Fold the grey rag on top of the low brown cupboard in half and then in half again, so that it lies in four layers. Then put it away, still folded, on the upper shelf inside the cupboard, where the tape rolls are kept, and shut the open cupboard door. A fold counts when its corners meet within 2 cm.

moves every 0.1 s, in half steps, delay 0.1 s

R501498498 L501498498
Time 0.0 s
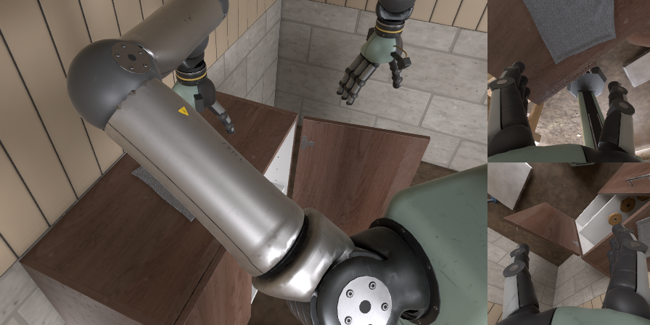C545 R582636452500600500406500466126t500425645i523574647m500574647r477574647e643551409 L475640412500600499594500534126t500576645i523426647m500426647r477426647e466559339

R490502497503494499500t500503500i500496500m500496500r500496500 L496498494501498498500t500496500i500504500m500504500r500504500
R471508495505488498500t500507500i500493500m500493500r500493500 L489500486504494497500t500493500i500507500m500507500r500507500
R449514490510478498500t500510500i500490500m500490500r500490500 L480502477507492495500t500490500i500510500m500510500r500510500e483500467
R430516487514468498500t500511500i500490500m500490500r500490500 L472502470508490493500t500489500i500510500m500510500r500510500e482496455
R415520487517460497500t500509499i500490499m500490499r500490499 L466502465509486491500t500491500i500511500m500511500r500511500e479498445
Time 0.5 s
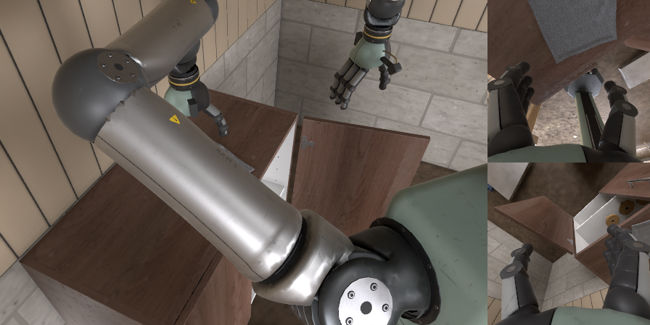C545 R571639451501600506413504451111t500434646i523563647m500563647r477563647e635551409 L471641408504600503592496540111t500566645i523437647m500437647r477437647e462559331

R406524487520454496500t500507499i500490499m500490499r500490499 L462504461511482487500t500492500i500511500m500511500r500511500e477502435
R402528487521450497500t500506500i500489500m500489500r500489500 L457504456512480486500t500494500i500511500m500511500r500511500e470514427
R402528487521448497500t500506500i500489500m500489500r500489500 L454502453513480487500t500494500i500511500m500511500r500511500
R403526487521448497500t500507500i500489500m500489500r500489500 L454502453513480487500t500493500i500511500m500511500r500511500e467536423
R408524487523448498500t500509500i500488500m500488500r500488500 L454504453512480486500t500492499i500511500m500511500r500511500e475534425
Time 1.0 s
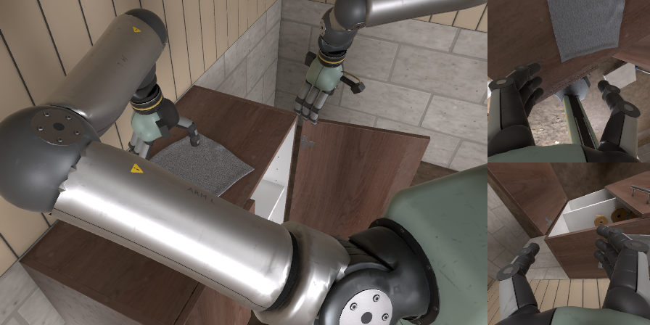C545 R544646448498597525444520419086t500443645i523547647m500547647r477547647e613553405 L459642396515598516581479554086t500556646i523453647m500453647r477453647e454565309

R414524488523448498500t500509500i500488500m500488500r500488500 L455504455513480488500t500491499i500511500m500511500r500511500
R414524488523446498500t500510500i500488500m500488500r500488500 L456504453513480488500t500491500i500512500m500512500r500512500
R413524490521448497500t500510500i500495500m500495500r500495500 L456504453512480486500t500490500i500512500m500512500r500512500e485548432
R413524490522448496500t500510500i500495500m500495500r500495500e449542499 L456504453512478486500t500490500i500512500m500512500r500512500e493542434
R413524490524448496500t500510500i500497500m500497500r500497500e455552509 L456504453513478488500t500490500i500505500m500505500r500505500e496548436
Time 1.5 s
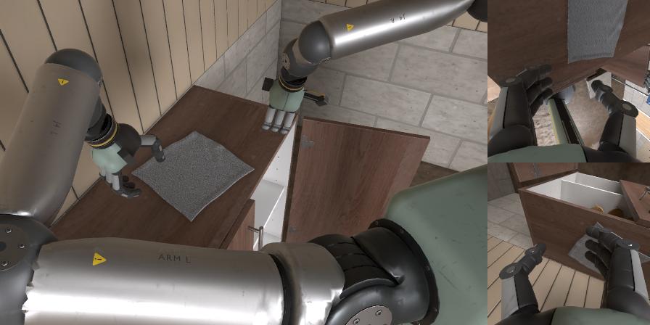C545 R521652446486591539485537408062t500455645i523534647m500534647r477534647e600556401 L447644385522593530567463564060t500546645i523468647m500468647r477468647e449576292

R411526489523448498500t500510500i500497500m500497500r500497500e456554507 L456504453513480488500t500490500i500505500m500505500r500505500e494564441
R427520490519456498500t500502500e463542502 L463502462510484489500t500489500i500503500m500503500r500503500e493568461
R454512493512472499500t500510498i500493499m500493499r500493499e477530502 L477502475505490494500t500488500e493554483
R470506496509482500500t500502500i500499500m500499500r500499500e483526503 L486500479504492497500t500496499i500504499m500504499r500504499e496542491
R474506498508484502500t500503499i500499500m500499500r500499500e485526504 L489498481504492497500t500489497i500507498m500507498r500507498e497536492
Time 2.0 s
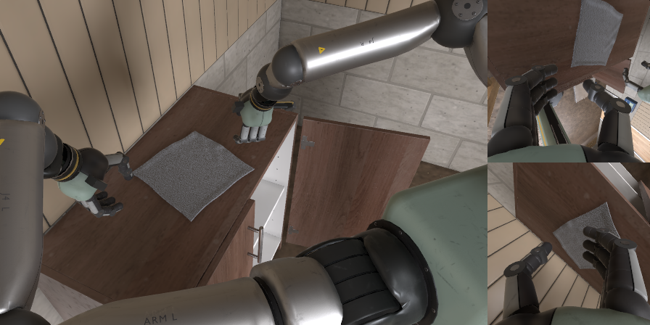C545 R500658444472584546522552417045t500466645i523529646m500529646r477529646e590569402 L437645376525587542552451569038t500530645i523475647m500475647r477475647e447596278

R473508496506484501500t500501500i500502500m500502500r500502500e486526502 L492500485504494497500t500497500i500500499m500500499r500500499e498514490
R471506495507484499500i500502500m500502500e484526501 L492502485503496495500t500496499i500501500m500501500r500501500e510480480
R461510494510478498500e478534500 L487502478504492496500t500500501i500497501m500497501r500497501e516458468
R433516491514466498500e467554499 L476502468508488493500i500498501m500498501r500498501
R418526490517458497500e459574497 L470502465509486491500
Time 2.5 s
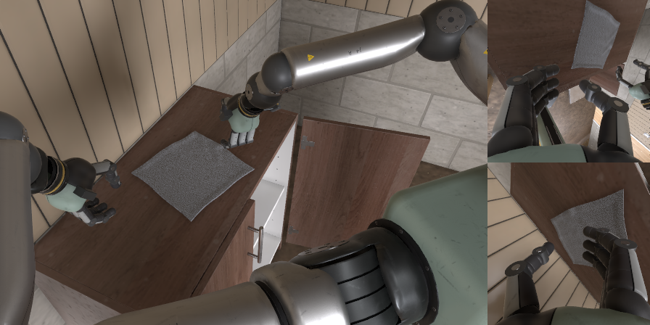C545 R488661443463581546539558429046t500467645i523531646m500531646r477530646e585577403 L432646371526583549544445571032t500527645i523476646m500476646r477476646e450591270

R419536493517462497500e461586494 L470504467509486491500
R434542498513470500500e463584493 L477502475508490493500
R453548504509480500500e471580490 L485500481504492496500
R470552507506490501500e477580488 L495500488502494496500
R479556505504494502500e486592493 L499498493
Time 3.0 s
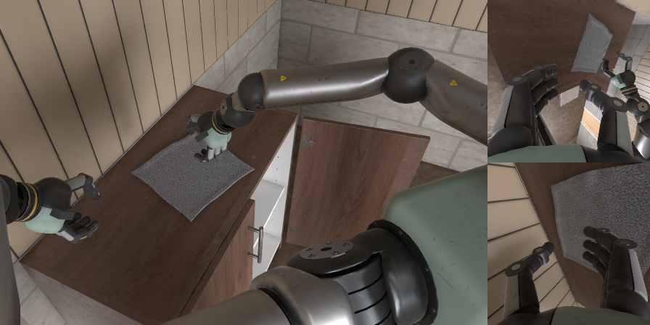C545 R471673443454577543556563447046t500467645i523531646m500531646r477530646e577595401 L426647365526579555534439571033t500527645i523476647m500476647r477476647e454588264

R487556507e492598494
R494550508e497594492
R500536504e498570490
R505520503e497534492
Re496510494
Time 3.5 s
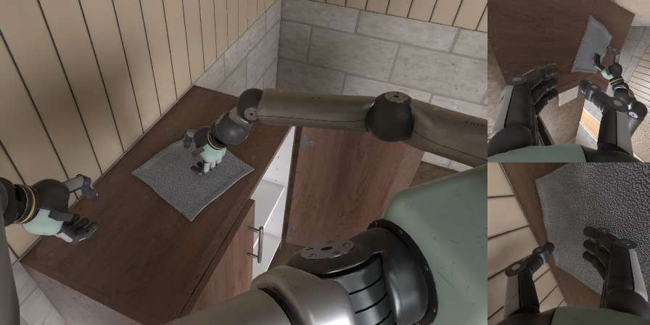C545 R468686445453577543557564448046t500467645i523531646m500531646r477530646e576618400 L426647365526579555534439571033t500527645i523476647m500476647r477476647e454588263

hold
hold
hold
hold
R506496496 L505496498
hold
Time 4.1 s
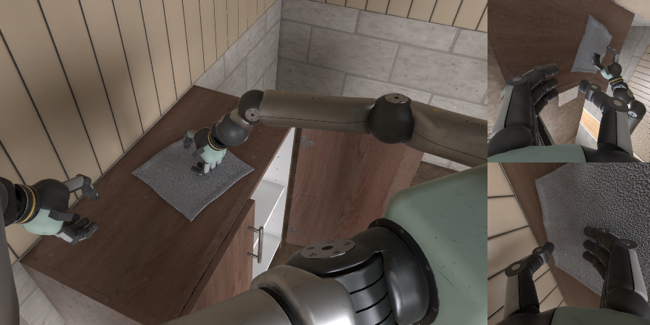C545 R468686445452577543557564448046t500467645i523531646m500531646r477530646e576619400 L426647365527579555534439571033t500527645i523476647m500476647r477476647e454588263

R505496498 L505496498
hold
hold
hold
R504500497
R504504497
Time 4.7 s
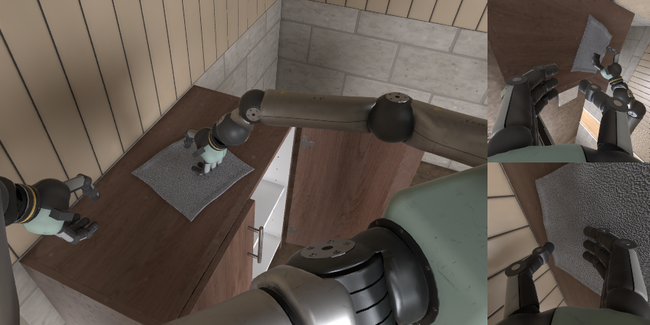C545 R468686445452576543556564449046t500467645i523531646m500531646r477530646e577619401 L426647365526579555534439571033t500527645i523476647m500476647r477476647e454588263

R505508498
R504508500
R503506499
R504502497
R504502497
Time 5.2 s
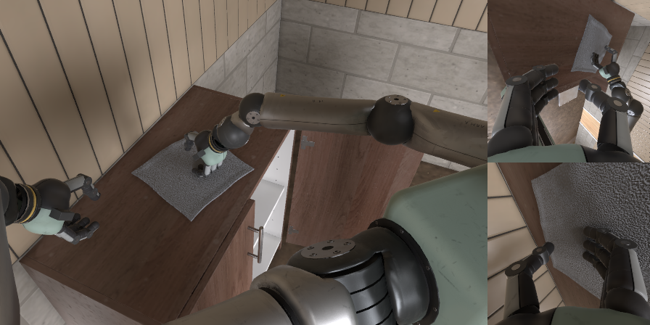C545 R468688445452576543557564449046t500467645i523530646m500530646r477530646e577620401 L426646365526579555534439571033t500527645i523476647m500476647r477476647e454588263

Rr500501501
Ri500501501m500501501
R503500499r500502501
R513500506500498500500i500502501m500502501
R528500516500494500500r500503501
R546500530500490500500
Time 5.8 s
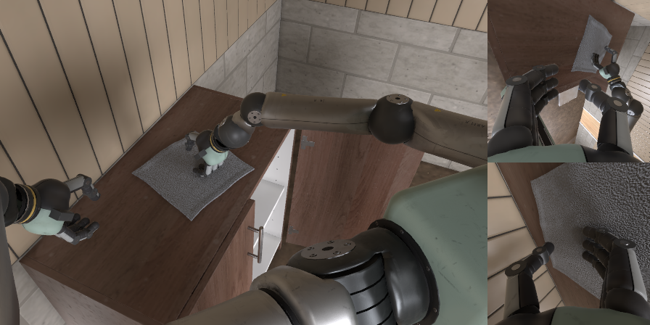C545 R470688446452577542558564450045t500467645i523530647m500530647r477530647e579620404 L426647365527579555534438571033t500527645i523476647m500476647r477476647e454588263

R561500539500486500500m500503500
R566502542500484500500i500503500r500503500
R566502542500484500500
R564502541500484500500
R568502543500484500500r500504500
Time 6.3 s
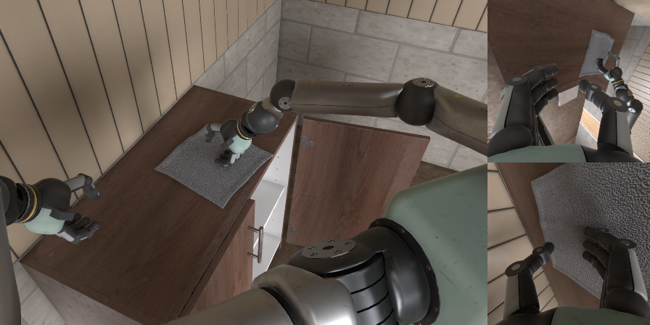C545 R486688457446577535564564458046t500467645i523530646m500530646r477530647e598620418 L426647365527579555534439571033t500527645i523476647m500476647r477476647e454588263

R566502542500484500500
R564502541500484500500i500503501m500503501
R555502534500486500500
R539502524500490500500
R524502514
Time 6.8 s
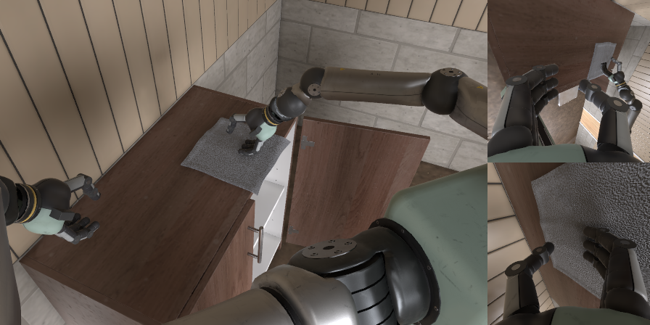C545 R500688466442577528569564466046t500467645i523531647m500531647r477531646e613619425 L426646365526579555534439571033t500527645i523476647m500476647r477476647e454588263

hold
hold
R505478498 L514504521496500503500
R509458496502498501500i500503500 L527512545493500505500
R517460484504498506500i500501500m500501500r500500501 L533516559488500505500
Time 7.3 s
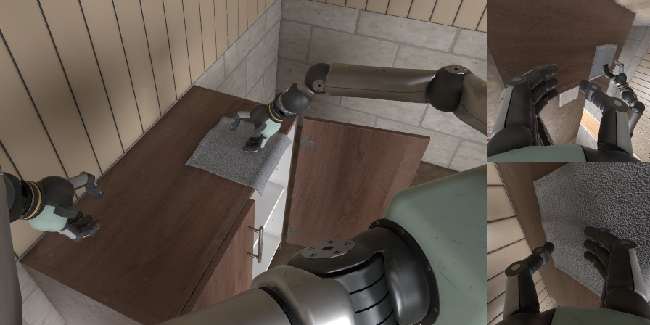C545 R502683466442576528569565467048t500467645i523533647m500533647r477533647e615617426 L429648370525581553535441573033t500527645i523475647m500475647r477475647e452590267

R530476468504500509500i500499499m500499499r500498500 L534516562487500507500
R532484462504500509500i500498500 L531516554488500505500
R523490471503500508500m500498500 L521512533492500503500
R514498480502500505500i500499500m500499500e513506504 L514508516496500503500e490538538
R513502484503500504500r500499500e516510504 L512502513496500503500e496510521
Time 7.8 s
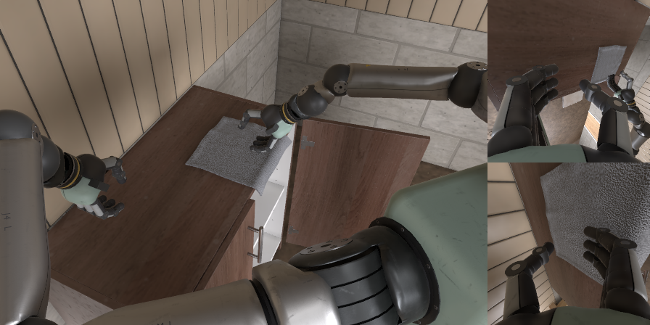C545 R507680460437572530564570469047t500467645i523532647m500531647r477532647e626618428 L435652382523586546537449578033t500527645i523475647m500475647r477475647e445606281

R512500486502498505500 L512498513e496504521
R513502487e508508502 L513500518496500503500e494502526
R513502488501500503500e515508501 L510500516496500503500e496498521
R512502486503500504500 L509500513497500501500e496500521
R513500487502500505500 L510502512497500501500e497500519
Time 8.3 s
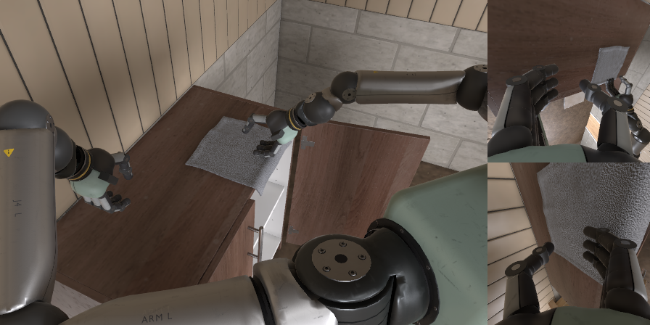C545 R510681456434569531562573471046t500467645i523531647m500531647r477531647e633620429 L437653386521588543538452579033t500527645i523475647m500475647r477475647e444606287

R514502485 L510502512496500503500e498498521
R514502485503500504500 L511502514e499496520
R512502486503500504500 L511502514497500501500
R513502487503500504500m500501500r500501500 L509502513496500503500
R527506469504500509500t500496500i500504500m500504500r500504500 L519508534494500504500e497494546
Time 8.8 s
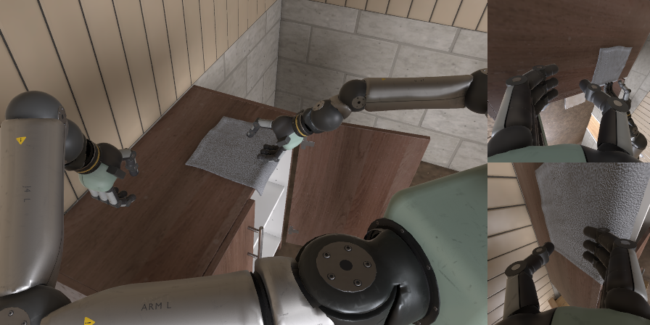C545 R513682452432566533560575472047t500467645i523531647m500531647r477531647e638622429 L439655390520589541539455581033t500527645i523475647m500475647r477475647e443605292

R552514441507500517500t500494500i500506500m500506500r500506500 L537518565487500507500
R567520424509500522500 L550522588482500509500e499476614
R569522420511498523500 L554526594482500509500e510466623
R551528425511498523500 L548524591482500509500e521462624
R530540432511500523500 L548528587482500509500e534456629
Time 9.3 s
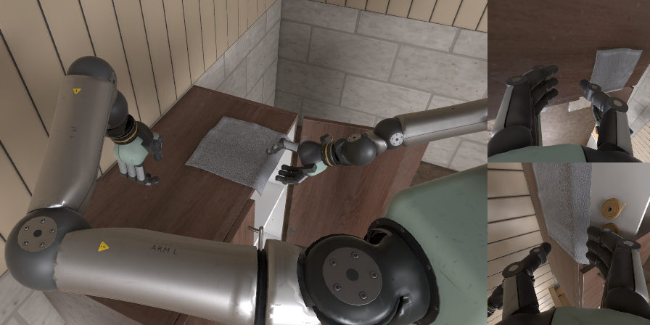C545 R528687434421550537545587479057t500462645i523537647m500537647r477537647e659634424 L450662412513596526541471586033t500527645i523475647m500475647r477475647e445599320

R503552445512500521500 L549528589481500511500e549450634
R478556469511500519500 L551528590481500511500e566450636
R462546487506500514500 L549530589484500510500e581454632
R458530499504500509500 L546532583485500508500e593472627
R458514508 L539536569489500508500e589488605
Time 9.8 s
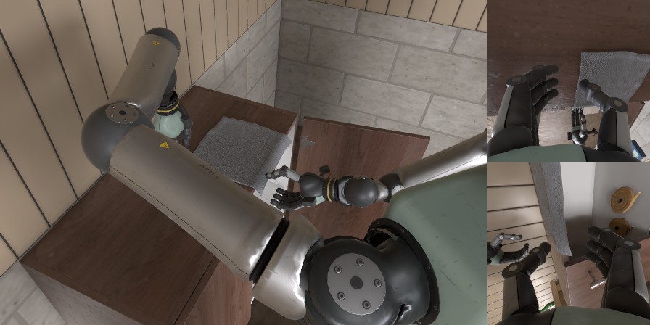C545 R521699426415535540532594485058t500461645i523537647m500537647r477537647e653650418 L462670436505599509543489590033t500527645i523475647m500475647r477475647e464586356

R456506512501500503500 L530542551493500505500e573510581
R459500515 L519542534
R461496516 L513542522
R474496512 L508528511
R492498503 L505510503
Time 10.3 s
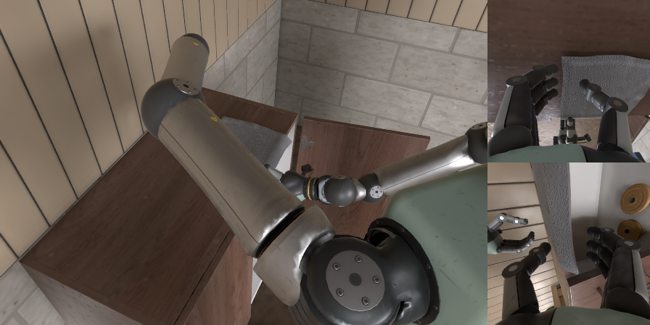C545 R511700430415534540531594486058t500461645i523537647m500537647r477537647e645651418 L467681445503600506543494590033t500527645i523475647m500475647r477475647e475590368

hold
hold
hold
L501498498
hold
R498500499
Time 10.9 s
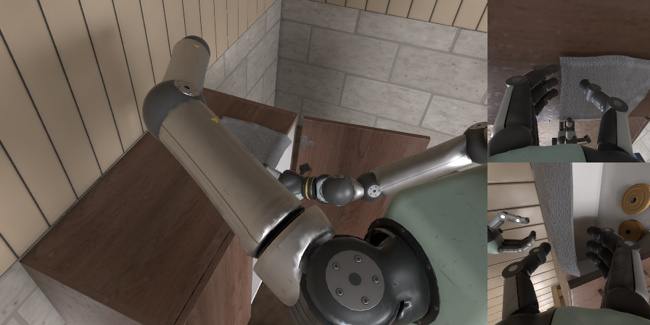C545 R511700431415534540531594486058t500461645i523537647m500537647r477537647e644651418 L467681446503600506543493590033t500527645i523475647m500475647r477475647e475591369

hold
hold
R503496499
R503490495t500504500i500496500m500496500r500496500 L501500498
R504484493500502500500t500505500i500495500m500495500r500495500 L501504498
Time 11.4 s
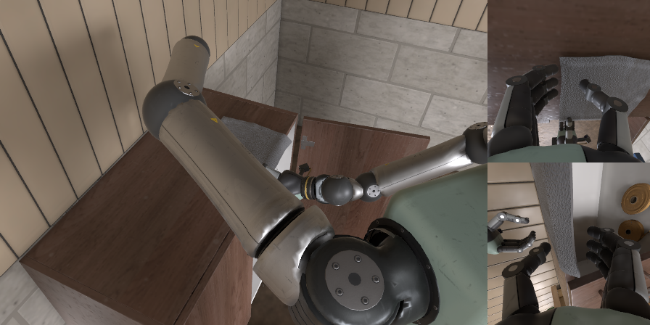C545 R510700431415534540531594486058t500461645i523537647m500537647r477537647e644651418 L467681446503600506543493590033t500527645i523475647m500475647r477475647e475591369

R507484495i500495500m500495500r500495500 L501506498
R510488494t500505500i500495500m500495500r500495500 L501506498
R513490491t500505500i500495500m500495500r500495500 L502506496
R518490491t500505500i500495500m500495500r500495500 L502506496
R517490493t500505500i500495500m500495500r500495500 L501506498
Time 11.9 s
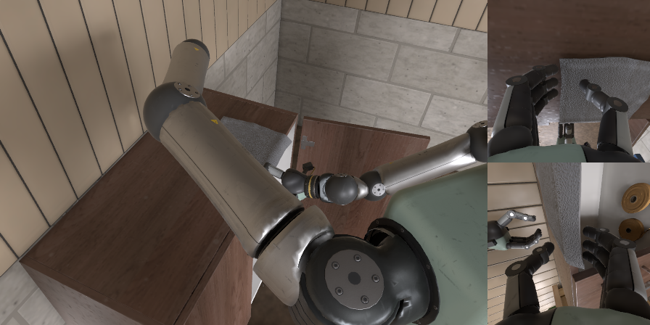C545 R513697429415534541531594485044t500468645i523530647m500530647r477530647e646650418 L467683446503600506543493590033t500527645i523475647m500475647r477475647e475592369

R514494494t500505500i500495500m500495500r500495500 L501506498499498502500
R507496495t500505500i500495500m500495500r500495500 L501506498
R504496496t500505500i500495500m500495500r500495500 L501508498500500500500
Rt500505500i500495500m500495500r500495500 L502508496
Rt500505500i500495500m500495500r500495500 L502506496
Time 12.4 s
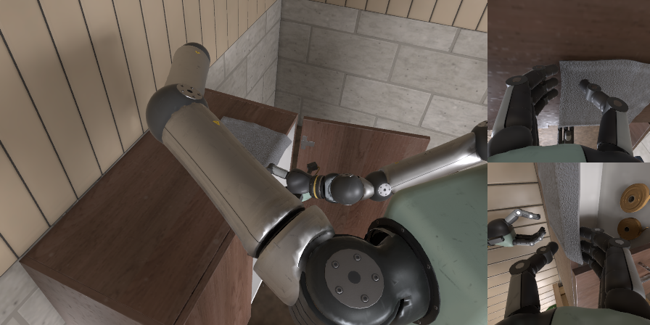C545 R515696428415534541531594485029t500475645i523522647m500522647r477522647e648650418 L466686446502600506543494590033t500527645i523475647m500475647r477475647e475594370

R503496499t500505500i500495500m500495500r500495500 L503504499
Rt500504500i500495500m500495500r500495500 L503506499
Rt500504500i500495500m500495500r500495500 L501506498
R501498498t500504500i500495500m500495500r500495500 L501506498
Rt500504500i500494500m500495500r500495500 L501506498
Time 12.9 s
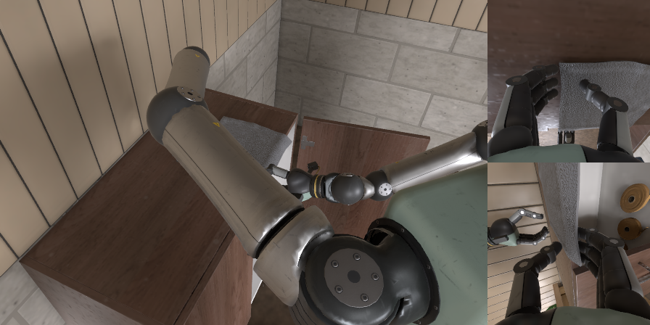C545 R515695428415534541531594485018t500480645i523516647m500516647r477515647e649649419 L466688446502600506543494590033t500527645i523475647m500475647r477475647e476595370

R501496498t500504500i500494500m500495500r500495500 L502506496
Rt500504500i500494500m500495500r500495500 L502506496
Rt500504500i500494500m500495500r500495500 L501506498
Rt500504500i500494500m500495500r500494500 L501506498
R501496498t500504501i500494500m500495500r500494500 L501506498
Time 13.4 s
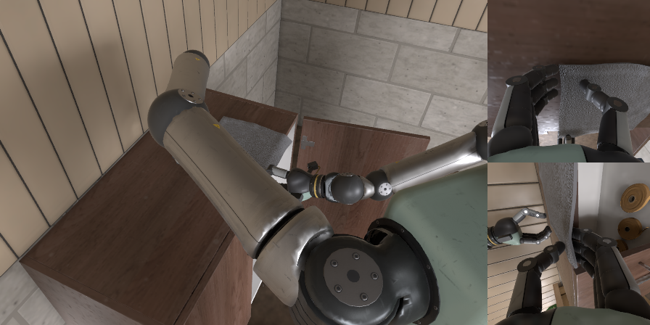C545 R515695428415534541531594485004t500486645i523507647m500508647r477508647e649649419 L466691446503600506543494590033t500527645i523475647m500475647r477475647e476597371

Rt500504501i500494500m500494500r500494500
Rt500505500i500494499m500494499r500494499
Rt500507499m500493499r500495499
Rt500504498i500497498m500496498r500498499
Rt500508497i500495498m500493497r500497499
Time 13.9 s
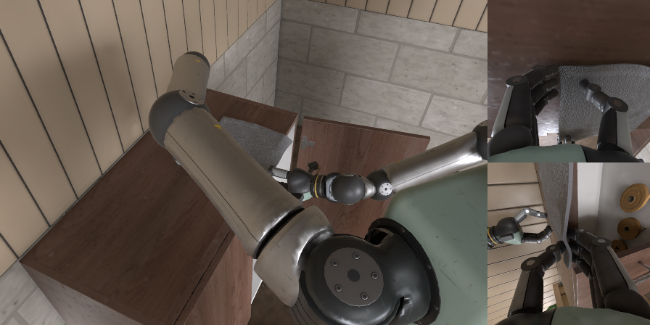C545 R516695428415535541531594485002t500488646i523503648m500507649r477502647e649649419 L466691446502600506543494590033t500527645i523475647m500475647r477475647e476597371

Rt500512495i500493497m500491496r500496498
Rt500514494i500493498m500489496r500494498 L500498496
Ri500495498
hold
hold
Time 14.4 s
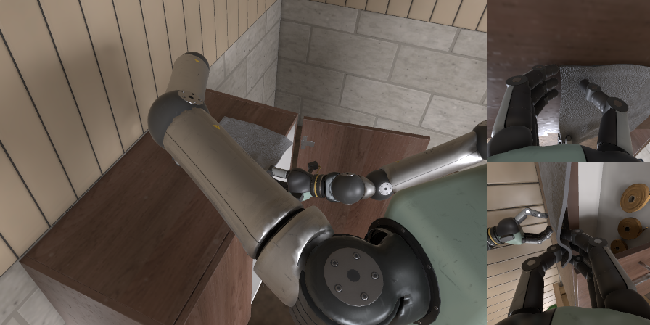C545 R515695428415534541531594485001t500490646i523495644m500508649r477495644e649649419 L466691446502600506543494590033t500527645i523475647m500475647r477475647e476597370

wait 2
L502500496
L501502498
L501504498
L503504499
L502504501t500495499i500503500m500503500r500503500
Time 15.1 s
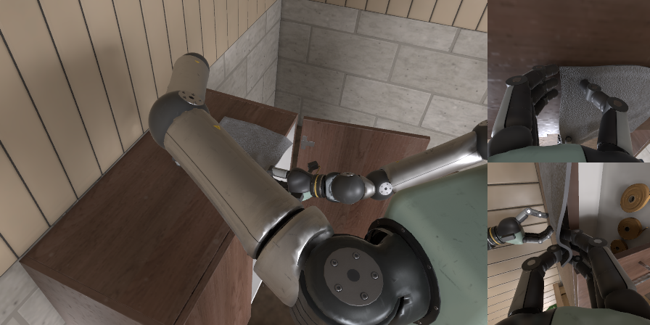C545 R515695428415534541531594485001t500490646i523495644m500508649r477495644e649649419 L466692446502600506543494590033t500527645i523475647m500475647r477475647e476598371

L504502502t500499500i500501500m500501500r500501500
L505500503t500496500i500505500m500505500r500505500
L505502503t500496500i500505500m500505500r500505500
L504504504i500505500m500505500
Rm500488495 L504504504t500496500i500505500m500505500r500505500
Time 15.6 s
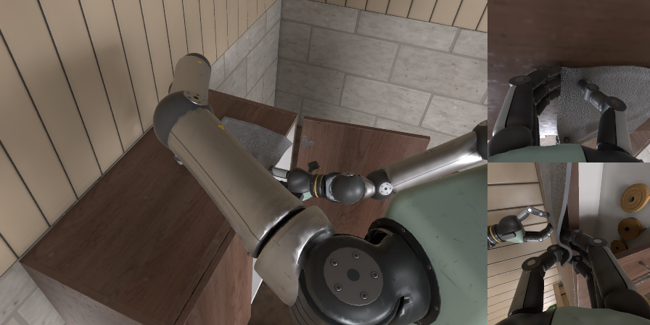C545 R515695428415534541531594485001t500490646i523495644m500508649r477495644e649649419 L467693448502600506543494590023t500522645i523481647m500481647r477481646e478598372

L504504504t500496500i500505500m500505500r500505500
Lt500496500i500505500m500505500r500505500
L505504503500500500500t500496500i500505500m500505500r500505500
L504502504t500496500i500505500m500505500r500505500
L504502504t500496500i500505500m500505500r500504500
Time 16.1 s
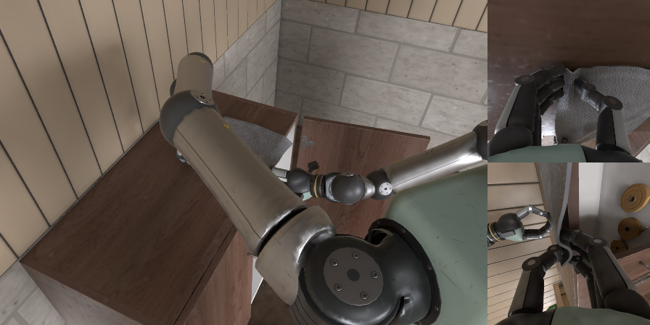C545 R515695428415534541531594485001t500490646i523495644m500508649r477495644e649649419 L467693449502600506543494590013t500517644i523487646m500487646r477486646e479599374

L504504502t500496500i500505500m500505500r500505500
Li500505500m500505500r500505500
Lt500496501i500505500m500505500r500505500
Li500505500m500505500r500505500
Lt500495500i500505500m500506500r500505500
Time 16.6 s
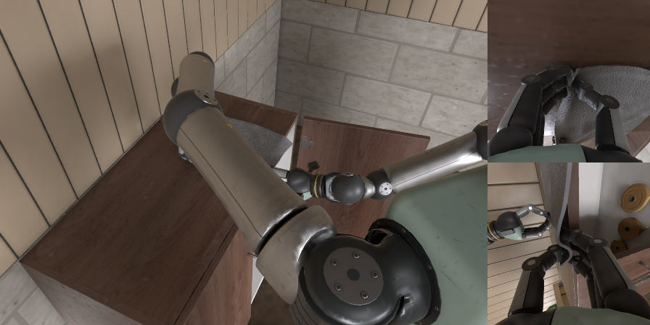C545 R515695428415534541531594485001t500490646i523495644m500508649r477495644e649649419 L468693450502600506543494590005t500513645i523494647m500491647r477493647e481599374

L502504496t500500499i500505500m500507500r500505500
Lt500500499i500504500m500507499r500506500
Lt500493498i500502499m500505498r500503499
Lt500485494i500505497m500507496r500505497
Lt500478490i500508495m500511494r500507495
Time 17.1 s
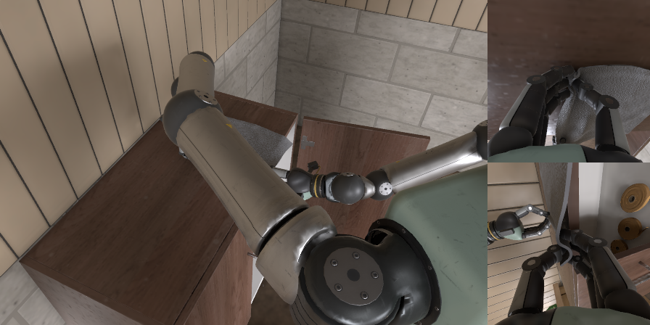C545 R515695428415534541531594485001t500490646i523495644m500508649r477495644e649649419 L468692450502600506543494590003t500514646i523499646m500493648r477498647e481599374

Lt500479490r500508496
Lr500506497
hold
L500504496
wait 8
R501494503491502504500 L502498496504498497500
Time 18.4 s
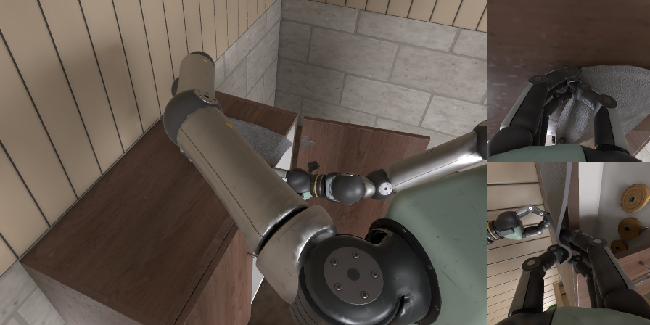C545 R515695428415534541531594485001t500490646i523495644m500508649r477495644e649649419 L468693450502600506543494590001t500510645i523505643m500491647r477501644e481599375

R502488505483506507500 L505492498507498495500
R501482507479508510500 L505486503509500496500
R500480509477510511500 L506480505
R503478513474512512500 L509478509503500499500
R507480513472512511500 L512476513504500497500
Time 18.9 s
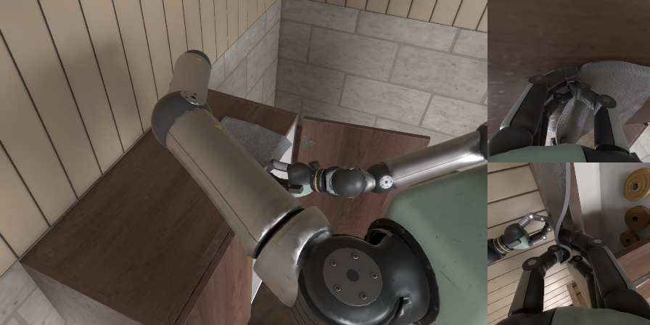C545 R515691430415535540523592467001t500491645i523495644m500509649r477495644e651649418 L469690451505599511543488590001t500510645i523505643m500490647r477503644e477598371

R508476515467514513500 L513474513505500498500
R509474518463516515500 L514474516505500498500
R511472523458518517500 L515472523505500498500
R513472529453518519500e515494501 L517472529506500496500
R515476532453520519500e515492501 L518476531506500496500
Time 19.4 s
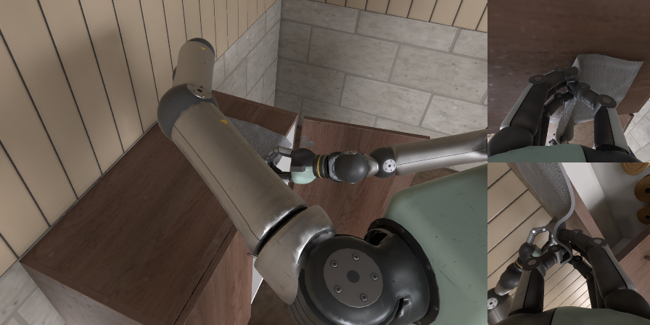C545 R518684436416538540501573432000t500491645i523495644m500509649r477495644e656649418 L473682458508598516542482589001t500509644i523505643m500490647r477504643e480595374

R516478535450524520500 L521478535506500496500
R517482538447524521500 L521484538506500496500
R518486540445524520500 L521488539508500497500
R517494538447524521500 L520494537507500499500
R516498535447526521500 L518500536508498497500
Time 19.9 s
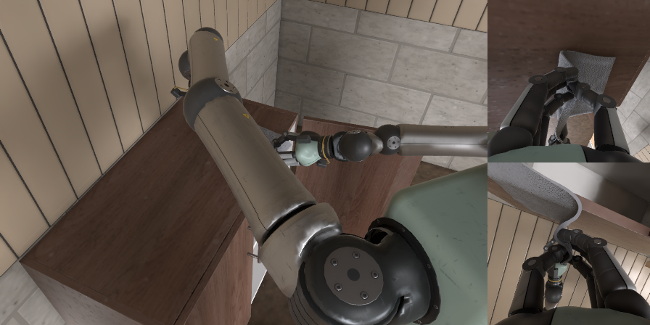C545 R522680447418542539472530409000t500491645i523495644m500509649r477495644e659650416 L478679470510597521542476588001t500509644i523505643m500490647r477504643e491597380

R516506530450526520500 L517506533
R514508530453524517500 L514508530505500498500
R513512524459522515500 L515510523508500497500
R509510518463520515500 L509512518
R507514513466518514500 L506514514505500498500
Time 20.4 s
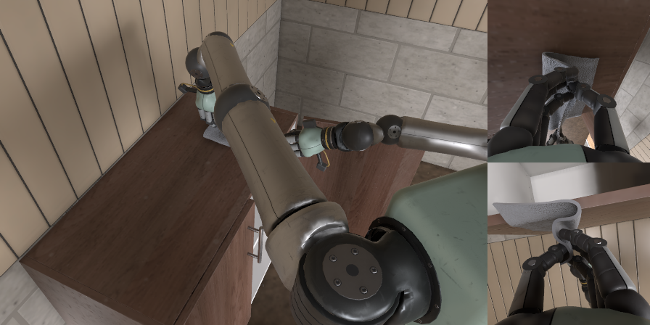C545 R526683454419545539452488413000t500492645i523495644m500509649r477495644e660653414 L482681478513596526540471587001t500509644i523505643m500490647r477504643e500604385

R507512513470516512500 L507512513505500498500
R506512510475514510500 L504512506505500498500
R505510507478512509500 L503510504
R506508505480512508500e496504498 L500508504504498497500
R505508503484510505500 L501508503
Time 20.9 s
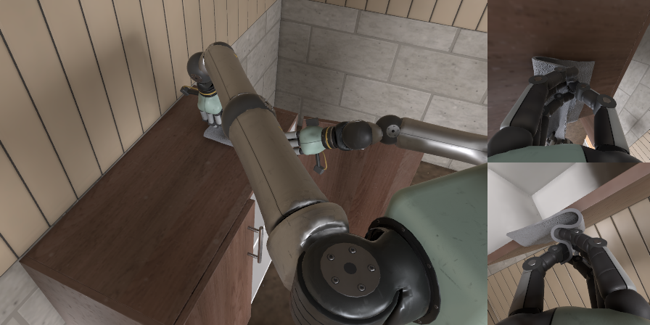C545 R527686458420546538443461427000t500492645i523495644m500510649r477495644e660657412 L483685482514595529541468585001t500509644i523505643m500490647r477504643e504609386

R504506502489506504500 L501506498503500499500
hold
hold
hold
R505500507 L503500499504500500500
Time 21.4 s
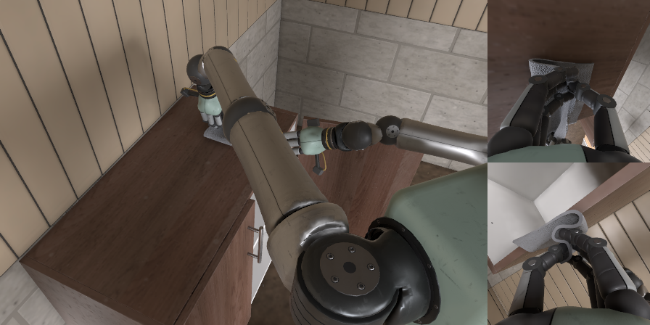C545 R528688458420547538442455432000t500492645i523495644m500510649r477495644e660657411 L483686483515594530540466585001t500509644i523505643m500490647r477504643e504611386

R510504516 L505504507508500497500e492506498
R513506522 L508506511509500496500e488506496
R513506520 L506504510508500497500e489504499
R508502511 L505500503507500499500e496506498
L504498497e500506500
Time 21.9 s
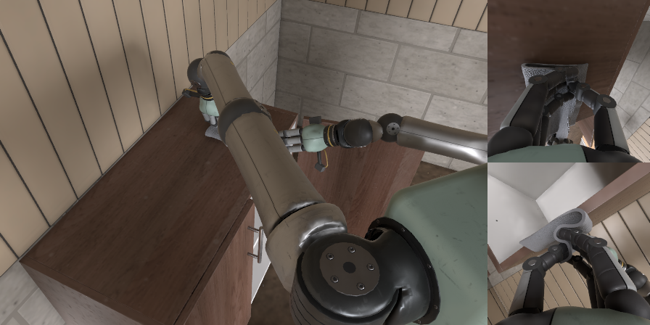C545 R530689463420547538442455432000t500492645i523495644m500510649r477495644e661657412 L484688487517592536540460583001t500509644i523505643m500490647r477504643e502611385

Le502506501
hold
hold
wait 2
R502498501
R504498504
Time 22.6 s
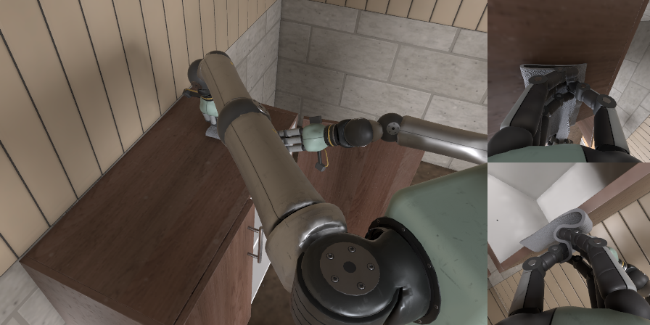C545 R530689463420547538442455432000t500492645i523495644m500510649r477495644e661656412 L484688487517591537540459582001t500509644i523505643m500490647r477504643e502611385

R505498507
R505498507t500510495i500501500m500487495r500501500 Li500501500r500501499
R504498504t500500498i500511502m500497497r500511502 L503494495t500490494i500494501m500508496r500495501
R504498502t500481501i500529504m500514499r500529504 L504492497t500504499i500484503m500496499r500484503
R502498501t500471500i500540502m500527498r500539502 L505490498t500514500i500479503m500488499r500478503
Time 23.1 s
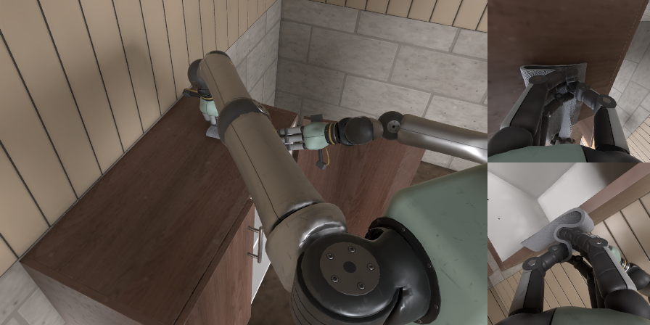C545 R531689465420547538442455432001t500491645i523497644m500510649r477497645e661656412 L485687487517591537540459582001t500509644i523505643m500490647r477503643e502611385

R504498500t500472501i500534501m500525499r500531501 L506488496498500499500t500516501i500475503m500487500
R520494492t500478499i500523499m500517499 L504474496t500514501i500480502m500488500r500485501
R539492484i500512499m500511499r500511499 L501458494t500507501i500490501m500495500
R551490479 L495448488503498499500m500499500
R552490477503500499500t500497500i500502500m500504500 L491446482503496499500
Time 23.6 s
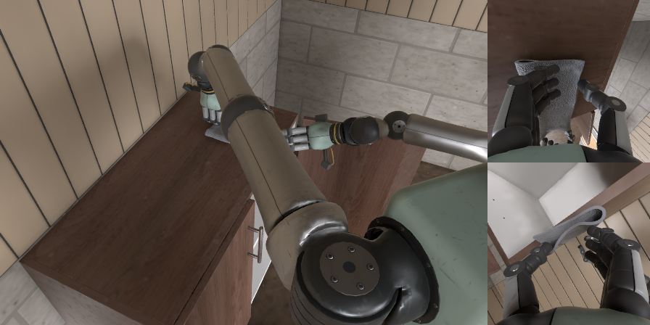C545 R538689464420547538442456432060t500460645i523539647m500538647r477537647e669655410 L485680488517591537539460583031t500525645i523476647m500476647r477478646e502606385

R546494480508496497500 L480442472503494499500i500501500
R537498485513492496500 L468434462505492498500
R519502489523488489500 L458428450508490497500
R504504493534484486500 L450422444510488498500
R497506496542480483500 L448424443510488498500
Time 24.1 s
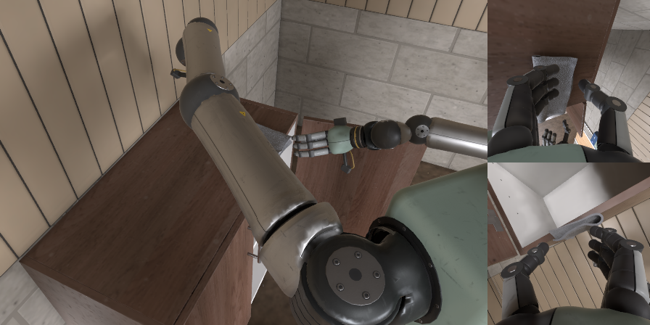C545 R547688460420546539444466425065t500458645i523540647m500540647r477540647e677653407 L478665481515589542533455583031t500525645i523477646m500477647r477477646e484593375

R501510498548478479500 L450426444509488496500
R503510499554474478500 L451428446509488496500
R501508498556472477500 L450428448508486497500
R501508498559472476500 L449426445508486497500
R501508498559474476500 L449426445510488498500
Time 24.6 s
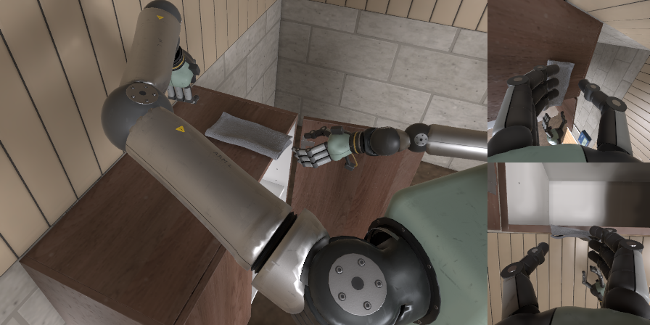C545 R547691460420543542464521409065t500458645i523540647m500540647r477540647e678651408 L462643466511584553520446582031t500525645i523477646m500477647r477477646e461582350

R503508499559474476500 L446426446510486498500
R503508499559472476500 L448426447508486497500
R501510498557472475500 L450426448509486496500
R501510498557474475500e495488511 L450428448510488498500
R501508498558472478500 L450430448510488498500
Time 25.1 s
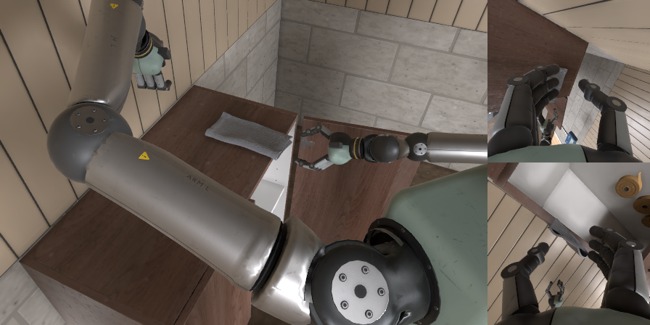C545 R547693460418539543494568427065t500458645i523540647m500540647r477540647e678649409 L448625453506579561509439579031t500525645i523477646m500477647r477477646e454579335

R503508499555474479500 L454434453508488497500
R503508499551476479500 L465448462505490498500
R501506498543480481500 L478462473504494500500
R501506498534484486500 L489480486503496499500
R500506500528486489500
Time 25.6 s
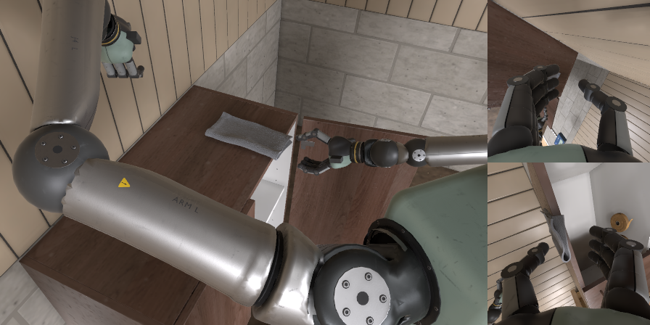C545 R547696459416535541524592470065t500458645i523540647m500540647r477540647e678647411 L437610442501575567501433575031t500525645i523477646m500477647r477477646e451577324

R491508504517492493500
R483510507508496497500
R488506505
R497502501
hold
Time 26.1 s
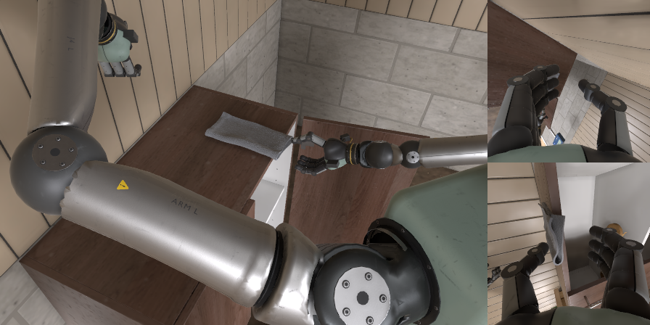C545 R544698461415534540531594486065t500458645i523540647m500540647r477540647e674647412 L436609442501574567500433574031t500525645i523477646m500477647r477477646e451577324

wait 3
L503498499
hold
hold
R485498504501500498500
R467498508
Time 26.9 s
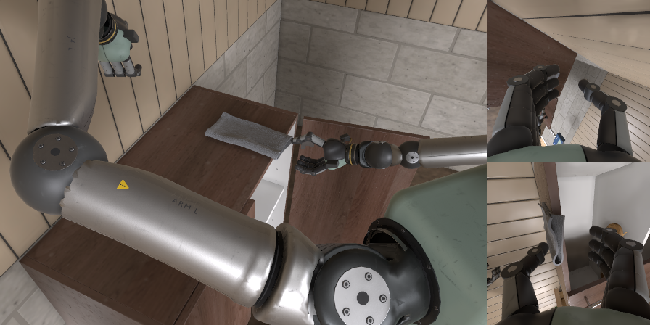C545 R544699461415534540531594485065t500458645i523540647m500540647r477540647e673648413 L437609442501574567500433574031t500525645i523477646m500477647r477477646e451577324

R459498511 L503498499
R460500509
R462498510
R462498510
R464498509
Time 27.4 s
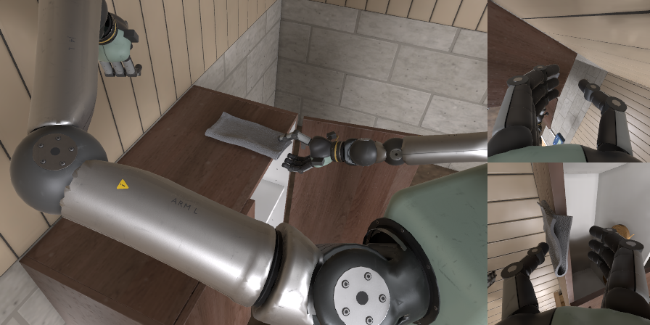C545 R533699464415534540531594486065t500458645i523540647m500540647r477540647e665650415 L437609442501574567500433574031t500525645i523477646m500477647r477477646e451577324

R470500505t500502500i500498500m500498500r500498500
R486496502t500505500i500495500m500495500r500495500
R500494500
R511490496t500505500i500495500m500495500r500495500
R513488493t500505500i500495500m500495500r500495500
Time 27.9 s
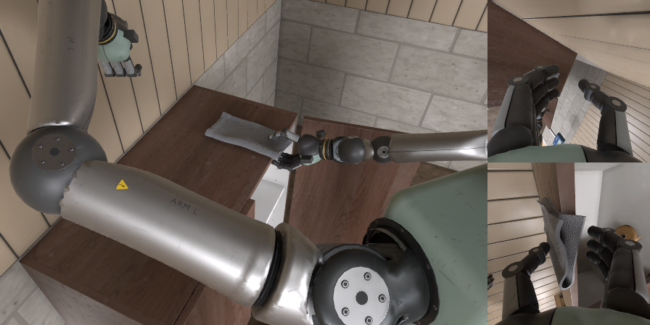C545 R527699466415535540531594486058t500461645i523537647m500537647r477536647e659650416 L436609442501574567500433574031t500525645i523477646m500477647r477477646e451577324

R514488494t500505500i500495500m500495500r500495500
R517490493t500505500i500495500m500494500r500495500
R517492493t500505500i500495500m500494500r500495500
R515492492t500505500i500495500m500494500r500495500
R512494495t500505500i500495500m500494500r500494500
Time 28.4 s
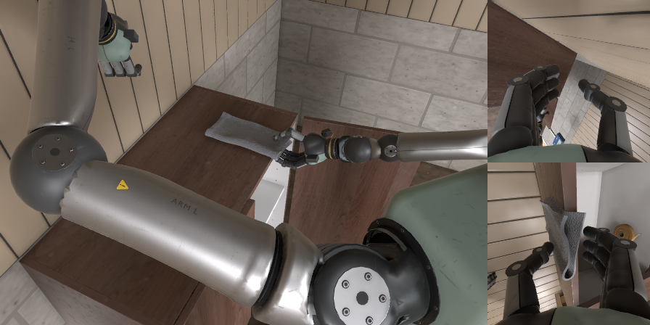C545 R531696464415535540531594486045t500467645i523530647m500530647r477530647e663649416 L437609442501574567500433574031t500525645i523477646m500477647r477477646e451577324

Rt500506500i500495500m500494500r500494500
Rt500506500i500495500m500494500r500495500
R501496498t500506500i500495500m500494500r500494500
Rt500506500i500495500m500494500r500494500
Rt500506500i500495500m500494500r500494500
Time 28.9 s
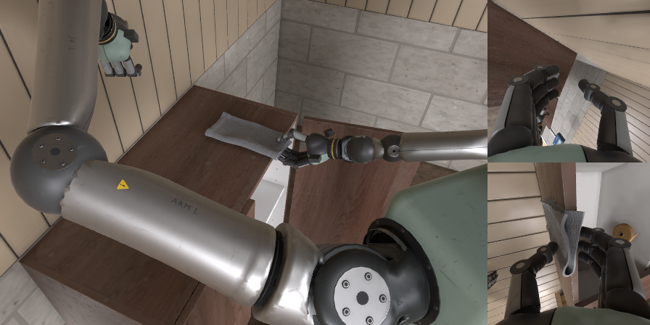C545 R532696463415535540531594486029t500475645i523523647m500521647r477522647e664649416 L437609442501574567500433574031t500525645i523477646m500477647r477477646e451577324

R503496499t500506500i500495500m500494500r500494500
Rt500506500i500495500m500494500r500494500
R501496498t500506500i500495500m500494500r500494500
R501496498t500506500i500495500m500494500r500494500
Rt500506500i500495500m500494500r500494500
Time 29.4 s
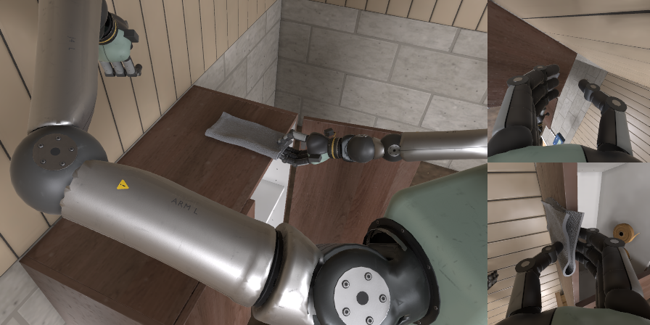C545 R532695463415535540531594486013t500483645i523516647m500513647r477513647e664649416 L437609442501574567500433574031t500525645i523477646m500477647r477477646e451577324

R503496499t500506500i500495500m500494500r500494500
R503496499t500506500i500495500m500493500r500494500
R503496499t500507499i500495500m500493499r500494499
Rt500508499i500495500m500491499r500494500
R503494499t500503499i500494500m500496498r500495500
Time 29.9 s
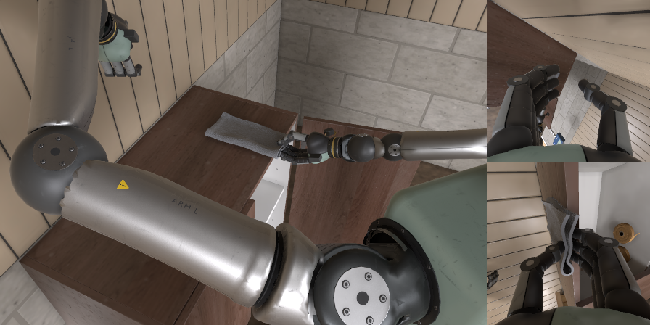C545 R532695463415535540531594486004t500487646i523509647m500508649r477505647e665648416 L437609442501574567500433574031t500525645i523477646m500477647r477477646e451577324

R509480496496500494500i500494500
R518468491494500486500i500494500
R530456484490500479500t500508497i500499499m500492497r500498499
R539450479487500476500t500511496i500499498m500490497r500496498
R544446479488500474500t500514494i500498498m500488496r500495497
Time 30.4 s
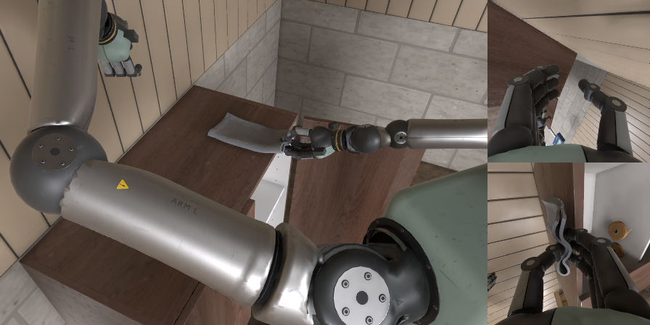C545 R536689461419544539540590481004t500488646i523502647m500509649r477501647e668642418 L437609442501574567500433574031t500525645i523477646m500477647r477477646e451577324

R545452478487500473500t500514494i500497498e510432521
R547456477487500473500
R547462479487500473500
R538470483489500477500
R524478487491500482500
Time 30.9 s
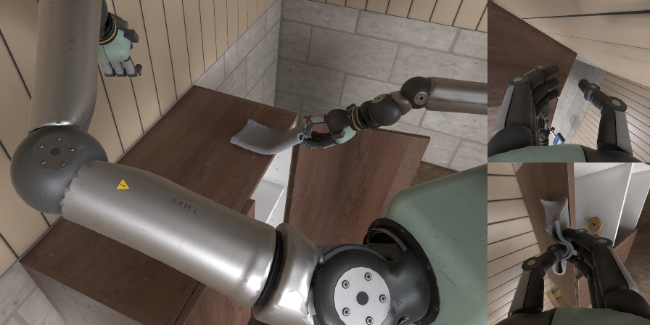C545 R549676455434568532561574471002t500490646i523501645m500510649r477498645e671623423 L437609442501574567500433574031t500525645i523477646m500477647r477477646e451577324

R501486498492500485500
R475492510492500485500
R453492521490500479500
R443492525488500474500
R437496527488500474500
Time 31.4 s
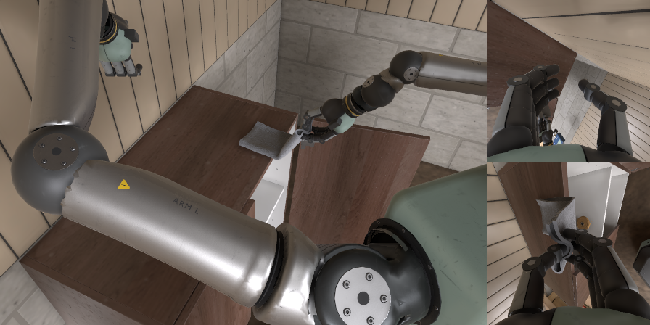C545 R546674457444579527571562466002t500490646i523501645m500510650r477498645e659617427 L437609442501574567500433574031t500525645i523477646m500477647r477477646e451577324

R440506526488500474500
R448518523490500475500
R460526518490500479500
R468526515493500483500
R479524512497500487500
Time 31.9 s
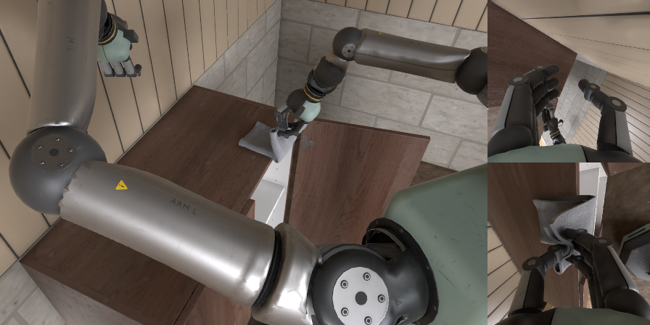C545 R530679464466593516584538460002t500491646i523501645m500510650r477498645e621609428 L436609442501574567500433574031t500525645i523477646m500477647r477477646e451577324

R491514504498502495500
hold
hold
hold
hold
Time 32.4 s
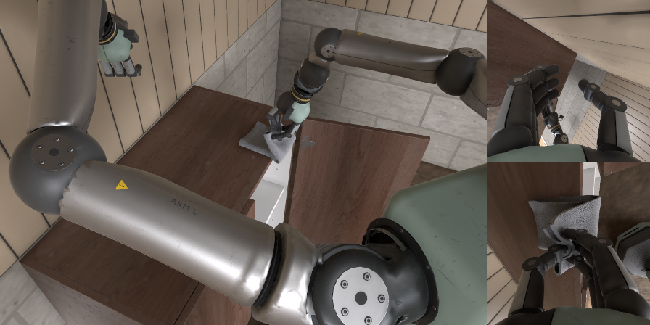C545 R528681465470594515585534459002t500491646i523501645m500510650r477498645e617609427 L437609442501574567500433574031t500525645i523477646m500477647r477477646e451577324

hold
R492502507
R483508516501500498500
R478508518
R479508516499498497500
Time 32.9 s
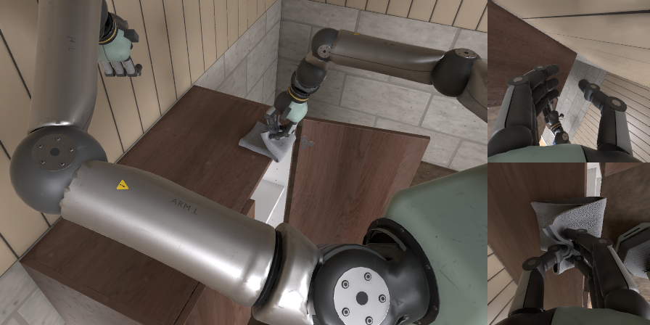C545 R525683468470594515585533459002t500491646i523501645m500510650r477498645e611609425 L437609442501574567500433574031t500525645i523477646m500477647r477477646e451577324

R480508517
R480508517
R481508515500500500500
R485506513t500511495i500499500
R492500507t500505497i500505501m500493496r500504501
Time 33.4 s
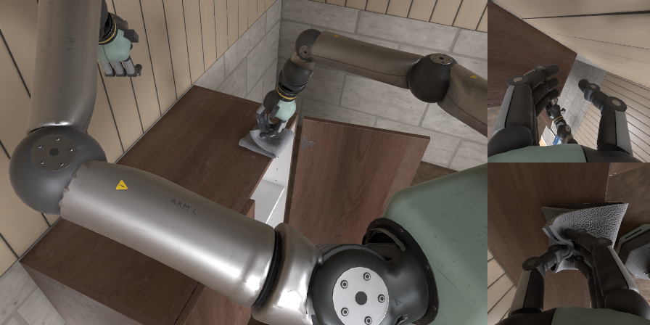C545 R519685472471595513586531460002t500491645i523501645m500510650r477498645e599608419 L437609442501574567500433574031t500525645i523477646m500477647r477477646e451577324

Rt500493499i500515502m500504497r500514501
Rt500486500i500518502m500510497r500518501
Rt500484500i500518501m500512498r500523501
R504500496t500487500m500511499
Rt500494500m500506500r500509501
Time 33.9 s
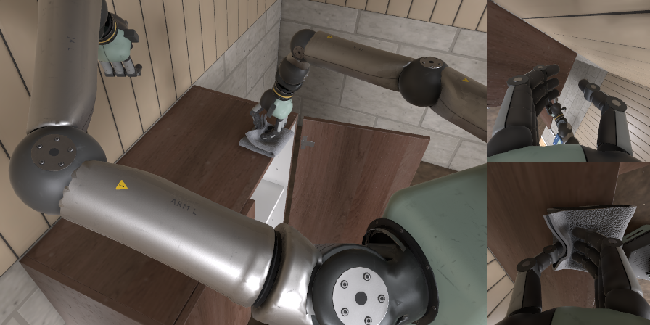C545 R517686474472595514586532460019t500481645i523517647m500518647r477514646e594608417 L437609442501574567500433574031t500525645i523477646m500477647r477477646e451577324

Rm500502500r500503500
hold
hold
R504494496
R501478498
R498460499
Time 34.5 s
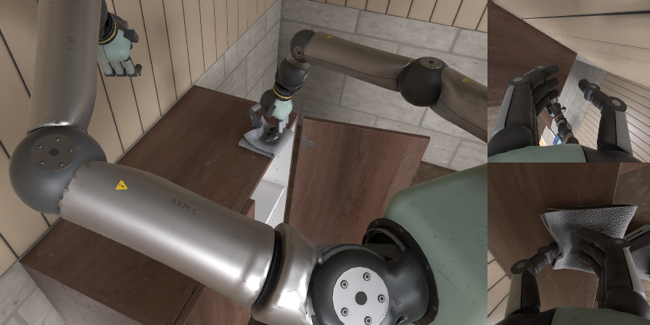C545 R517686474472595514586532460031t500475645i523523647m500523647r477523647e594608417 L437609442501574567500433574031t500525645i523477646m500477647r477477646e451577324

R496454498501500503500
R499458497504500509500t500499500i500501500m500501500r500502500e536480518
R505476494507500517500t500495500i500505500m500505500r500505500e582504546
R510490494510500525500e605534550
R507494495513500529500e601546539
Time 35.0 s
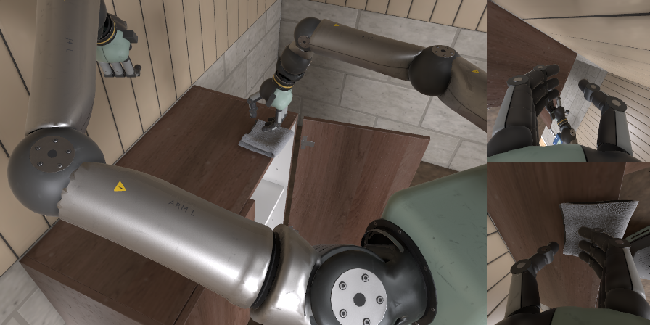C545 R516676474465592517584538461033t500474645i523524647m500524647r477525647e602604421 L436609442501574567500433574031t500525645i523477646m500477647r477477646e451577324

R505494494513500531500e596548528 Le504494506
R504492493513500529500e573542519
R503494495510500521500
R503500495505500512500
hold
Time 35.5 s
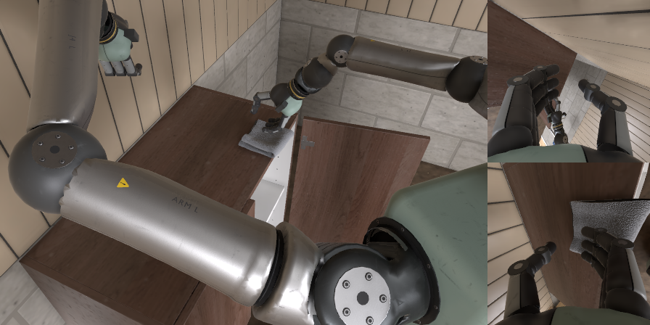C545 R516675473444578527571562467040t500470645i523528647m500528647r477528647e627616428 L437609442501574567500433574031t500525645i523477646m500477647r477477646e451576323

hold
hold
hold
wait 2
R505498498
hold
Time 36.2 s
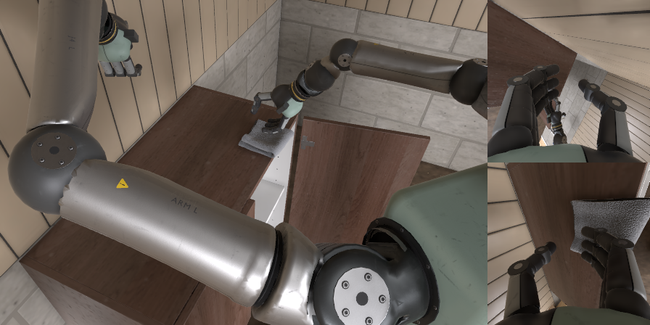C545 R516675473443578527570563467040t500470645i523528647m500528647r477528647e628616428 L437609442501574567500433574031t500525645i523477646m500477647r477477646e451576323

hold
R499510497
R497524496498500499500
R499532497
R500532500
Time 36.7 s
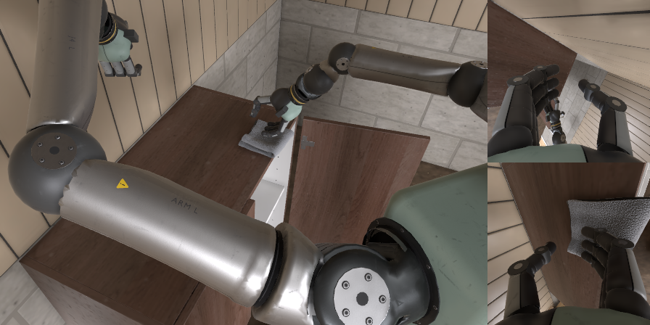C545 R516678473443578527570562466040t500470645i523528647m500528647r477528647e627617428 L437609442501574567500433574031t500525645i523477646m500477647r477477646e451576323

R503528499
R504522497
R504514497
R504508500
R508504497
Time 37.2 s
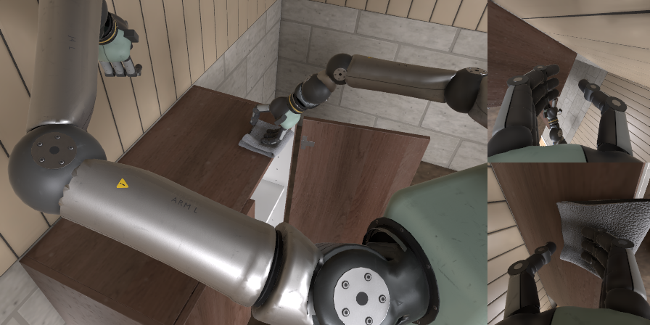C545 R516685473443578527570563466040t500470645i523528647m500528647r477528647e626621428 L437609442501574567500433574031t500525645i523477646m500477647r477477646e451576323

R512500495
R512500495i500501500r500501500
R512498495
R509492496r500502500
R506484496i500502500
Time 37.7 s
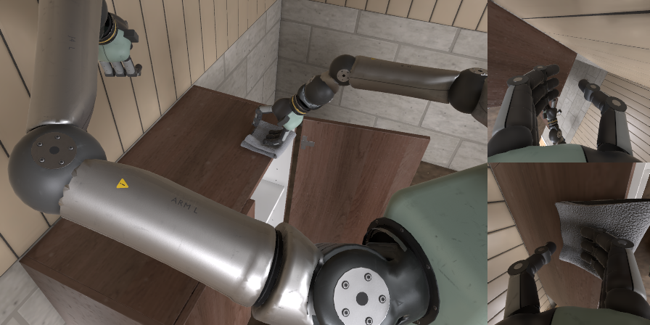C545 R518685472443578527570563466040t500470645i523527647m500527647r477527646e629621428 L437609442501574567500433574031t500525645i523477646m500477647r477477646e451576323

R506468496
R512454495502500501500i500501500
R530456486503500504500r500499500
R551466474502500505500t500498500i500501500m500502500r500501500
R567480469503500508500t500495500i500505500m500505500r500505500
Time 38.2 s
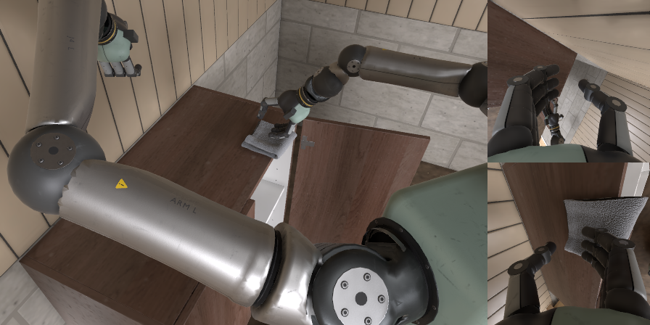C545 R522676469442577528570564467040t500470645i523529647m500528647r477528646e634618429 L436609442501574567500433574031t500525645i523477646m500477647r477477646e451576323

R575494466504500511500t500492500i500508500m500509500r500508500
R570512468506500514500r500508500
R562524470510498521500t500495500i500505500r500505500
R545542478514498530500
R532558485517500538500
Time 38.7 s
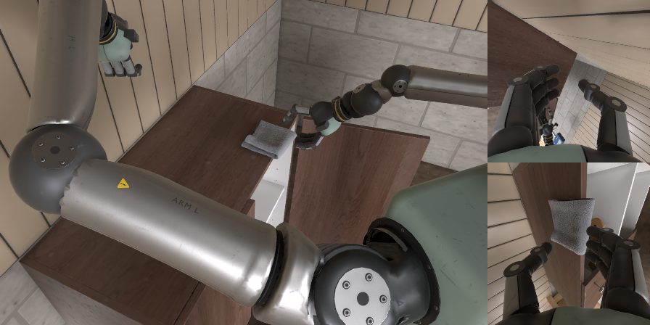C545 R540680461430563534557578473056t500463645i523536647m500537647r477536646e665628424 L437609442501574567500433574031t500525645i523477646m500477647r477477646e451576323

R529566487518500540500
R525560490517500538500
R513550496515500532500t500499500
R499536502513500524500 L501498498
R480522508508500515500
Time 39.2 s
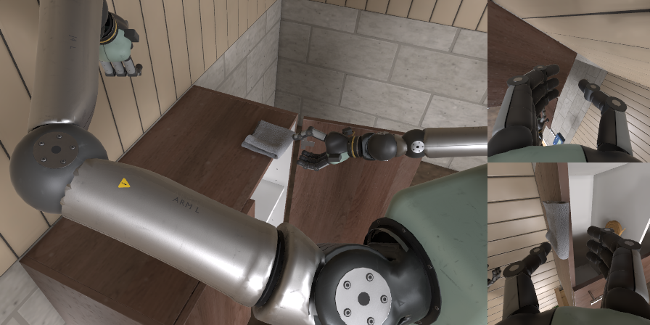C545 R544693459416536540533593484058t500462645i523537647m500537647r477537646e676644413 L437609442501574567500433574031t500525645i523477646m500477647r477477646e451576323

R469512513
R463506515
R465502516
R466500514
R471500513
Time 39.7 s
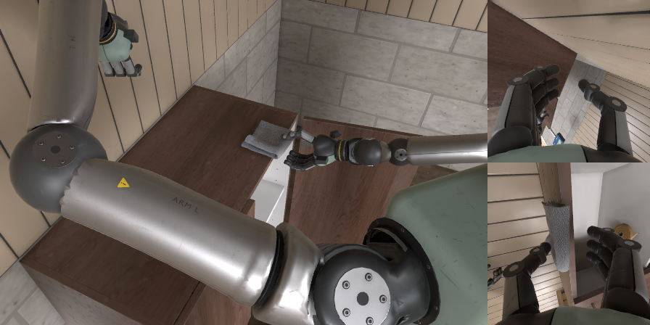C545 R535696463414531540528595487058t500462645i523537647m500537647r477537646e668649414 L436609442501574567500433574031t500525645i523477646m500477647r477477646e451576324

R483500507
hold
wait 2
Rt500504500i500497500m500496500r500497500
R503498499t500507500i500493500m500493500r500493500
Rt500510500i500490500m500490500r500490500
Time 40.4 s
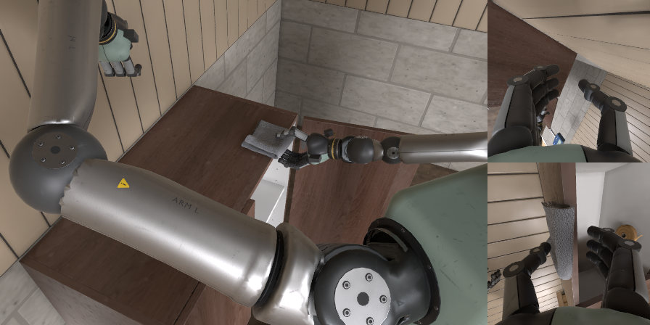C545 R532696465414532541528595486055t500463645i523536647m500536647r477536646e664650415 L436609442501574567500433574031t500525645i523477646m500477647r477477646e451576323

Rt500512500i500488500m500489500r500488500
Rt500513500i500488500m500488500r500488500
Rt500513500i500488500m500488500r500488500
Rt500513500i500488500m500488500r500488500
Rt500503499i500499500m500499500r500499500
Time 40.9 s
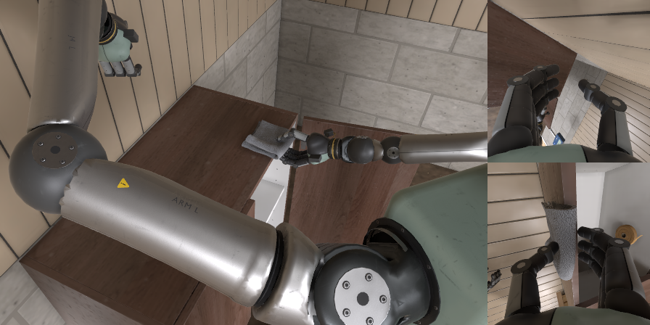C545 R532696465414532541528595486024t500478646i523519647m500519647r477519647e664650415 L436609442501574567500433574031t500525645i523477646m500477647r477477646e451576323

Rt500507498i500497499m500497499r500498499
Rt500504499i500498500m500497500r500498500
Rt500506500i500495500m500495500r500495500
Rm500495500
Rt500503499i500499500m500499500r500499500
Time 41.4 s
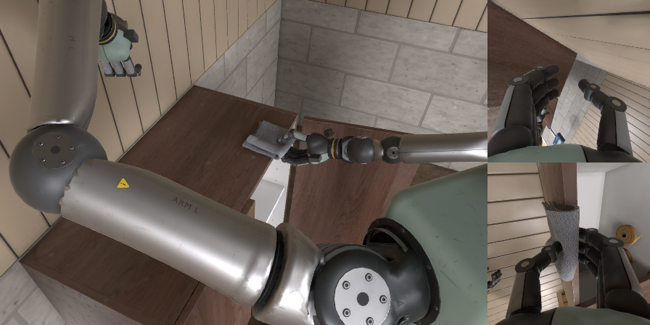C545 R532696465414531541528595487015t500481646i523515647m500514647r477515646e664650415 L436609442501574567500433574031t500525645i523477646m500477647r477477646e451576323

Rt500507497i500498499m500497499r500498499
Rt500511496i500496499m500495499r500496499
Rt500512495m500495498
Rt500511496i500496499r500497499
hold
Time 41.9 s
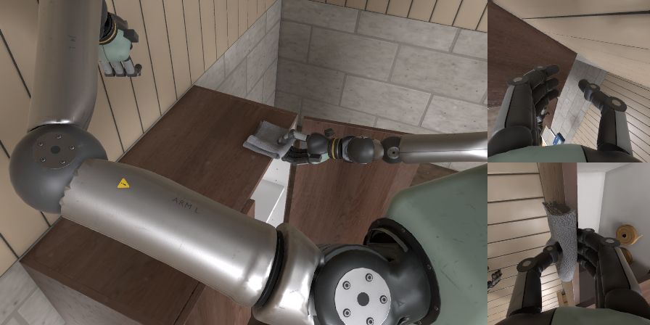C545 R532695465414531541528595487009t500485645i523509646m500511646r477509645e664650415 L436609442501574567500433574031t500525645i523477646m500477647r477477646e451576324

hold
R504502497m500496499
hold
R503500499
R503498499500500500500
R504496497
R503496499
R503496499
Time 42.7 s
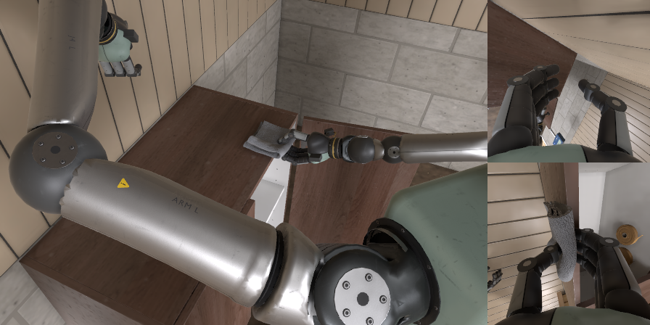C545 R532695465414531541528595487009t500485645i523509645m500512646r477509645e664650415 L436609442501574567500433574031t500525645i523477646m500477647r477477646e451576324

R503494499
R503492499
Rr500499500
R501494498
R501492498
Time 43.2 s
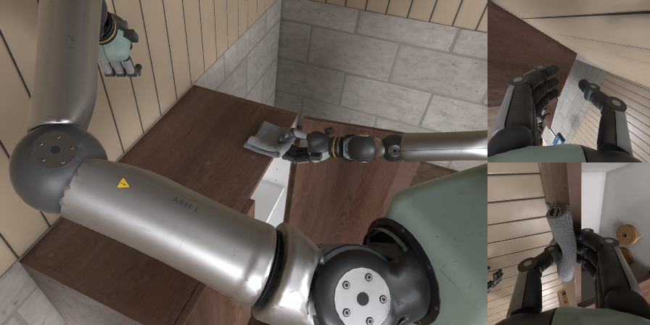C545 R532694465414531541528595486008t500486645i523509645m500512646r477509645e665649415 L436609442501574567500433574031t500525645i523477646m500477647r477477646e451576323

R503492499
R506482496500500500500t500508497
R514462494499500497500
R526450493496500494500
R541446494496500494500
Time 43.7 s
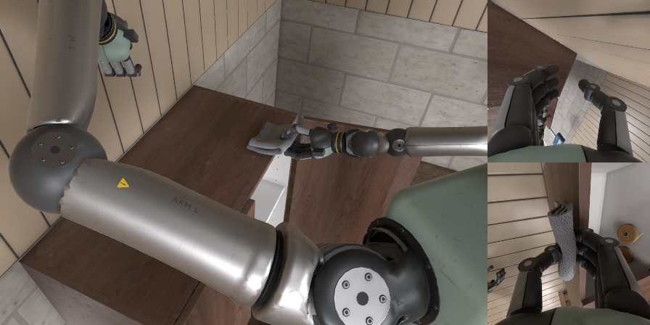C545 R535687464415534540531594485008t500487645i523509645m500512646r477509645e669645416 L436609442501574567500433574031t500525645i523477646m500477647r477477646e451576323

R557456493496500494500
R570468490496500494500
R575484488498500495500e559466485
R576500487500500496500
R564516483
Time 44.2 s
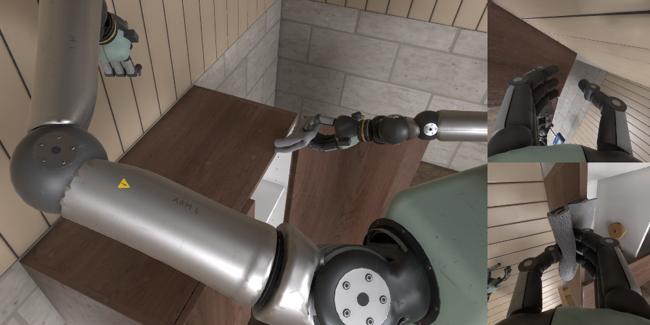C545 R552680461417539540536592483008t500487645i523509645m500512647r477509645e682637414 L437609442501574567500433574031t500525645i523477646m500477647r477477646e451576323

R547522483
R529520487
hold
Rm500494498
hold
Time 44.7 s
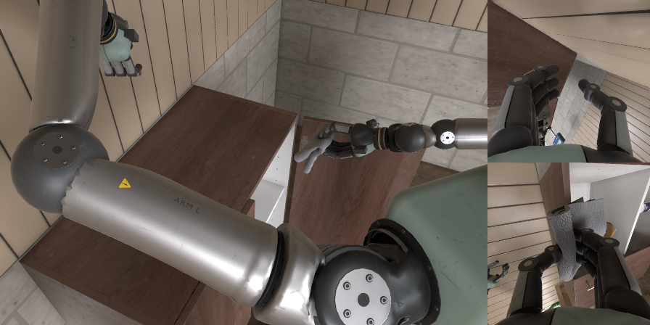C545 R560685459417540540536592483008t500487644i523509645m500512647r477509645e690635408 L437609442501574567500433574031t500525645i523477646m500477647r477477646e451576324

hold
hold
hold
hold
hold
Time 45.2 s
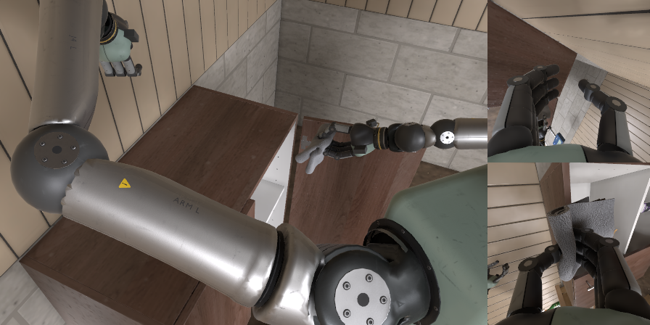C545 R560685459417540540536592483008t500487644i523509645m500512647r477509645e690635408 L437609442501574567500433574031t500525645i523477646m500477647r477477646e451576324

hold
hold
hold
hold
hold
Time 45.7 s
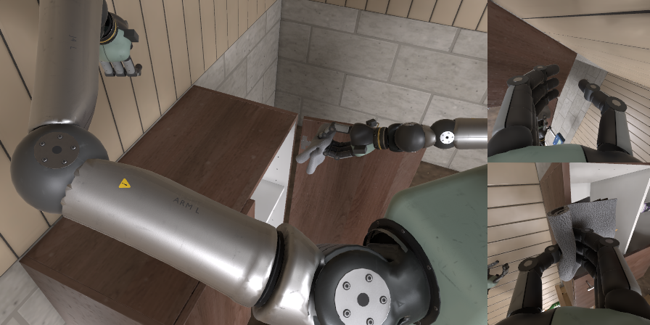C545 R560685459417540540536592483008t500487644i523509645m500512647r477509645e690635408 L437609442501574567500433574031t500525645i523477646m500477647r477477646e451576324

hold
hold
hold
hold
hold
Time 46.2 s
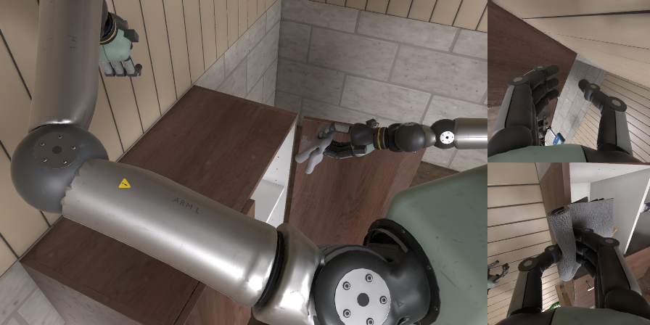C545 R560685459417540540536592483008t500487644i523509645m500512647r477509645e690635408 L437609442501574567500433574031t500525645i523477646m500477647r477477646e451576324

hold
hold
hold
hold
hold
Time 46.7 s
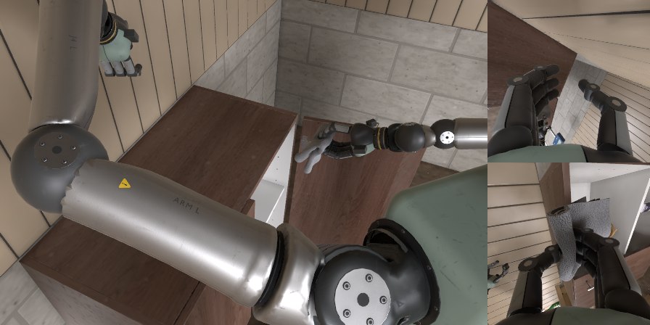C545 R560685459417540540536592483008t500487644i523509645m500512647r477509645e690635408 L437609442501574567500433574031t500525645i523477646m500477647r477477646e451576324

hold
hold
hold
R501502498 L502502496
R501510498e496510503 L502508496e502510505
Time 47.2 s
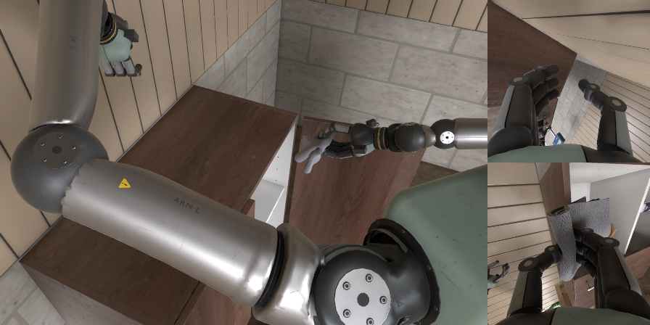C545 R560685459417540540536592483008t500487644i523509645m500512647r477509645e690636408 L437609442501574567500433574031t500525645i523477646m500477647r477477646e451576323

R501520498e496520503 L503518499e503520508
R500528500e496530503 L503528499e503530508
R501534498e497538501 L503534499e502536505
R501542498e497544501 L501542498e500542504
R501550498e496548500 L502548496e498546504
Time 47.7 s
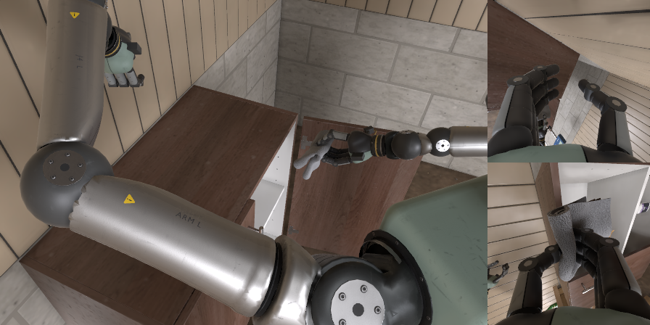C545 R560694459417540540536592483008t500487644i523509645m500512647r477509645e690644409 L437618442501574567500433574031t500525645i523477646m500477647r477477646e451585324

R501548498e496546500 L502548496e498546504
R501538498e497540501 L501538498e502540505
R503538499e497540501 L501536498e502538505
R503536499e497540501 L504536497e502538505
R501534498e499540502 L504536497e502538505
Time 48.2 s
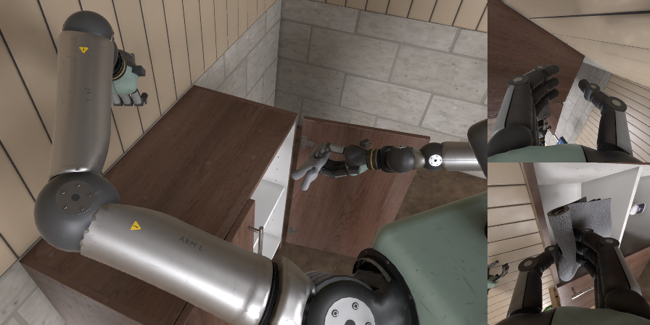C545 R560706459417540540536592483008t500487644i523509645m500512647r477509645e690656408 L437631442501574567500433574031t500525645i523477646m500477647r477477646e450597323

R501536498e497540501 L501536498e504538506
R503542499e497542501 L501538498e502540505
R501540498e497542501 L501538498e502540505
R501536498e497540501 L503536499e502540505
R501534498e497540501 L503534499e502538505
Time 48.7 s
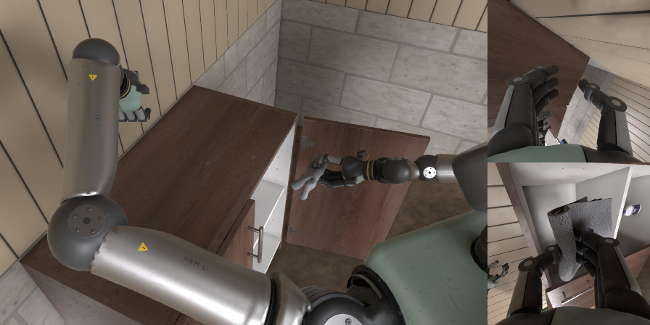C545 R560716458417540540536592483008t500487644i523509645m500512647r477509645e690664408 L437640442501574567500433574031t500525645i523477646m500477647r477477646e450605323

R503534499e497538501 L502534496e502538505
R501538498e496540503 L502538496e502540505
R500542500e496544503 L501542498e502542505
R500540500e497544501 L503540499e502542505
R501540498e497542501 L503538499e502542505
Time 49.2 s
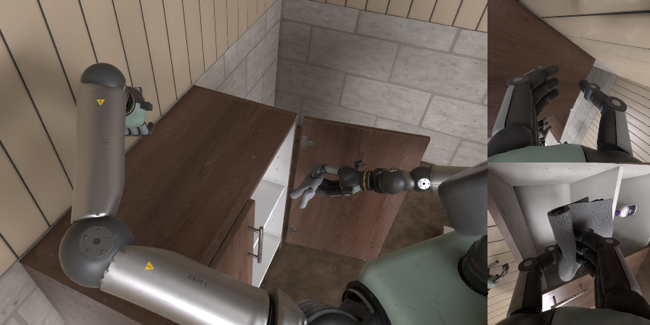C545 R560728459417540540536592483008t500487644i523509645m500512647r477509645e690678409 L437652442501574567500433574031t500525645i523477646m500477647r477477646e451619323

R501540498e497542501 L501540498e502542505
R503536499e497540501 L501536498e502538505
R503538499e497542501 L502538496e502540505
R501540498e497544501 L502540496e502542505
R501540498e497546501 L501542498e502544505
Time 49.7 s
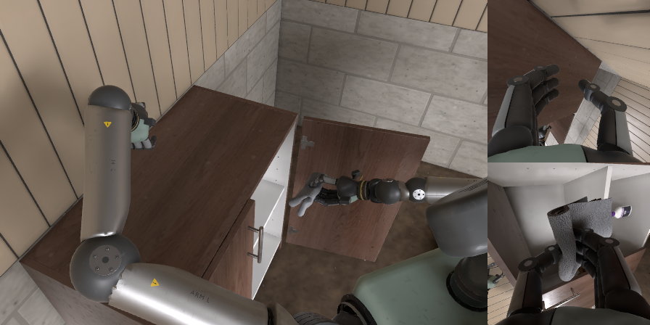C545 R560738459417540540536592483008t500487644i523509645m500512647r477509645e690686409 L437663442501574567500433574031t500525645i523477646m500477647r477477646e451627323

R500540500e497544501 L503540499e502542505
R501538498e497542501 L503536499e502540505
R501530498e499538502 L501530498e504536506
R503520499e499530502 L501522498e505528507
R501512498e499520502 L501512498e502518505
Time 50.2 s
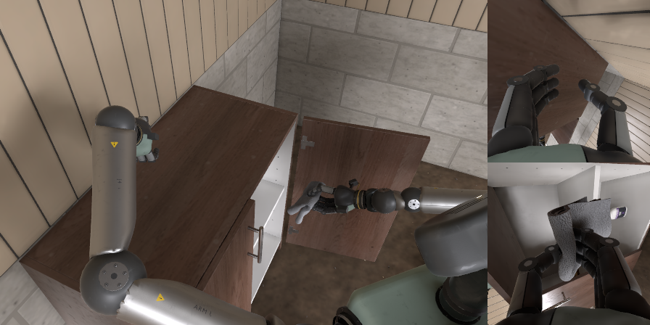C545 R560748459417540540536592483008t500487644i523509645m500512647r477509645e690698409 L437673442501574567500433574031t500525645i523477646m500477647r477477646e451639323

R501504498
R501502498498500499500
hold
hold
hold
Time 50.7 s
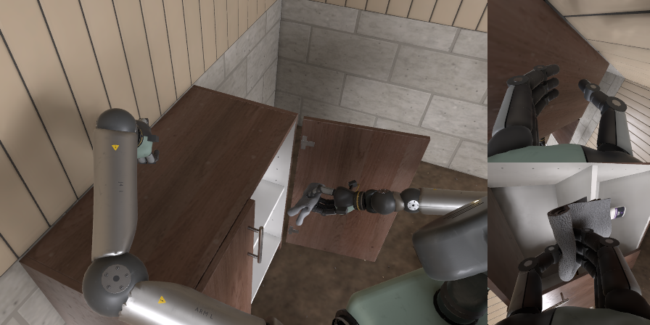C545 R560750459418541540537591482008t500487644i523509645m500512647r477509645e690700409 L437674442501574567500433574031t500525645i523477646m500477647r477477646e451641324

hold
hold
hold
hold
hold
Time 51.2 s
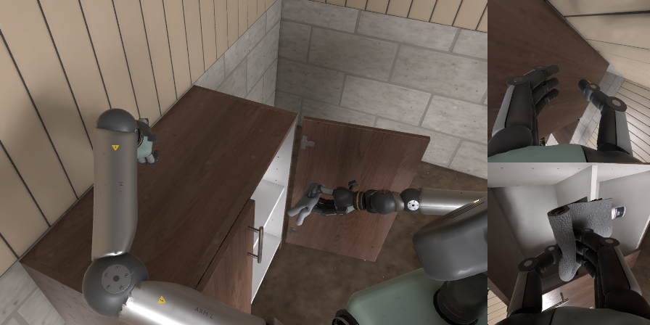C545 R560750459418541540537591482008t500487644i523509645m500512647r477509645e690700409 L437674442501574567500433574031t500525645i523477646m500477647r477477646e451641324

hold
hold
hold
R479498510
R456500521501500503500
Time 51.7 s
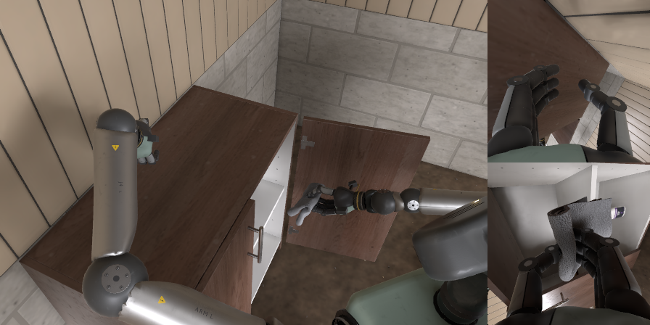C545 R560750459418541540537591482008t500487644i523509645m500512647r477509645e690700409 L437674442501574567500433574031t500525645i523477646m500477647r477477646e451641324

R434500530
R424502536501500503500
R415500540503500504500
R413500539
R416502538502500501500
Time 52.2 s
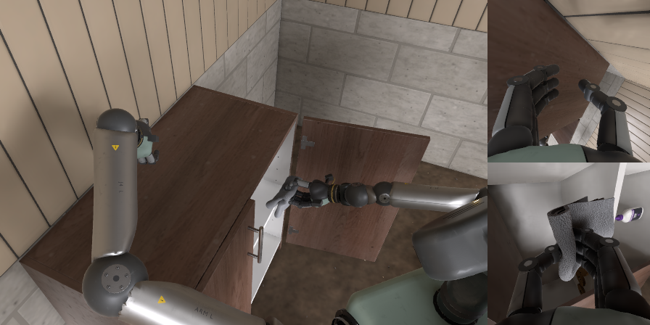C545 R537751470416538540534593484008t500487644i523509645m500512647r477509645e668706418 L437674442501574567500433574031t500525645i523477646m500477647r477477646e451641324

R418504539 L504498497
R419504538501500503500
R421504537503502504500
R424506536
R424506536501500503500
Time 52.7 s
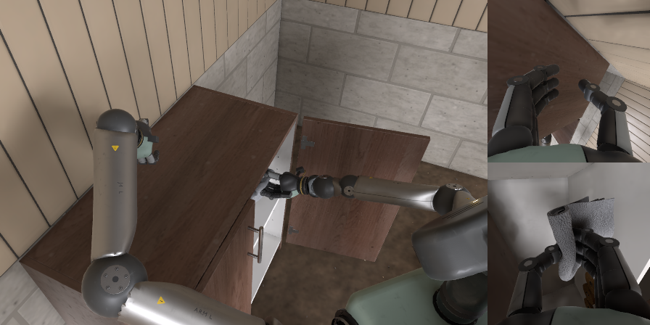C545 R516752479416536540533593485008t500487645i523509645m500512647r477509645e648709421 L437674442501574567500433574031t500525645i523477646m500477647r477477646e451641324

R424506536501500503500
R429506534
R442504527502502501500
R462502517
R491512504
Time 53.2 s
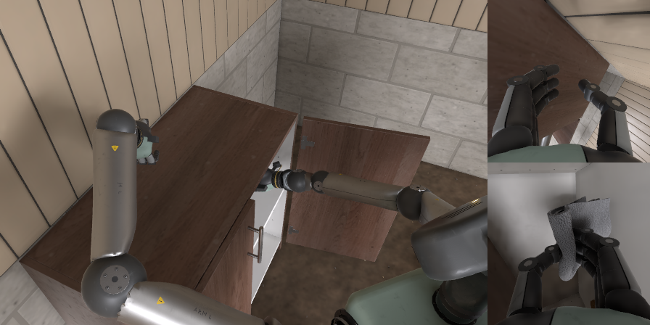C545 R496755489415535540531594485008t500487645i523509645m500512647r477509645e619708419 L437674442501574567500433574031t500525645i523477646m500477647r477477646e451641324

R516524495499500497500
R529536487498500495500
R530538484498500495500
R532536485496500494500
R530532486496500491500
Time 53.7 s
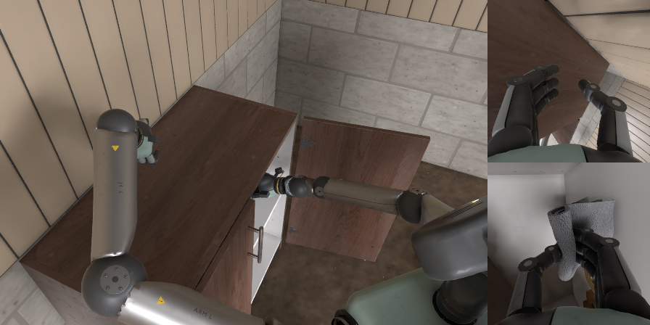C545 R502763486417538540535592484008t500487645i523509645m500512647r477509645e623711419 L437674442501574567500433574031t500525645i523477646m500477647r477477646e451641324

R529528487494500486500
R527520487489500481500
R527518487489500477500
R527520487488500474500
R524518487487500476500
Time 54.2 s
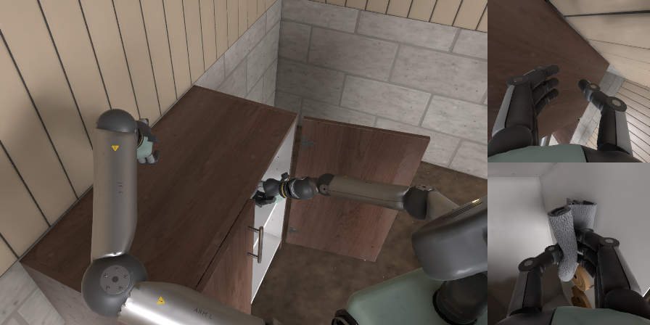C545 R509771483425555536550584477008t500487644i523509645m500513647r477509645e627709421 L437674442501574567500433574031t500525645i523477646m500477647r477477646e451641324

R524516487487500476500
R521512490492500480500
R515508492494500486500m500494498
R509504496t500501499i500504500m500499499r500504500
Rt500490500i500512501m500508499r500512501
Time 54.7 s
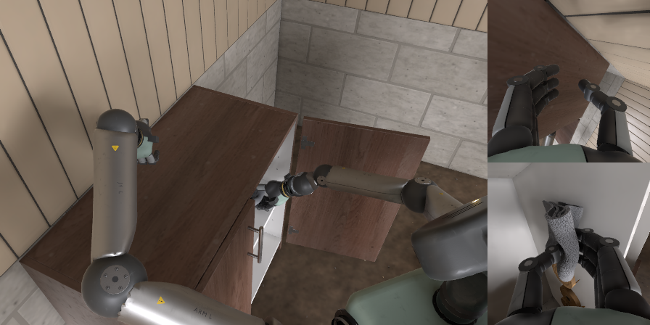C545 R515775480436570531563571470008t500488644i523510646m500514647r477510646e625703423 L437674442501574567500433574031t500525645i523477646m500477647r477477646e451641324

R503500499t500483501i500517501m500514500r500517501
Rt500483501i500515501m500514500r500515501
hold
Rt500494500m500504500
Rt500498500
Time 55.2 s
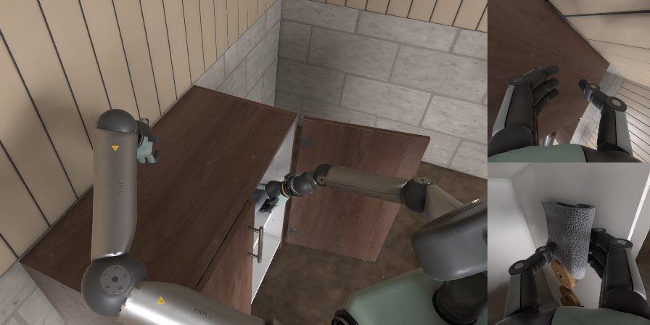C545 R515775480436570531563571470039t500471645i523527647m500528647r477527647e625703423 L437674442501574567500433574031t500525645i523477646m500477647r477477646e451641324

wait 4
R505496498
R521494490
R538494483
R545492478
R547486477
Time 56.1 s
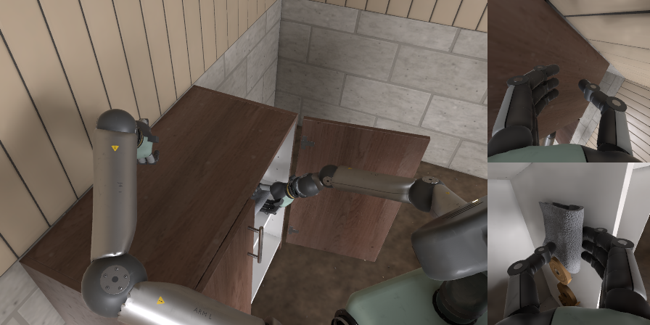C545 R520775478436570531563571470041t500470645i523528647m500528647r477528647e630704423 L437674442501574567500433574031t500525645i523477646m500477647r477477646e451641324

R553480475498500499500
R561474472
R567464469499498497500
R575456466497498496500
R579450463497500496500
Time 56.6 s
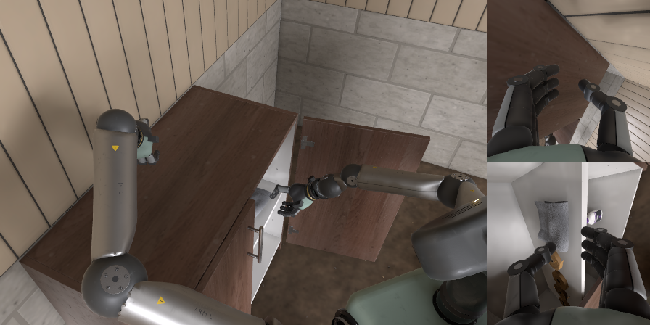C545 R536768470437572530565570469041t500470645i523528647m500528647r477528647e650701424 L437674442501574567500433574031t500525645i523477646m500477647r477477646e451641324

R577452462497500496500
R568458467497498496500
R552470477497498496500
R529482487
R509494496
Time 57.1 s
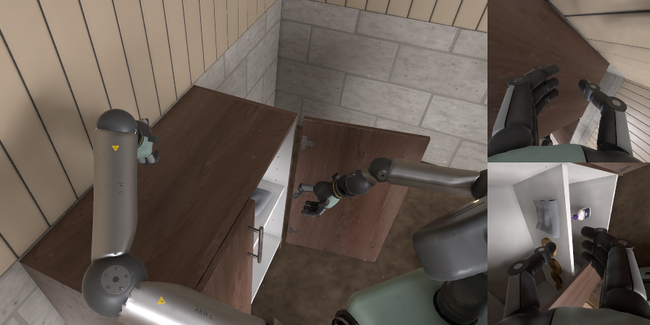C545 R554757461439574529567567468041t500470645i523528647m500528647r477528647e670694422 L437674442501574567500433574031t500525645i523477646m500477647r477477646e451641324

hold
L501498498
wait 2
R478500513
R453502526
R436504535499500497500
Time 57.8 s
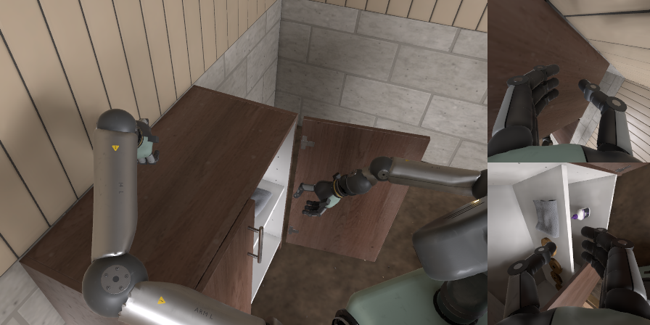C545 R551757464439574529567567468041t500470645i523528647m500528647r477528647e664695423 L437674442501574567500433574031t500525645i523477646m500477647r477477646e451641324

R430504541
R425504543499502497500
R424504545499502497500
R424504545499500497500
R428504542
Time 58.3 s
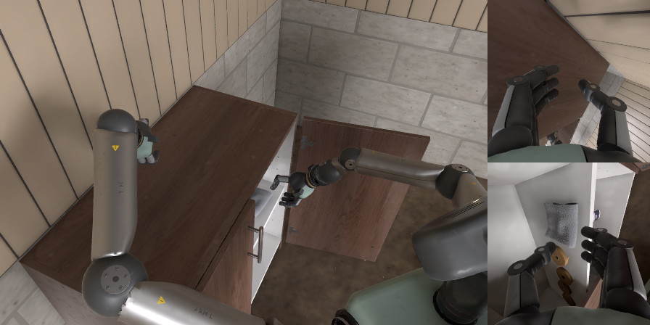C545 R531759476441576528569565467041t500470645i523528647m500528647r477528647e639694427 L437674442501574567500433574031t500525645i523477646m500477647r477477646e451641324

R425504543501500498500
R429504543502502496500
R443502534501502498500
R459502524
R480498513
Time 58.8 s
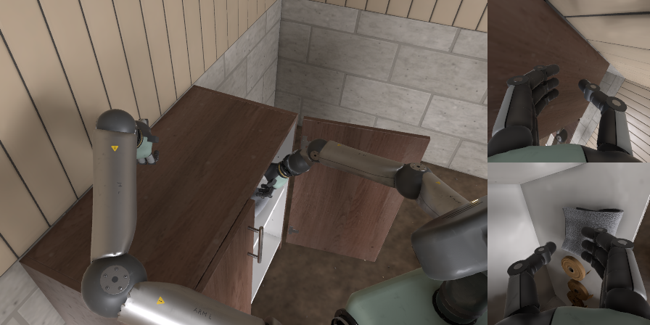C545 R512761487443578527570563466041t500470645i523528647m500528647r477528647e611690423 L436674442501574567500433574031t500525645i523477646m500477647r477477646e451641323

R496496503
hold
R503498499500500500500
hold
hold
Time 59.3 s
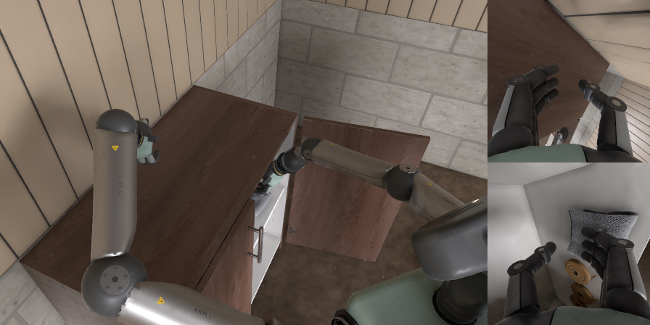C545 R510761488443578527570563466041t500470645i523528647m500528647r477528647e609690422 L437674442501574567500433574031t500525645i523477646m500477647r477477646e451641323

R483508498
R467516499
R468516497501500498500
R479514496e424500455
R484516496e434504453
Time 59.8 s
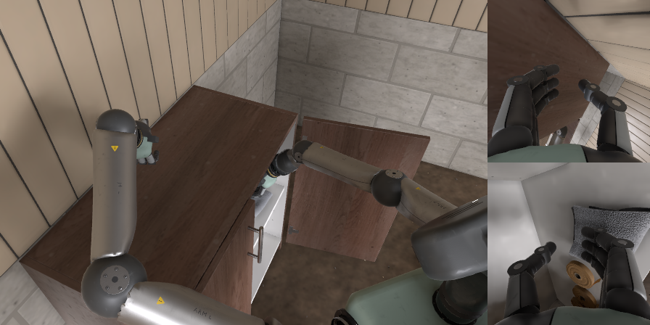C545 R504765488443578527570563466041t500470645i523528647m500528647r477528647e593690414 L436674442501574567500433574031t500525645i523477646m500477647r477477646e451641324

R487510500e445510457
R488508501502500501500
R494518499
R499526497
R503522495
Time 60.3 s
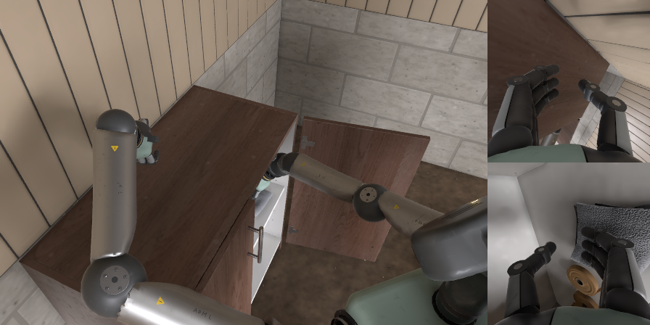C545 R500769489444578527570563466041t500470645i523528647m500528647r477528647e585694407 L436674442501574567500433574031t500525645i523477646m500477647r477477646e451641324

R504512493
R511506496
R519504494e528476530
R523500489e547460550
R525494486m500501500
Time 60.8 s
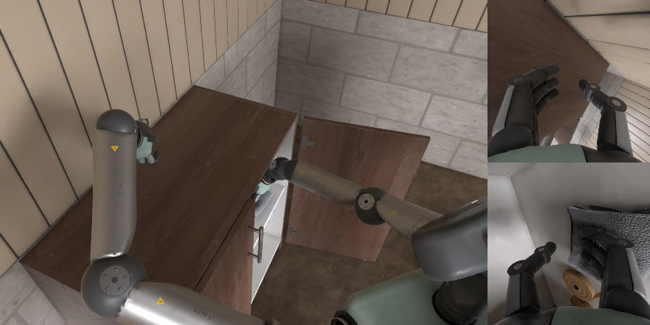C545 R501774488444578527570563466040t500470645i523527647m500527647r477527646e588694409 L436674442501574567500433574031t500525645i523477646m500477647r477477646e451641324

R532498480i500502500r500502500
R539496479
R539498479
R537500480r500502500
R530500484
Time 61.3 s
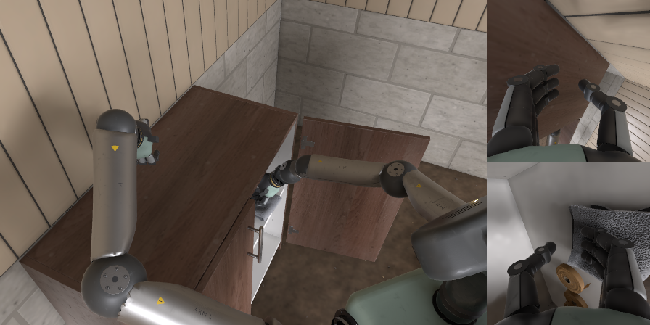C545 R510773484444578528570563466040t500470645i523528647m500528647r477528646e606685422 L437674442501574567500433574031t500525645i523477646m500477647r477477646e451641324

R524492487
R513474491m500501500
R510460494
R515454492r500500501
R531462482i500499500r500499500
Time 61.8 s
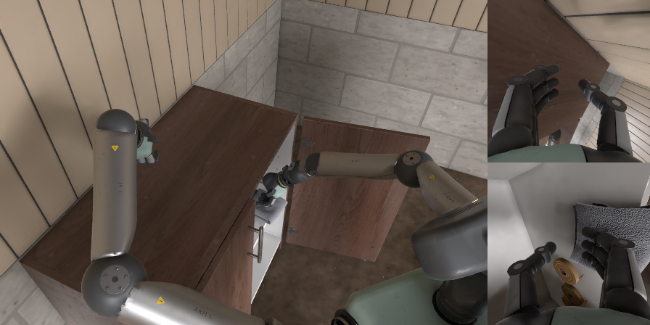C545 R515768481444578528570563466040t500470645i523528647m500528647r477529646e615680426 L437674442501574567500433574031t500525645i523477646m500477647r477477646e451641324

R555478470501498503500
R572492462502498505500t500497500i500503500m500503500r500502500
R577500458502500505500t500494500i500507500m500506500r500506500
R574504459503500508500t500491500i500509500m500508500r500509500
R564514465504500513500t500493500r500507500
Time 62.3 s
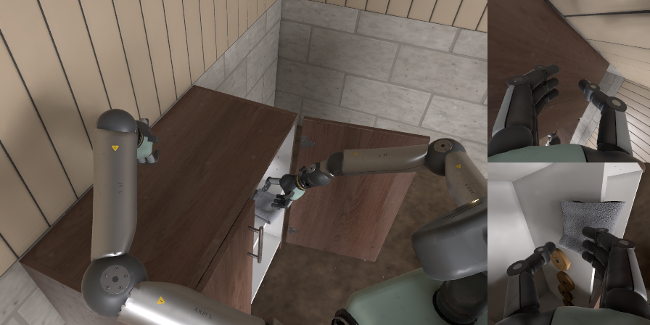C545 R530763473441576529568565468045t500468645i523530647m500531647r477530647e636674430 L437674442501574567500433574031t500525645i523477646m500477647r477477646e451641324

R552530472509500522500
R538548481515498532500
R532560485518498540500
R529562487519500543500
R522554491519500538500
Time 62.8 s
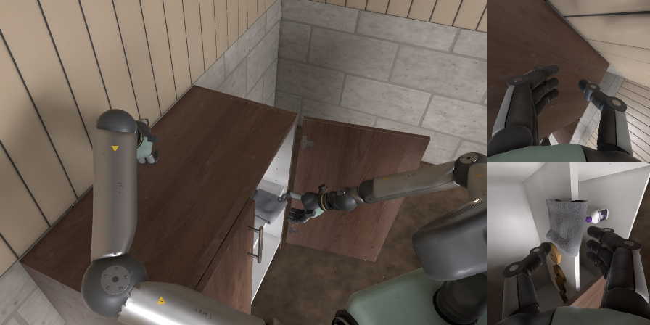C545 R543774466423553536548585477057t500462645i523537646m500536647r477537647e659693425 L437674442501574567500433574031t500525645i523477646m500477647r477477646e451641324

R512544495516500530500
R496532500513500524500
R478516509
R466508514504500506500
R462502519
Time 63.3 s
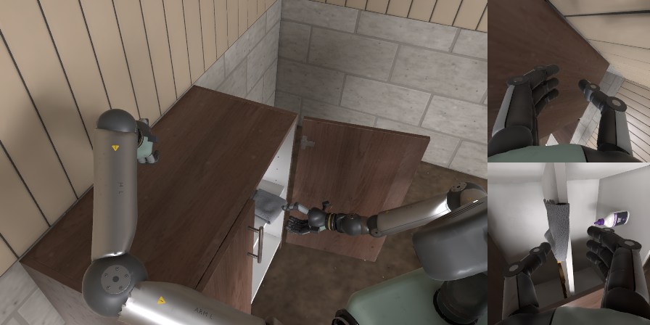C545 R543783466415532541529595486057t500462645i523537646m500537647r477537647e656707421 L437674442501574567500433574031t500525645i523477646m500477647r477477646e451641324

R462504517e456508503
R463502515
R471500513
R487498507
hold
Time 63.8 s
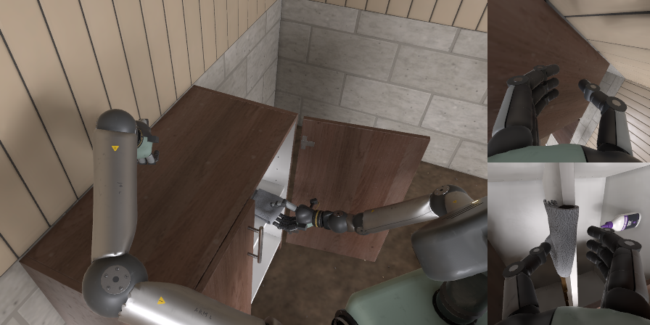C545 R533784471414531541528595487057t500462645i523537646m500537647r477537647e646710421 L436674442501574567500433574031t500525645i523477646m500477647r477477646e451641324

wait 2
Rt500503500i500497500m500497500r500497500
Rt500506500i500494500m500494500r500494500
R503498499t500510500i500491500m500490500r500490500
Rt500512500i500489500m500489500r500489500
Rt500512500i500488500m500488500r500488500
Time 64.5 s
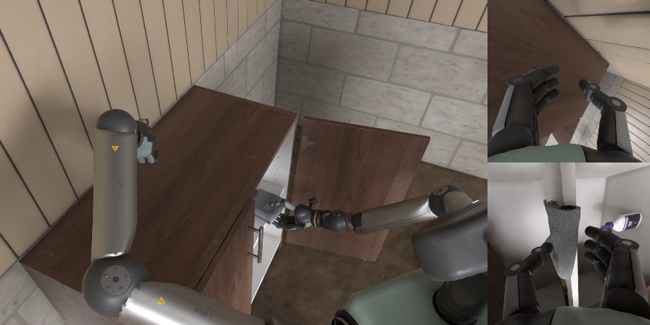C545 R533784471414531541528595487045t500468645i523531647m500530647r477530647e646710421 L437674442501574567500433574031t500525645i523477646m500477647r477477646e451641324

Rt500512500i500488500m500488500r500488500
Rt500512500i500488500m500488500r500488500
Rt500507500i500495500m500496500r500495500
Rt500505498i500498499m500498499r500498499
Rt500509497i500496499m500496499r500496499
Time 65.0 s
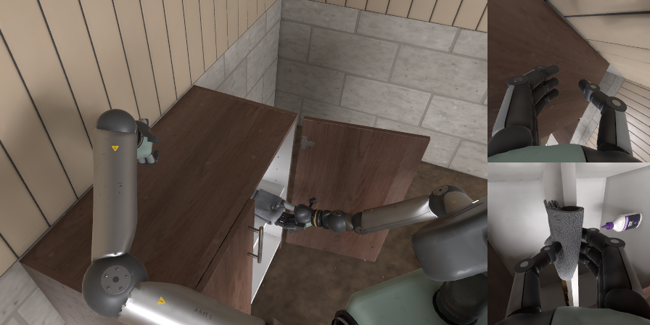C545 R533784471414531541528595487018t500480646i523516647m500516647r477516647e646710421 L437674442501574567500433574031t500525645i523477646m500477647r477477646e451641324

Rt500511496i500495498m500494498r500495498
Ri500496499m500495499
R505500498
Ri500499500r500499500
Ri500499500
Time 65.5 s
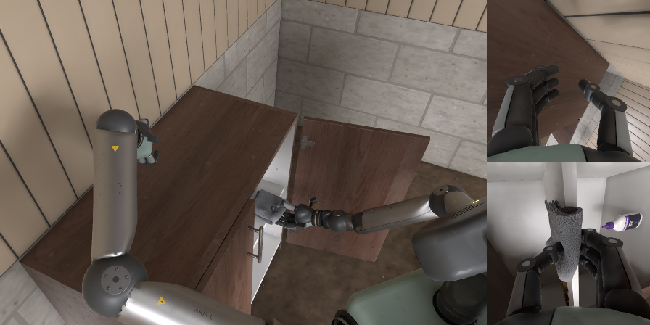C545 R533784471414531541528595487010t500485644i523512645m500513646r477511645e646710421 L437674442501574567500433574031t500525645i523477646m500477647r477477646e451641324

R503498499r500499500
R503496499i500499500m500497499
R503496499
R501494498i500499500
R501494498r500499500
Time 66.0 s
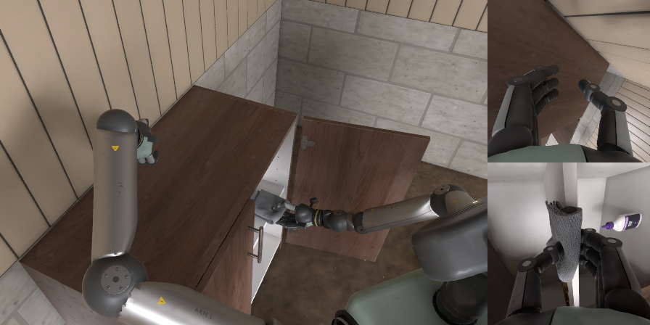C545 R533783471414531541528595487010t500485644i523512645m500513646r477511645e647709422 L437674442501574567500433574031t500525645i523477646m500477647r477477646e451641324

R500492500
R500492500t500506498i500499500
hold
R503494499t500506498
R503492499i500499500r500499500
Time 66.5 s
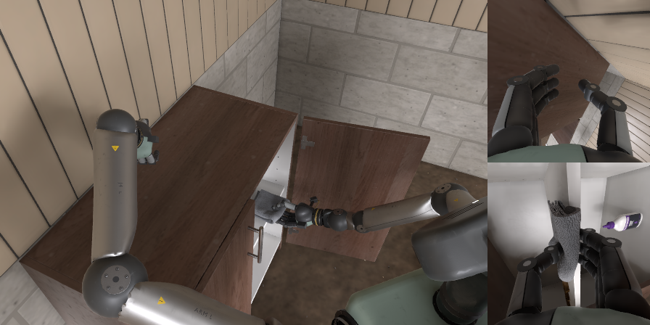C545 R533782471414531541528595487009t500486644i523511645m500513646r477510645e647708422 L437674442501574567500433574031t500525645i523477646m500477647r477477646e451641324

R500492500t500506498m500496499
R503484499498500499500
R505464498497500496500
R507444499498500495500t500506498i500498500r500499500
R507434499498500495500
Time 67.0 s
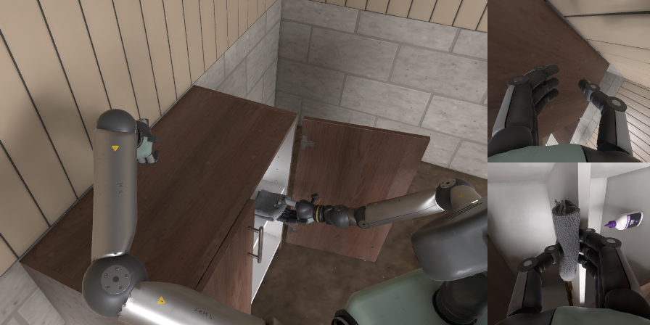C545 R534774471415534541530594486008t500487644i523511646m500513646r477510645e651702424 L437674442501574567500433574031t500525645i523477646m500477647r477477646e451641324

R504432500497500496500
R497428501497500496500i500498499m500495499r500498499
R494430504t500506497e508452511
R494440504e503460508
R496458500r500498500
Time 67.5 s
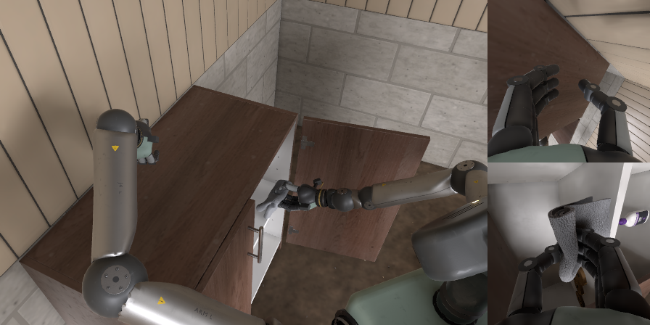C545 R533758471416537540533593484008t500487644i523510645m500513646r477510645e656691427 L437674442501574567500433574031t500525645i523477646m500477647r477477646e451641324

R497478501
R502494501
R503498499
hold
hold
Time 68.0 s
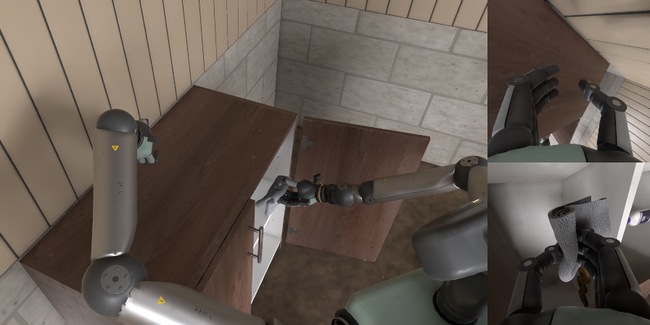C545 R533754471416537540533593484008t500487644i523510645m500513646r477509645e656687427 L437674442501574567500433574031t500525645i523477646m500477647r477477646e451641324

hold
hold
hold
hold
hold
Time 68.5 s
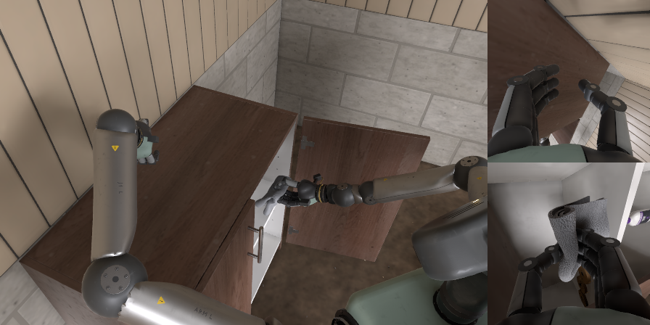C545 R533754472416537540533593484008t500487644i523510645m500513646r477509645e656687427 L437674442501574567500433574031t500525645i523477646m500477647r477477646e451641324

hold
hold
hold
hold
hold
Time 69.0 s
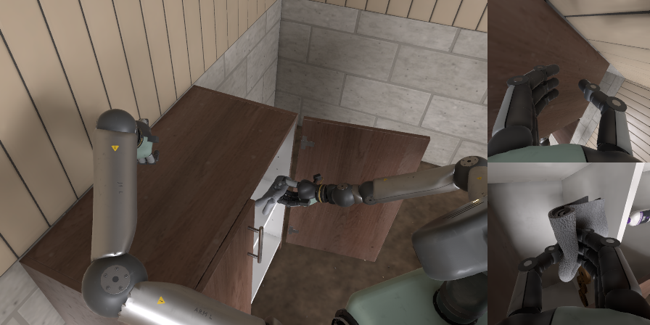C545 R533754472416537540533593484008t500487644i523510645m500513646r477509645e656687427 L437674442501574567500433574031t500525645i523477646m500477647r477477646e451641324

hold
hold
hold
hold
hold
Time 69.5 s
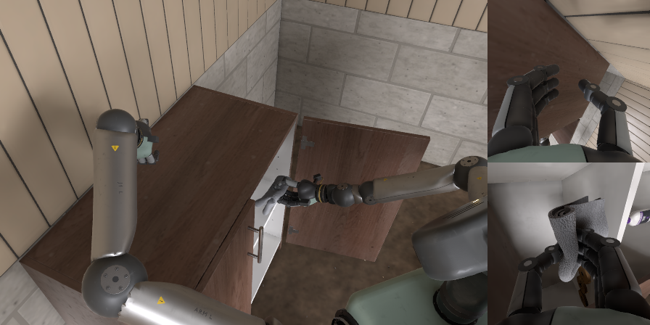C545 R533754472416537540533593484008t500487644i523510645m500513646r477509645e656687427 L437674442501574567500433574031t500525645i523477646m500477647r477477646e451641324

hold
R482498509
R460498518501500503500
R443500525
R433500531501500503500
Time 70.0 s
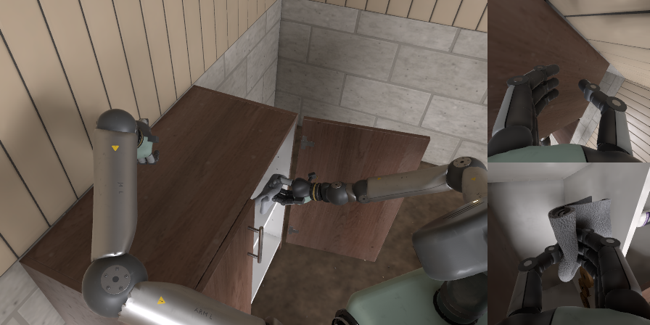C545 R525755475416536540532593485008t500487644i523510645m500513646r477509645e649689428 L437674442501574567500433574031t500525645i523477646m500477647r477477646e451641324

R428498533
R431502530502500501500
R439502528
R451506522501502503500
R462508519
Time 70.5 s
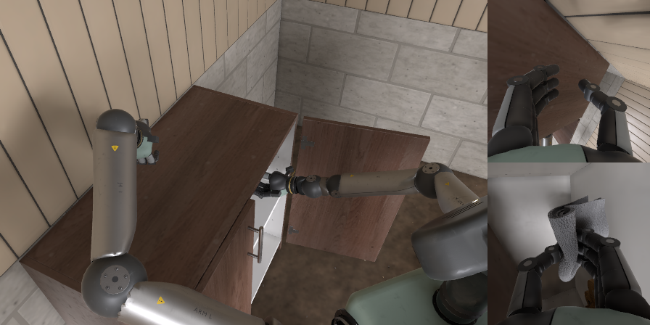C545 R507756484415534540531594485008t500487644i523510645m500513646r477509645e629695426 L436674442501574567500433574031t500525645i523477646m500477647r477477646e451641324

R473510513
R492516503
R513524493
R528526489
R534526486501500498500
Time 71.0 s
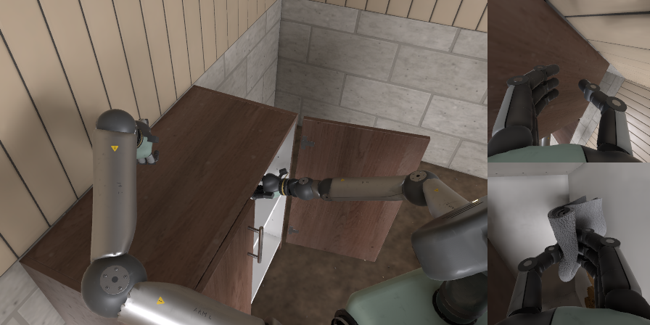C545 R505761485415534541530594485008t500487644i523510645m500513646r477509645e625698424 L436674442501574567500433574031t500525645i523477646m500477647r477477646e451641323

R539522479
R542518479
R544518479501500503500e532506503
R544520479502500505500
R540520482503500508500
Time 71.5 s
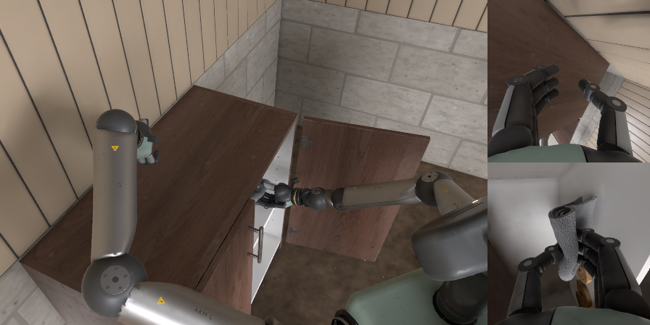C545 R516767480415534541530594486008t500487644i523510645m500513646r477509645e634700425 L437674442501574567500433574031t500525645i523477646m500477647r477477646e451641324

R541522480504498509500
R539524479505498512500
R538524483506500514500
R533524483506500514500
R532524485508500515500
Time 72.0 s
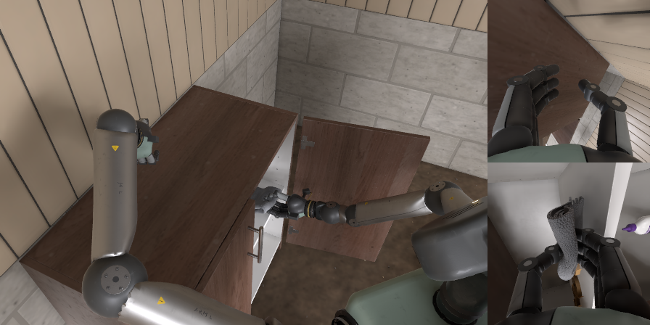C545 R527774474412522542520598490008t500487644i523510645m500513646r477509645e643709422 L437674442501574567500433574031t500525645i523477646m500477647r477477646e451641324

R529526487508500515500
R524526487508500515500
R515524492504500513500
R513522493504500509500t500506498
R506512496t500501499i500504501m500501500r500504501
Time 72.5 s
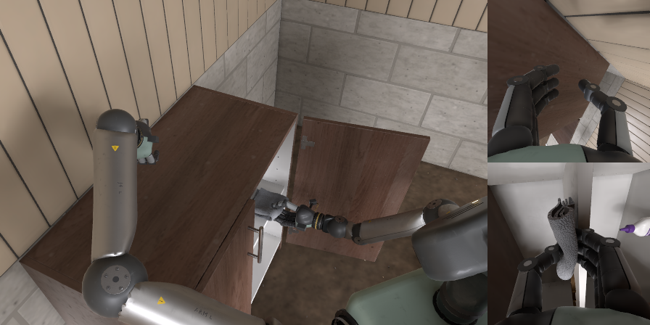C545 R533781472410509543508600496008t500487644i523510645m500512646r477509645e643721415 L437674442501574567500433574031t500525645i523477646m500477647r477477646e451641324

Rt500491500i500512501m500509500r500513501
Rt500484501i500517501m500511500r500517501
Rt500484501i500515501m500513501r500513501
Rm500510501r500514501
R501498498t500494500i500504500r500512500
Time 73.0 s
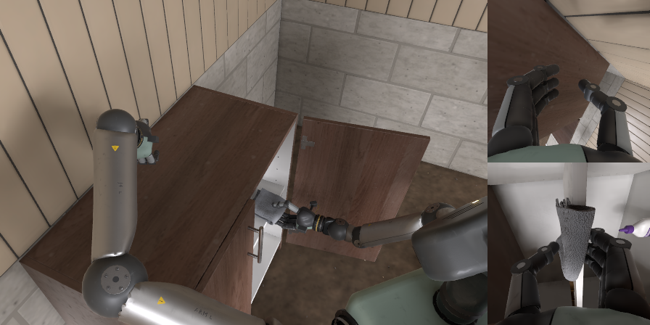C545 R533782472410509543508600497035t500472645i523527647m500525647r477524646e642721415 L437674442501574567500433574031t500525645i523477646m500477647r477477646e451641324

Rt500498500m500503500r500511500
Rr500503500
Rr500497500
hold
Rr500496500
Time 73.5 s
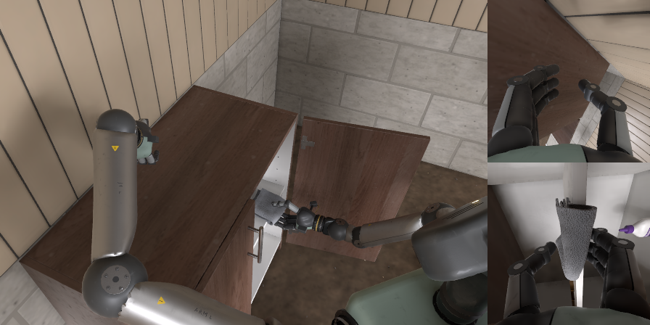C545 R533782472410509543508600497040t500470645i523528647m500528647r477530646e642721415 L437674442501574567500433574031t500525645i523477646m500477647r477477646e451641324

R504498497r500498500
R518498491496500494500
R537496485492500485500
R548492479490500479500
R547488479489500477500
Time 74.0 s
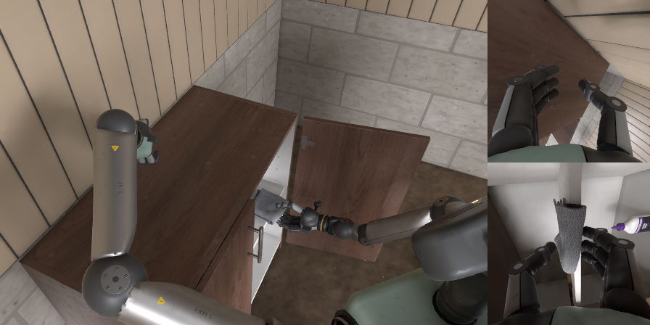C545 R538782469411517543515599493040t500470645i523528647m500528647r477528646e648717417 L437674442501574567500433574031t500525645i523477646m500477647r477477646e451641324

R529472487486500470500
R506452496480498463500e521392538
R490440502478498455500e496378538
R486432506477500453500e475380532
R485436508479500456500e459396524
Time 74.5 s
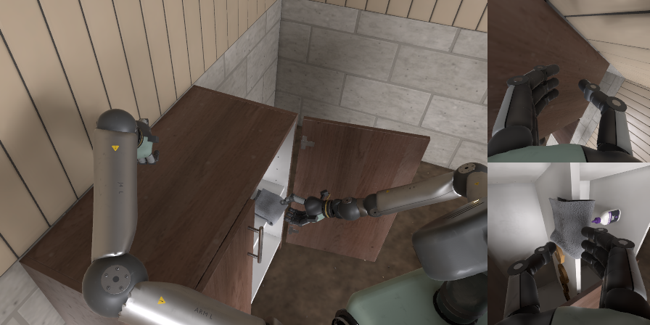C545 R542772467423551537546586477040t500470645i523528646m500528647r477528646e658692426 L437674442501574567500433574031t500525645i523477646m500477647r477477646e451641324

R482446513483500462500e440418517
R465464525487500471500e420446512
R445476538491500482500
R438490543493500487500
R438490543496500491500
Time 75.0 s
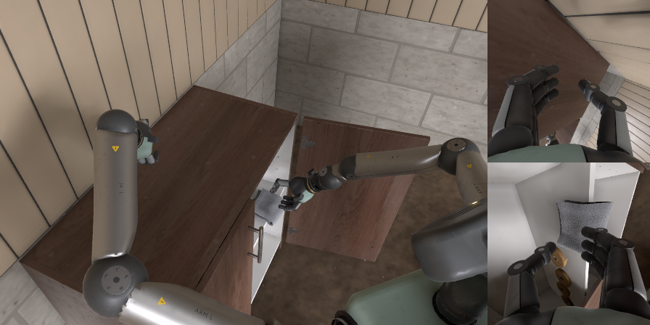C545 R533763474439574529567567468040t500470645i523528646m500528647r477528646e642674430 L437674442501574567500433574031t500525645i523477646m500477647r477477646e451642324

R450492533499500493500
R462492526500500496500
R482494513
R496498503
R501498498500500500500
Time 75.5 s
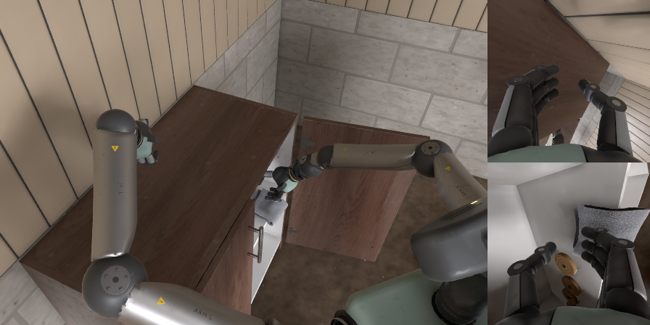C545 R522762481443577527570563467040t500470645i523528646m500528647r477528646e625674428 L437674442501574567500433574031t500525645i523477646m500477647r477477646e451641324

R501498498
hold
R501502498
R500518496
R497536492
R495538493
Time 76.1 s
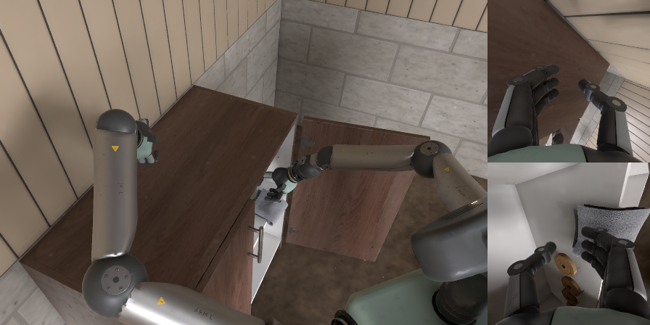C545 R522764481443577527570563467040t500470645i523528646m500528647r477528646e624675428 L437674442501574567500433574031t500525645i523477646m500477647r477477646e451641324

R491534496
R484526501
R477522506
R466510514
R461504516
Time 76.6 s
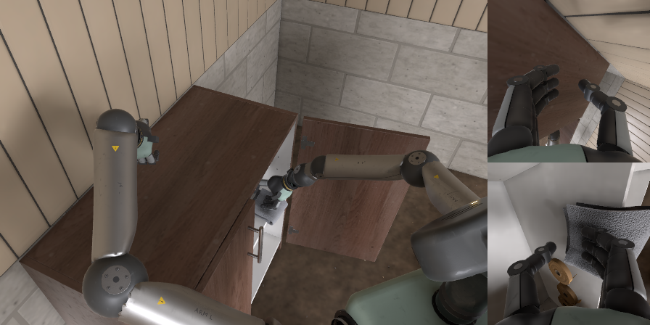C545 R517773481443578527570563467040t500470645i523528646m500528647r477528646e615683425 L437674442501574567500433574031t500525645i523477646m500477647r477477646e451641324

R459500520
R459500520
R460496518
R463488515
R478470509
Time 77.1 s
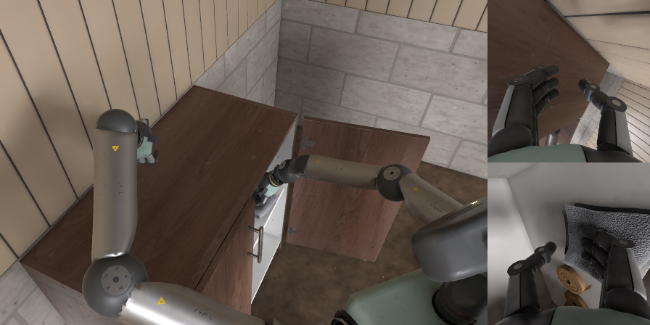C545 R505773487443578527570563467040t500470645i523528646m500528647r477528646e597689416 L436674442501574567500433574031t500525645i523477646m500477647r477477646e451641324

R495452502
R517450493
R535460484
R559474471
R580484462499500502500e618476541
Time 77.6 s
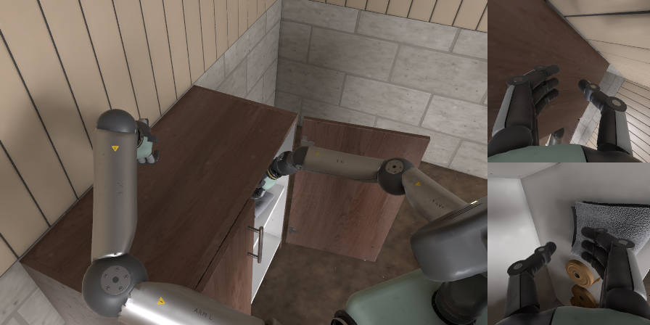C545 R506764486443577527570563467040t500470645i523528646m500528647r477528646e604681422 L437674442501574567500433574031t500525645i523477646m500477647r477477646e451641324

R588486454501500503500e623486532
R593488453501500503500
R594488451501500503500
R593488453
R593488453498498504500
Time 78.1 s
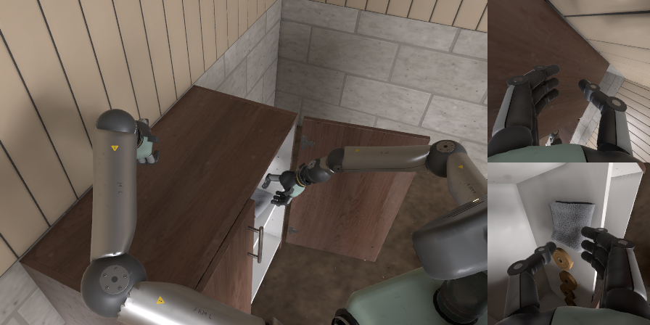C545 R532759473442576529568565467040t500470645i523528646m500528647r477528646e644674430 L437674442501574567500433574031t500525645i523477646m500477647r477477646e451641323

R593490453500498504500
R583492459
R565492468
R539496479
hold
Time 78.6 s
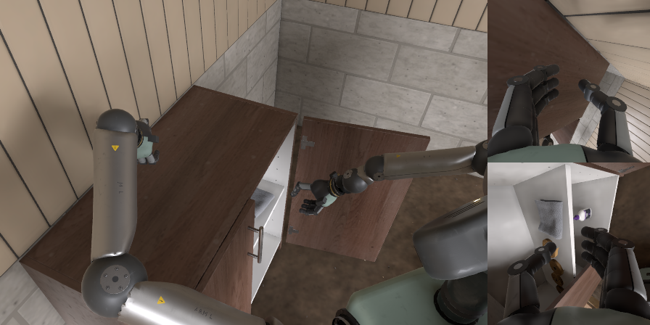C545 R554757462440574529567567468040t500470645i523528646m500528647r477528646e666672426 L437674442501574567500433574031t500525645i523477646m500477647r477477646e451641323

hold
hold
R512466499t500501500i500499500m500499500r500499500e508476497
R526430497498500499500t500505500i500496500m500495500r500496500
R535404497497500496500i500495500r500495500
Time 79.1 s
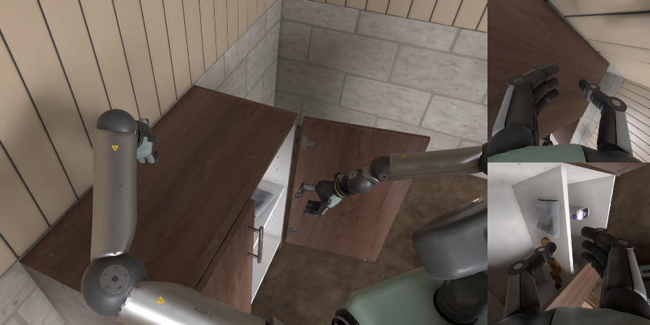C545 R555754461440574529567567468040t500470645i523528646m500528647r477528646e667670426 L437674442501575567500433575031t500525645i523477646m500477647r477477646e451641324

R539392497498500495500t500505500m500495500
R539386497498500495500t500505500i500496500m500495500r500496500
R541382498496500494500t500505500i500496500m500495500r500496500e530438475
R541384498496500494500t500505500i500496500m500495500r500496500e525436472
R539380497498500495500t500505500i500496500m500495500r500496500
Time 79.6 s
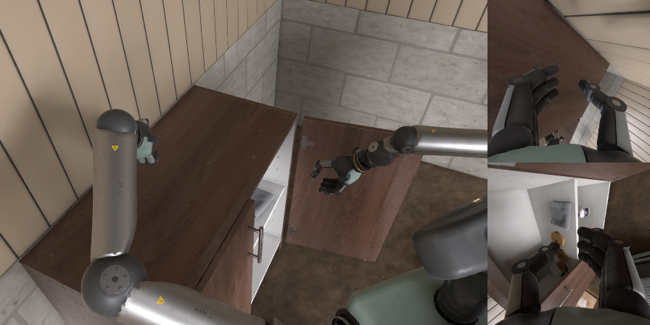C545 R567723461443578527570563467025t500478645i523521646m500520647r477521646e679651418 L437674442501574567500433574031t500525645i523477646m500477647r477477646e451641324

R542378496497500496500t500505500i500496500m500495500r500496500
R542382496496500496500t500505500i500496500m500495500r500496500
R543384499496500494500t500505500i500496500m500495500r500496500
R546388507496500494500t500505500i500496500m500495500r500496500
R556414535t500505500i500496500r500496500e504464479
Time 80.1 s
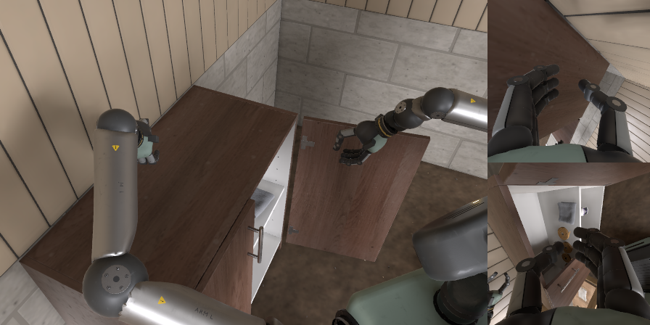C545 R578691460447581526573559465011t500484645i523515646m500513647r477516646e684639411 L437674442501574567500433574031t500525645i523477646m500477647r477477646e451641324

R568444565499500497500t500503500i500496500r500496500
R575470587i500499500r500499500
R573490595t500504498i500498499m500497499r500498499
R574500597t500501500i500498500m500499500r500498500
R572500597t500502499i500499500r500499500
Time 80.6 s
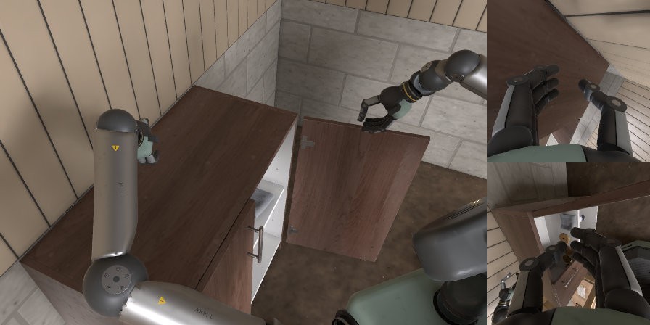C545 R595680478448582525573558464004t500488645i523512646m500510646r477512646e685637409 L437674442501574567500433574031t500525645i523477646m500477647r477477646e451641324

R572502594t500504499i500498500m500498500r500498500
R569510590t500499500i500499500m500501500r500499500
R551534568t500498501
R532560543
R515578519
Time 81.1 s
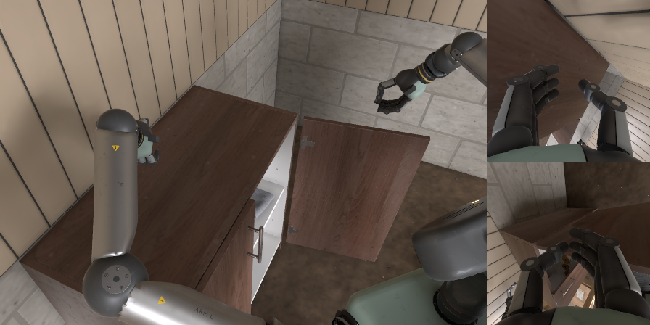C545 R613684503447582524573558464002t500490644i523510646m500509646r477510646e676638414 L437674442501574567500433574031t500525645i523477646m500477647r477477646e451641324

R504580497
R492572467501502498500e546536489
R484556438500504500500e558530478
R474530413502504501500e563524469
R468510399500504500500
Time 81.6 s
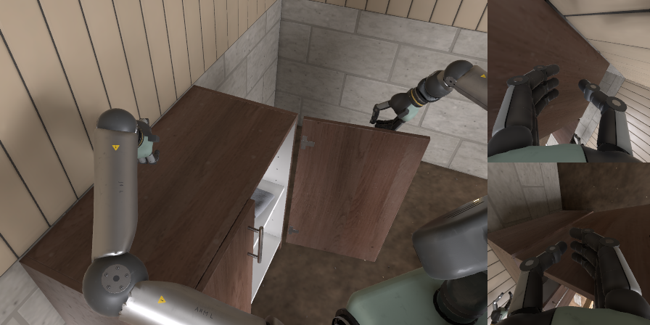C545 R612705497449582526573558463004t500488645i523510646m500510646r477510646e689648411 L437674442501574567500433574031t500525645i523477646m500477647r477477646e451641324

R456500391500506500500
R450496394500508500500
R440498401499508502500
R428500406499506502500r500501501
R421498416498506499500e471478517
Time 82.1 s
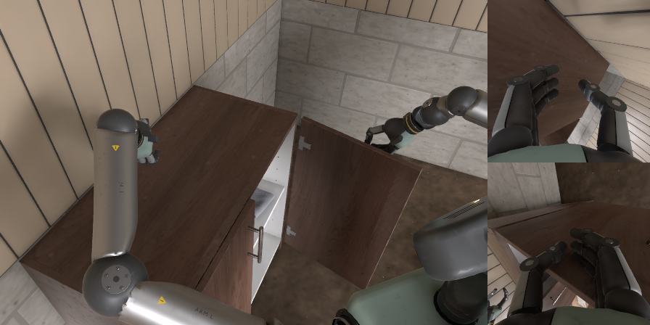C545 R598705469450582530570558459004t500488645i523510646m500510646r477510646e695650407 L437674442501574567500433574031t500525645i523477646m500477647r477477646e451641324

R412498425498506499500e451468527
R407498436500508500500e436466533
R403498445499508502500e421466537
R399498456499508502500e407466538
R403498467500506500500r500499499e400470535
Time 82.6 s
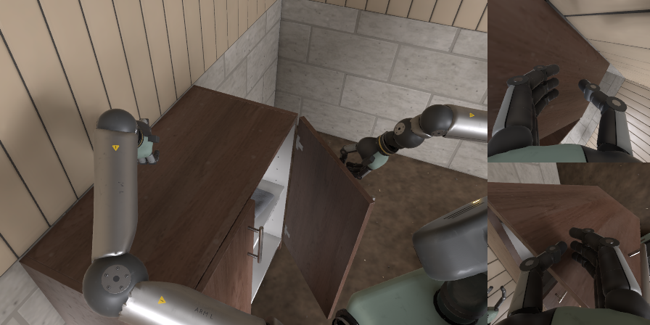C545 R573705451453582533567557453004t500488645i523510646m500510646r477511647e677641415 L437674442501574567500433574031t500525645i523477646m500477647r477477646e451641324

R415498478500506500500e411478527
R428498487499506502500e423486520
R438498494499504502500e432490515
R447498498502504501500e441492511
R458498499
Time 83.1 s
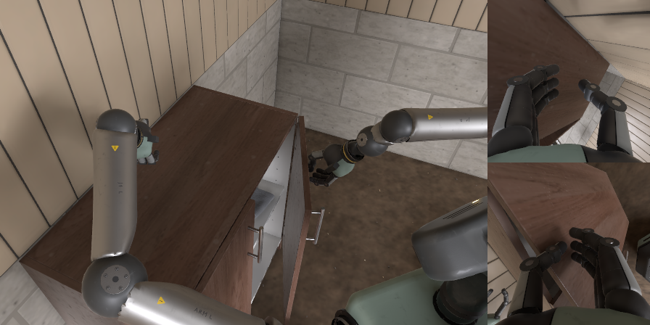C545 R552705447455582535565557449004t500488645i523510646m500510646r477510646e656636420 L437674442501574567500433574031t500525645i523477646m500477647r477477646e451641324

R468498502500502500500
R473498504
R474498503500502500500
R472498502
R471498504502502501500
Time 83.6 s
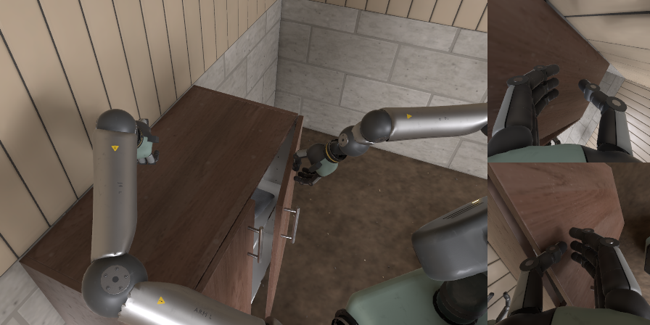C545 R543705448456582536564557448004t500489645i523510646m500510646r477510646e648635421 L437674442501574567500433574031t500525645i523477646m500477647r477477646e451641324

R473500504
R479498503499502502500
R503488495499502502500
R533478483t500498500i500502500m500502500r500502500
R555468474t500494500i500506500m500506500r500506500
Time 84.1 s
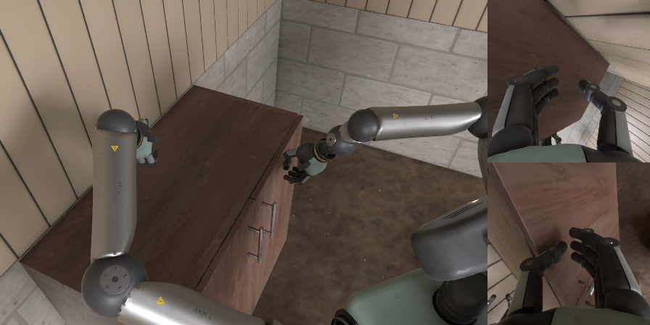C545 R538704448456582537563557447004t500488645i523510646m500510646r477510646e645634421 L436674442501574567500433574031t500525645i523477646m500477647r477477646e451641324

R567462469t500491500i500509500m500509500r500509500
R570462468t500489500i500511500m500511500r500511500e564478479
R565464468t500491500e558480478
R550472476
R535482484
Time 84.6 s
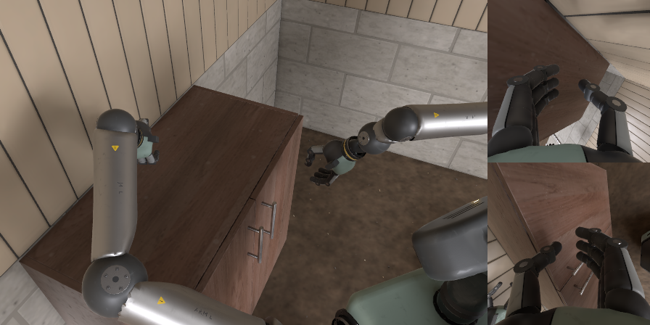C545 R554695441455581537562558447025t500478645i523520646m500521646r477520646e659630417 L437674442501574567500433574031t500525645i523477646m500477647r477477646e451641324

R518490491
hold
R503498499
hold
hold
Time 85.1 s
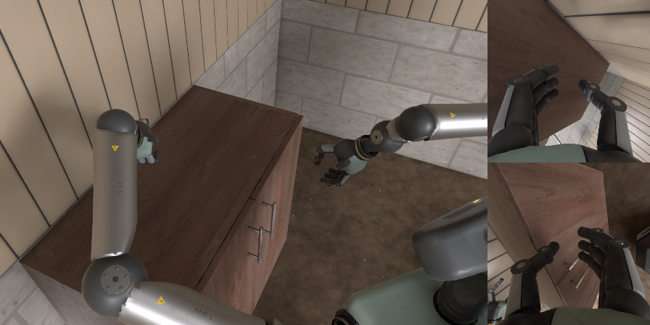C545 R558693439456582537562558447030t500475645i523522646m500523646r477522646e663629415 L437674442501574567500433574031t500525645i523477646m500477647r477477646e451641324

hold
hold
hold
hold
hold
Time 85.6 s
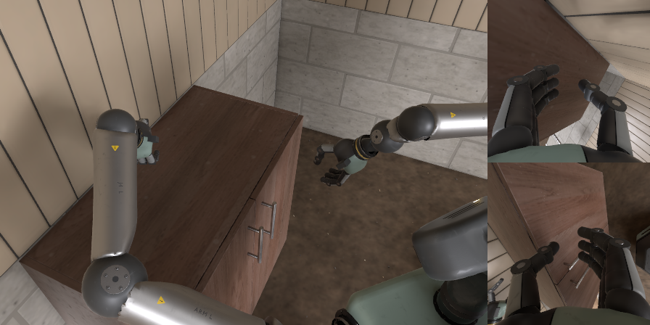C545 R559693439456582537562558447030t500475645i523522646m500523646r477522646e664629415 L437674442501574567500433574031t500525645i523477646m500477647r477477646e451641324

done
